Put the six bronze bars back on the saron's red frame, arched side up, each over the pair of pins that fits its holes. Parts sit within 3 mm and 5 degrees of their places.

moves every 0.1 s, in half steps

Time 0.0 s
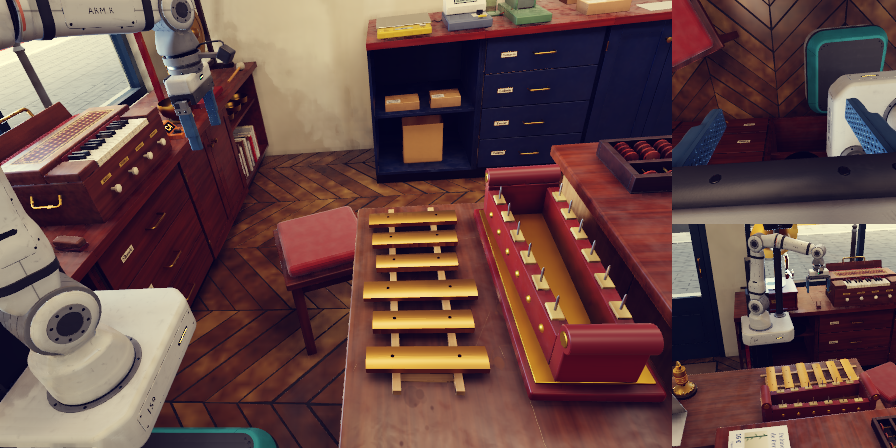C535 R426582453501600500495500400110e375515376

hold
B503500500
B509500500
B518500500
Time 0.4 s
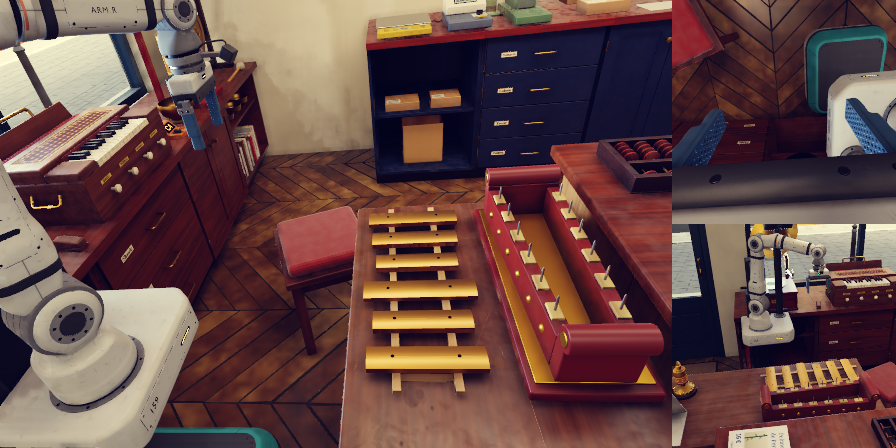C535 R428581453501600500495500400110e377515376

B527500500
B536500500
B543500500
B549500500
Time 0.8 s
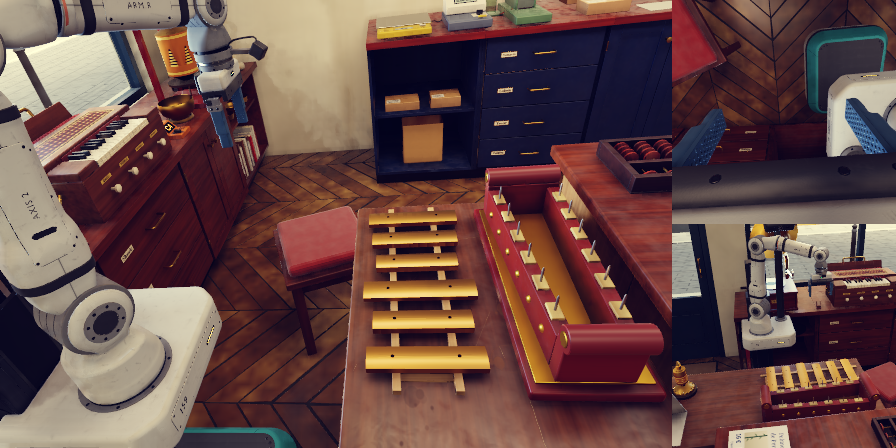C535 R444582452501600500495500400110e390515375

B554500500
B556500500
B556500500
B555500500
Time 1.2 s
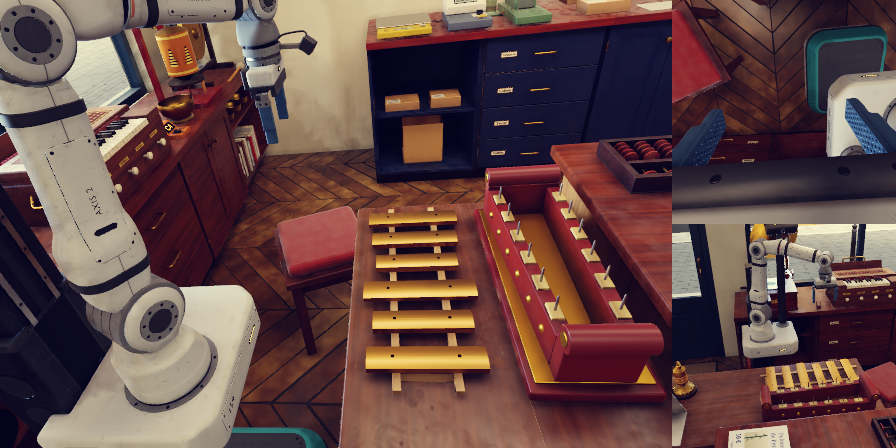C535 R466582451501600500495500400110e412515374

B552500500
B547500500
B540500500
B533500500
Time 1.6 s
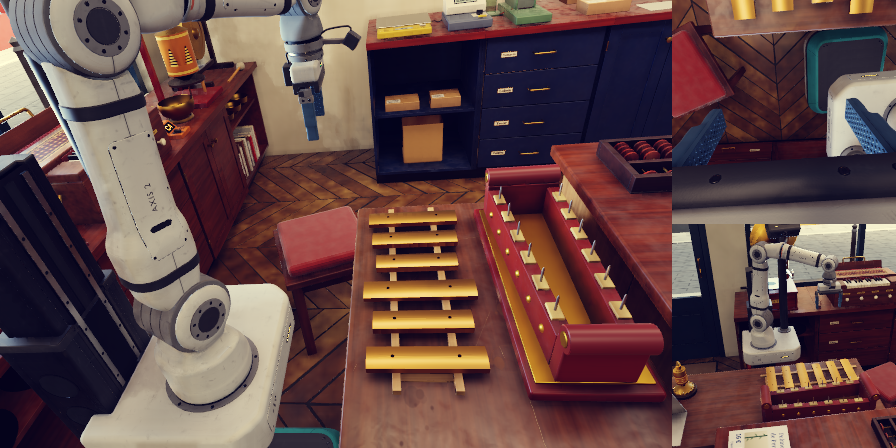C535 R485582449501600500495500400110e432515373

B524500500
B514500500
hold
hold
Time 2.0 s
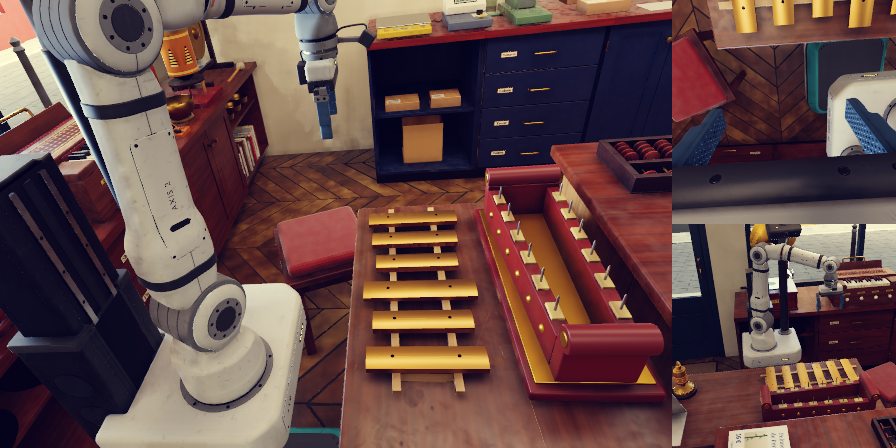C535 R490582449501600500495500400110e438515372

hold
hold
R505504496
R510510493500500500496
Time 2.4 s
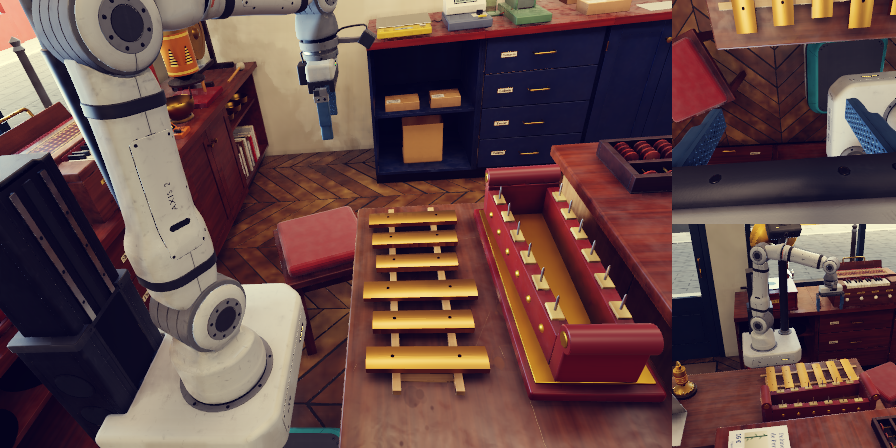C535 R490582449501600500495500400110e438515372

R519520486
R528528480500500500491
R536538474
R544546468500500500485
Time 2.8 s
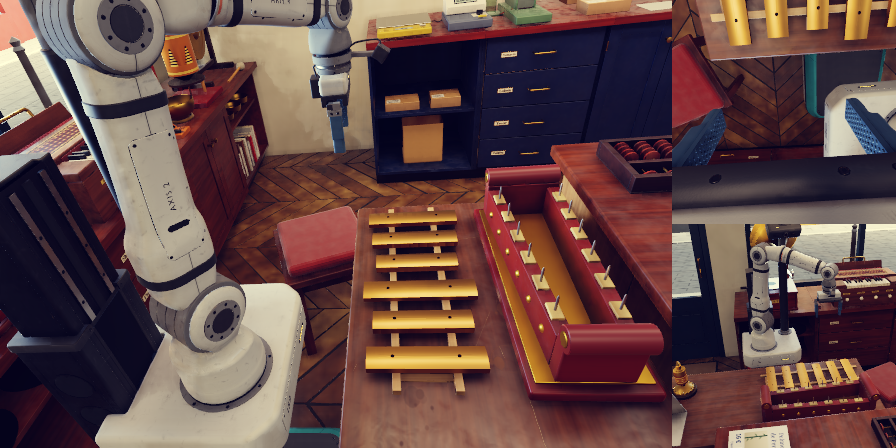C535 R495587445501600500495500400110e439515373

R552552463
R557556459500502500486
R560556459
R561556461499502498494
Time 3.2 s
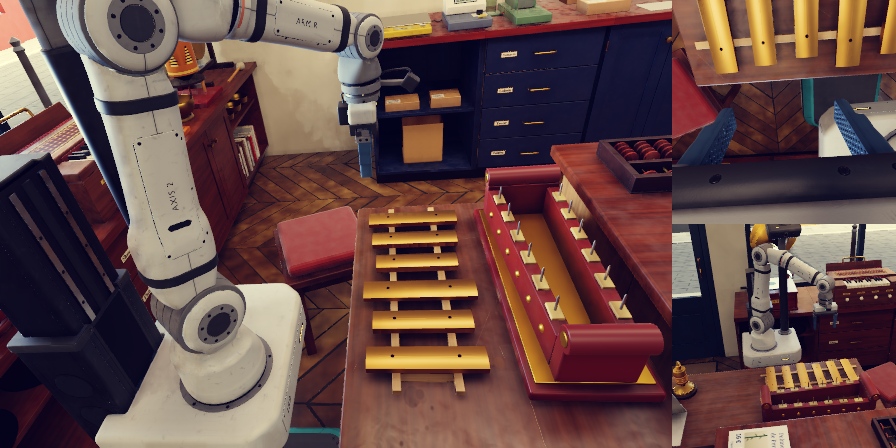C535 R506598437500600500494500400090e442515375

R559558462
R556558462499500498495
R556560462
R555562460500500500494
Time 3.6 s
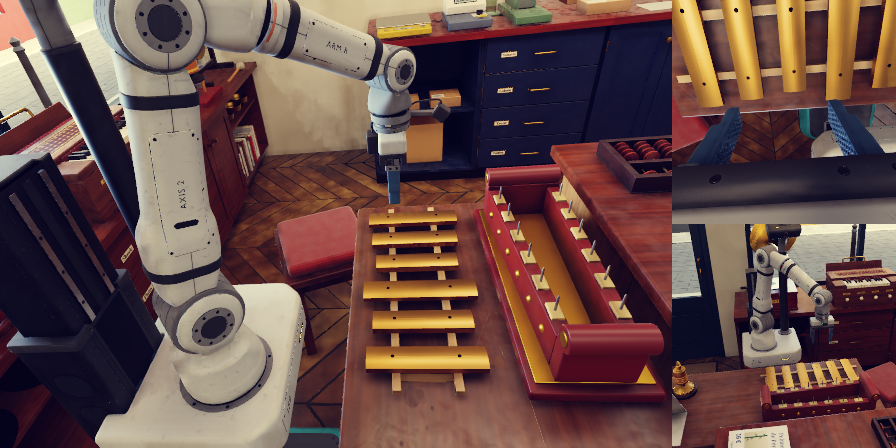C535 R518610429501600500494500400079e449516378

R550568464
R542574470500502497495
R529574482500502497500
R516572491499502498497
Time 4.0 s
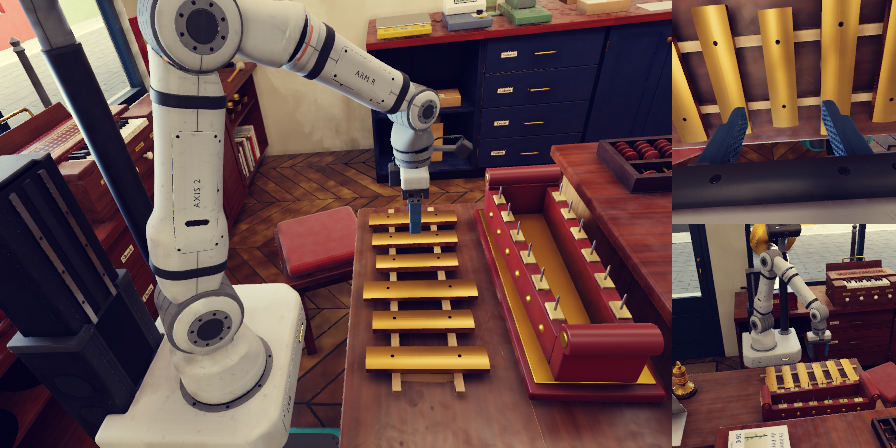C535 R527627423501600500493500400065e459519382

R505562496500500500500
R499550498
R499534498
R500522500
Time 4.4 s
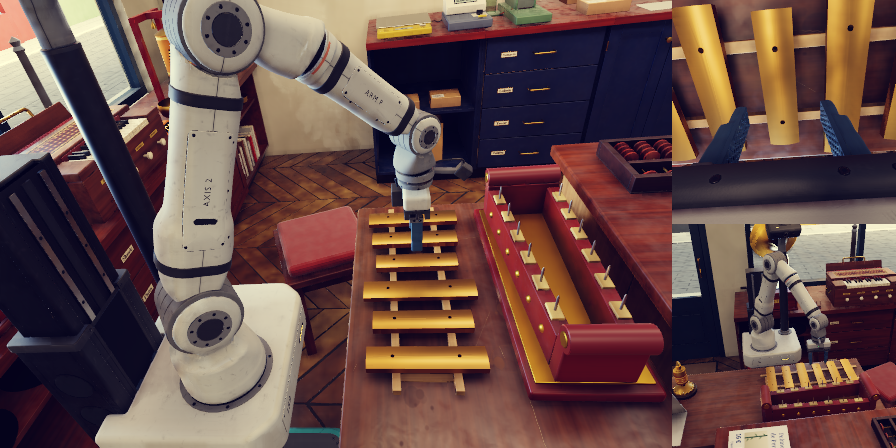C535 R527636423501600500493500400065e464521385

hold
R498502501500500500503
hold
R500500500
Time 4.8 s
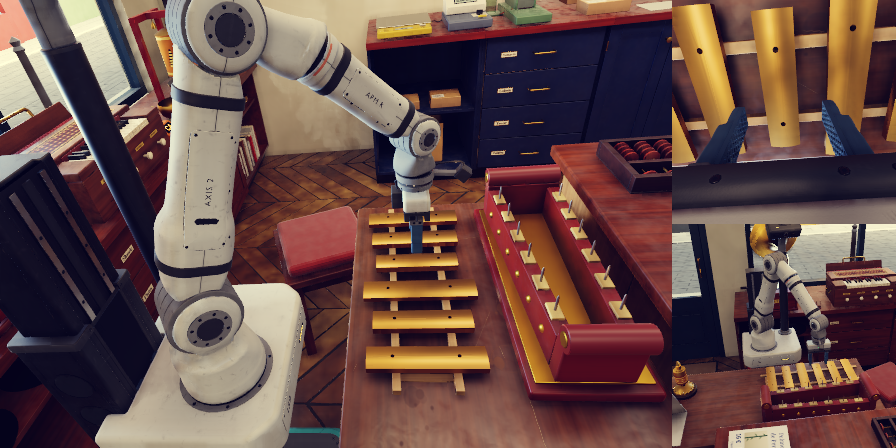C535 R527637423501600500493500400068e465521385

R500500500500500500496
hold
R500500500
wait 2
R500504500
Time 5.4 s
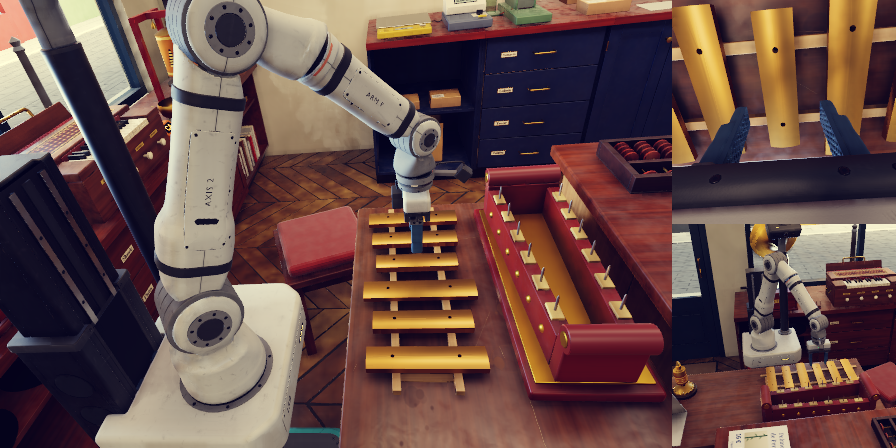C535 R527637423501600500493500400064e465521385

R501510502
R502522503500500500503
R502530503500500500495
R500540503
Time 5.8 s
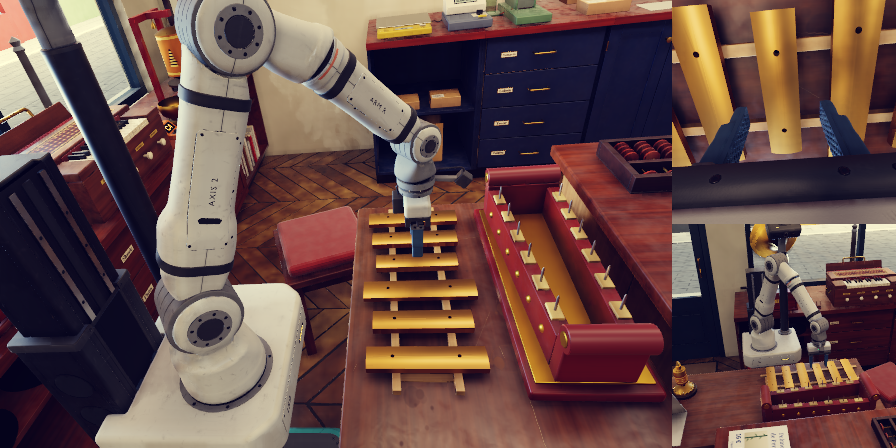C535 R528641423501600500493500400064e467522387

R500548503500502500494
R500554503
R501552502
R500544500
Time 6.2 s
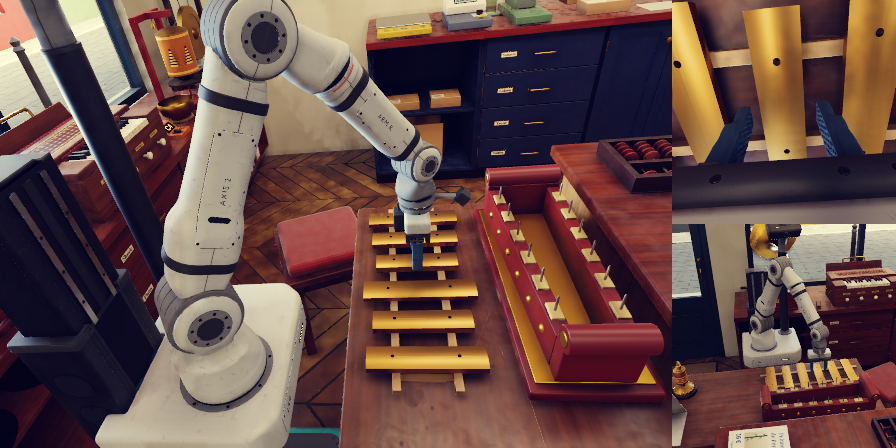C535 R528652424500600500492500400058e473525391

R500536500
R500524500
R502516499
hold
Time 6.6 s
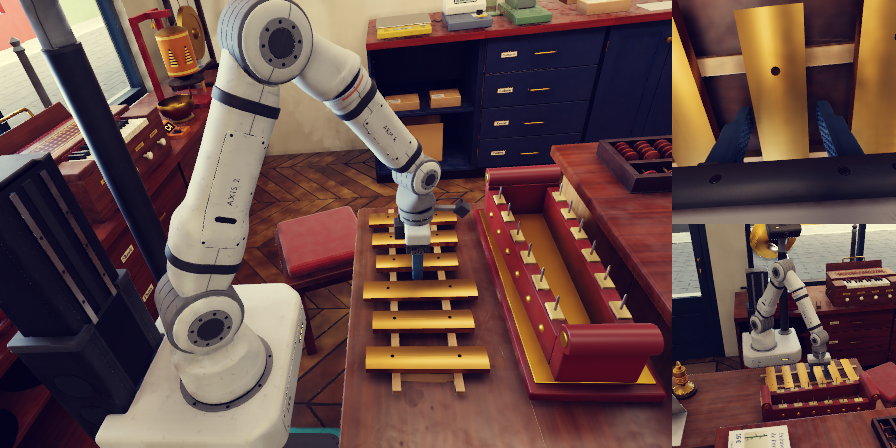C535 R528657424501600500492500400058e477527393

hold
hold
R498500501
R500500503500500500470
hold
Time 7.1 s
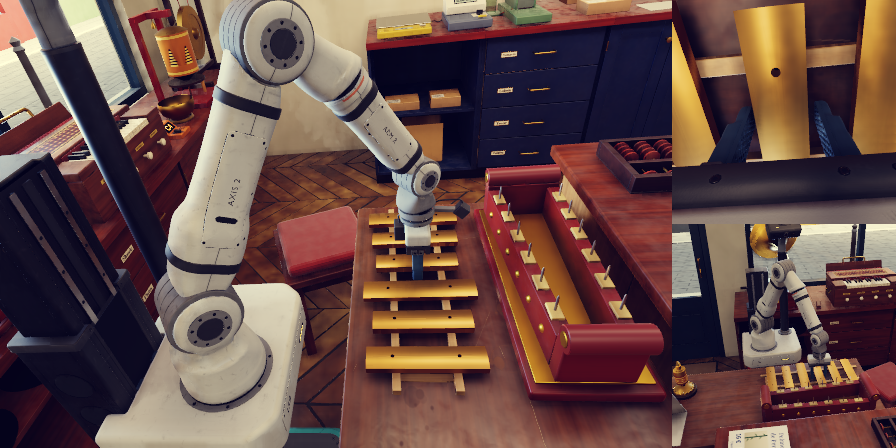C535 R528658424501600500492500400050e477528393

hold
hold
hold
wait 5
R499494498
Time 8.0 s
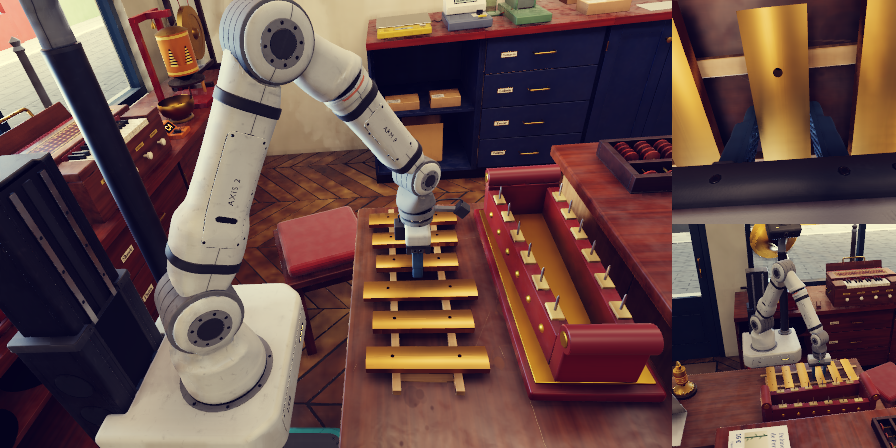C535 R528658424501600500492500400042e477528393

R499486498
R500472500
R501458502
R501444502
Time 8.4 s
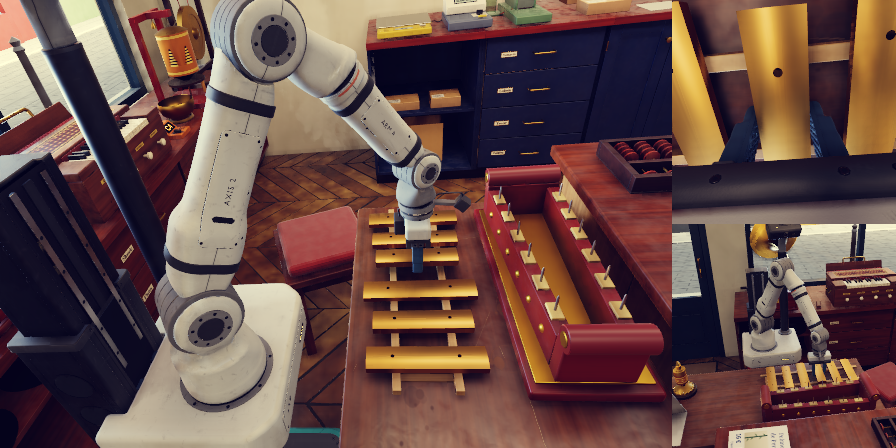C535 R528653424500600500492500400042e475526392

R502428499
R510416497
R521412492
R533414488
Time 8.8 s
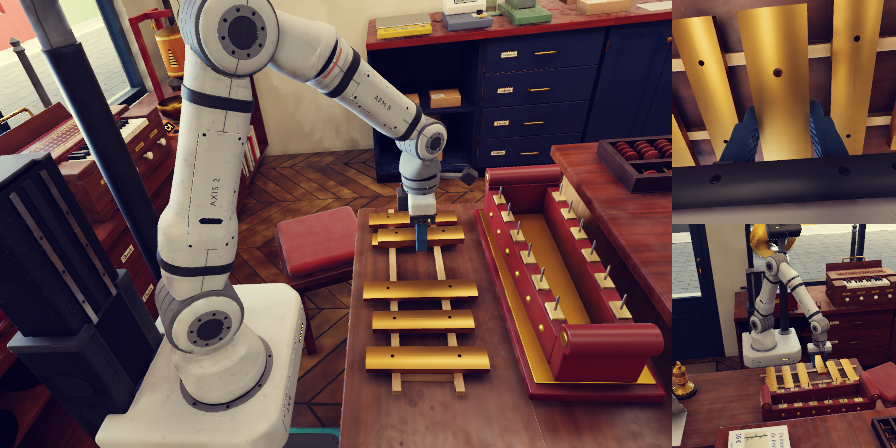C535 R531637423500600500492500400042e468522387

R540416484
R544418478
R547422473
R557430469
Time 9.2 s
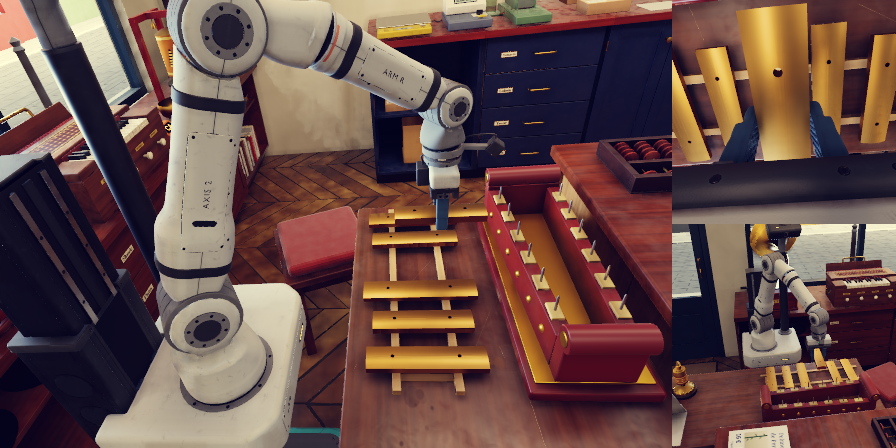C535 R540622418500600500492500400042e465521383

R564440466
R569454462
R571468459
R573480455
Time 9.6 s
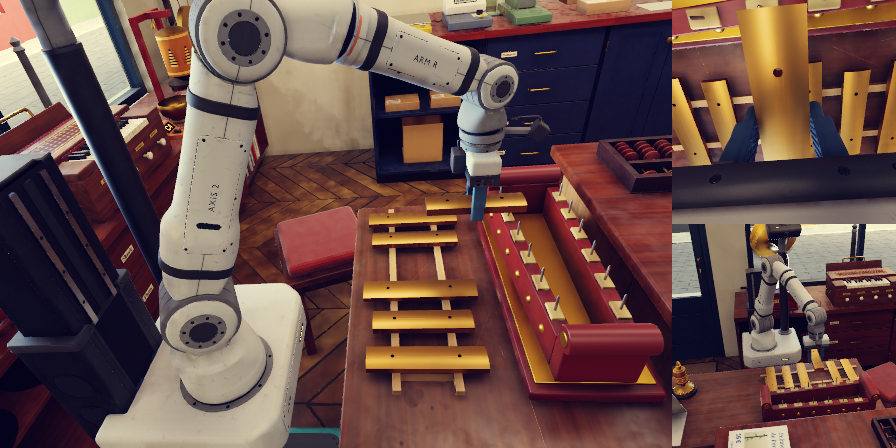C535 R552615411500600500492500400042e471522381

R575486451
R575490451
R572490453
R564492459
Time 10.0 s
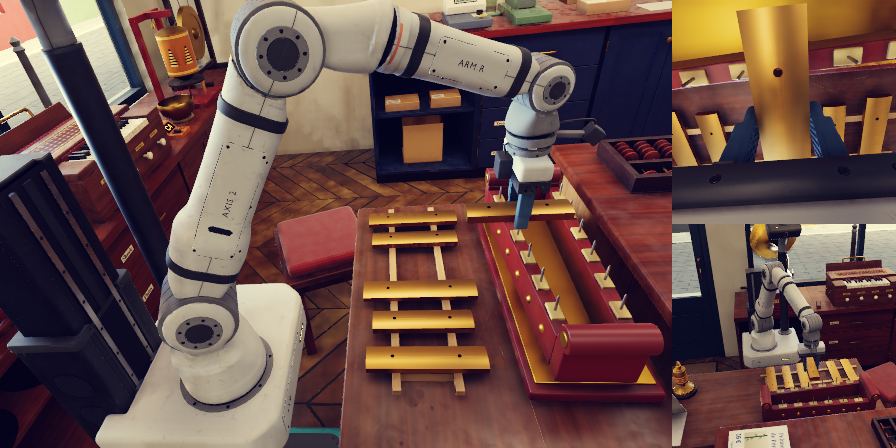C535 R568614401500600500492500400042e482527379

R556492465
R543494471
R535494477
R524494485
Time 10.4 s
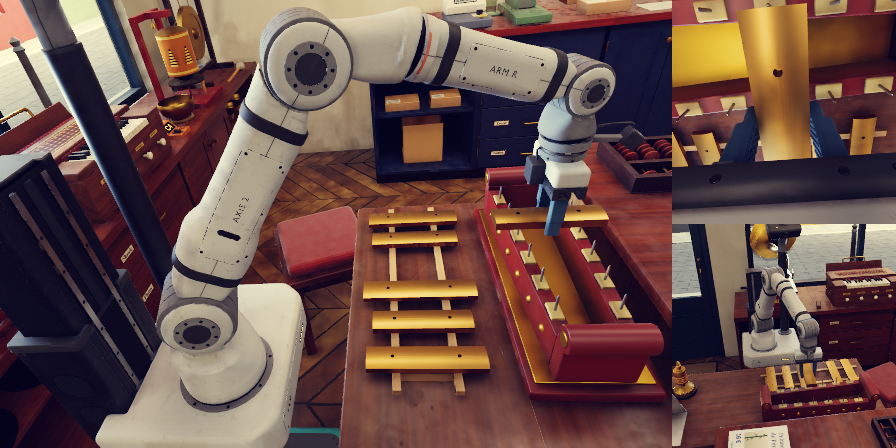C535 R578614395500600500492500400042e489531378

R513494491
R504492495
R500492497
hold
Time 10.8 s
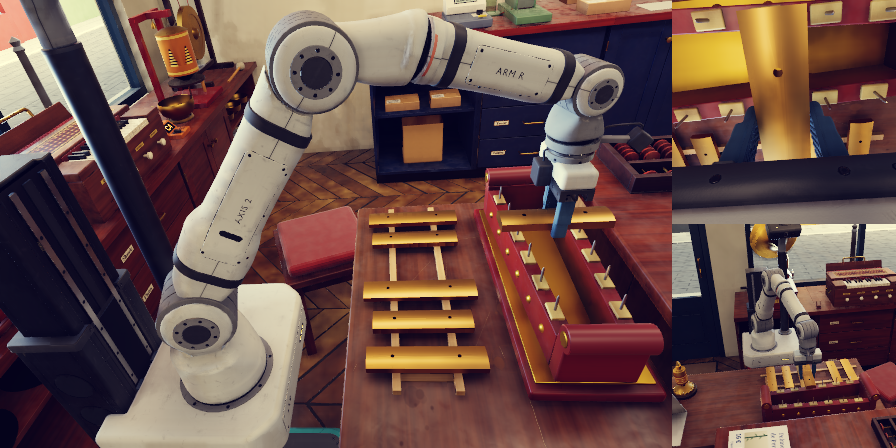C535 R580614394501600500492500400042e491532378

hold
R499494496
R499494488
R502494479
R503494470
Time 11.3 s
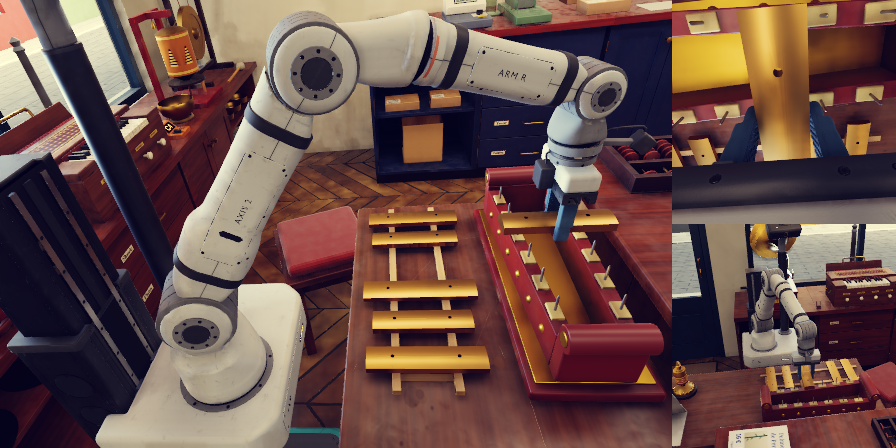C535 R580614392501600500492500400042e491532377

R505496459
R507498448
R508500435500498500500
R509500427
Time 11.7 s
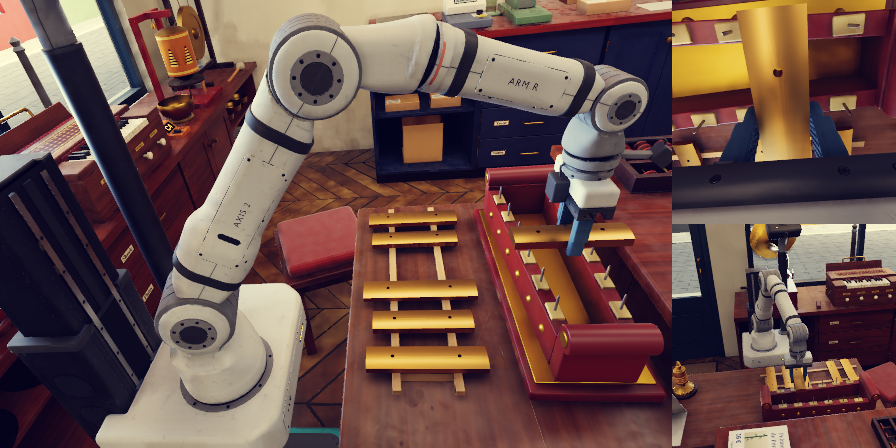C535 R582615382501600500492500400042e492533373

R511502426
R513504429
R509512441
R507520455
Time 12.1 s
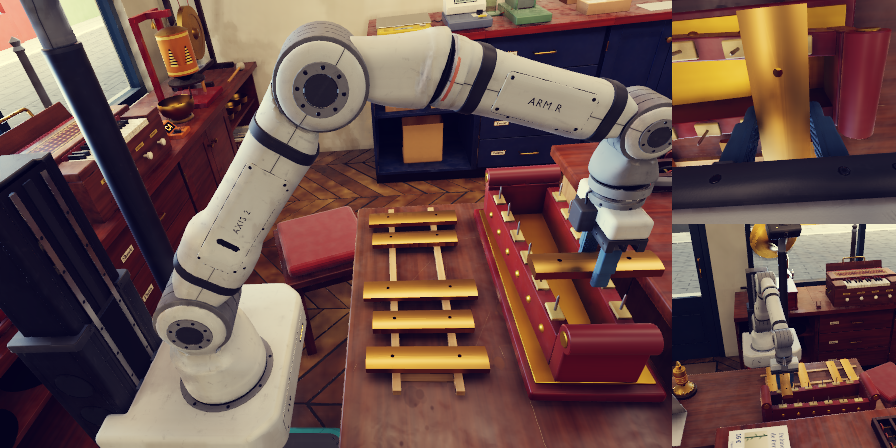C535 R584618367500600500493500400042e494534367

R502526476
R499524491
R497518500
R497508500
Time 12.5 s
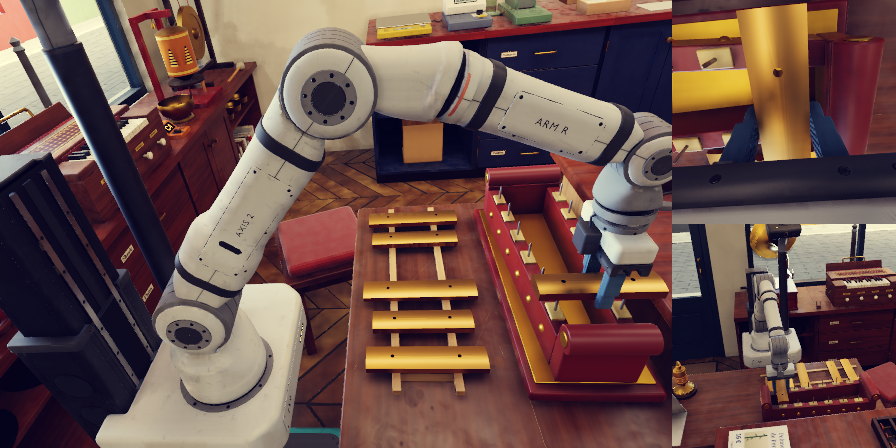C535 R585624364500600500493500400042e496535366

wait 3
R498492501
hold
R498492501
hold
hold
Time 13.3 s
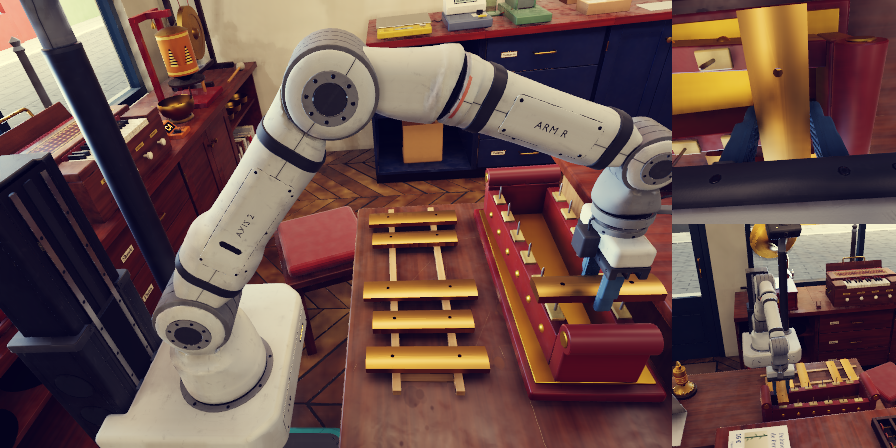C535 R585625364500600500493500400042e496536366

R496492501
R496494501
R497498500
R497502500
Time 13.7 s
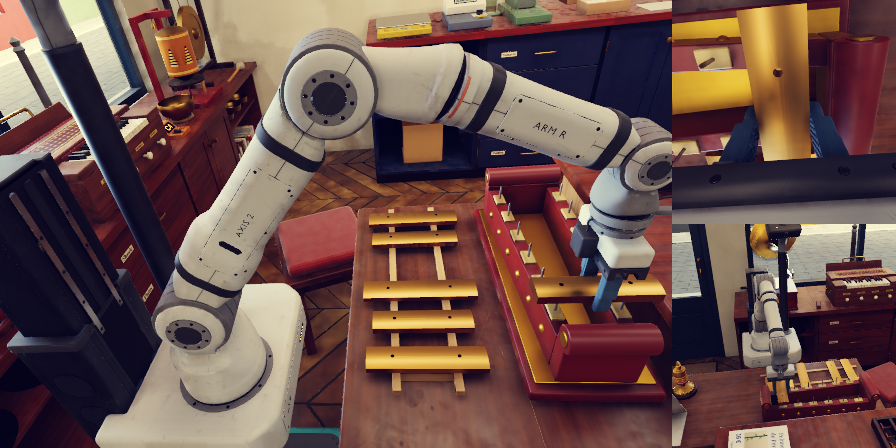C535 R584626364501600500493500400042e496535366

R497502500
R497502500
R500502500
R500504500
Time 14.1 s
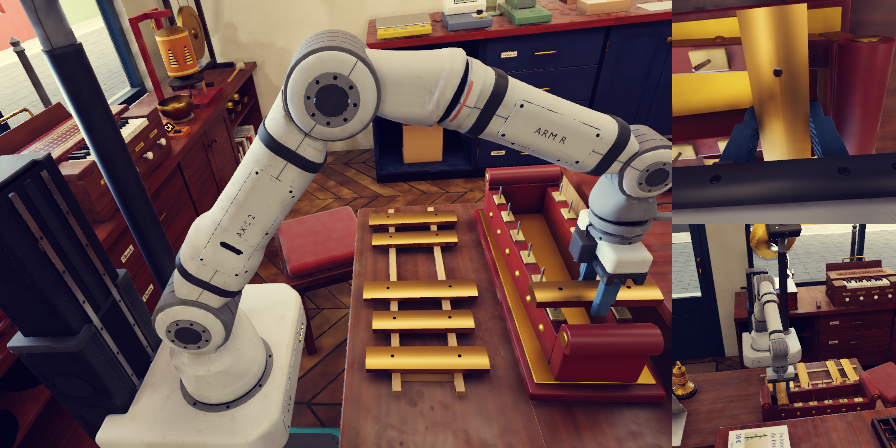C535 R584627364500600500493500400042e497536366

R500500500
R497496500
hold
hold
R498496501
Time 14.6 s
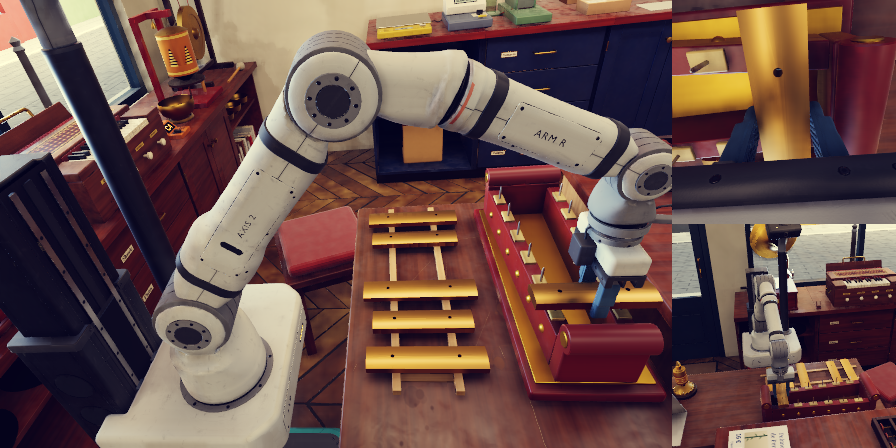C535 R584629364501600500493500400042e497536366

R498502501
R497506500
R497508500
R497508500
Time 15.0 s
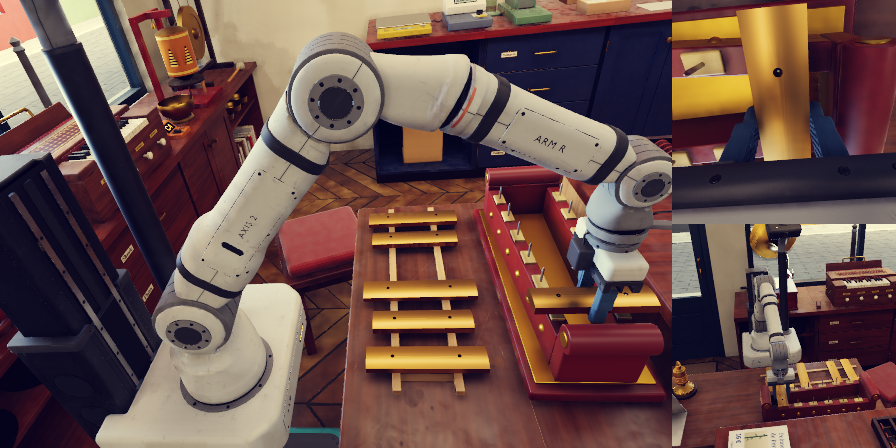C535 R584631364501600500493500400042e498537366

R498508501
R498504501
R498500501
hold
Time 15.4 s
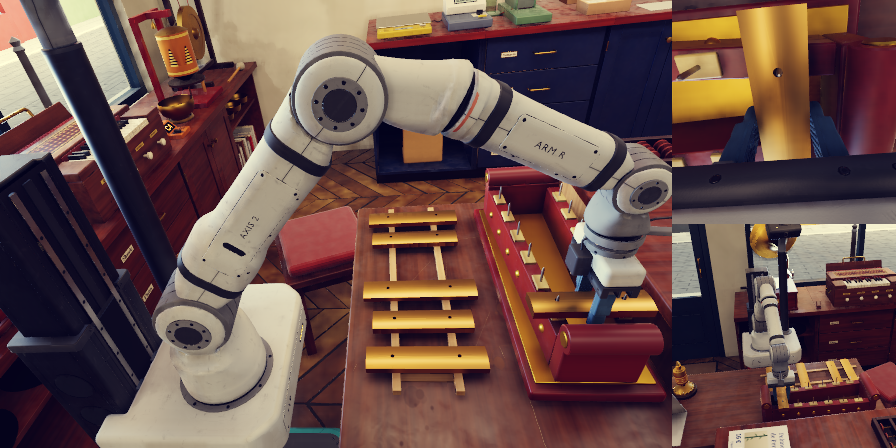C535 R584634364501600500493500400042e498537366

R500494500
R499494498
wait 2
R498492501
R498498501499500498514
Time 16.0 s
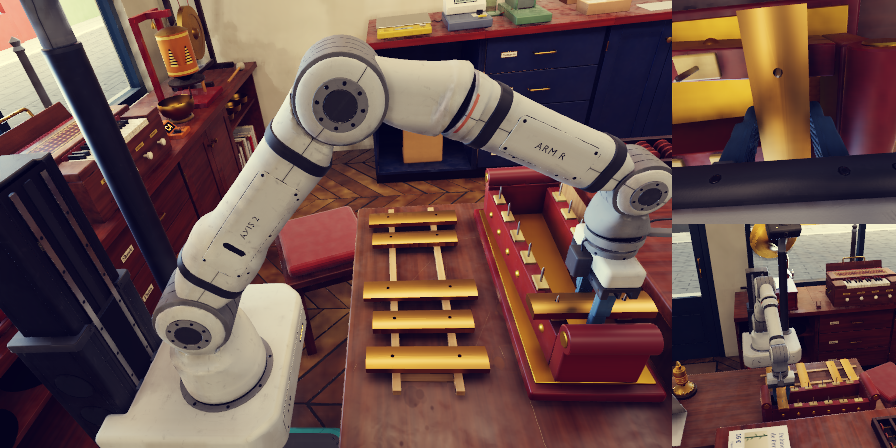C535 R584634364501600500493500400042e499537366

R498498501500500500506
R498496501500500500500
hold
R497500500
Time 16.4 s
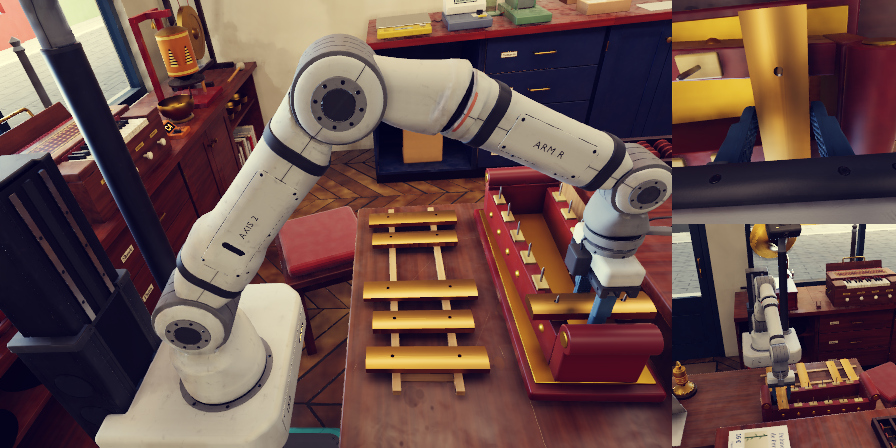C535 R584633364501600500493500400048e498537366

hold
hold
R500500500
hold
R502502499
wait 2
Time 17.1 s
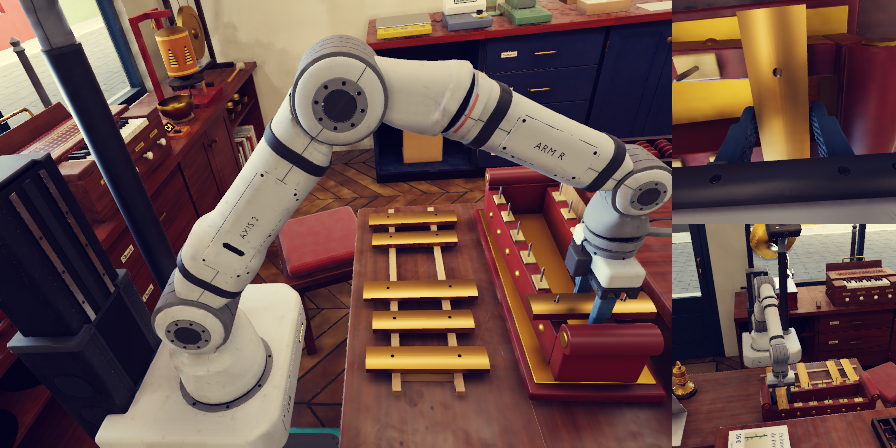C535 R584634364501600500493500400048e499538366

hold
R500494500
R502488499
R502476499
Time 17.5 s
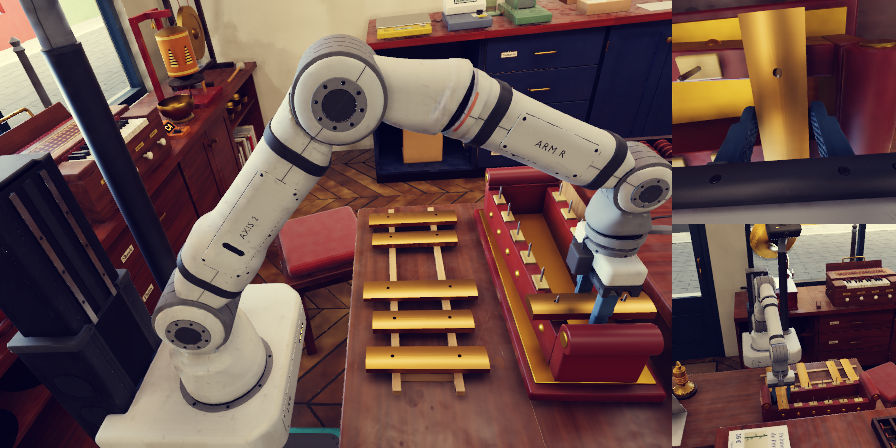C535 R585632364501600500493500400048e499537366

R499468498
R498454501
R497446502
R482442506
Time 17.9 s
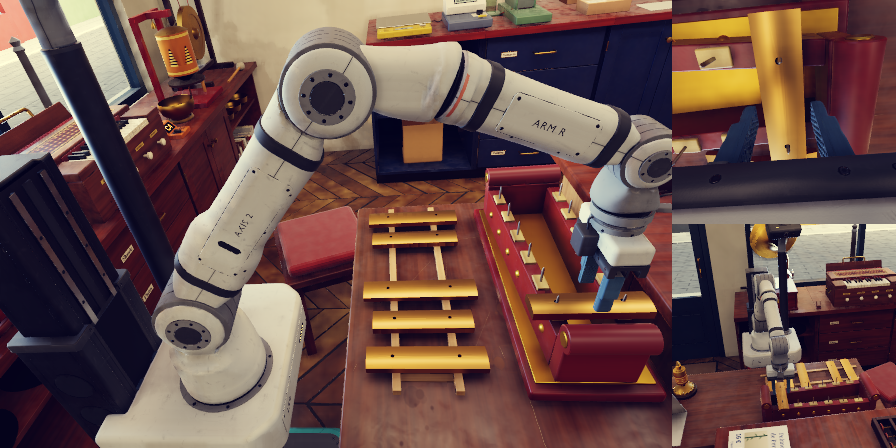C535 R584624364501600500493500400048e496535366

R461446511500500500504
R437460518
R420478523
R411492527
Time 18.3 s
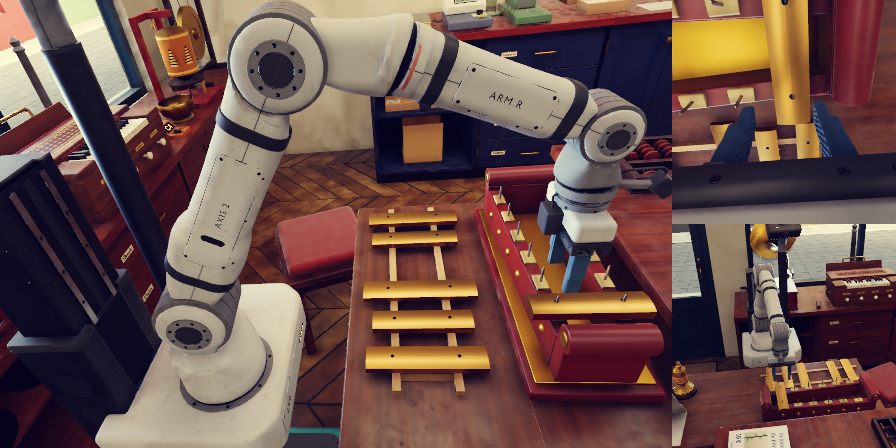C535 R571616368501600500493500400052e484528368

R411498527500500500503
R411500527
R413502526501500502503
R413506526
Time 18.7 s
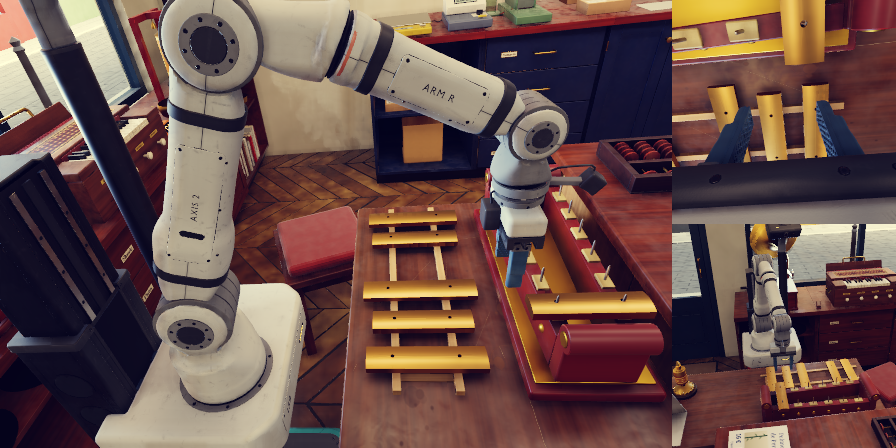C535 R555616373502600500493500400058e469521369

R415514529
R419530529
R426546524
R432558519
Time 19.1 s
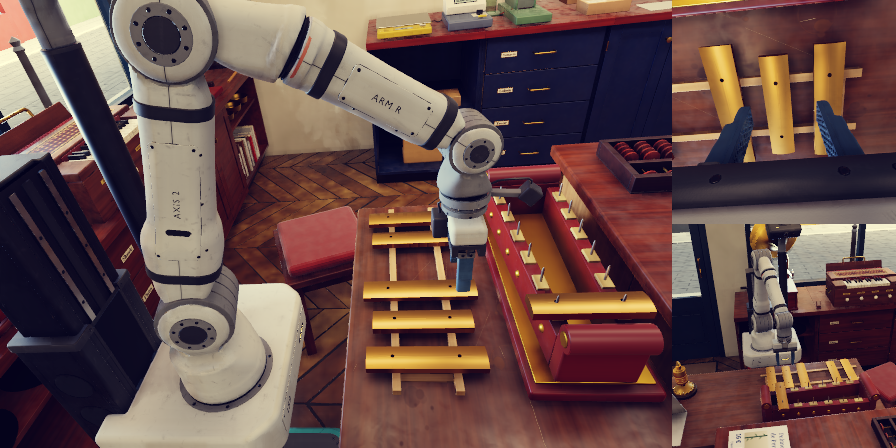C535 R537624379501600500493500400058e458517370

R440564519500500500505
R445570520
R451576518
R465576510501500502497
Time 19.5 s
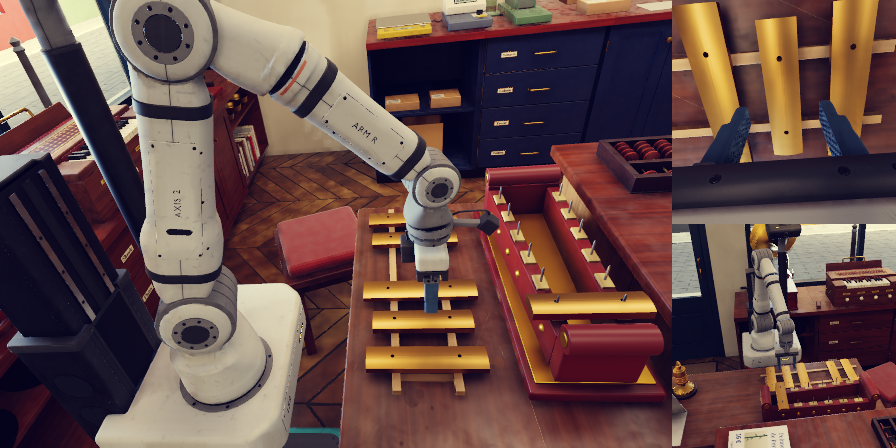C535 R526639383501600500493500400063e457517371

R478574504
R490568500
R497560502
R501548502
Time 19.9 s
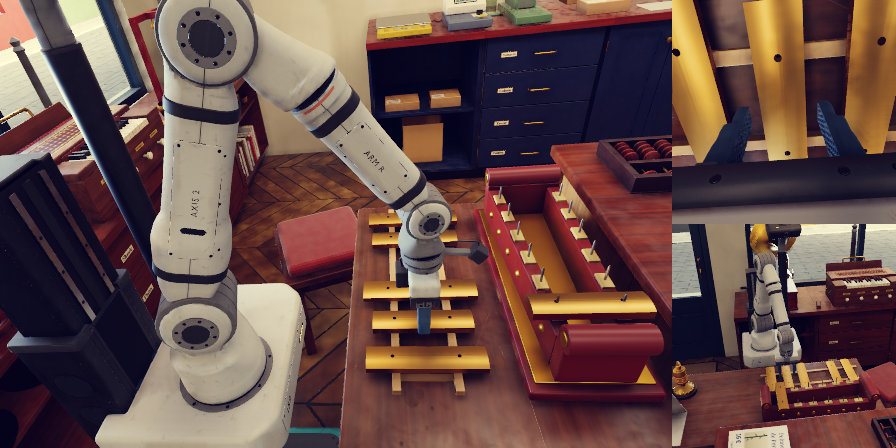C535 R524652383501600500493500400060e466520373

R500540500
R500528500
R500518500
R500508500
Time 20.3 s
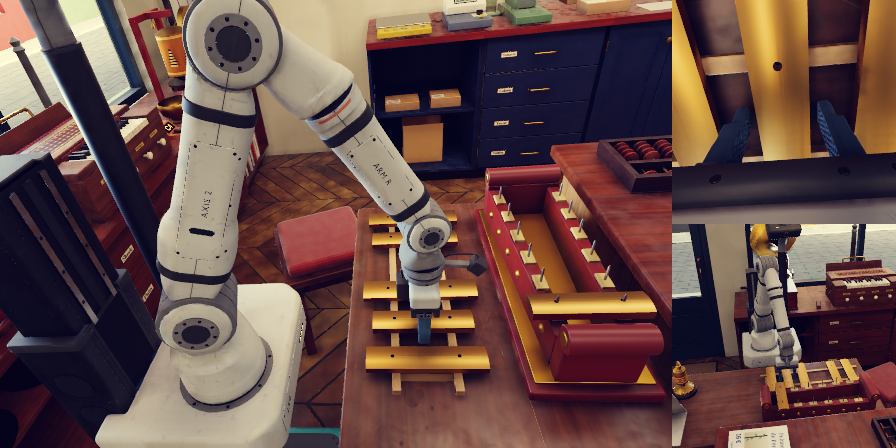C535 R524657383501600500493500400060e472522374

hold
hold
R500500500
R500500500500500500470
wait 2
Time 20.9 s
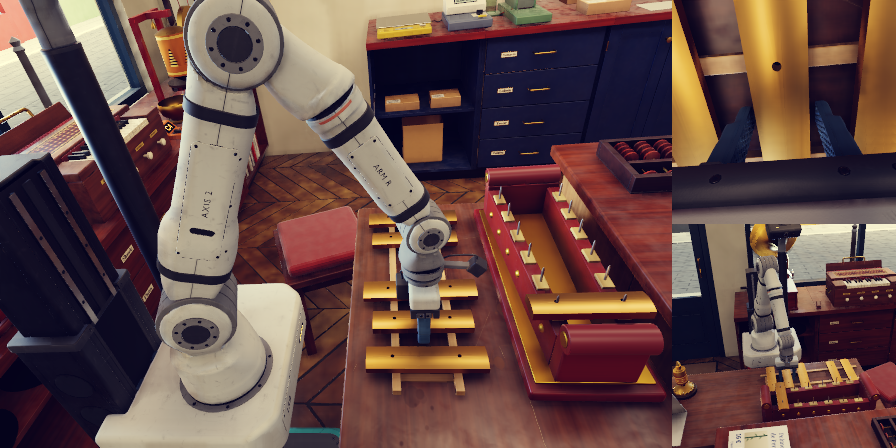C535 R524658383501600500493501400056e472522374

hold
hold
hold
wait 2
R500494500
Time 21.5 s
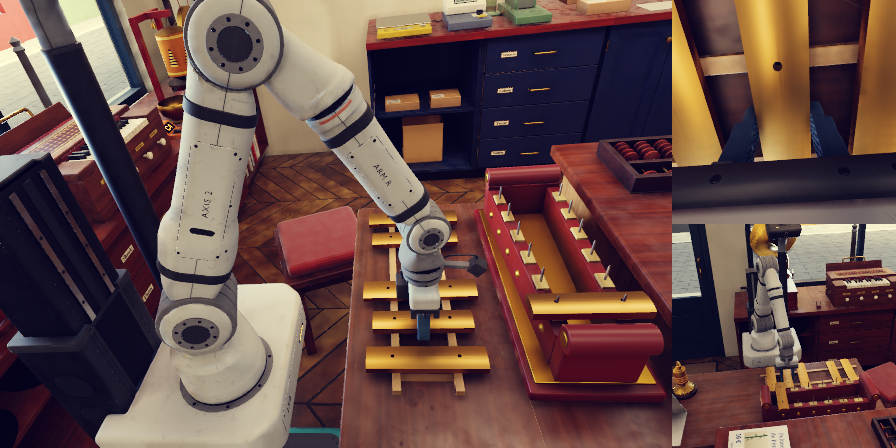C535 R524658383501600500493500400043e472522374

R500488500
R502476499
R502460499
R502446499
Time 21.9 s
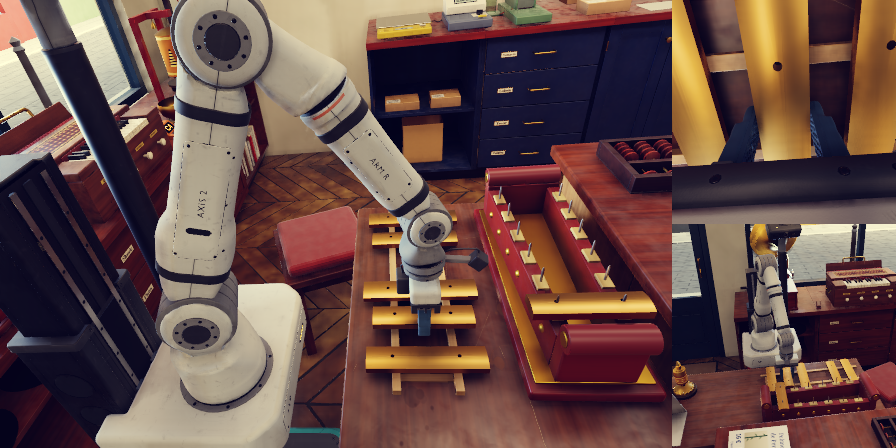C535 R524654383501600500493500400043e469521373

R499432498
R504422499
R513416498
R527414500
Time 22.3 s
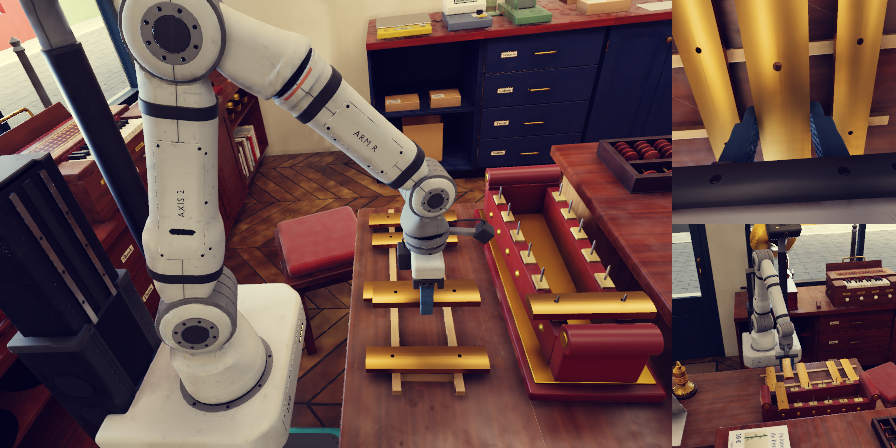C535 R525640383501600500493500400043e459518371

R539412499
R549412499
R556418499
R565428498
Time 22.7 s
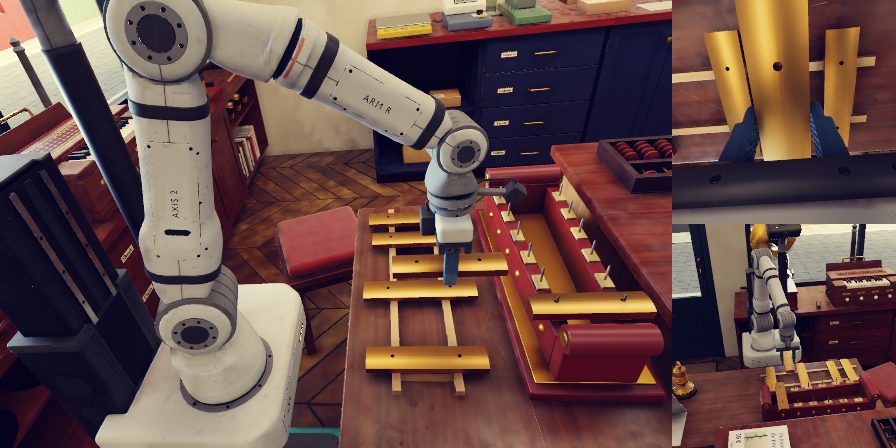C535 R536622383500600500493500400043e456517370

R573442499
R584458496
R590474494499500498500
R591486493
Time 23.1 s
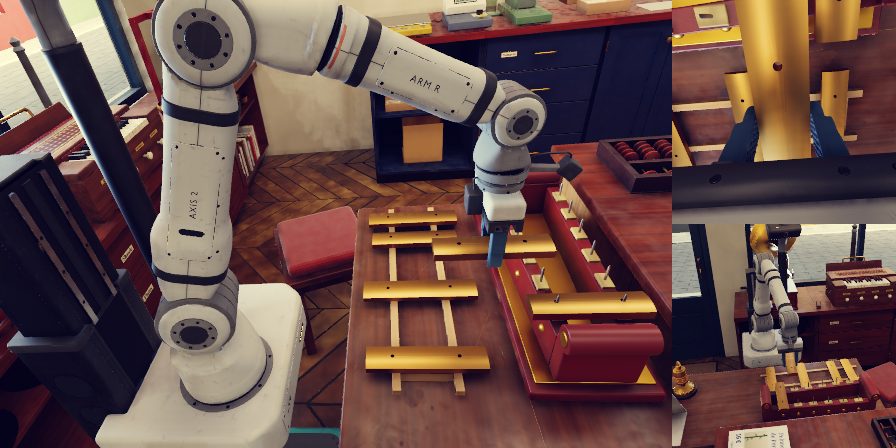C535 R551616382500600500493500400043e466520371

R591492496
R589494497
R589496497
R585496495
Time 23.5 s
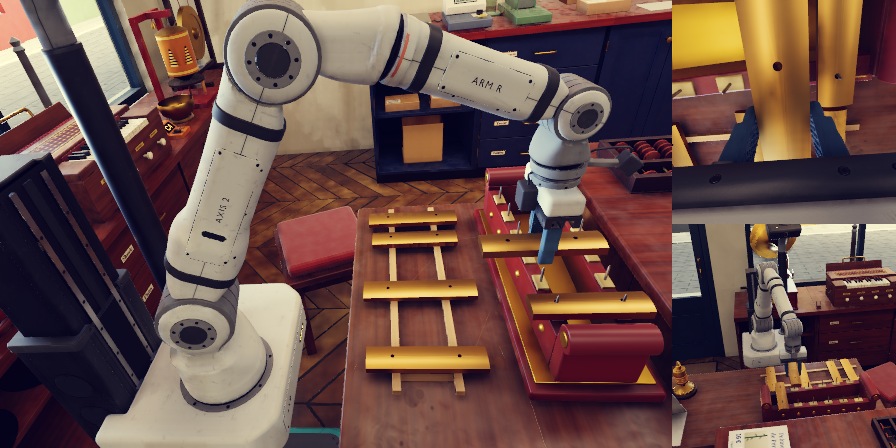C535 R572616381500600500493500400043e482526372

R580498494
R565506495
R550518498
R529526499
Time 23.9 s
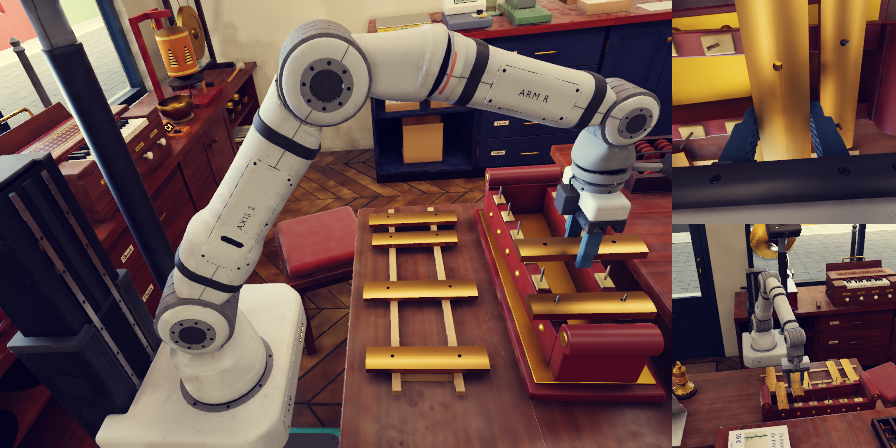C535 R585619380501600500493500400043e494534373

R509526499
R497518500
R496510501
hold
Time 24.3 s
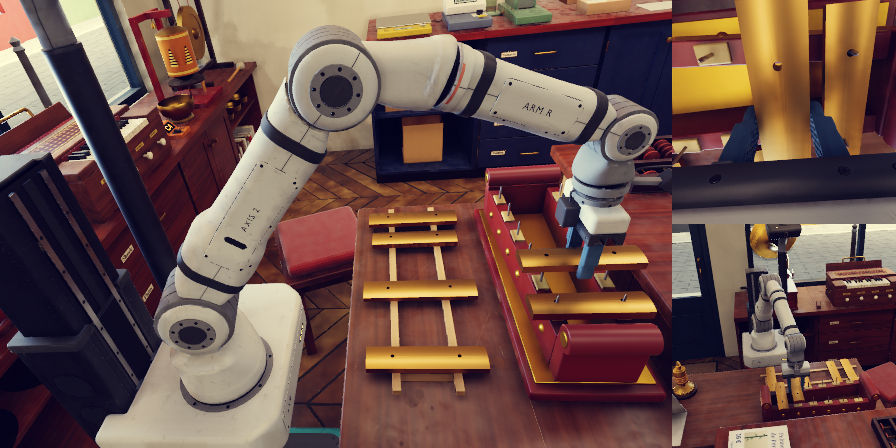C535 R585624380501600500493500400043e497536373

R498496501
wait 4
R497492500
R496492498
hold
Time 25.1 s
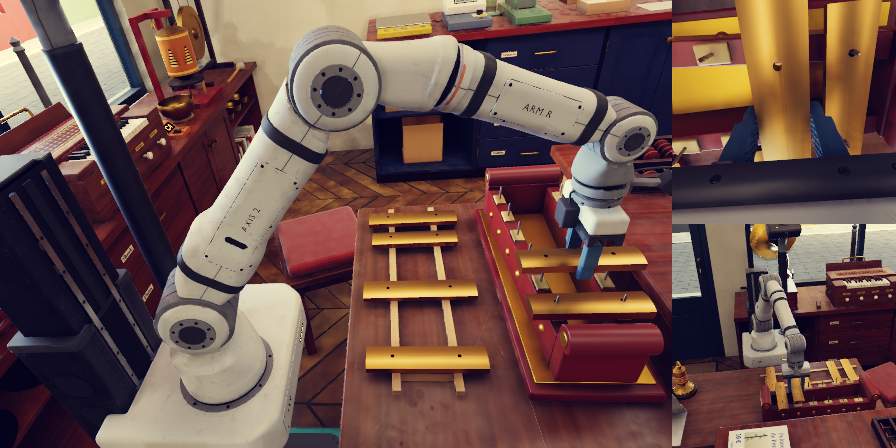C535 R585624380501600500493500400043e497536373

R497490500
hold
hold
R501494502
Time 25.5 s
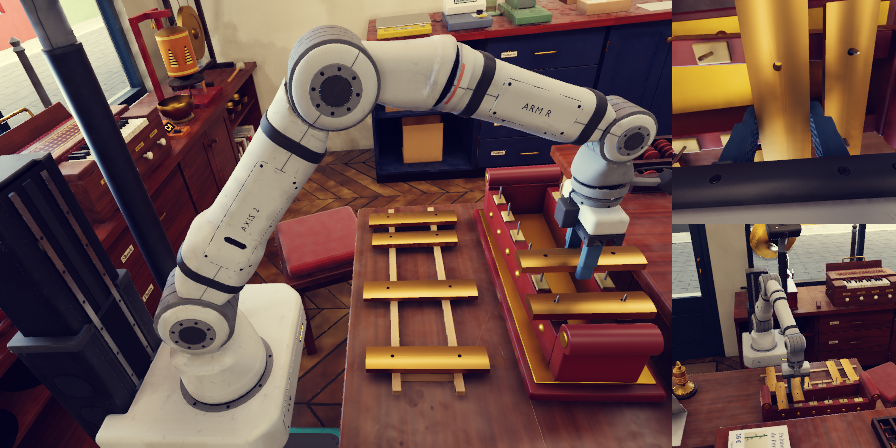C535 R585624380501600500493500400043e496536373

hold
R501496502
R498496501
R498498501
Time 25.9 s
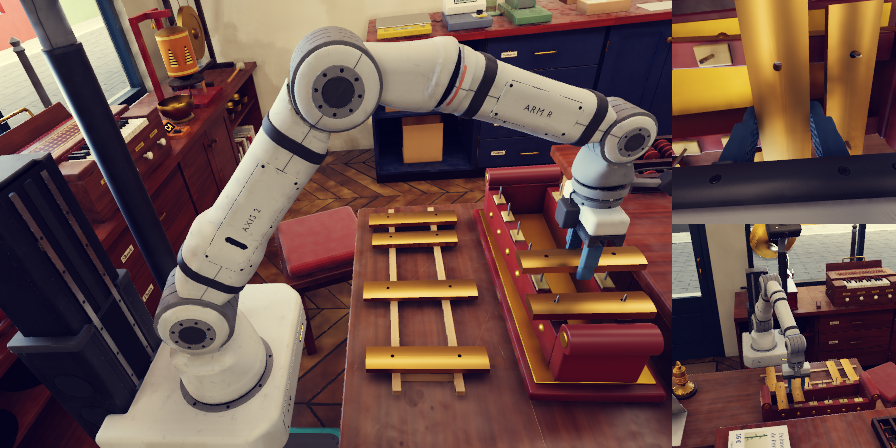C535 R586625380501600500493500400043e497536373

R499500498
R499504498
R499504498
R498506501
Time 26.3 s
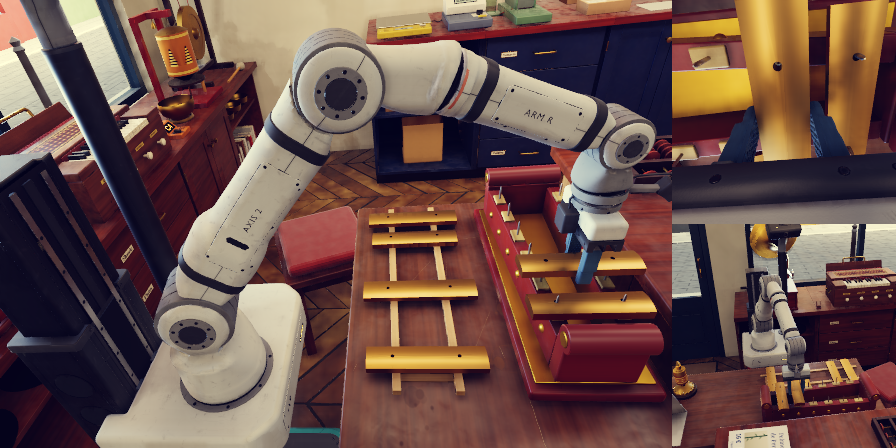C535 R586627380501600500493500400043e498537373

R498506501
R500510500
R500510500
R499510498
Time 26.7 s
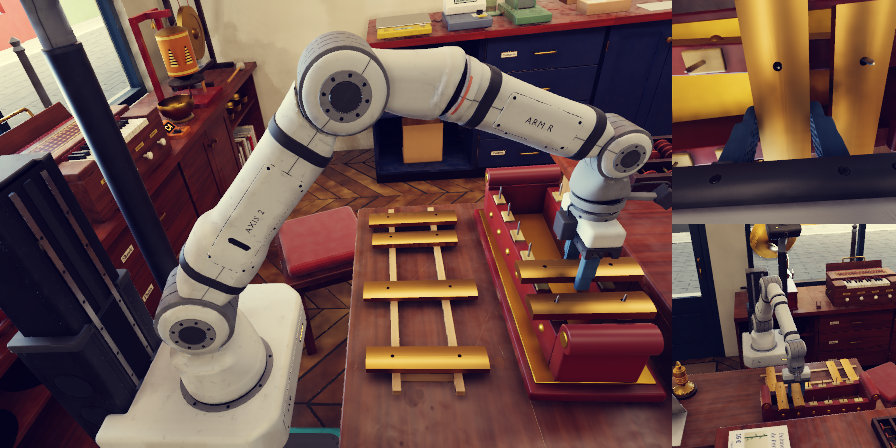C535 R586631380501600500493500400043e499538373

R499508498
R497506500
R497504500
R497502500
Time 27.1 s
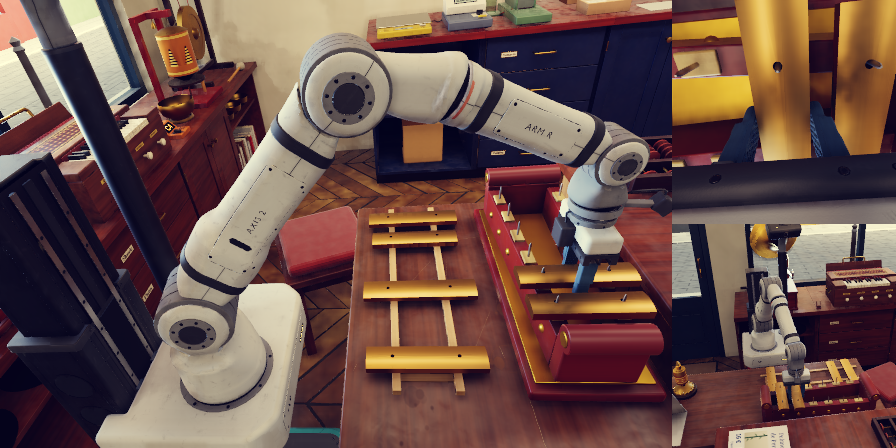C535 R586633380501600500493500400043e499538373

R497498500
hold
R498492501
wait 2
R497498500500500500515
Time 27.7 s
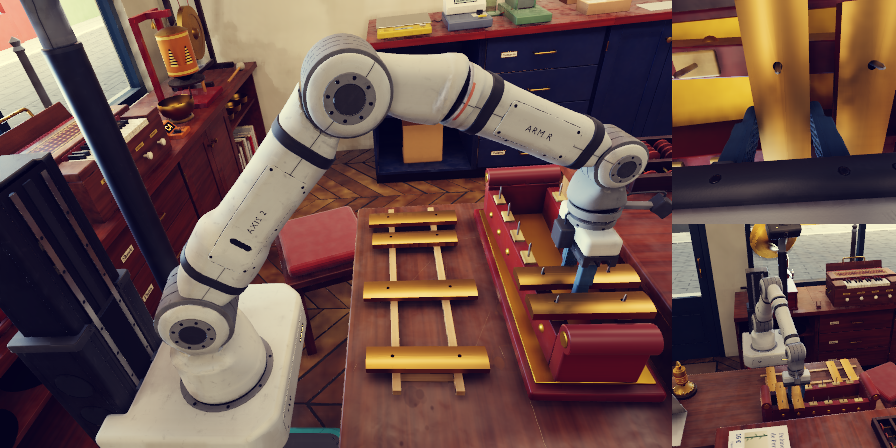C535 R586634380501600500493500400043e500539373

R497498500500500500506
hold
hold
hold
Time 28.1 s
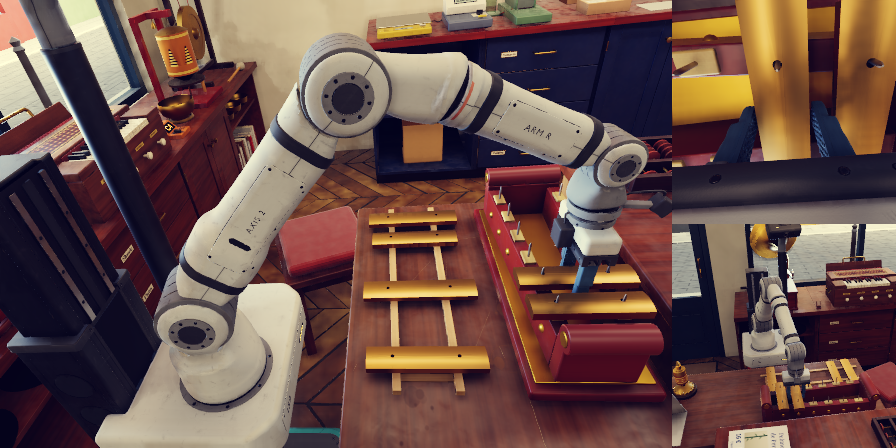C535 R585634380501600500493500400049e500538373

hold
hold
R500500500
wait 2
R503500500
hold
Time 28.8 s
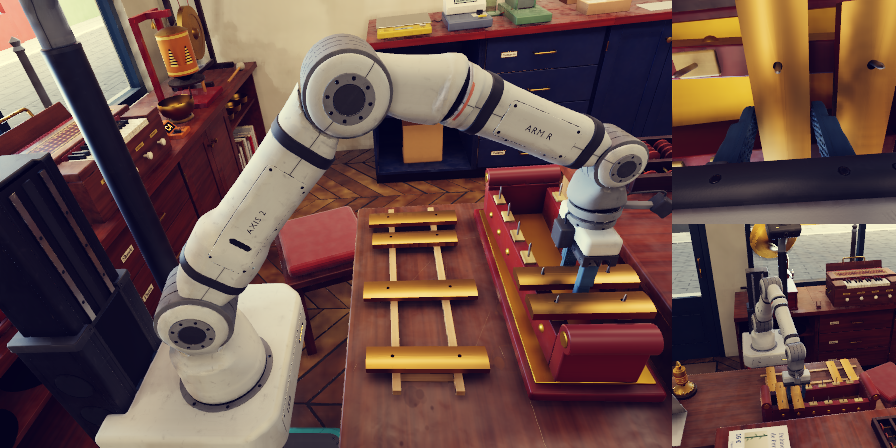C535 R586634380501600500493500400049e500539373

hold
R497500500
hold
R500496500
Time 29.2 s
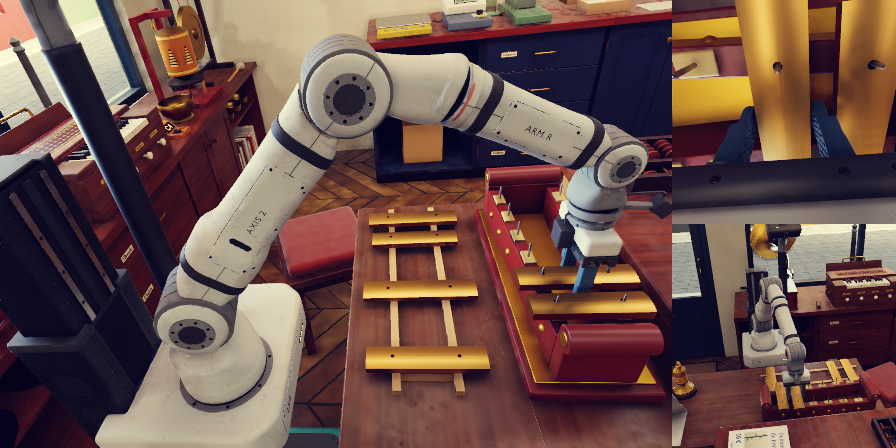C535 R586634380501600500493500400049e500539373

R503492500
R501482502
R498472501
R497458500
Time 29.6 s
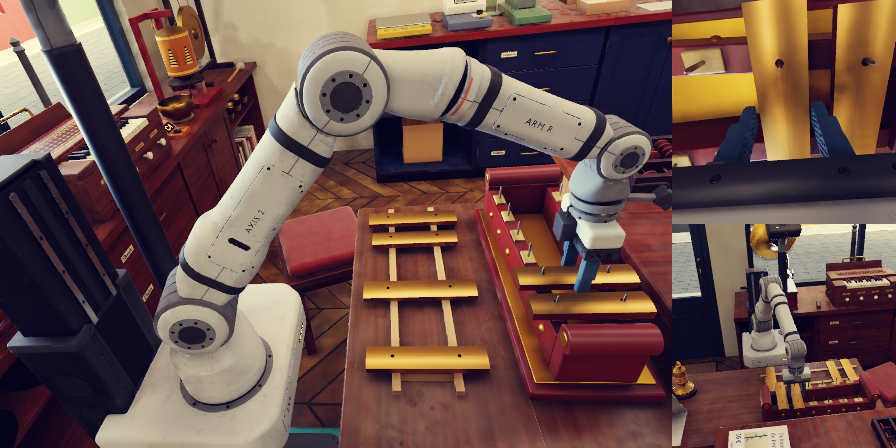C535 R586631380501600500493500400049e499538373

R497448500
R491442509
R480440524
R464452543
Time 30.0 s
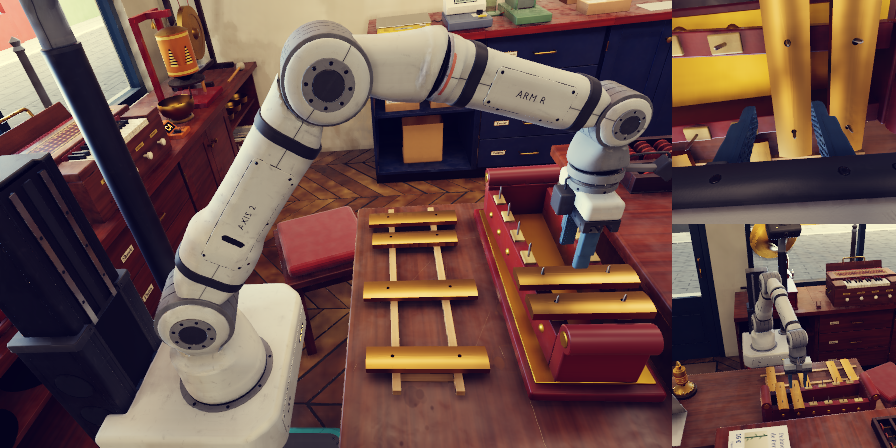C535 R584620382501600500493500400049e495535374

R449472556
R439490566500500500505
R438496567
R438498567
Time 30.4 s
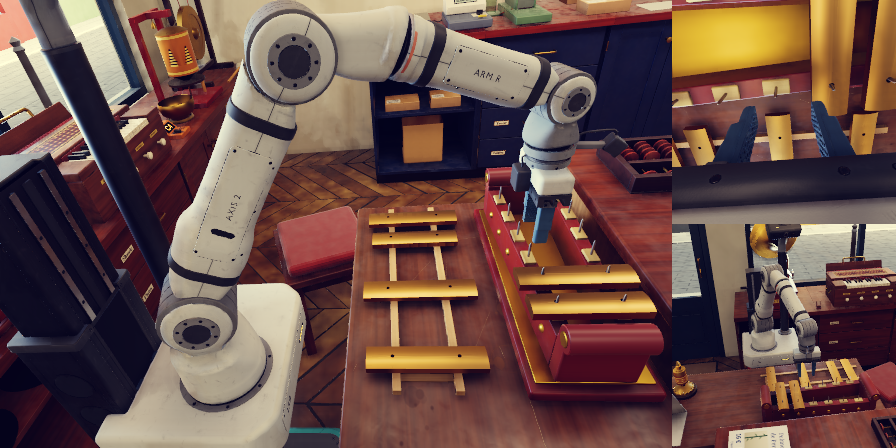C535 R573616395502600500493500400049e485529378

R438500567
R439500569
R439500569501500502500
R440502571501500502504
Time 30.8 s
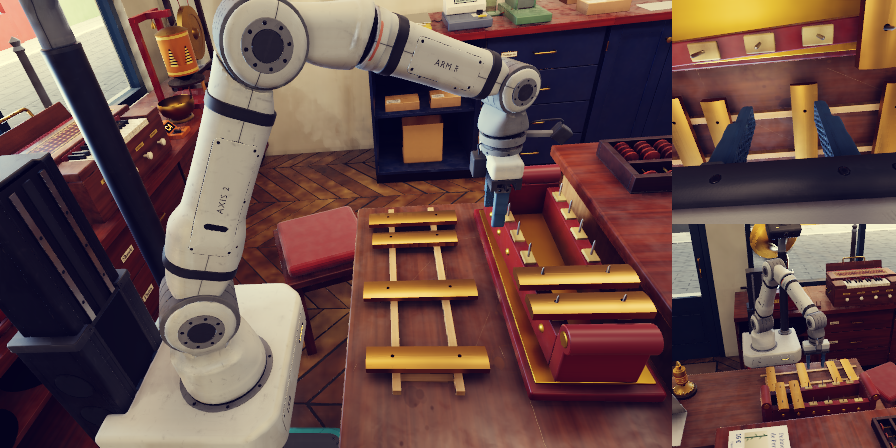C535 R559616411501600500493500400057e477525382

R439502573
R439508573
R440518568
R444532563
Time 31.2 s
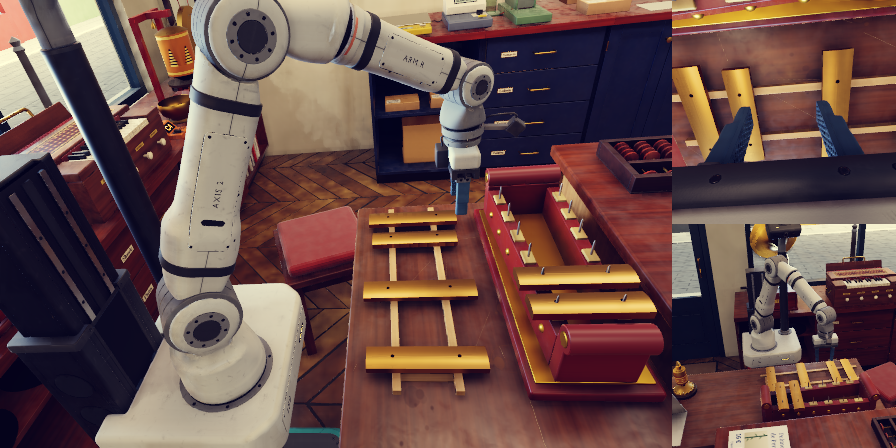C535 R547619425501600500493500400058e471523386

R446544559
R448552557500500500505
R449556556
R451562555
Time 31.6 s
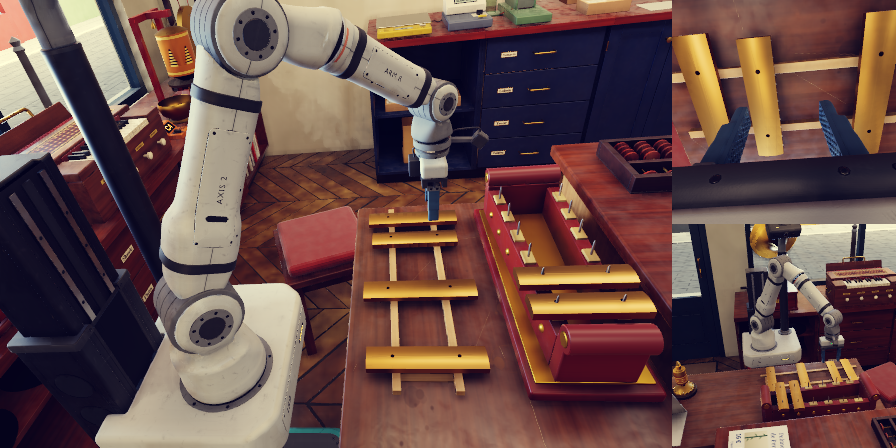C535 R536630437501600499493499400063e470524391

R455566550501500502497
R462572540
R477576526
R488574514
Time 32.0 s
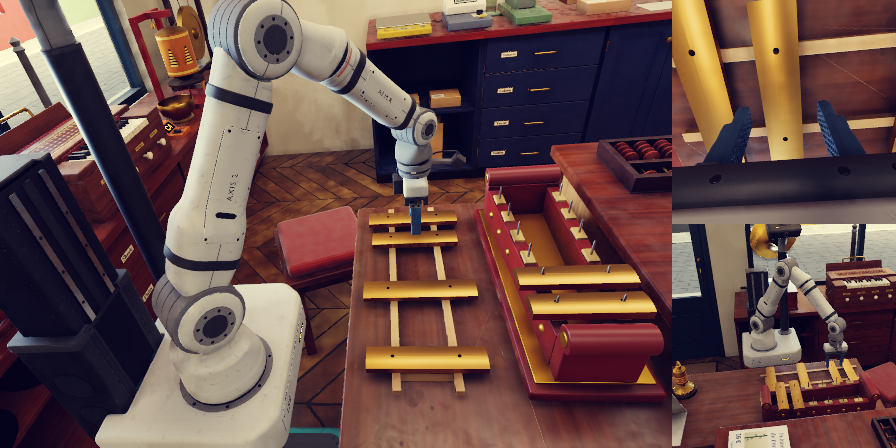C535 R530645444501600500493500400060e473527398

R495566504
R497554500
R500544497
R503532500
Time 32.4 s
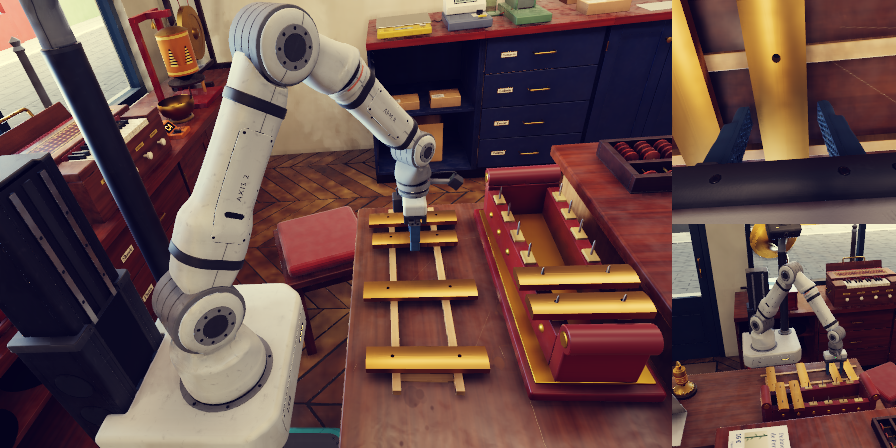C535 R529655444501600500493500400060e477531403

R502522499
R500510500
R500504500
hold
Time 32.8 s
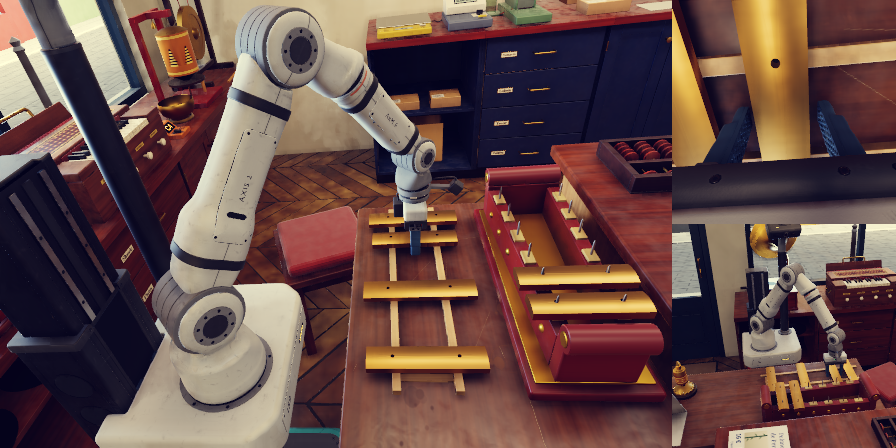C535 R530658444501600500493500400060e479533404

R500500500
hold
hold
R500500500500500500470
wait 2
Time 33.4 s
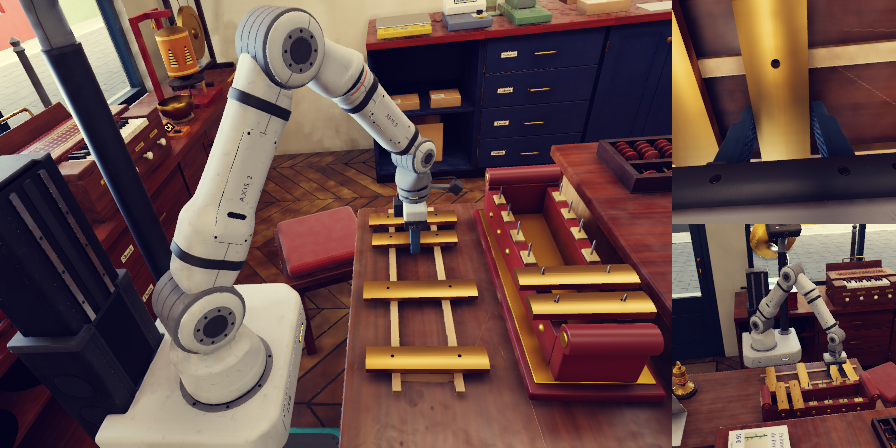C535 R530658444501600500493500400044e479533404

hold
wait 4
R500494500
R500486500
R500472500
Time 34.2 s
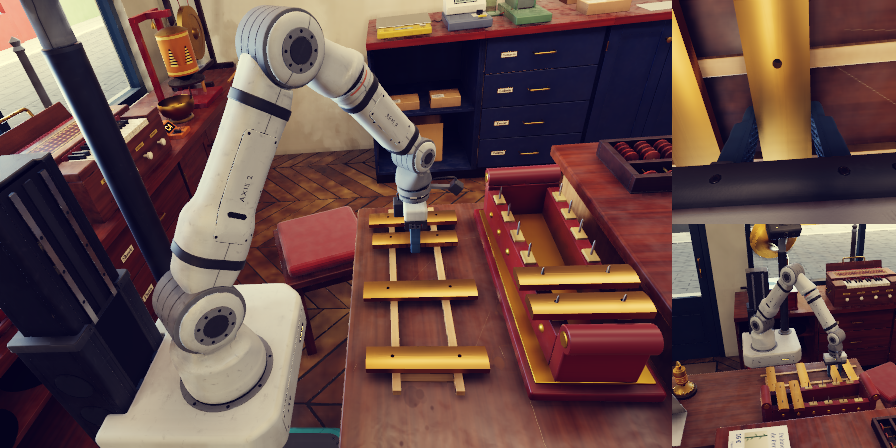C535 R529658444500600500493500400044e479533404

R500458500
R500444500
R501426502
R506416498
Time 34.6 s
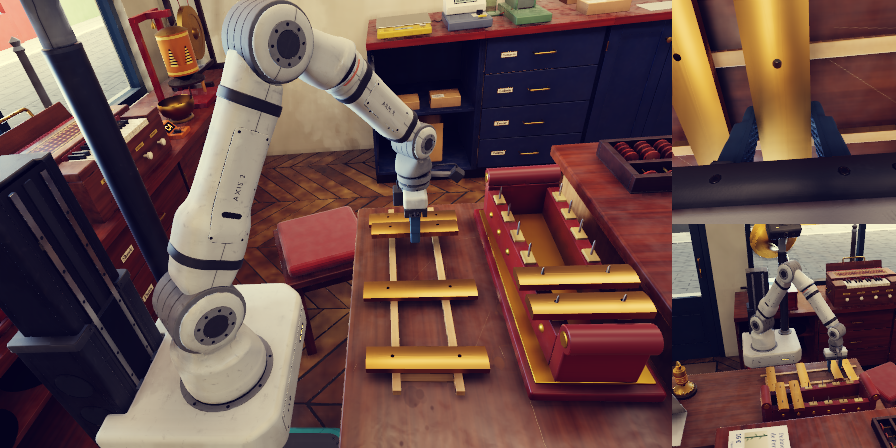C535 R530648444500600500493500400044e475529400

R511412492
R524414478
R537410469
R544414461
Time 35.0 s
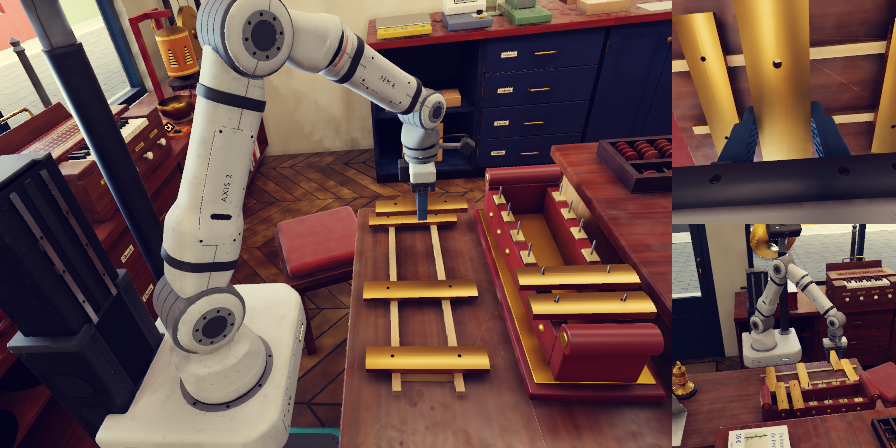C535 R534631441500600500493500400044e470525394

R550422459
R553432454
R560442449
R566458445
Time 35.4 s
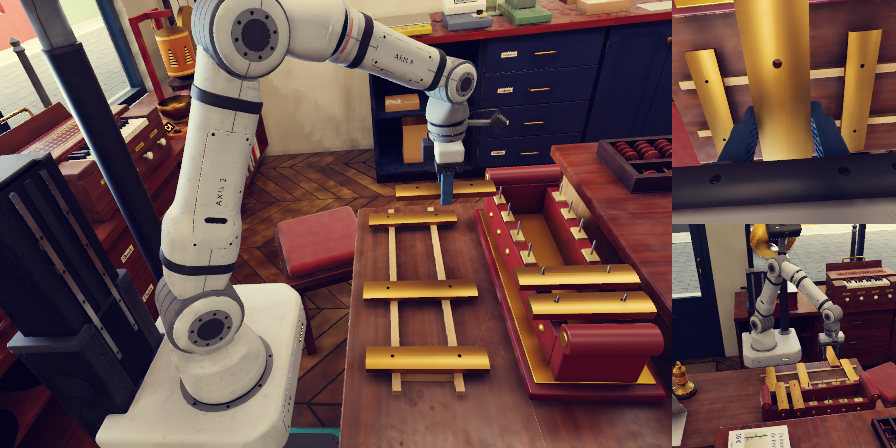C535 R545618431500600500493500400044e471524388

R572476443
R576488441
R576492438
R573492437
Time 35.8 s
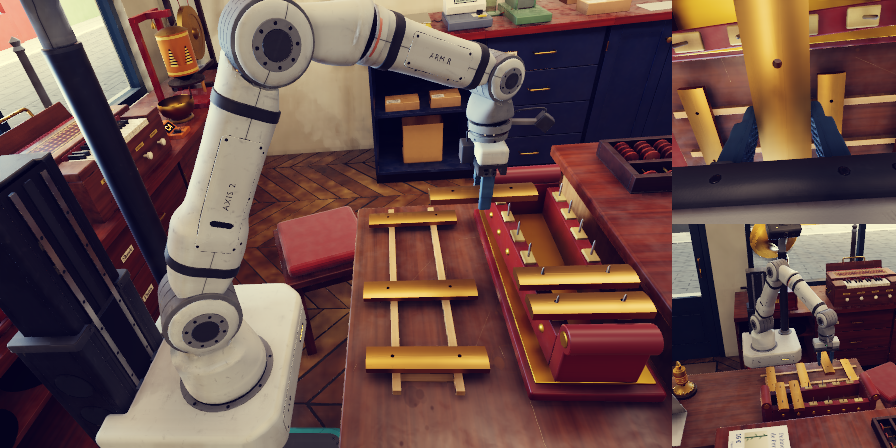C535 R558616421500600500493500400044e479527386

R573492437
R573492440
R573494440
R570496440
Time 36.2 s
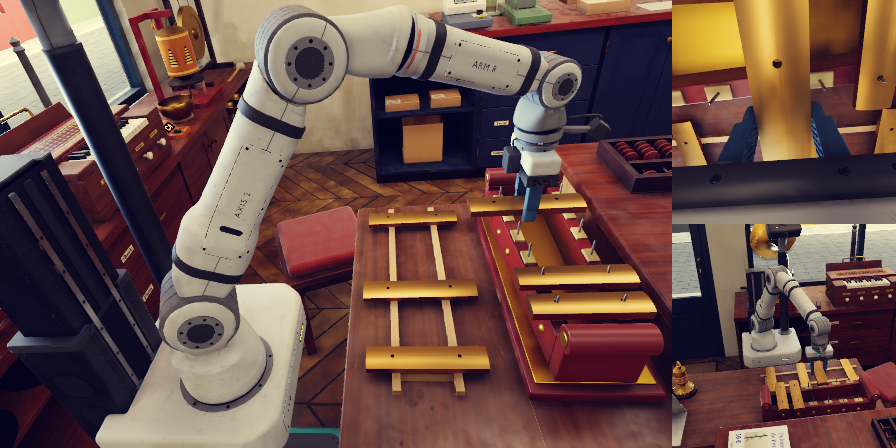C535 R575616407500600500493500400044e489532383

R564500442
R552508453
R541518465
R523526484
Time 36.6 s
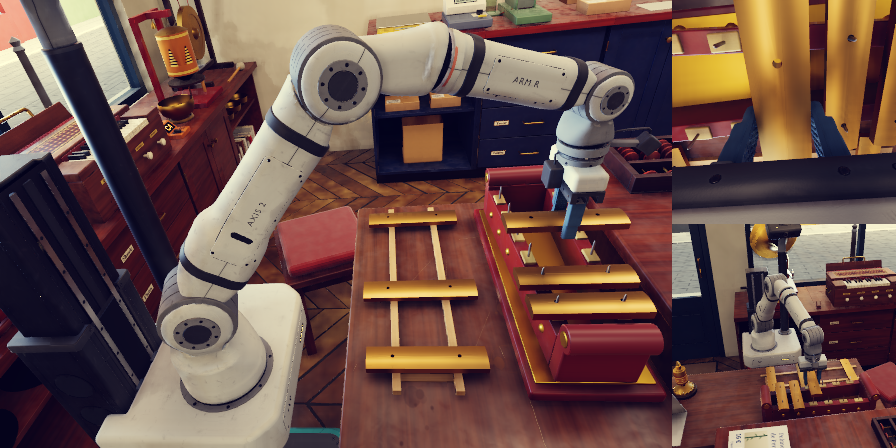C535 R586618397500600500493500400044e498538380

R507526493
R497520500
R497508500
R498500501
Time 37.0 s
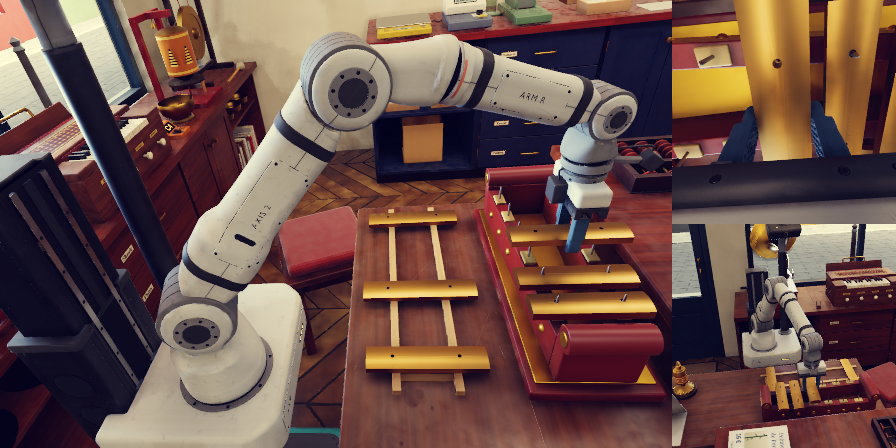C535 R588625396501600500493500400044e500540380

hold
R496492501
R497492500
hold
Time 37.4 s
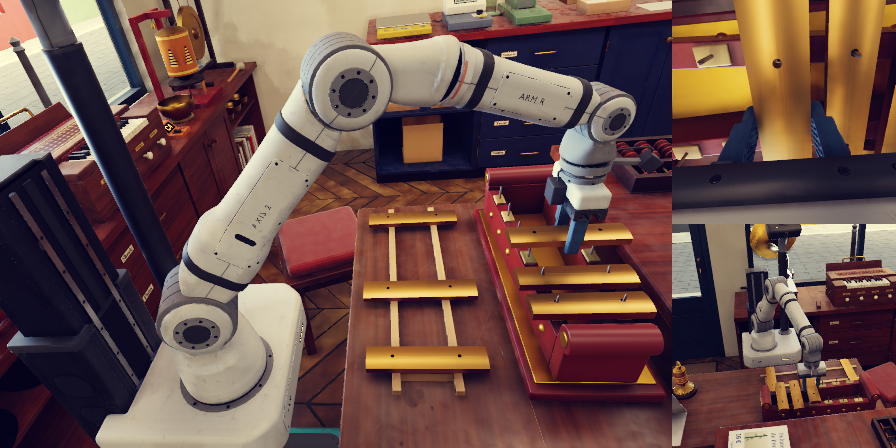C535 R588625396501600500493500400044e500539380

hold
R497492500
R497490500
R497490500
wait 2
R494494499
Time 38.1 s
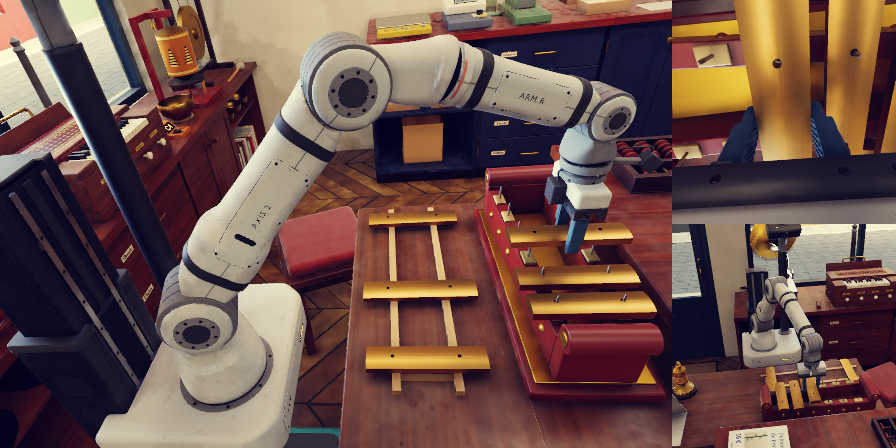C535 R588625396501600500493500400044e500539380

hold
R494496499
R497498500
hold
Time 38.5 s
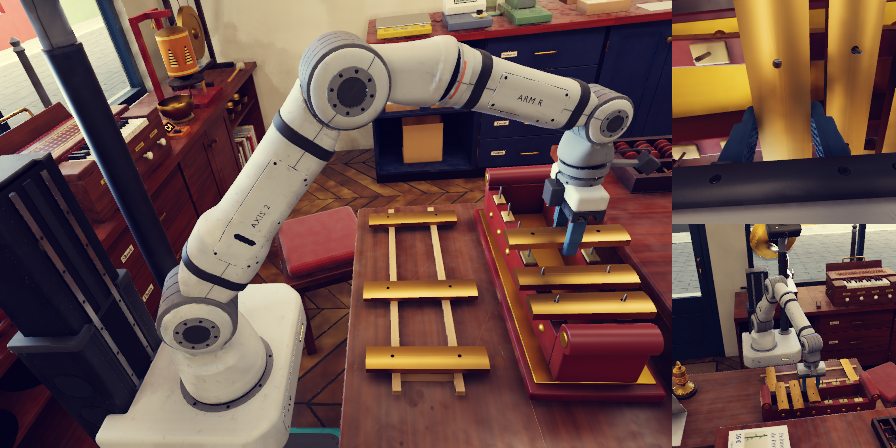C535 R587625396501600500493500400044e499539380

R498494501
hold
hold
R497494500
R497496500
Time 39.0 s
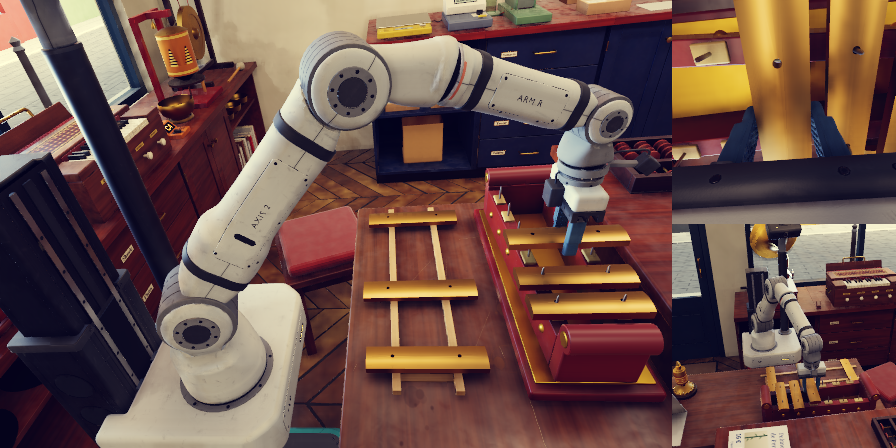C535 R587626396501600500493500400044e499539380

R497498500
R498498501
R498500501
R500502500
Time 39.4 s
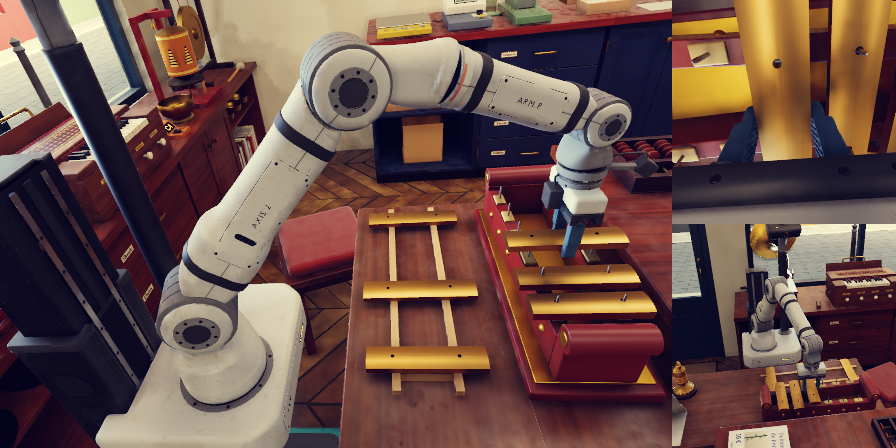C535 R587627396501600500493500400044e500539380

R499506498
R499508498
R497510500
R497508500
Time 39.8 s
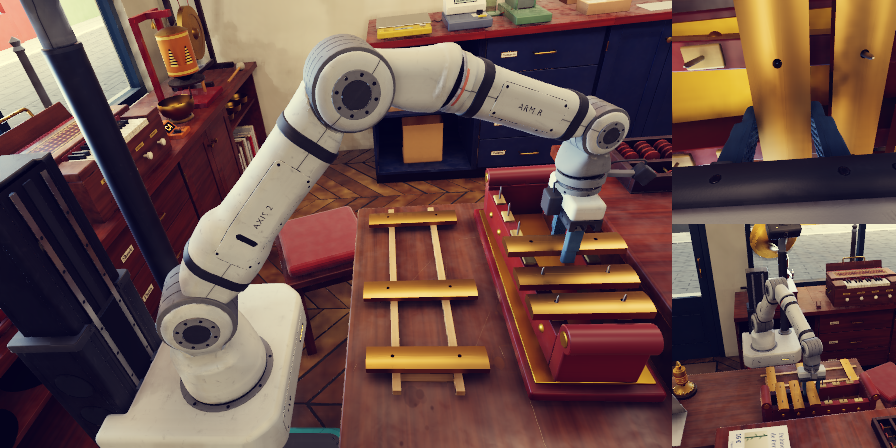C535 R587630396501600500493500400044e501540380

R497508500
R497506500
R497506500
R499504498
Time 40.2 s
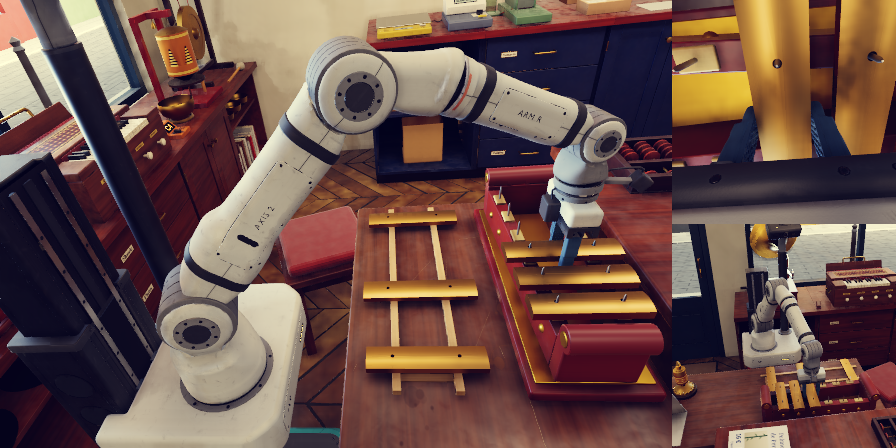C535 R587633396501600500493500400044e501541380

R499500498
R500496500
hold
hold
R497502500500500500515
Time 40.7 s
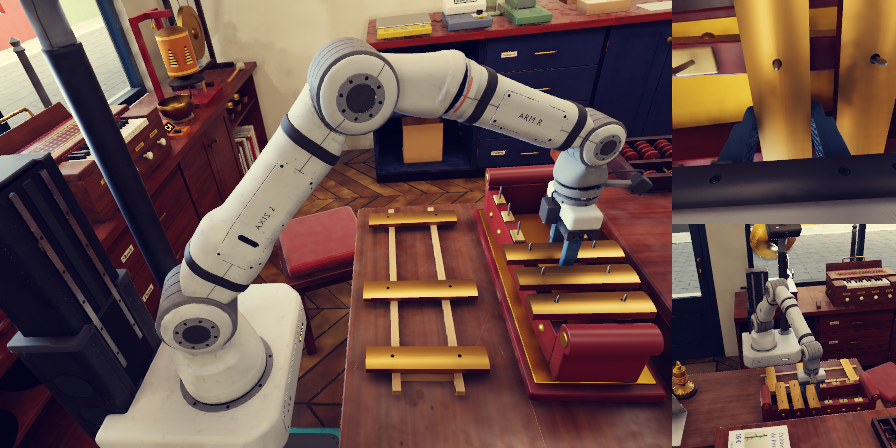C535 R587634396501600500493500400044e502541380

R497502500500500500506
hold
R500500500
hold
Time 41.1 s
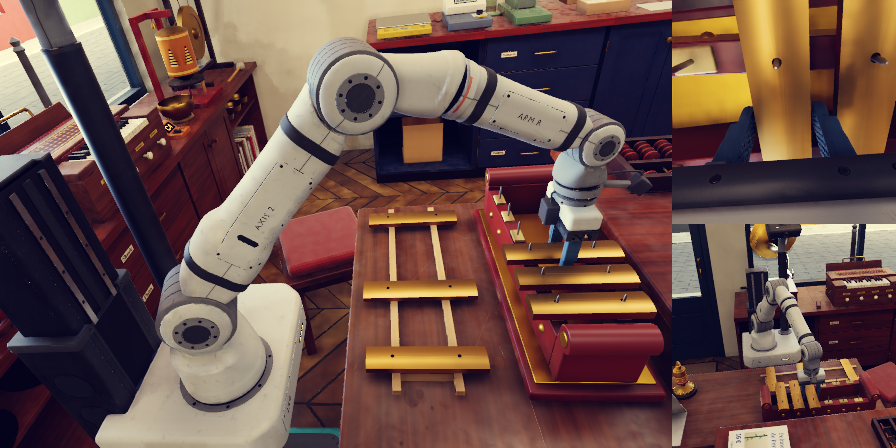C535 R587635396501600500493500400050e502541380

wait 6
R500500500
hold
hold
hold
R498494501
R498488501
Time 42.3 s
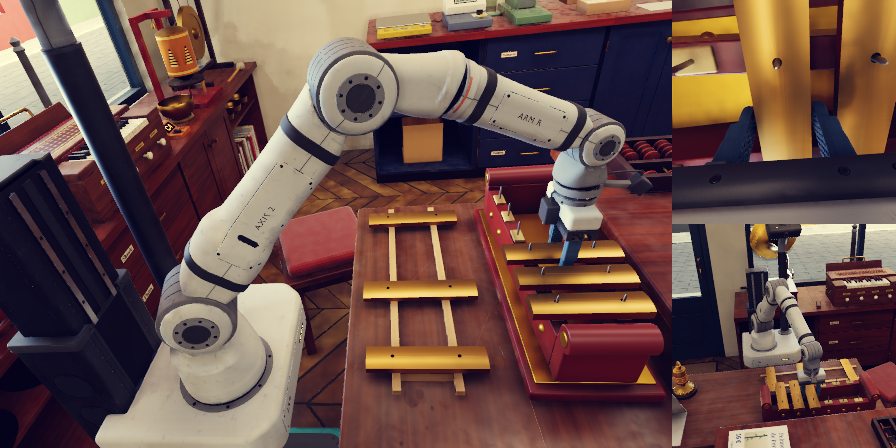C535 R587634396501600500493500400050e502541380

R497478500
R499468498
R499456498
R496446498
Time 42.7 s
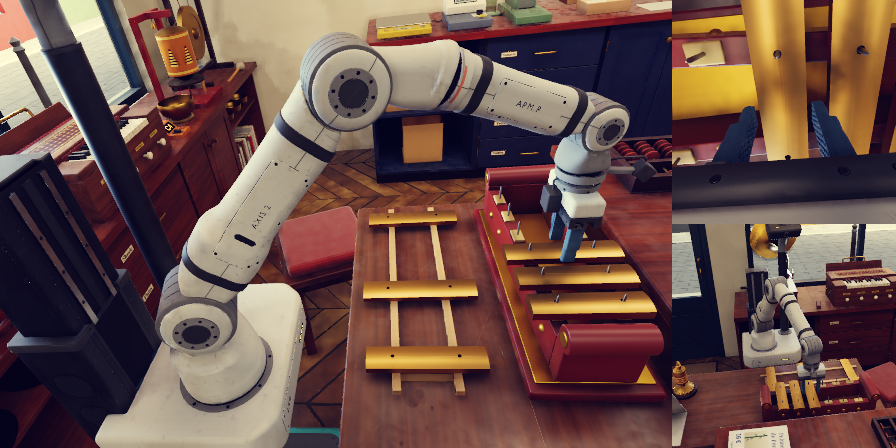C535 R586627396501600500493500400050e500540380

R484440492
R468440483
R447458474
R429478467500500500505
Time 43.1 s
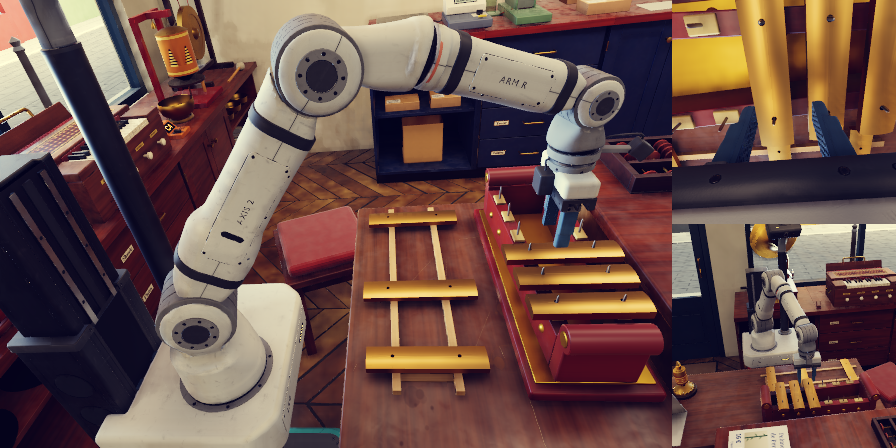C535 R579617392501600500493500400050e492533378

R418494461
R415498458
R416500455
R417498454
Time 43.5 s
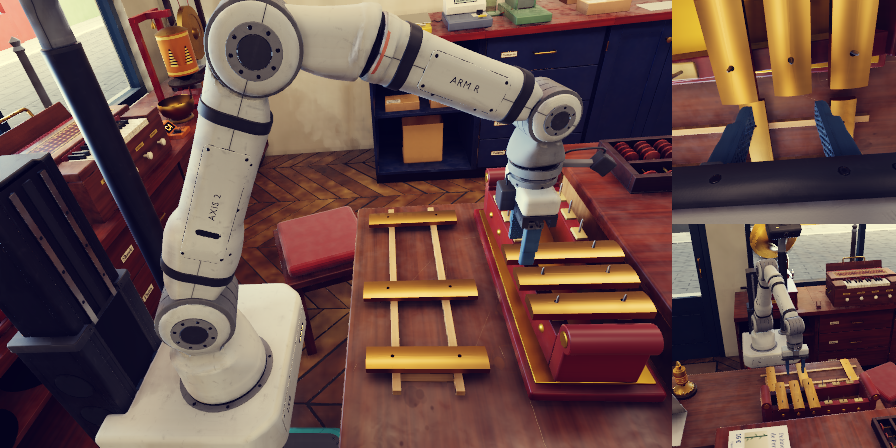C535 R562617383501600500493500400055e477524373

R418498455
R420500457500500500505
R421508459
R422520457
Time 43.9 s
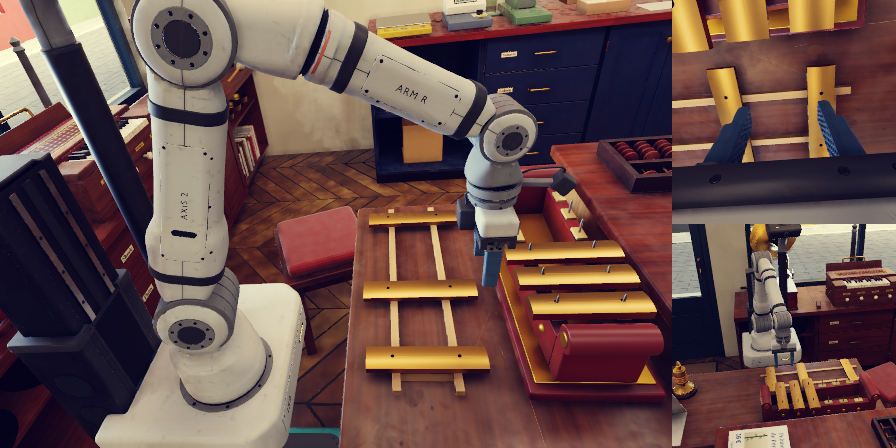C535 R545618375502600500493501400060e463518369

R429536460
R434548464
R437554467
R436556470
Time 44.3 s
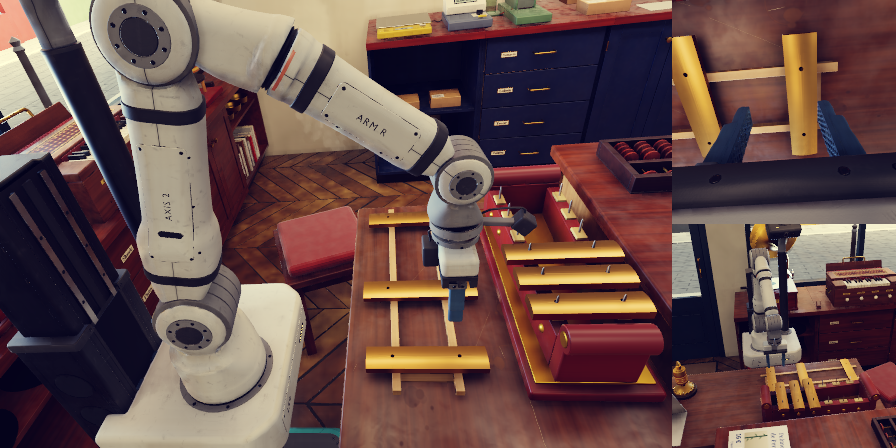C535 R533626368501600500493501400060e455517367

R441564473
R451572476
R467578482
R479578488
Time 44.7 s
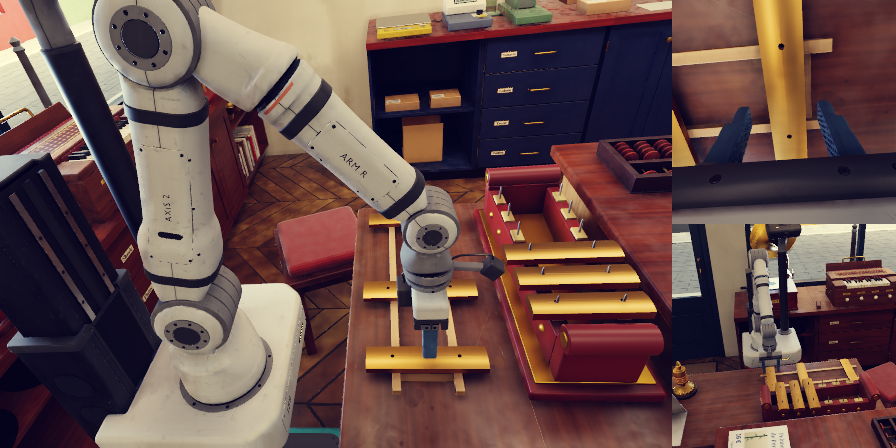C535 R523643363501600500493500400060e456517366

R492570496
R499558498
R501546502
R500538500
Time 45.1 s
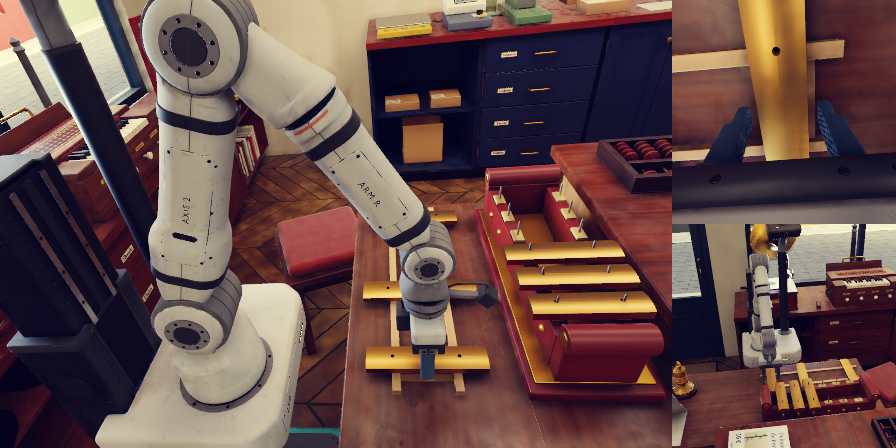C535 R522654363501600500493500400060e467520366

R500526500
R500516500
R498508501
hold
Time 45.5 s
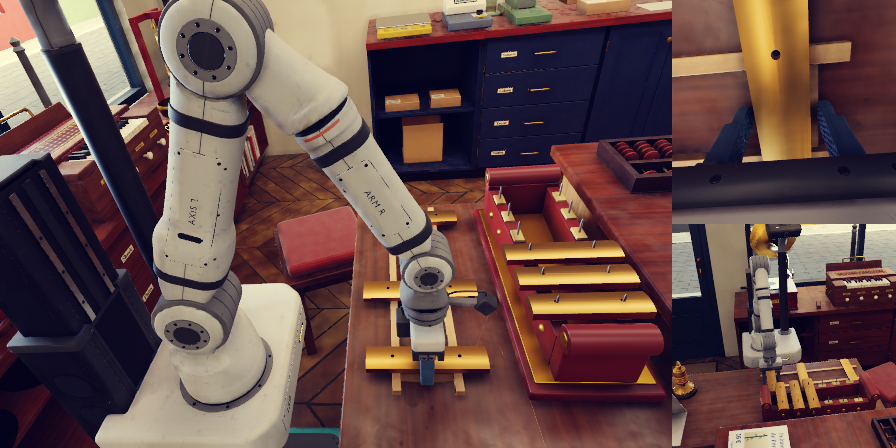C535 R522657363501600500493500400060e470521366

hold
R500500500500500500470
hold
hold
hold
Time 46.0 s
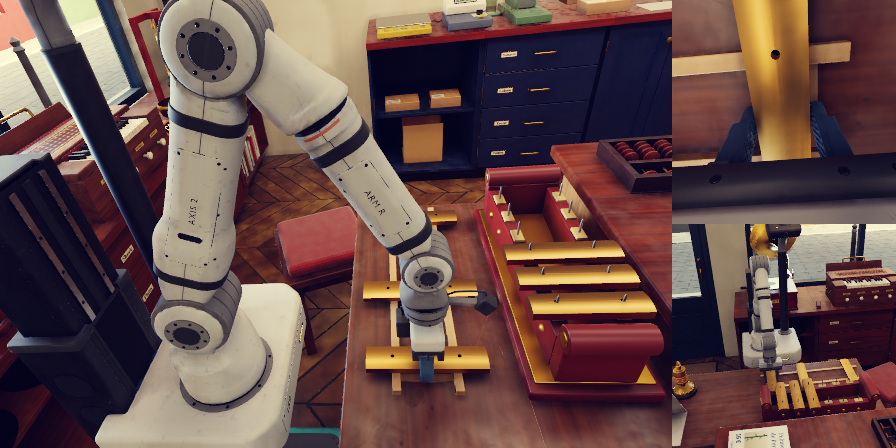C535 R522657363501600500493500400045e470521366

hold
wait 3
R500494500
R500488500
R500474500
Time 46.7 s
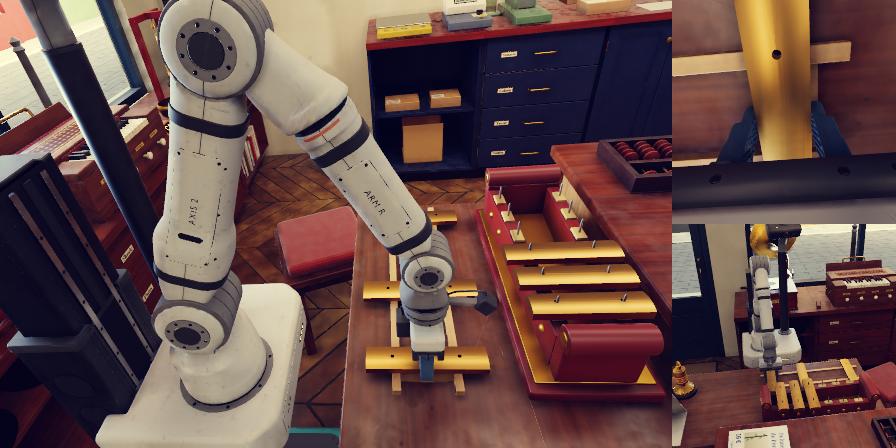C535 R522657363501600500493500400045e470521366

R502460499
R502446499
R503432500
R507420507
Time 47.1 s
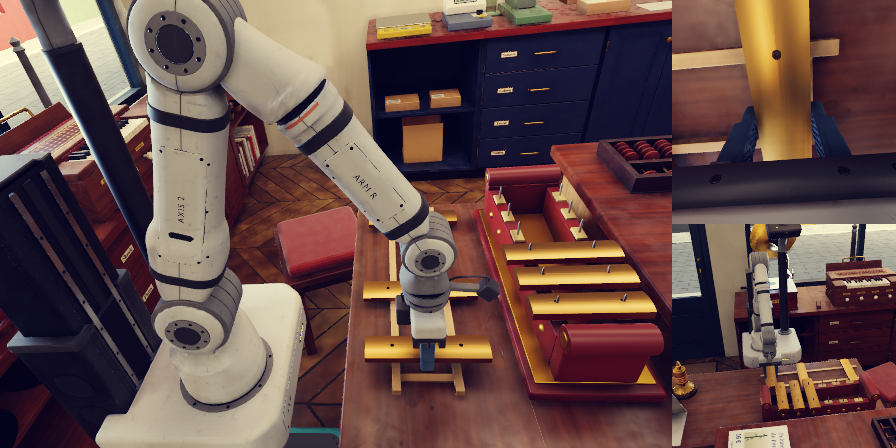C535 R522650363501600500493500400045e462518366

R511416512
R526416518
R538416525
R548420532
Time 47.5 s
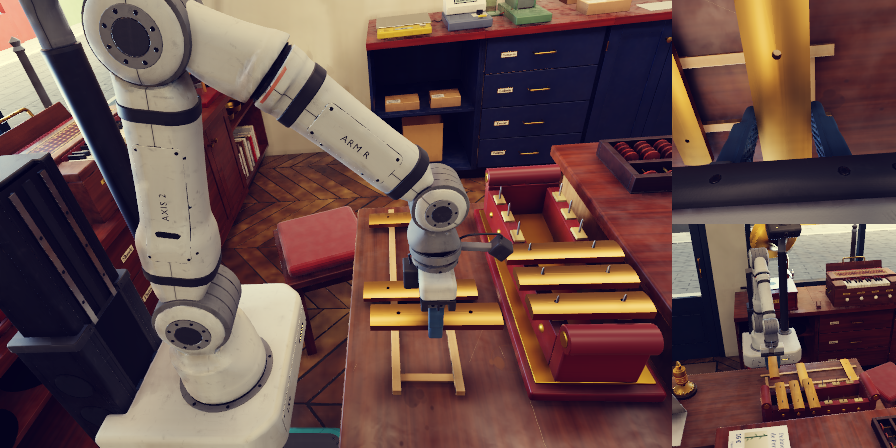C535 R527632366501600500493500400045e453516367

R553426536
R555434539
R559440544
R565454549
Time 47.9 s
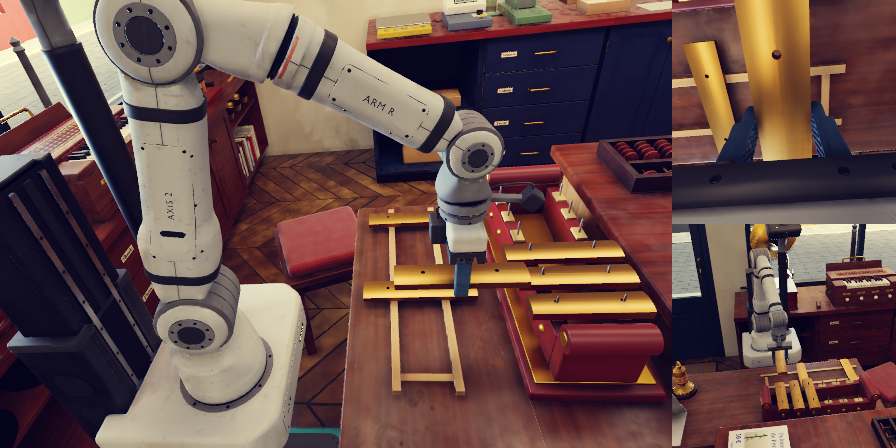C535 R538619374501600500493500400045e456517369

R570468553
R574482555
R574490555
R574492555
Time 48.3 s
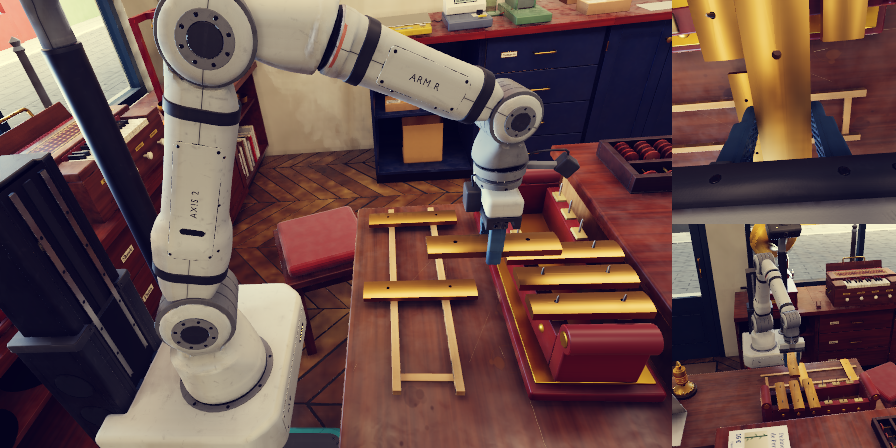C535 R553616385501600500493500400045e468520372

R574494555
R575492557
R574492558
R574492558
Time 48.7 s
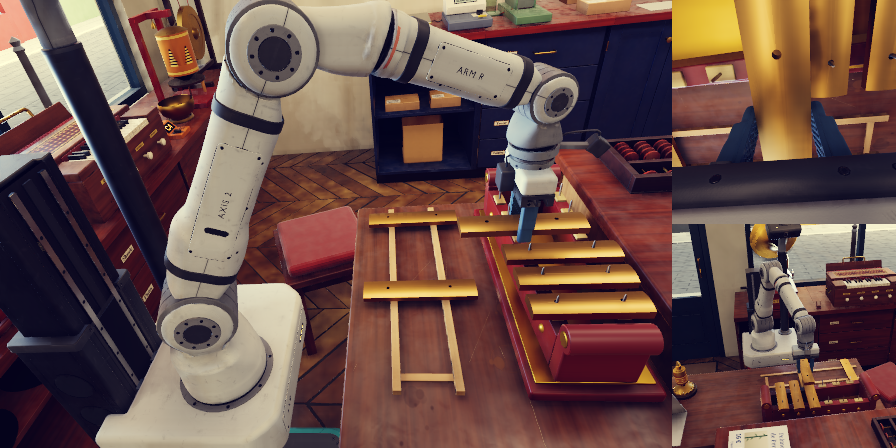C535 R569615397501600500493500400045e482527378

R571494557
R567496555
R561500550
R549508541
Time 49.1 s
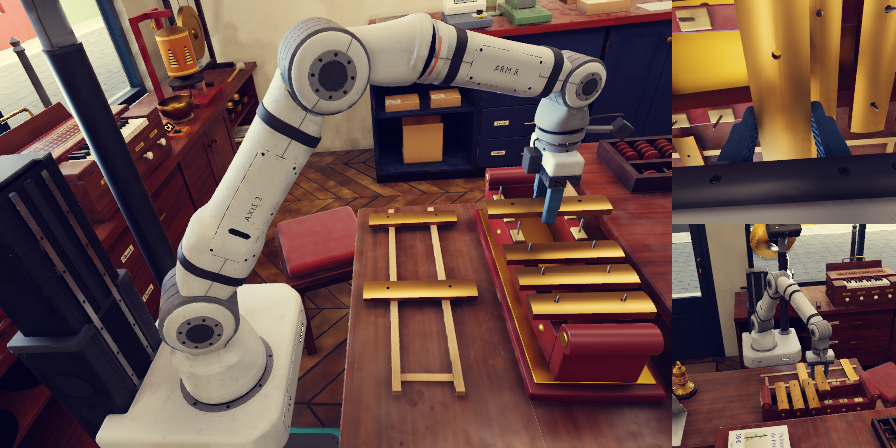C535 R583616408501600500493500400045e495536384

R538518529
R520524518
R506524505
R497516500
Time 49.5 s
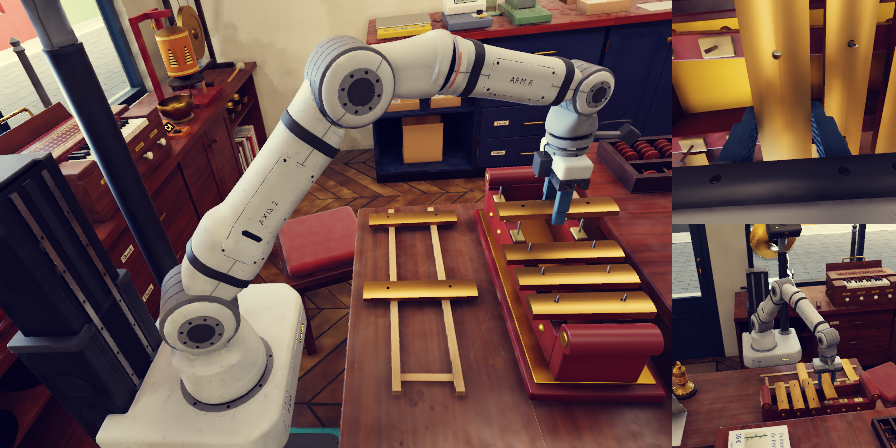C535 R588622412501600500493500400045e501542387

R496508498
hold
R497494500
hold
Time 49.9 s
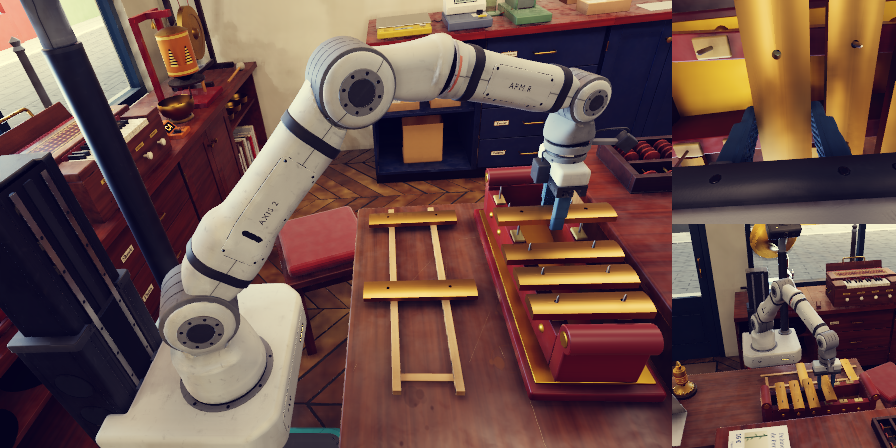C535 R588624412501600500493500400045e501542387

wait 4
R497490500
hold
hold
R497492500
hold
hold
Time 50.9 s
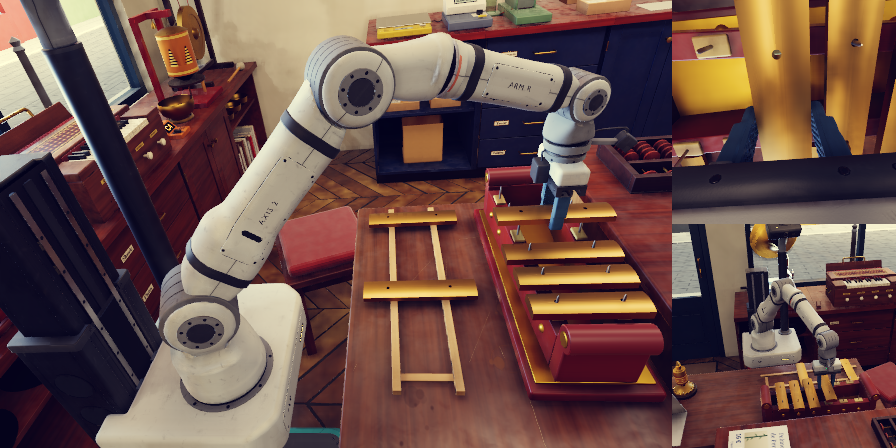C535 R588624412501600500493500400045e501542387

R499492498
R499496498
R499498498
R499500498
R500500500
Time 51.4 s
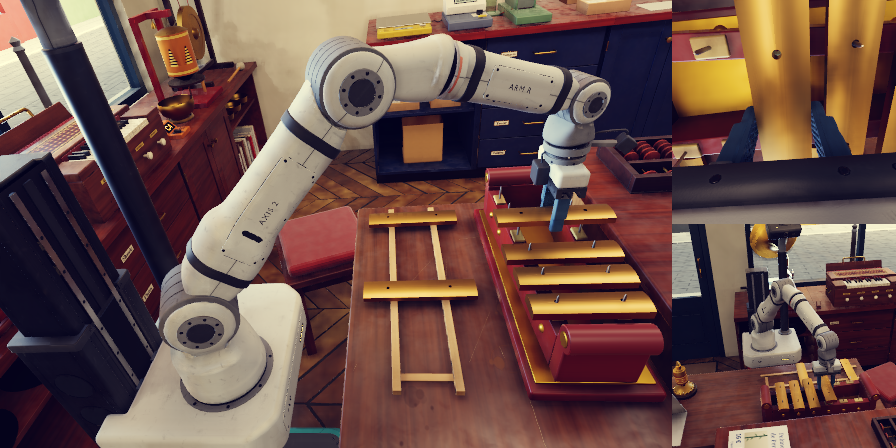C535 R588625412501600500493500400045e501542387

R500504500
R498506501
R497508500
R499508498
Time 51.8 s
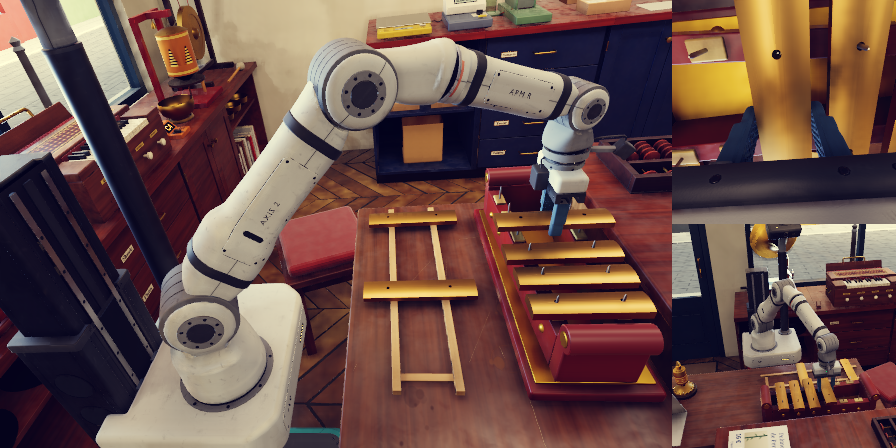C535 R588628412501600500493500400045e502543387

R499508498
R499508498
R499506498
R499504498
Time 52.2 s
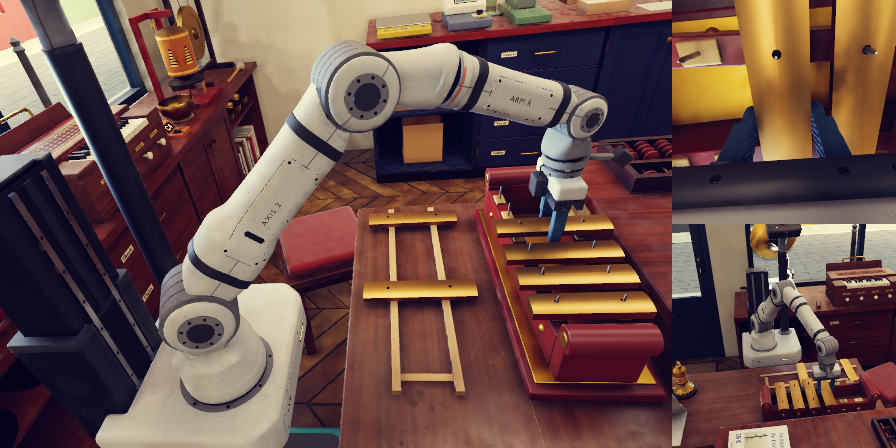C535 R588631412501600500493500400045e503544387

R497504500
R498502501
R498500501
R499496498
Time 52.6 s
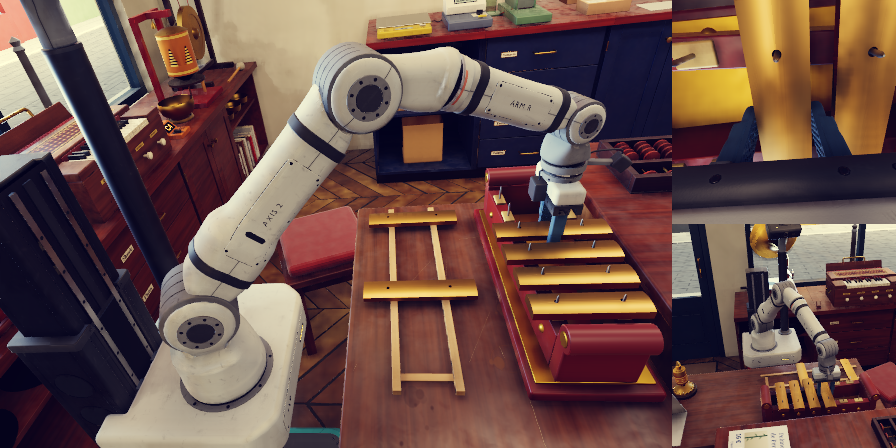C535 R588634412501600500493500400045e503544388

hold
R497492500
hold
hold
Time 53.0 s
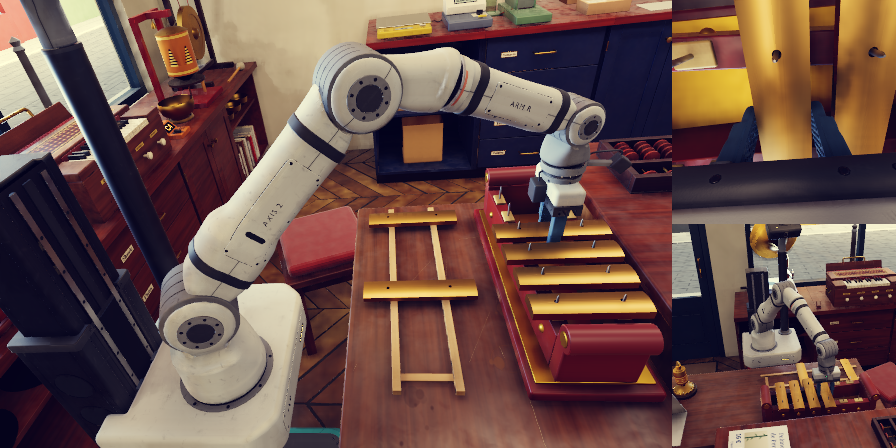C535 R588634412501600500493500400045e503544387

hold
R499498498500500500514
R499498498500500500507
hold
hold
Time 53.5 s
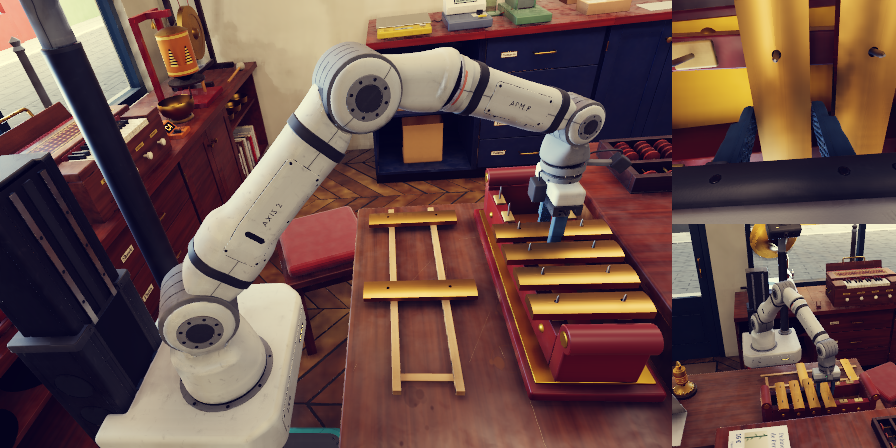C535 R588634412501600500493500400049e503544387

hold
hold
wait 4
R500502500
hold
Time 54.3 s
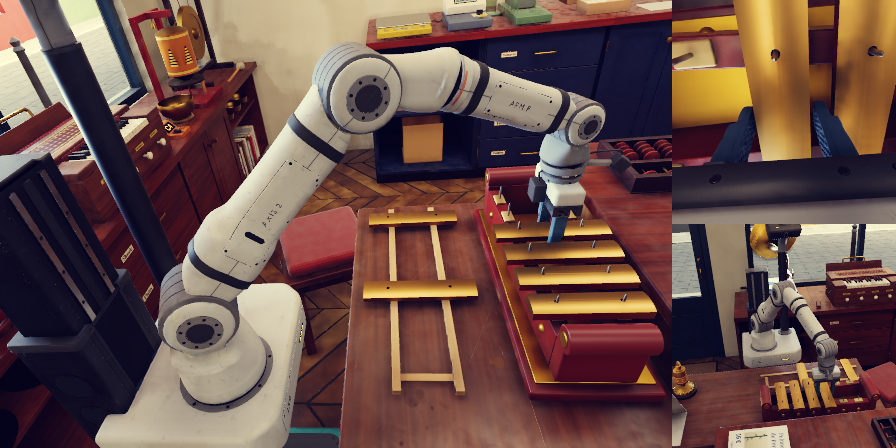C535 R588634412501600500493500400052e503544387

hold
hold
R500494500
R500486500
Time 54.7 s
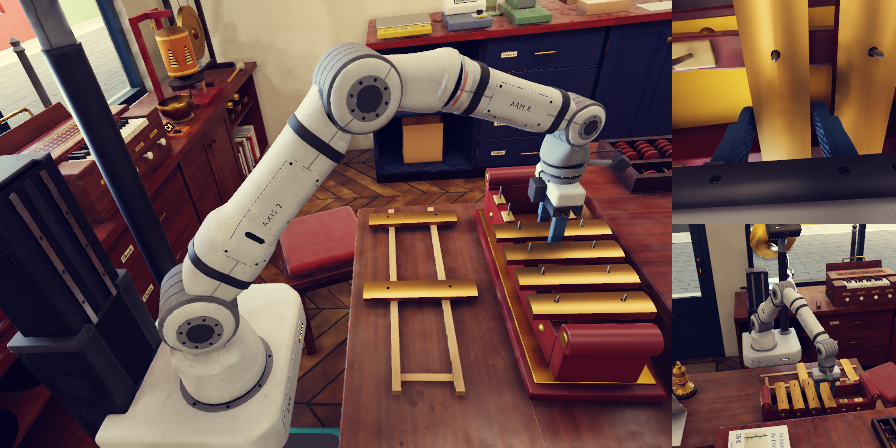C535 R588633412501600500493500400052e503544387

R500476500
R500466500
R498454501
R495444504
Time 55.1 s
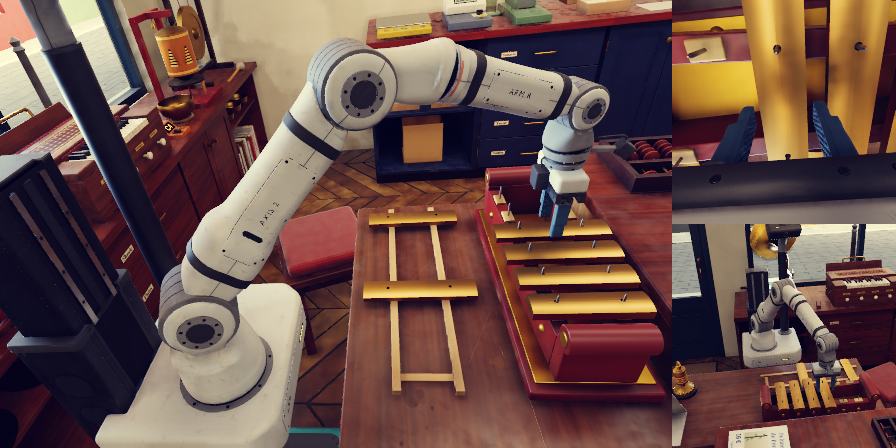C535 R588626412501600500493500400052e502543387

R483440517
R468442531
R448460547
R435482557500500500505
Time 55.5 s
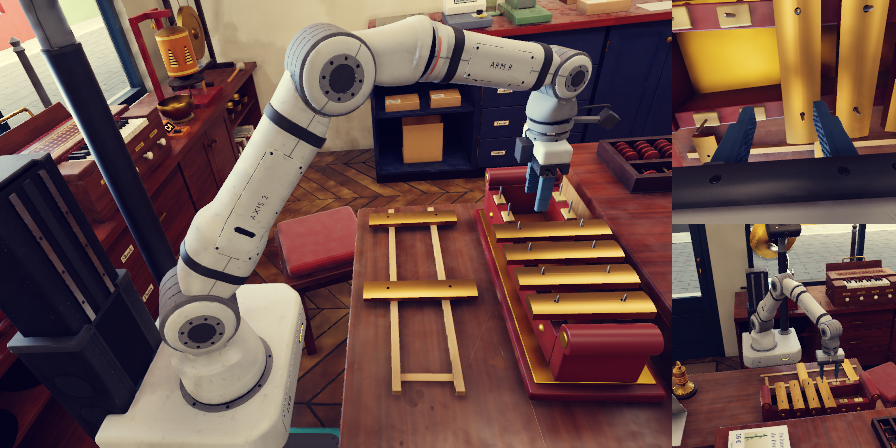C535 R580616419501600500493500400052e495538388

R430496563
R431498565501500502504
R431498565
R430498563
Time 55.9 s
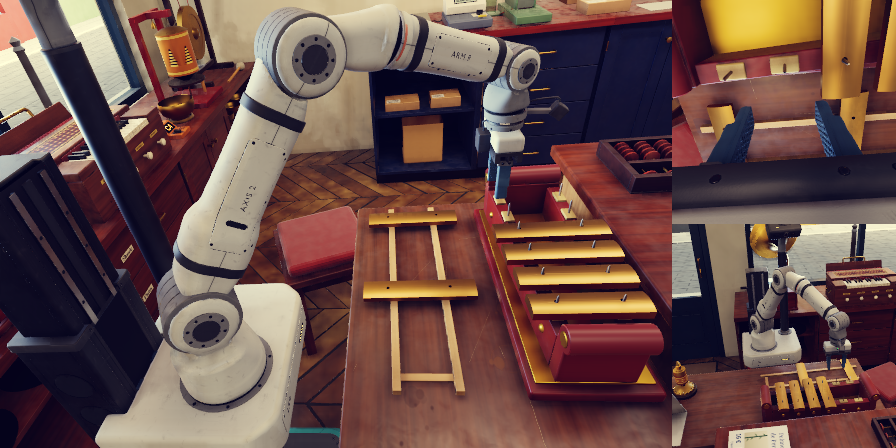C535 R566616432501600500493500400056e487533392

R430500563500500500500
R428502561500500500504
R430510563
R432518564
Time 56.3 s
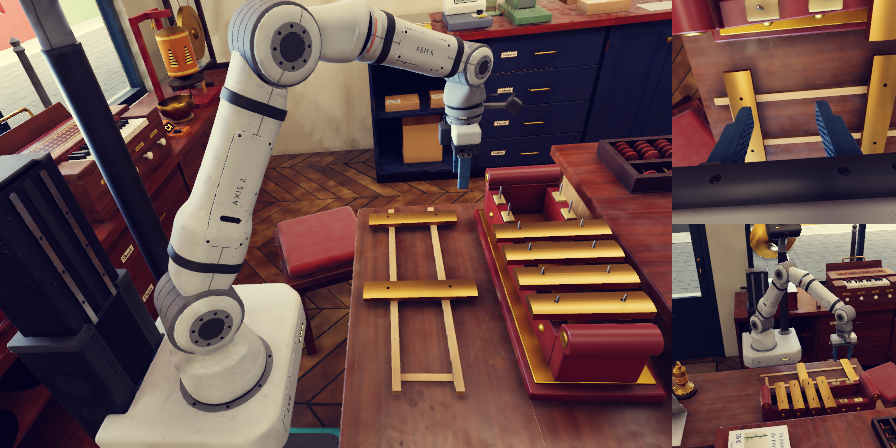C535 R552617445501600500493500400060e479529396

R437536560
R441552555
R445558550
R448560547
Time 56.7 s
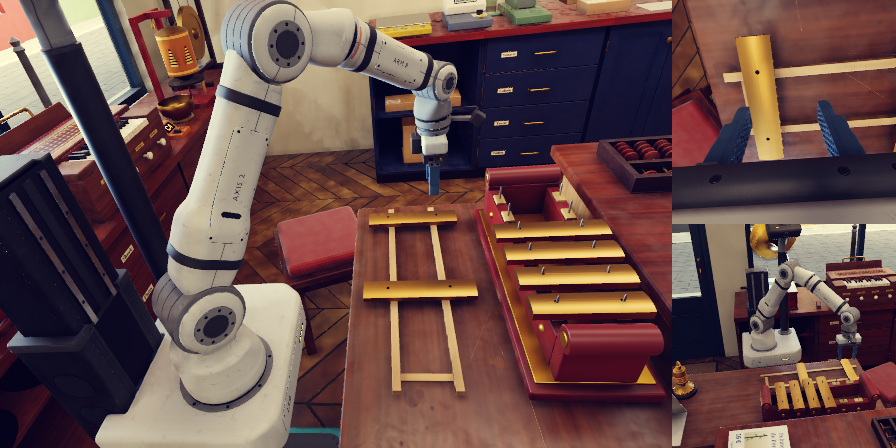C535 R540627456501600500493500400060e475530401

R451564545
R456568542
R467574533
R481576521
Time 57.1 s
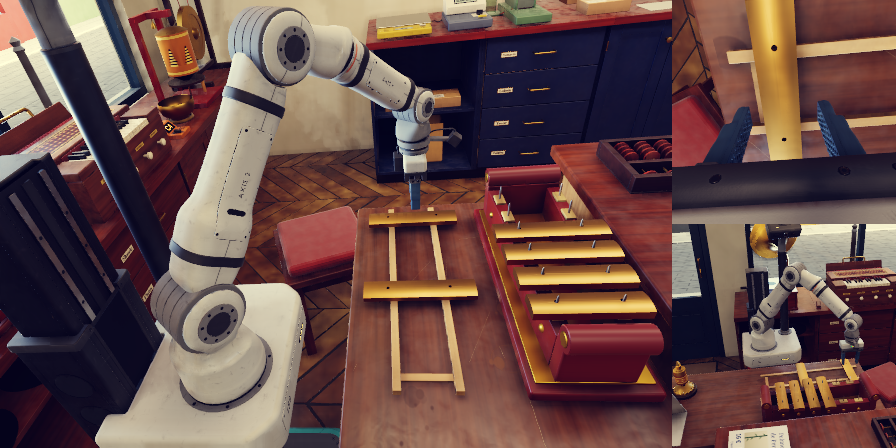C535 R532642464501600500493500400060e476533408

R491572511
R498562504
R498550501
R499540498
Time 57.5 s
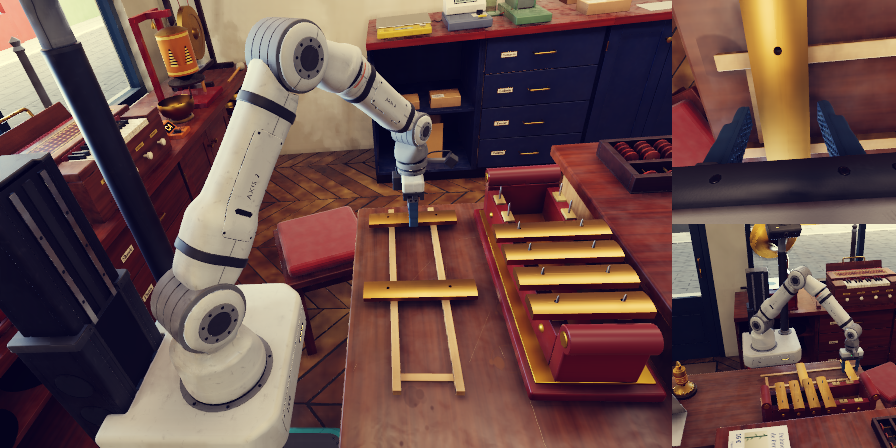C535 R531653465501600500493500400060e480538413

R497526500
R498518501
hold
hold
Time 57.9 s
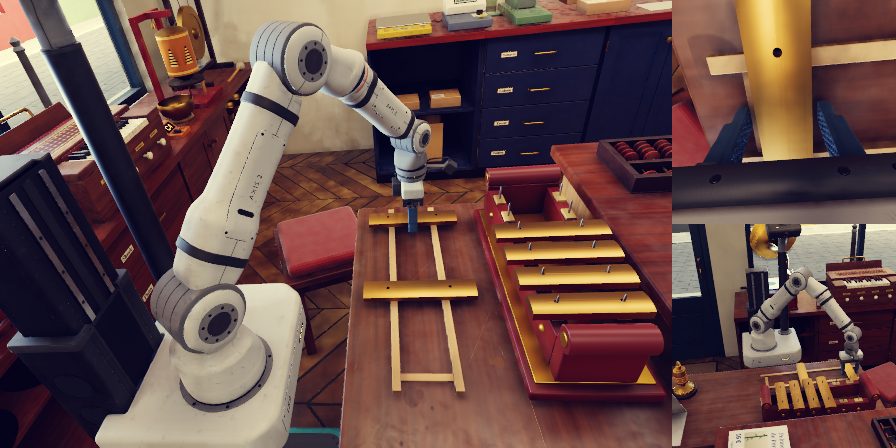C535 R531657465501600500493500400060e481539415

hold
R500500500500500500472
hold
hold
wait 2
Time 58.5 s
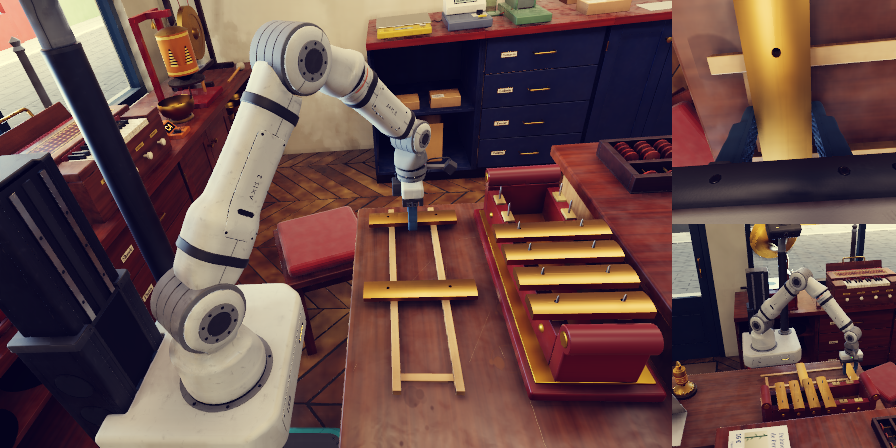C535 R531657465501600500493501400046e481539414

hold
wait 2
R499494498
R499488498
R500474497
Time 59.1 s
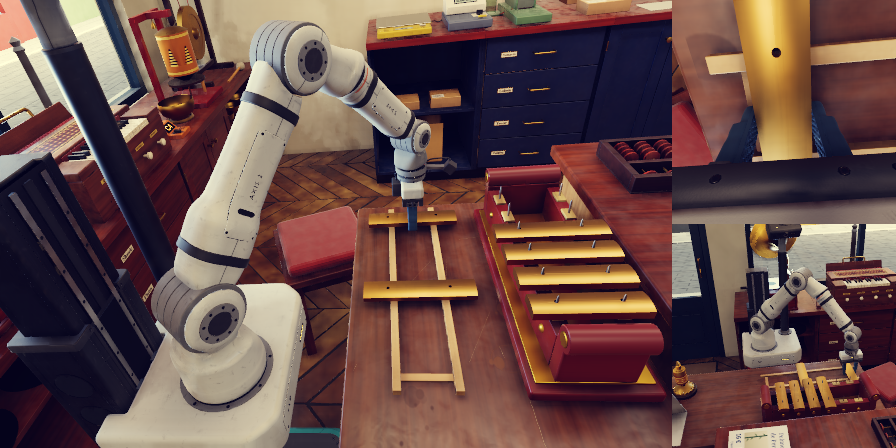C535 R531657465501600500493500400046e480539414

R503458500
R501442502
R499428498
R503416498
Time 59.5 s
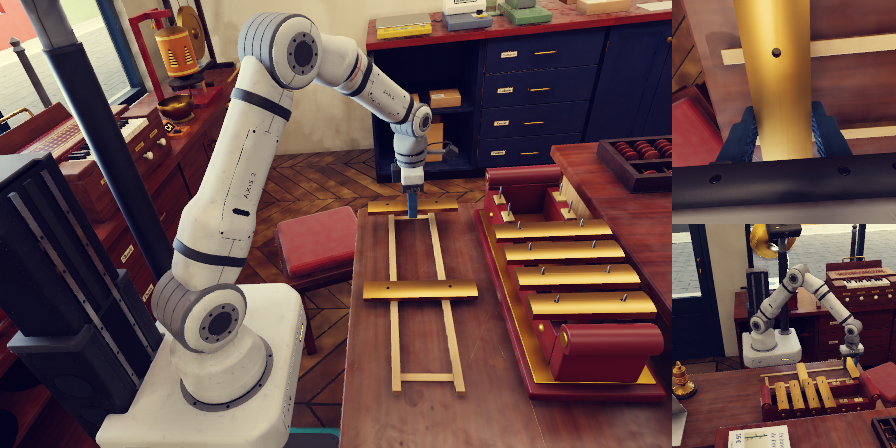C535 R531646465501600500493500400046e478536411

R511410495
R519408492
R524406485
R532410479
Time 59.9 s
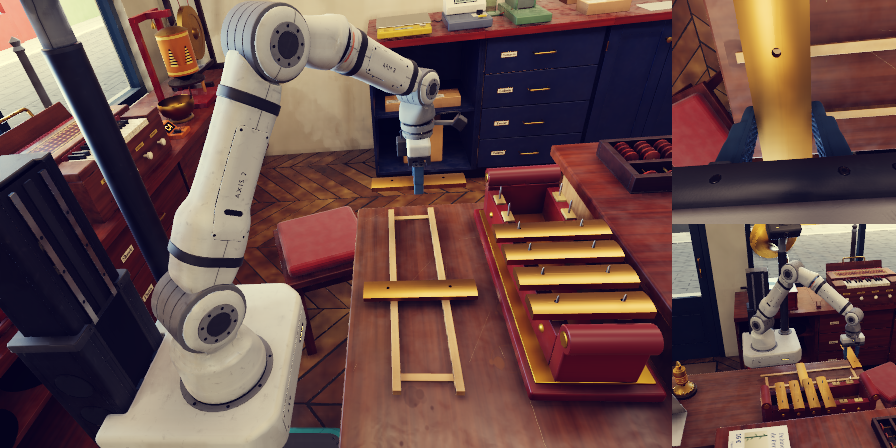C535 R534631463501600500493500400046e474531405

R540416474
R551428468
R559438462
R569456455
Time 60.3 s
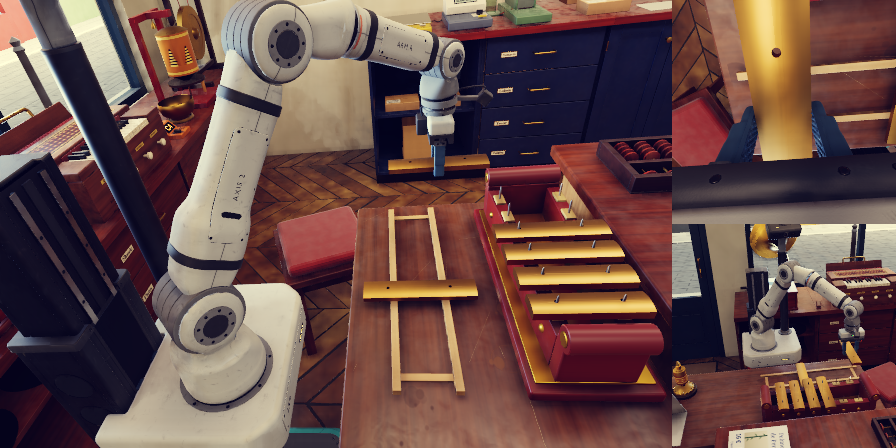C535 R544617457501600500493500400046e476530401

R575472451
R579488448
R579496448
R579498448
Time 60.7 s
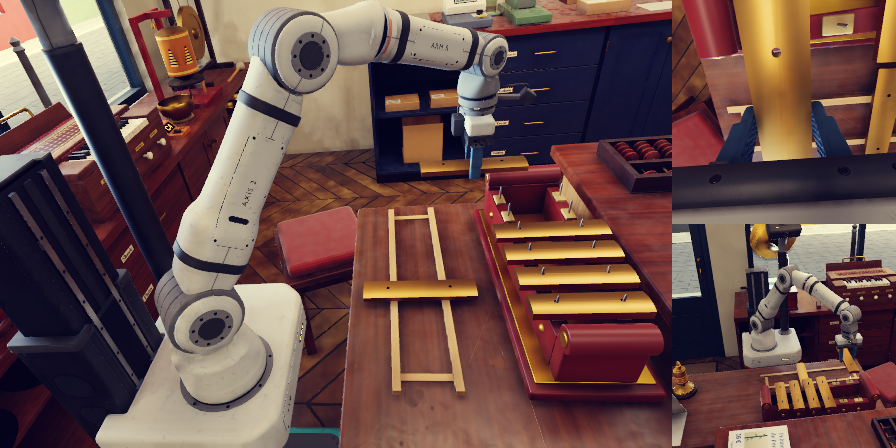C535 R560614447501600500493500400046e484533399

R579496448
R579492448
R576492448
R573496450
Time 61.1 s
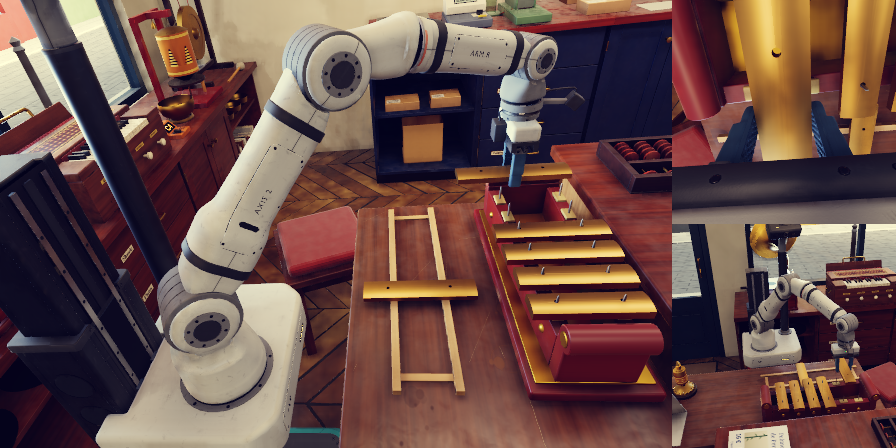C535 R576615436501600500493500400046e494539396

R567502456
R554512466
R540522474
R519528486
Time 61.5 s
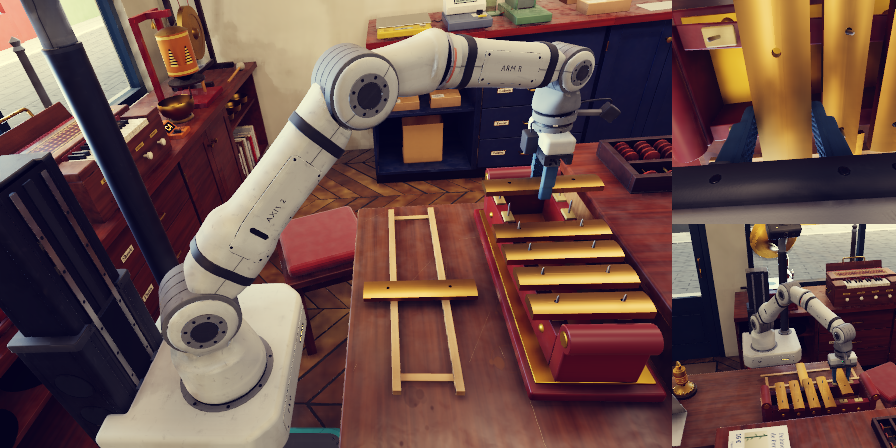C535 R589619428501600500493500400046e502546395

R506528495
R498520501
R497510500
R497500500
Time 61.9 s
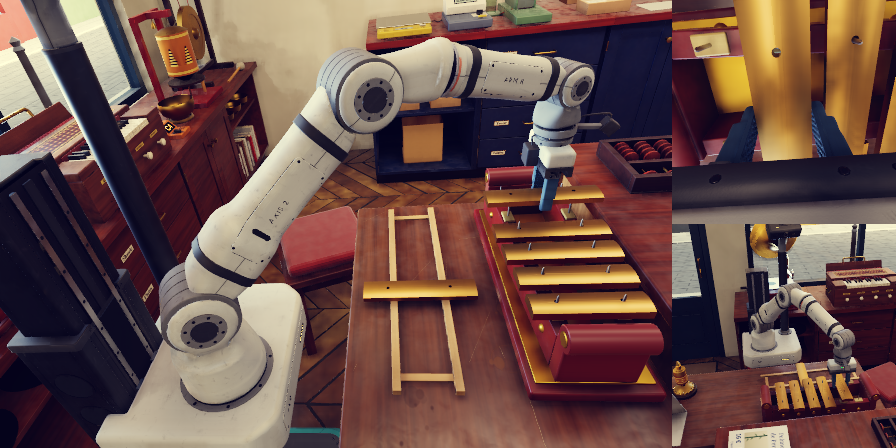C535 R589625428501600500493500400046e504548395

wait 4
R497490500
hold
R497490500
hold
hold
R499492498
R500492497
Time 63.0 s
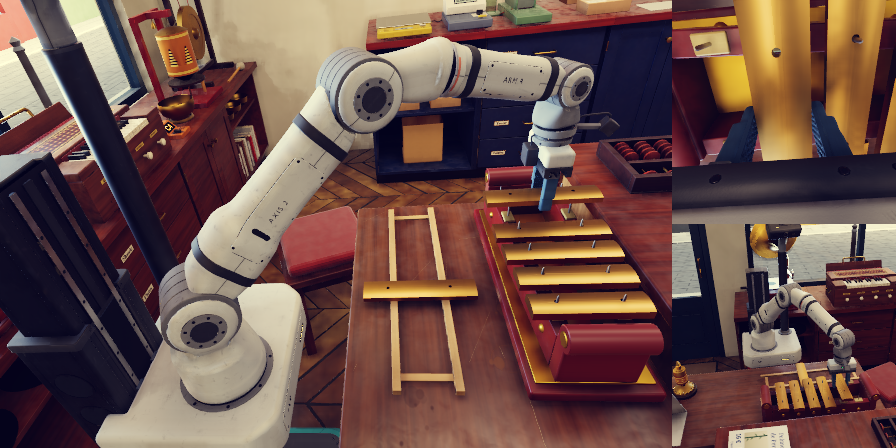C535 R589625428501600500493500400046e504548395

R500496497
R499498498
R497498500
R500498500
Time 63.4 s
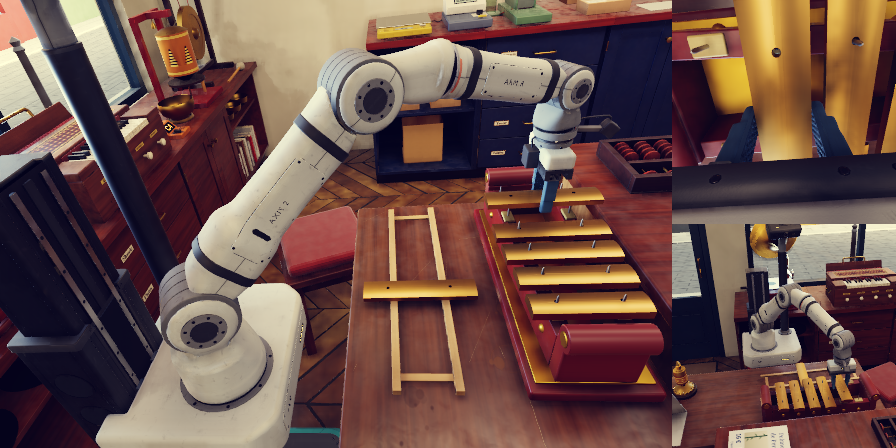C535 R589625428501600500493500400046e504548395

R500502500
R498504501
R497506500
R497506500
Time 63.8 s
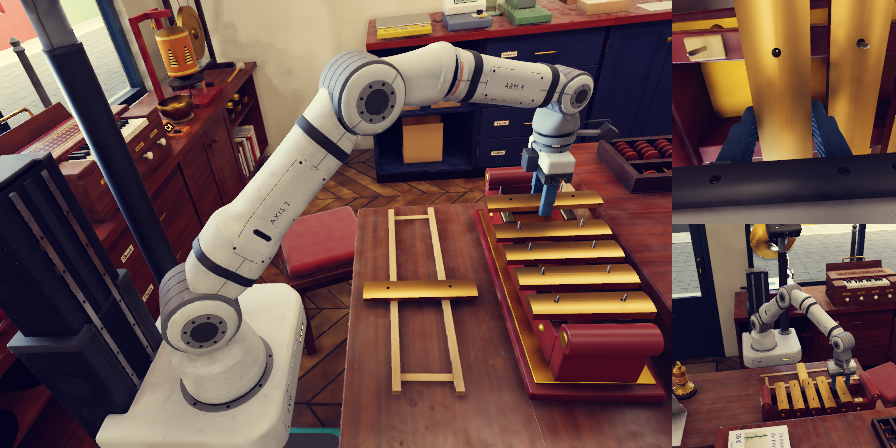C535 R590628428501600500493500400046e505548395

R497510500
R498510501
R497508500
R499506498
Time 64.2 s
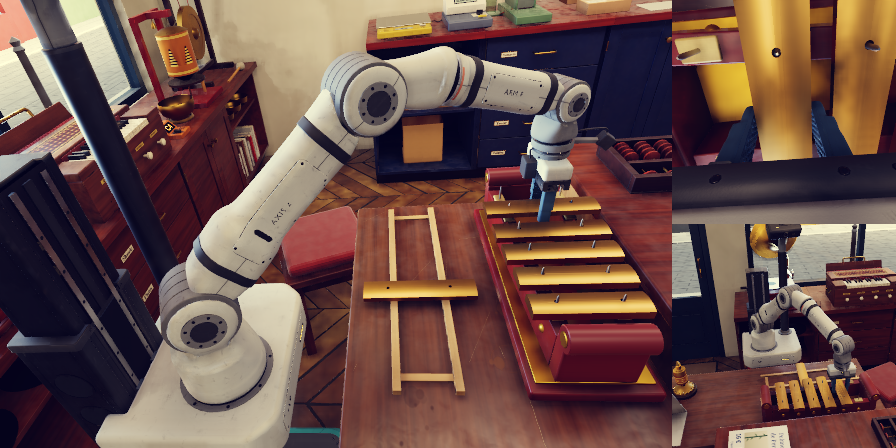C535 R590632428501600500493500400046e505549395

R498502497
R499500498
R497498500
hold
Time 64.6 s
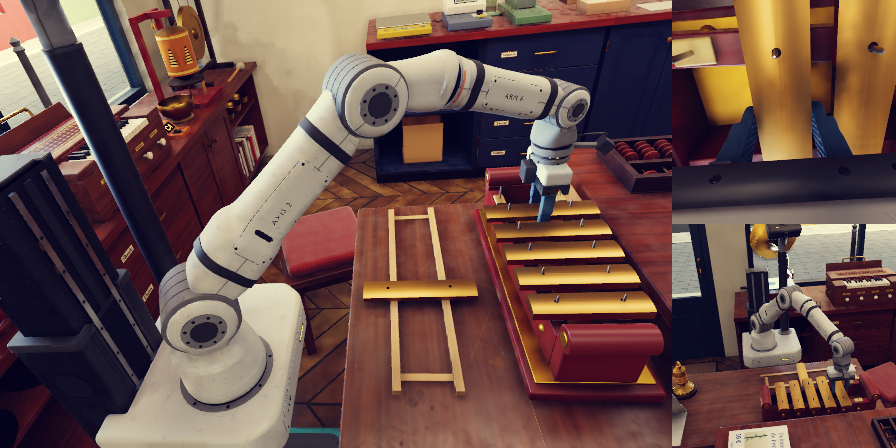C535 R590633428501600500493500400046e506550395

hold
hold
R499498498500500500514
R499498498500500500506
hold
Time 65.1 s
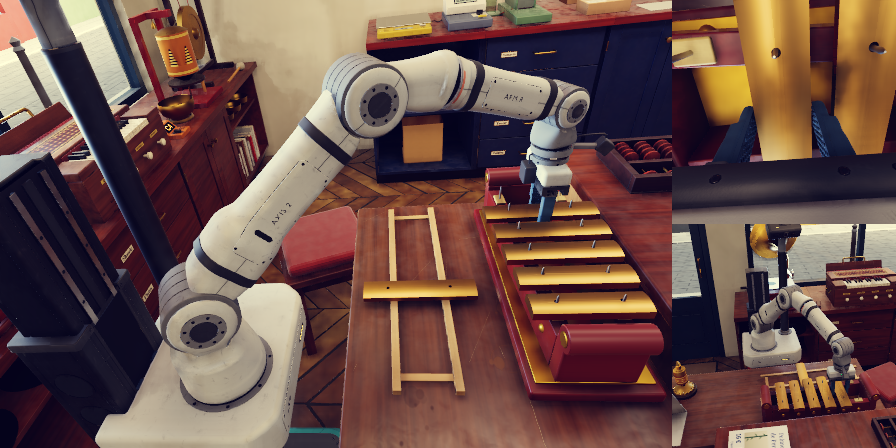C535 R589633428501600500493500400054e506550395

hold
hold
hold
hold
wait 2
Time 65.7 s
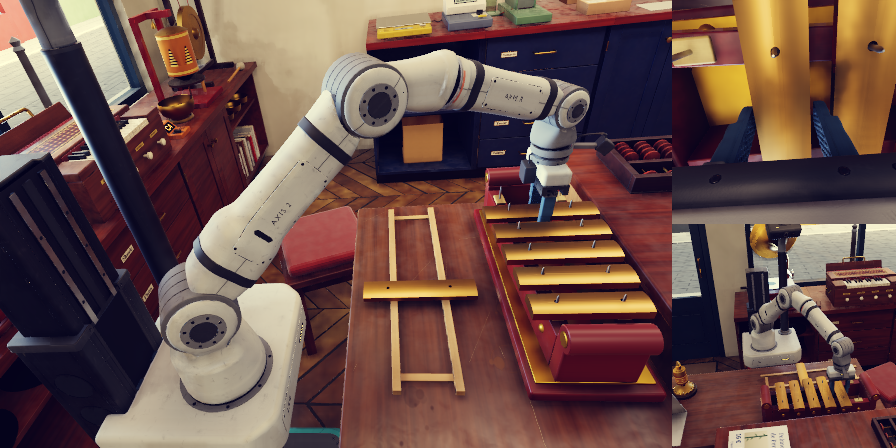C535 R589634428501600500493500400052e506550395

R500502500
hold
hold
hold
R501494502
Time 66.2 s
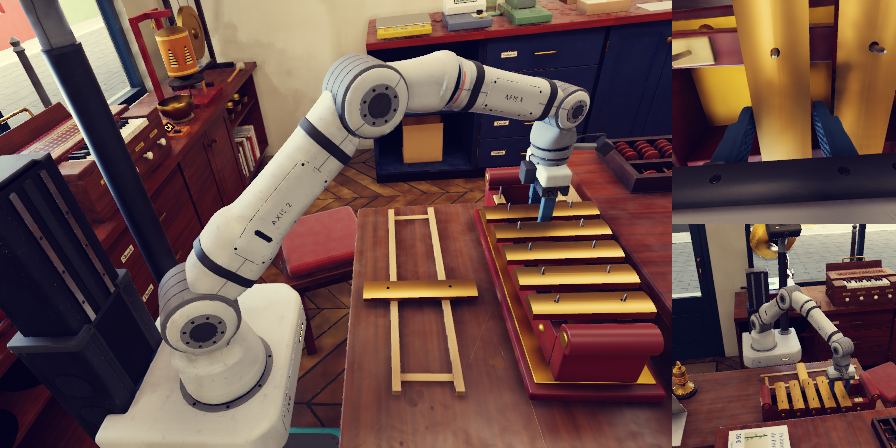C535 R589634428501600500493500400052e506550395

R501486502
R500476500
R497464500
R497452500
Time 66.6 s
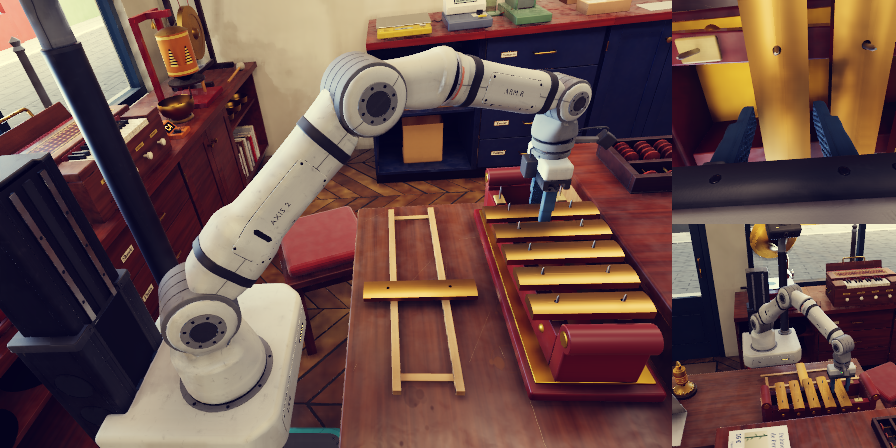C535 R589630428501600500493500400052e505549395

R494442499
R479440491
R458446483
R435464475
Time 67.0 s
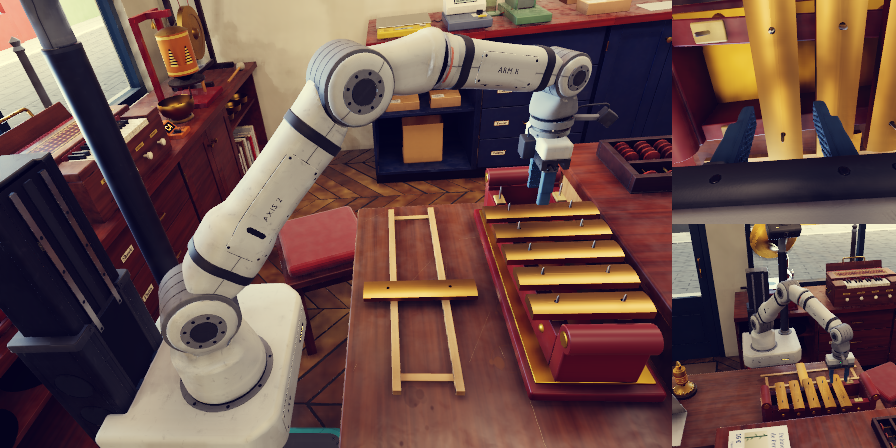C535 R585618426501600500493500400052e500543393

R419482470500500500503
R410494464
R409496462500500500504
R408498465
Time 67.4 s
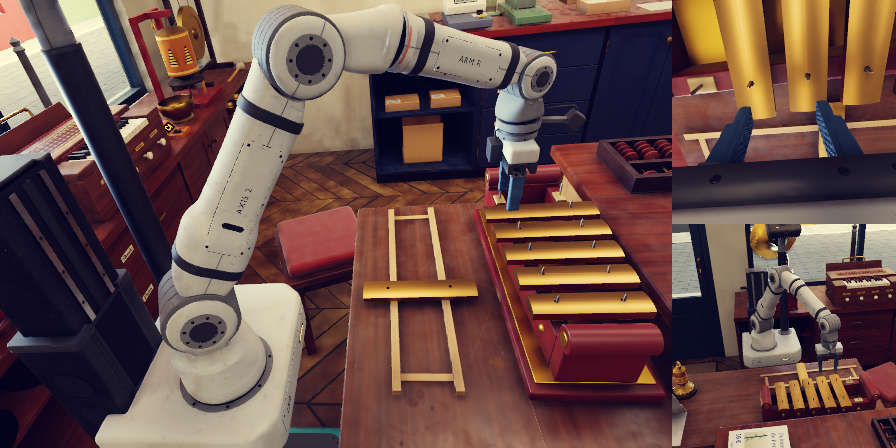C535 R568616419502600500493501400057e485530387

R409500470
R411504468
R413512469498500501503
R419530467
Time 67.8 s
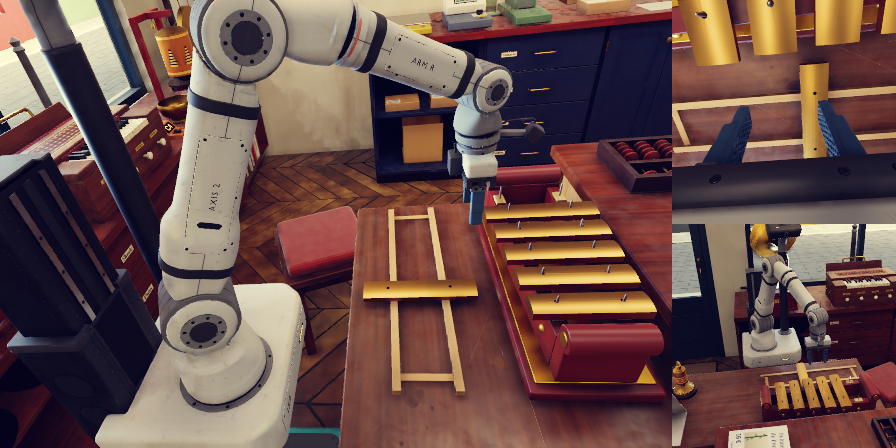C535 R550617413502600500493500400060e470522381

R426544469
R432556470
R434562474
R438568476
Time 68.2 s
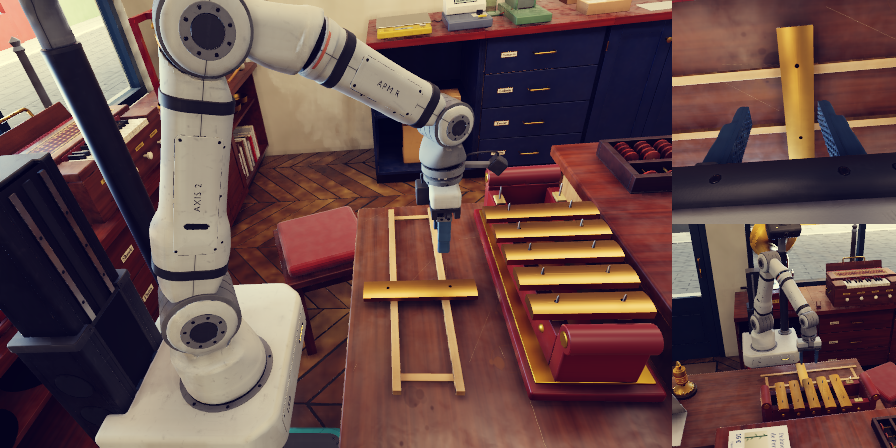C535 R535628407501600500493500400060e462519378

R444574477
R458578483
R473578490
R488572497
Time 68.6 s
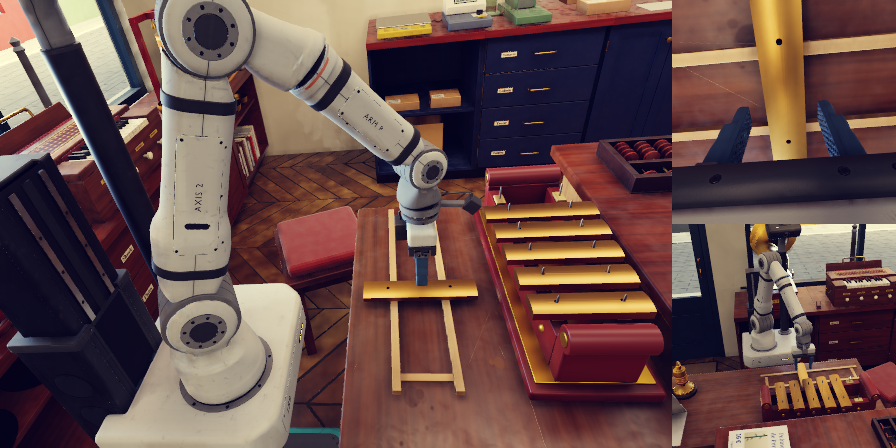C535 R526644404501600500493500400060e464520379

R496564498
R499552498
R500542500
R500528500
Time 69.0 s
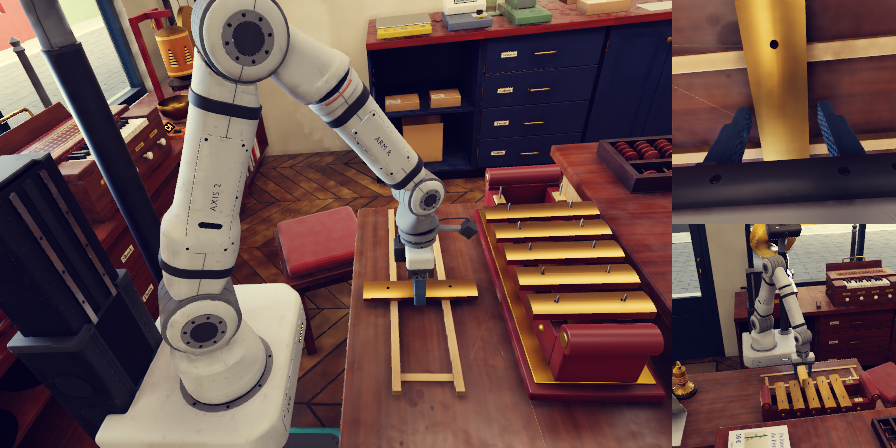C535 R526654403501600500493500400060e472523383

R500518500
R500508500
hold
hold
R501500502
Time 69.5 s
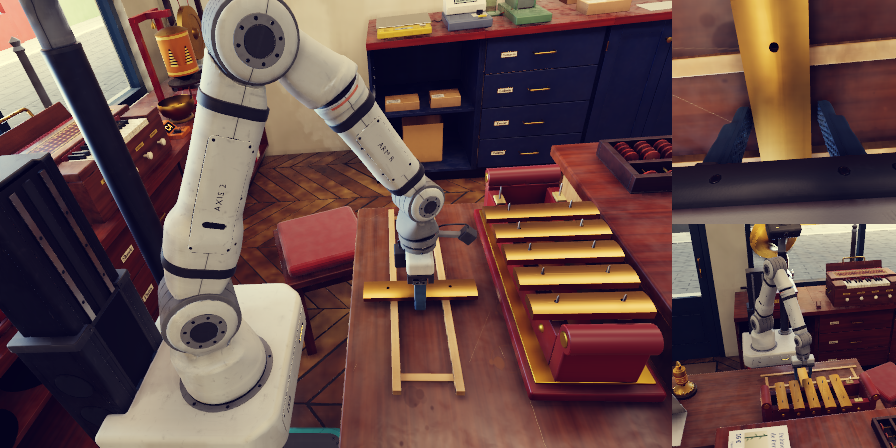C535 R526658403501600500493500400060e474524383

R501500502500500500472
hold
hold
hold
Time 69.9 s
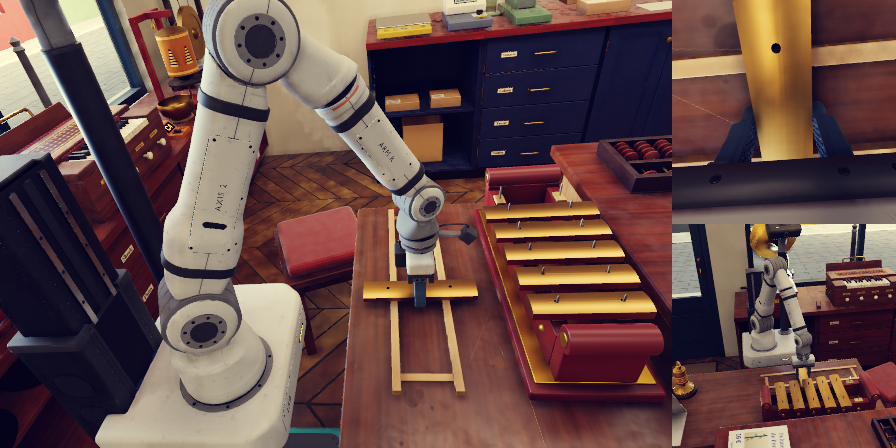C535 R526658404501600500493500400047e474524383

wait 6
R498494501
R500486503
R501474502
R502460499
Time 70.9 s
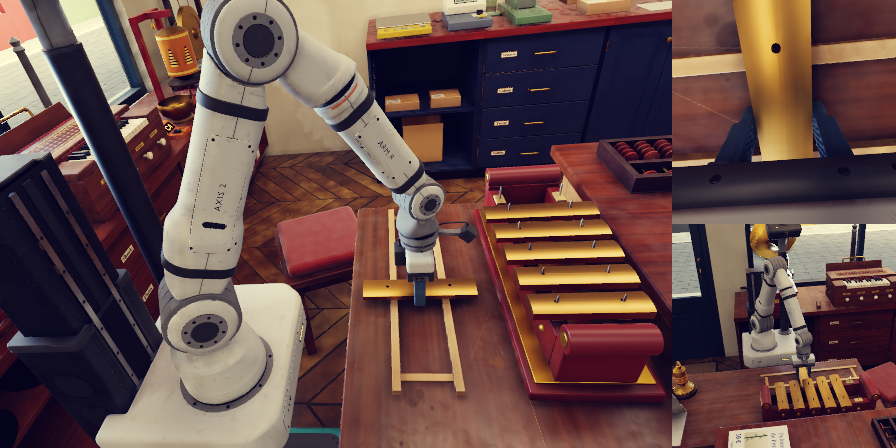C535 R526656404501600500493500400047e473524383

R500448497
R500432500
R502420503
R504416505
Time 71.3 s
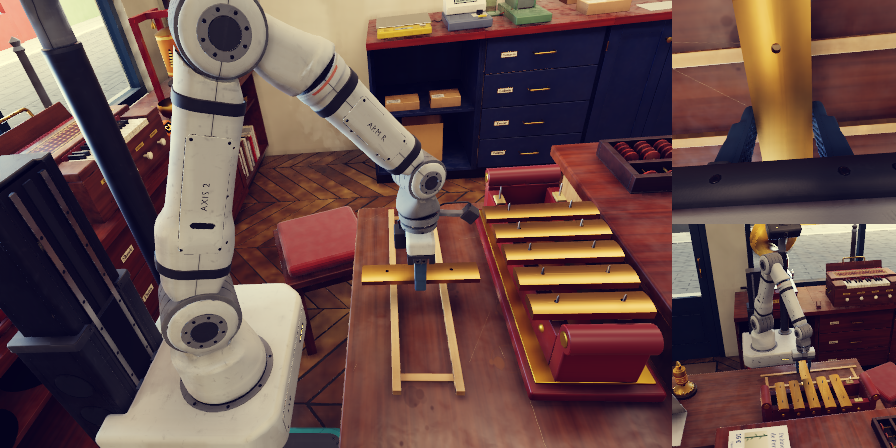C535 R526647404501600500493500400047e465520380

R511414509
R521410512
R533410518
R542414524
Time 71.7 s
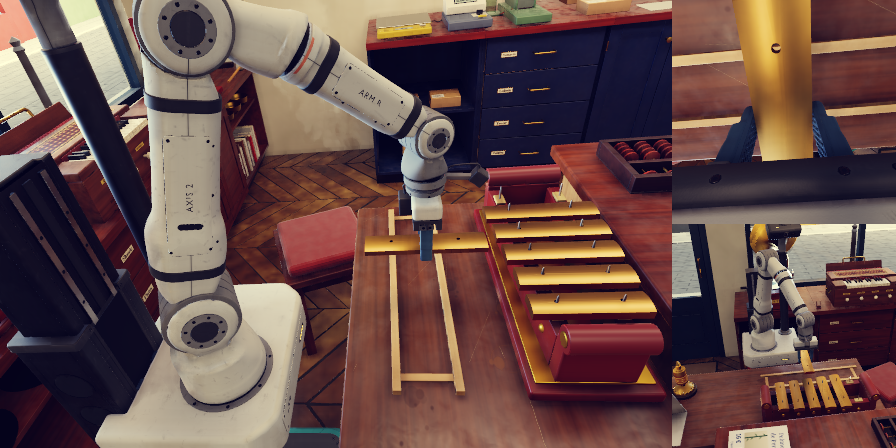C535 R529630406501600500493500400047e458518377

R552424531
R560438538
R569458544
R575474549
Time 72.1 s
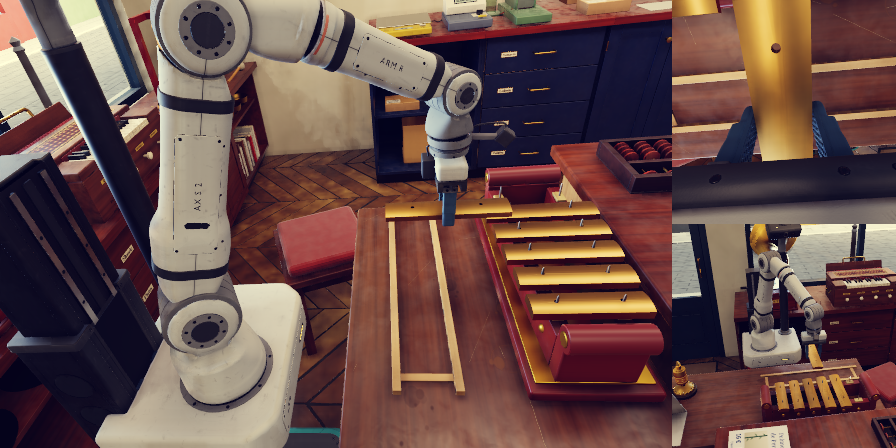C535 R540616412501600500493500400047e464520380

R578486550
R575492549
R574494548
R577494548
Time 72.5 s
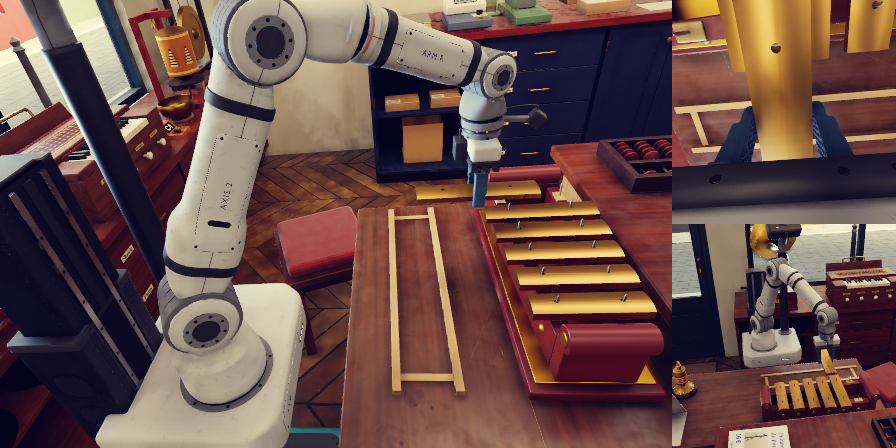C535 R558615424500600499493500400047e477526387

R580494549
R580494549
R578494547
R577496545
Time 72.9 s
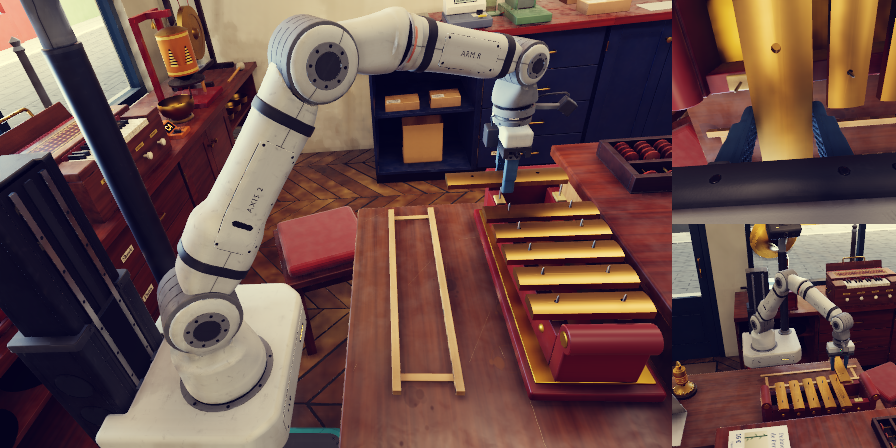C535 R574615433500600499493499400047e492537395

R574500545
R568502542
R555510535
R540516525
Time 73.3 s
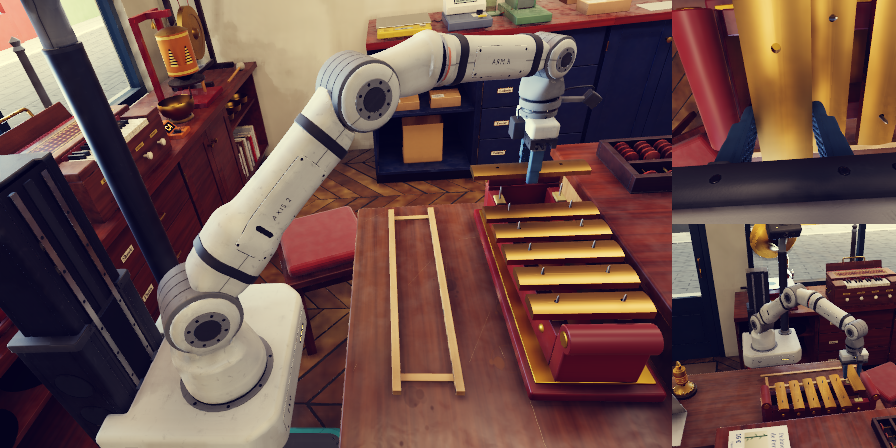C535 R588618442500600499493499400047e504551402

R522522514
R508522504
R499518498
R497508500
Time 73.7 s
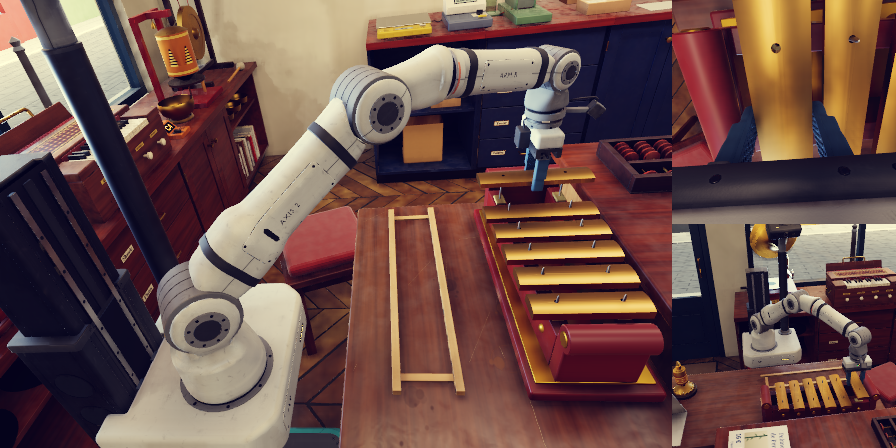C535 R591623444501600500493500400047e508556403

hold
hold
hold
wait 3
R496490498
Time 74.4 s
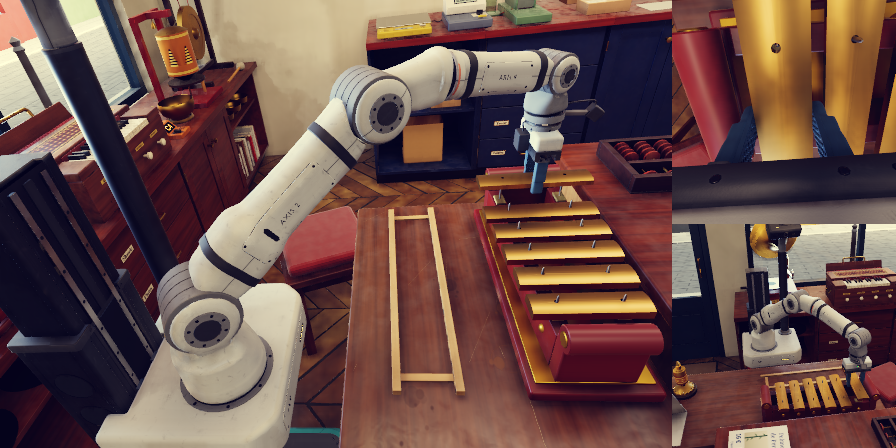C535 R591625444501600500493500400047e508556403

hold
hold
hold
R500492500
R500494500
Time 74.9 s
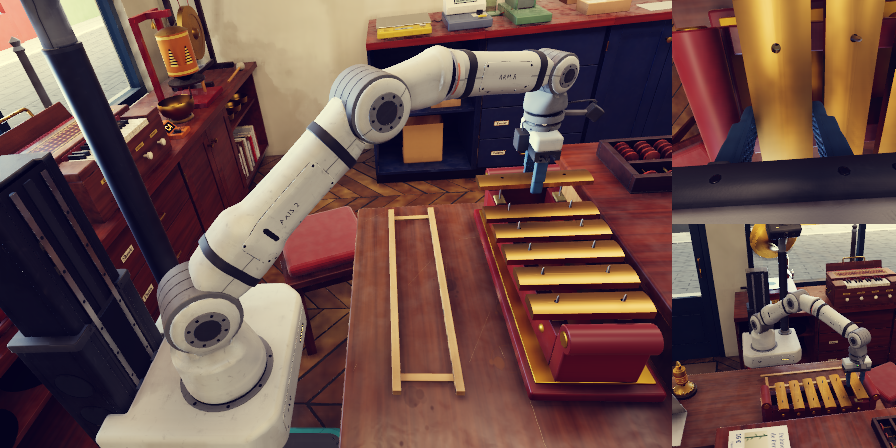C535 R591625444501600500493500400047e507556403

R500496500
R497498500
R497498500
R497500500
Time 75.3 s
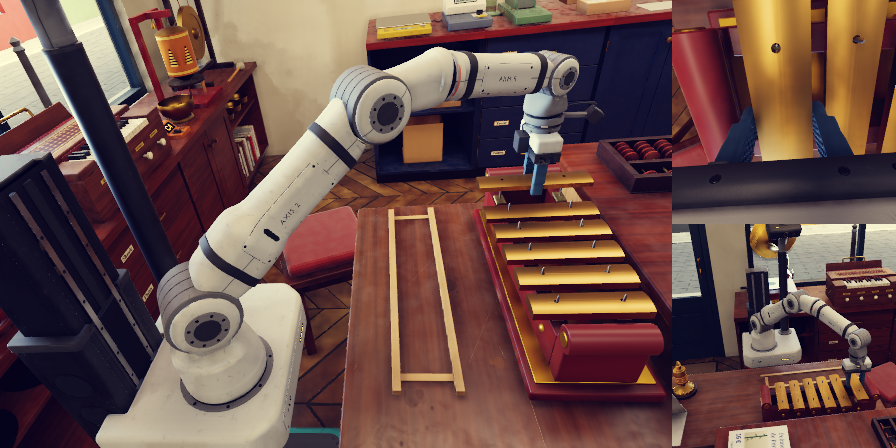C535 R591626444501600500493500400047e508556403

R499502498
R497504500
R497504500
R497506500
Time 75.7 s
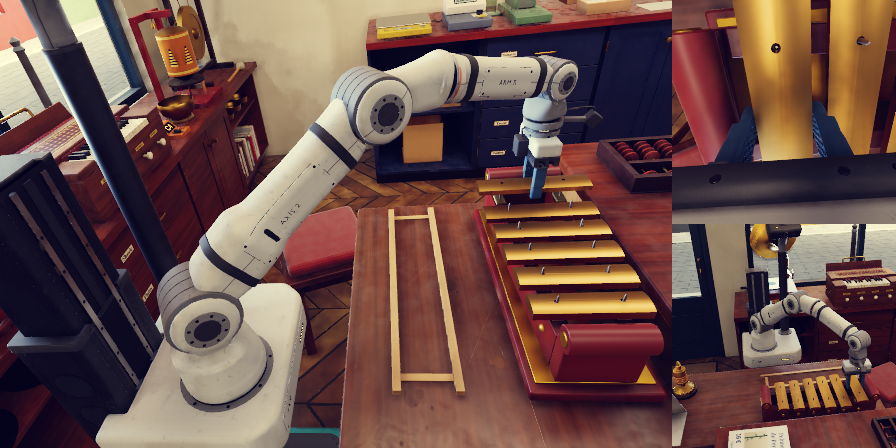C535 R591628444501600500493500400047e508557404

R499508498
R499510498
R499508498
R497506500
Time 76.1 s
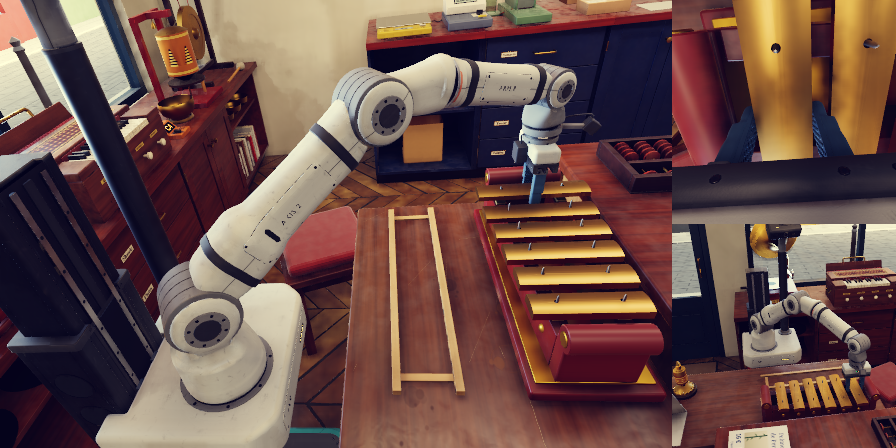C535 R591632444501600500493500400047e508557404

R497504500
R497502500
R497500500
hold
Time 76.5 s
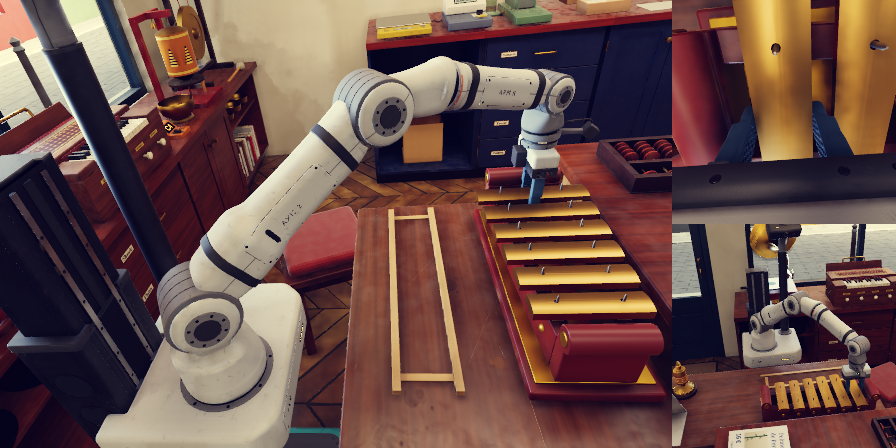C535 R591634444501600500493500400047e508558404

hold
hold
R500498500500500500514
R500498500500500500506
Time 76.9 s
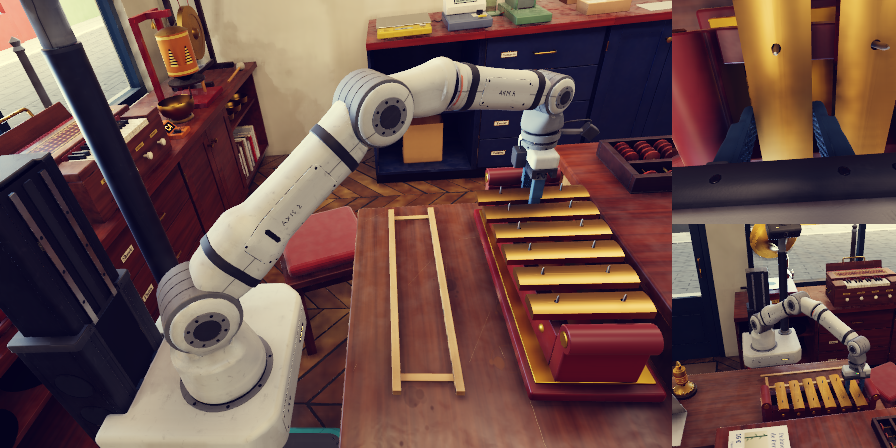C535 R591634444501600500493500400048e509558404

hold
hold
hold
hold
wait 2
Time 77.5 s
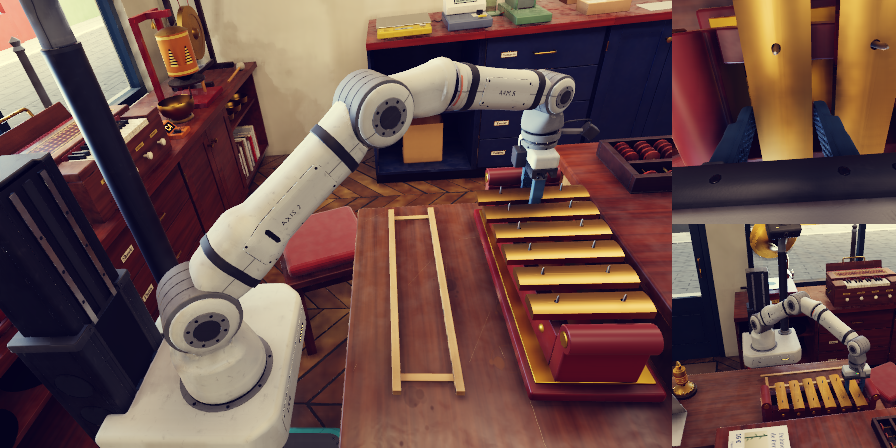C535 R591634444501600500493500400053e509558404

R500502500
hold
hold
hold
R500494500
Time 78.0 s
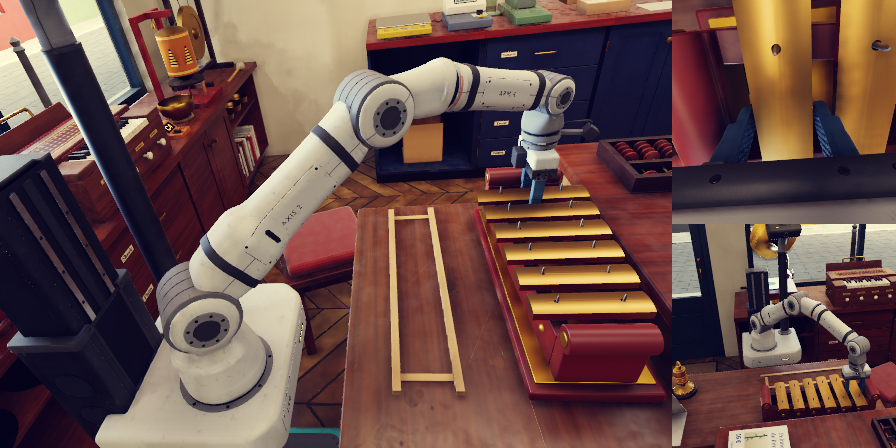C535 R591634444501600500493500400053e509558404

R500488500
R499476498
R499464498
R500452497
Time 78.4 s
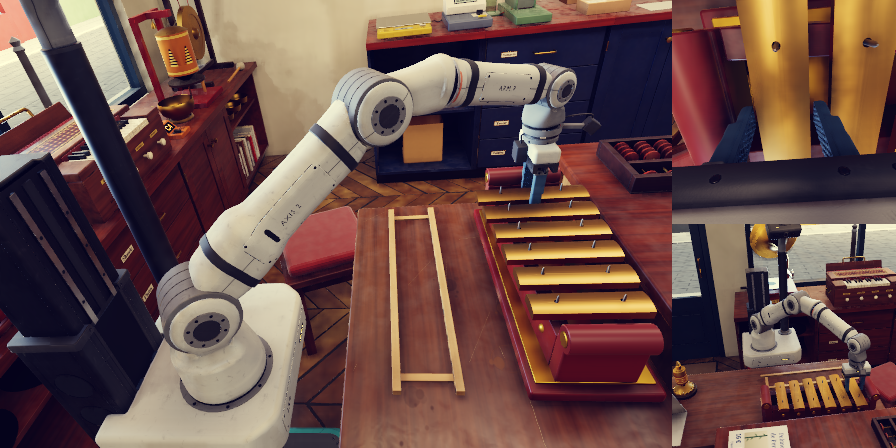C535 R591631444501600500493500400053e508557404

R500444497
R494434499
R486426501500500500505
R464426499
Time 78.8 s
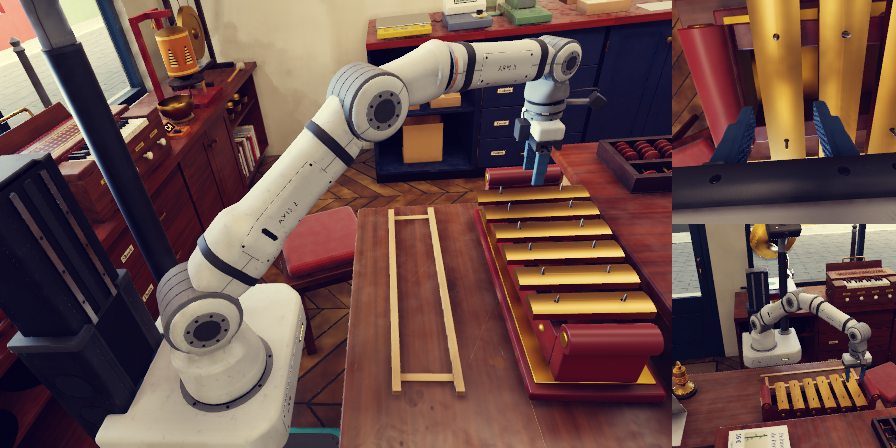C535 R590617443501600500493500400053e506554403

R442432495500500500517
R421446493
R411458493500500500516
R409468494
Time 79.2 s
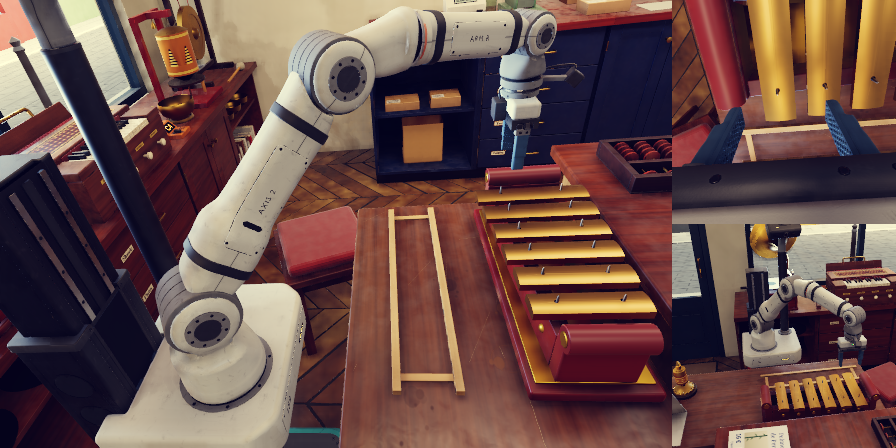C535 R576606442501600500493500400079e493540399

R409472494501500502516
R409474494
R409474494498500501514
R415474495
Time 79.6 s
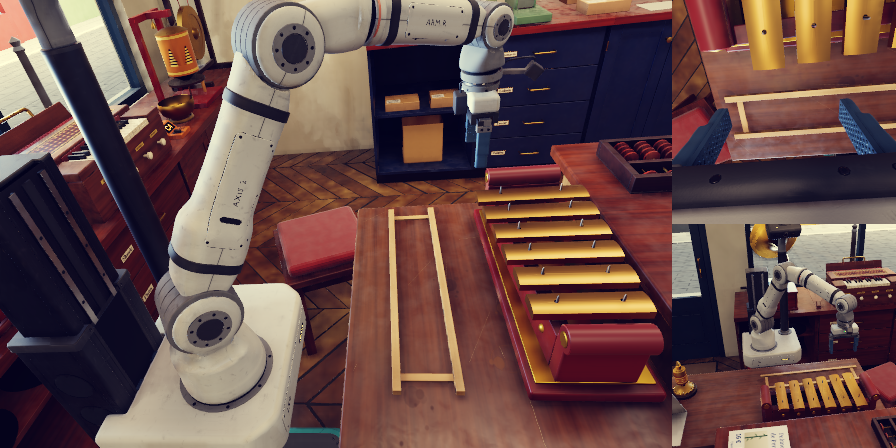C535 R557601441501600500493500400103e478528394

R422476495500500500507
R433478492501500502500
R441480493
R452484495
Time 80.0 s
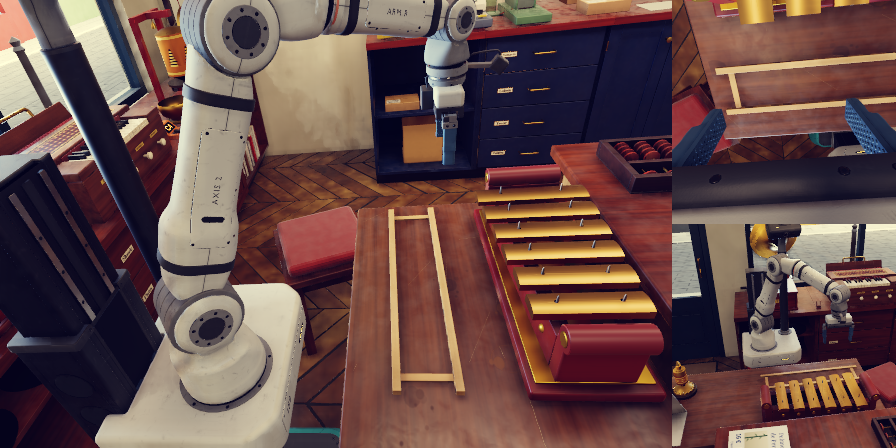C535 R543596440501600500493500400110e466522389

R463486497
R475490496
R483492497
R492496499
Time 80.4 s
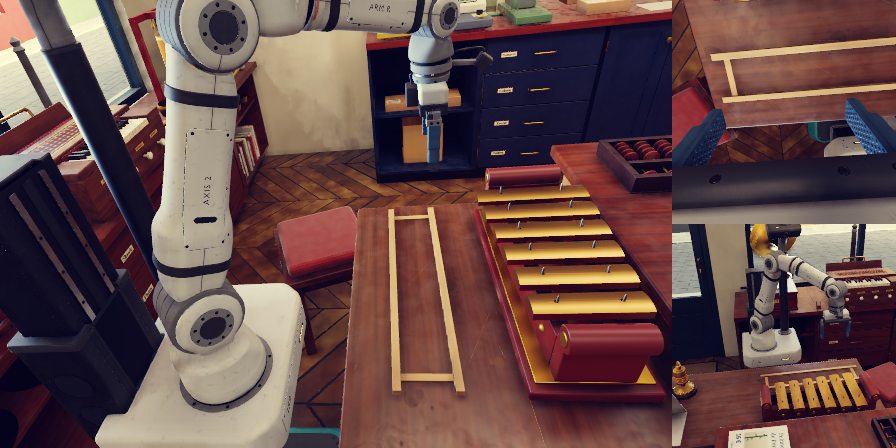C535 R537594439501600500493500400110e462520386

hold
hold
hold
hold
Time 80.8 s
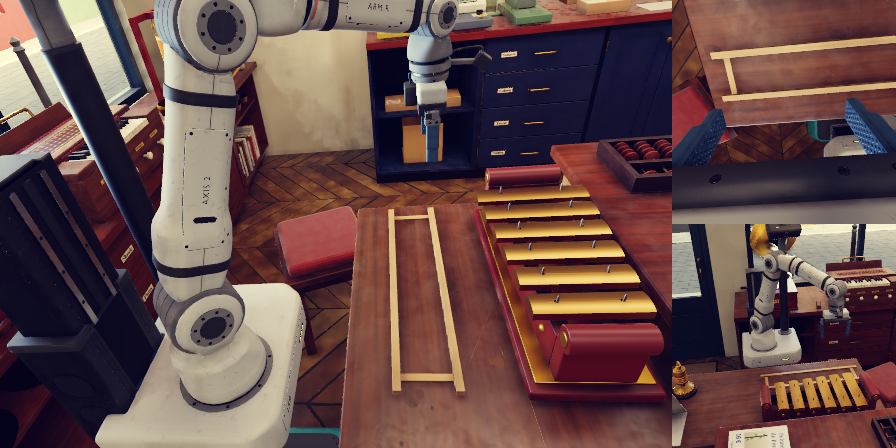C535 R536594439501600500493500400110e462520386

hold
hold
hold
hold
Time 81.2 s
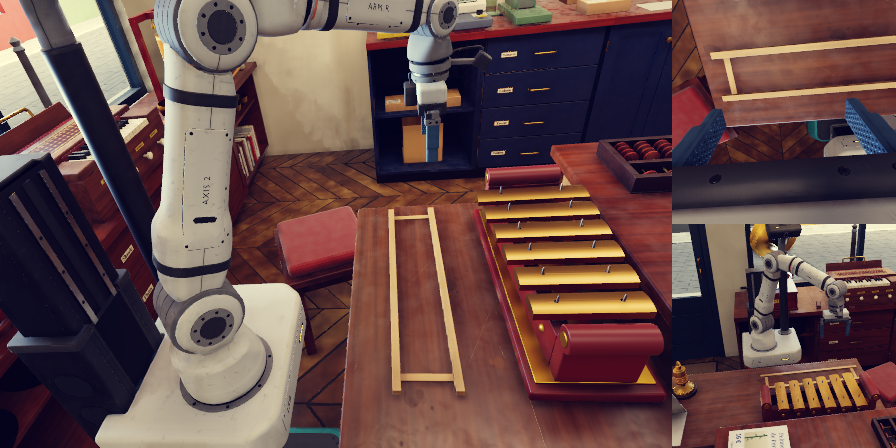C535 R536594439501600500493500400110e462520386

done
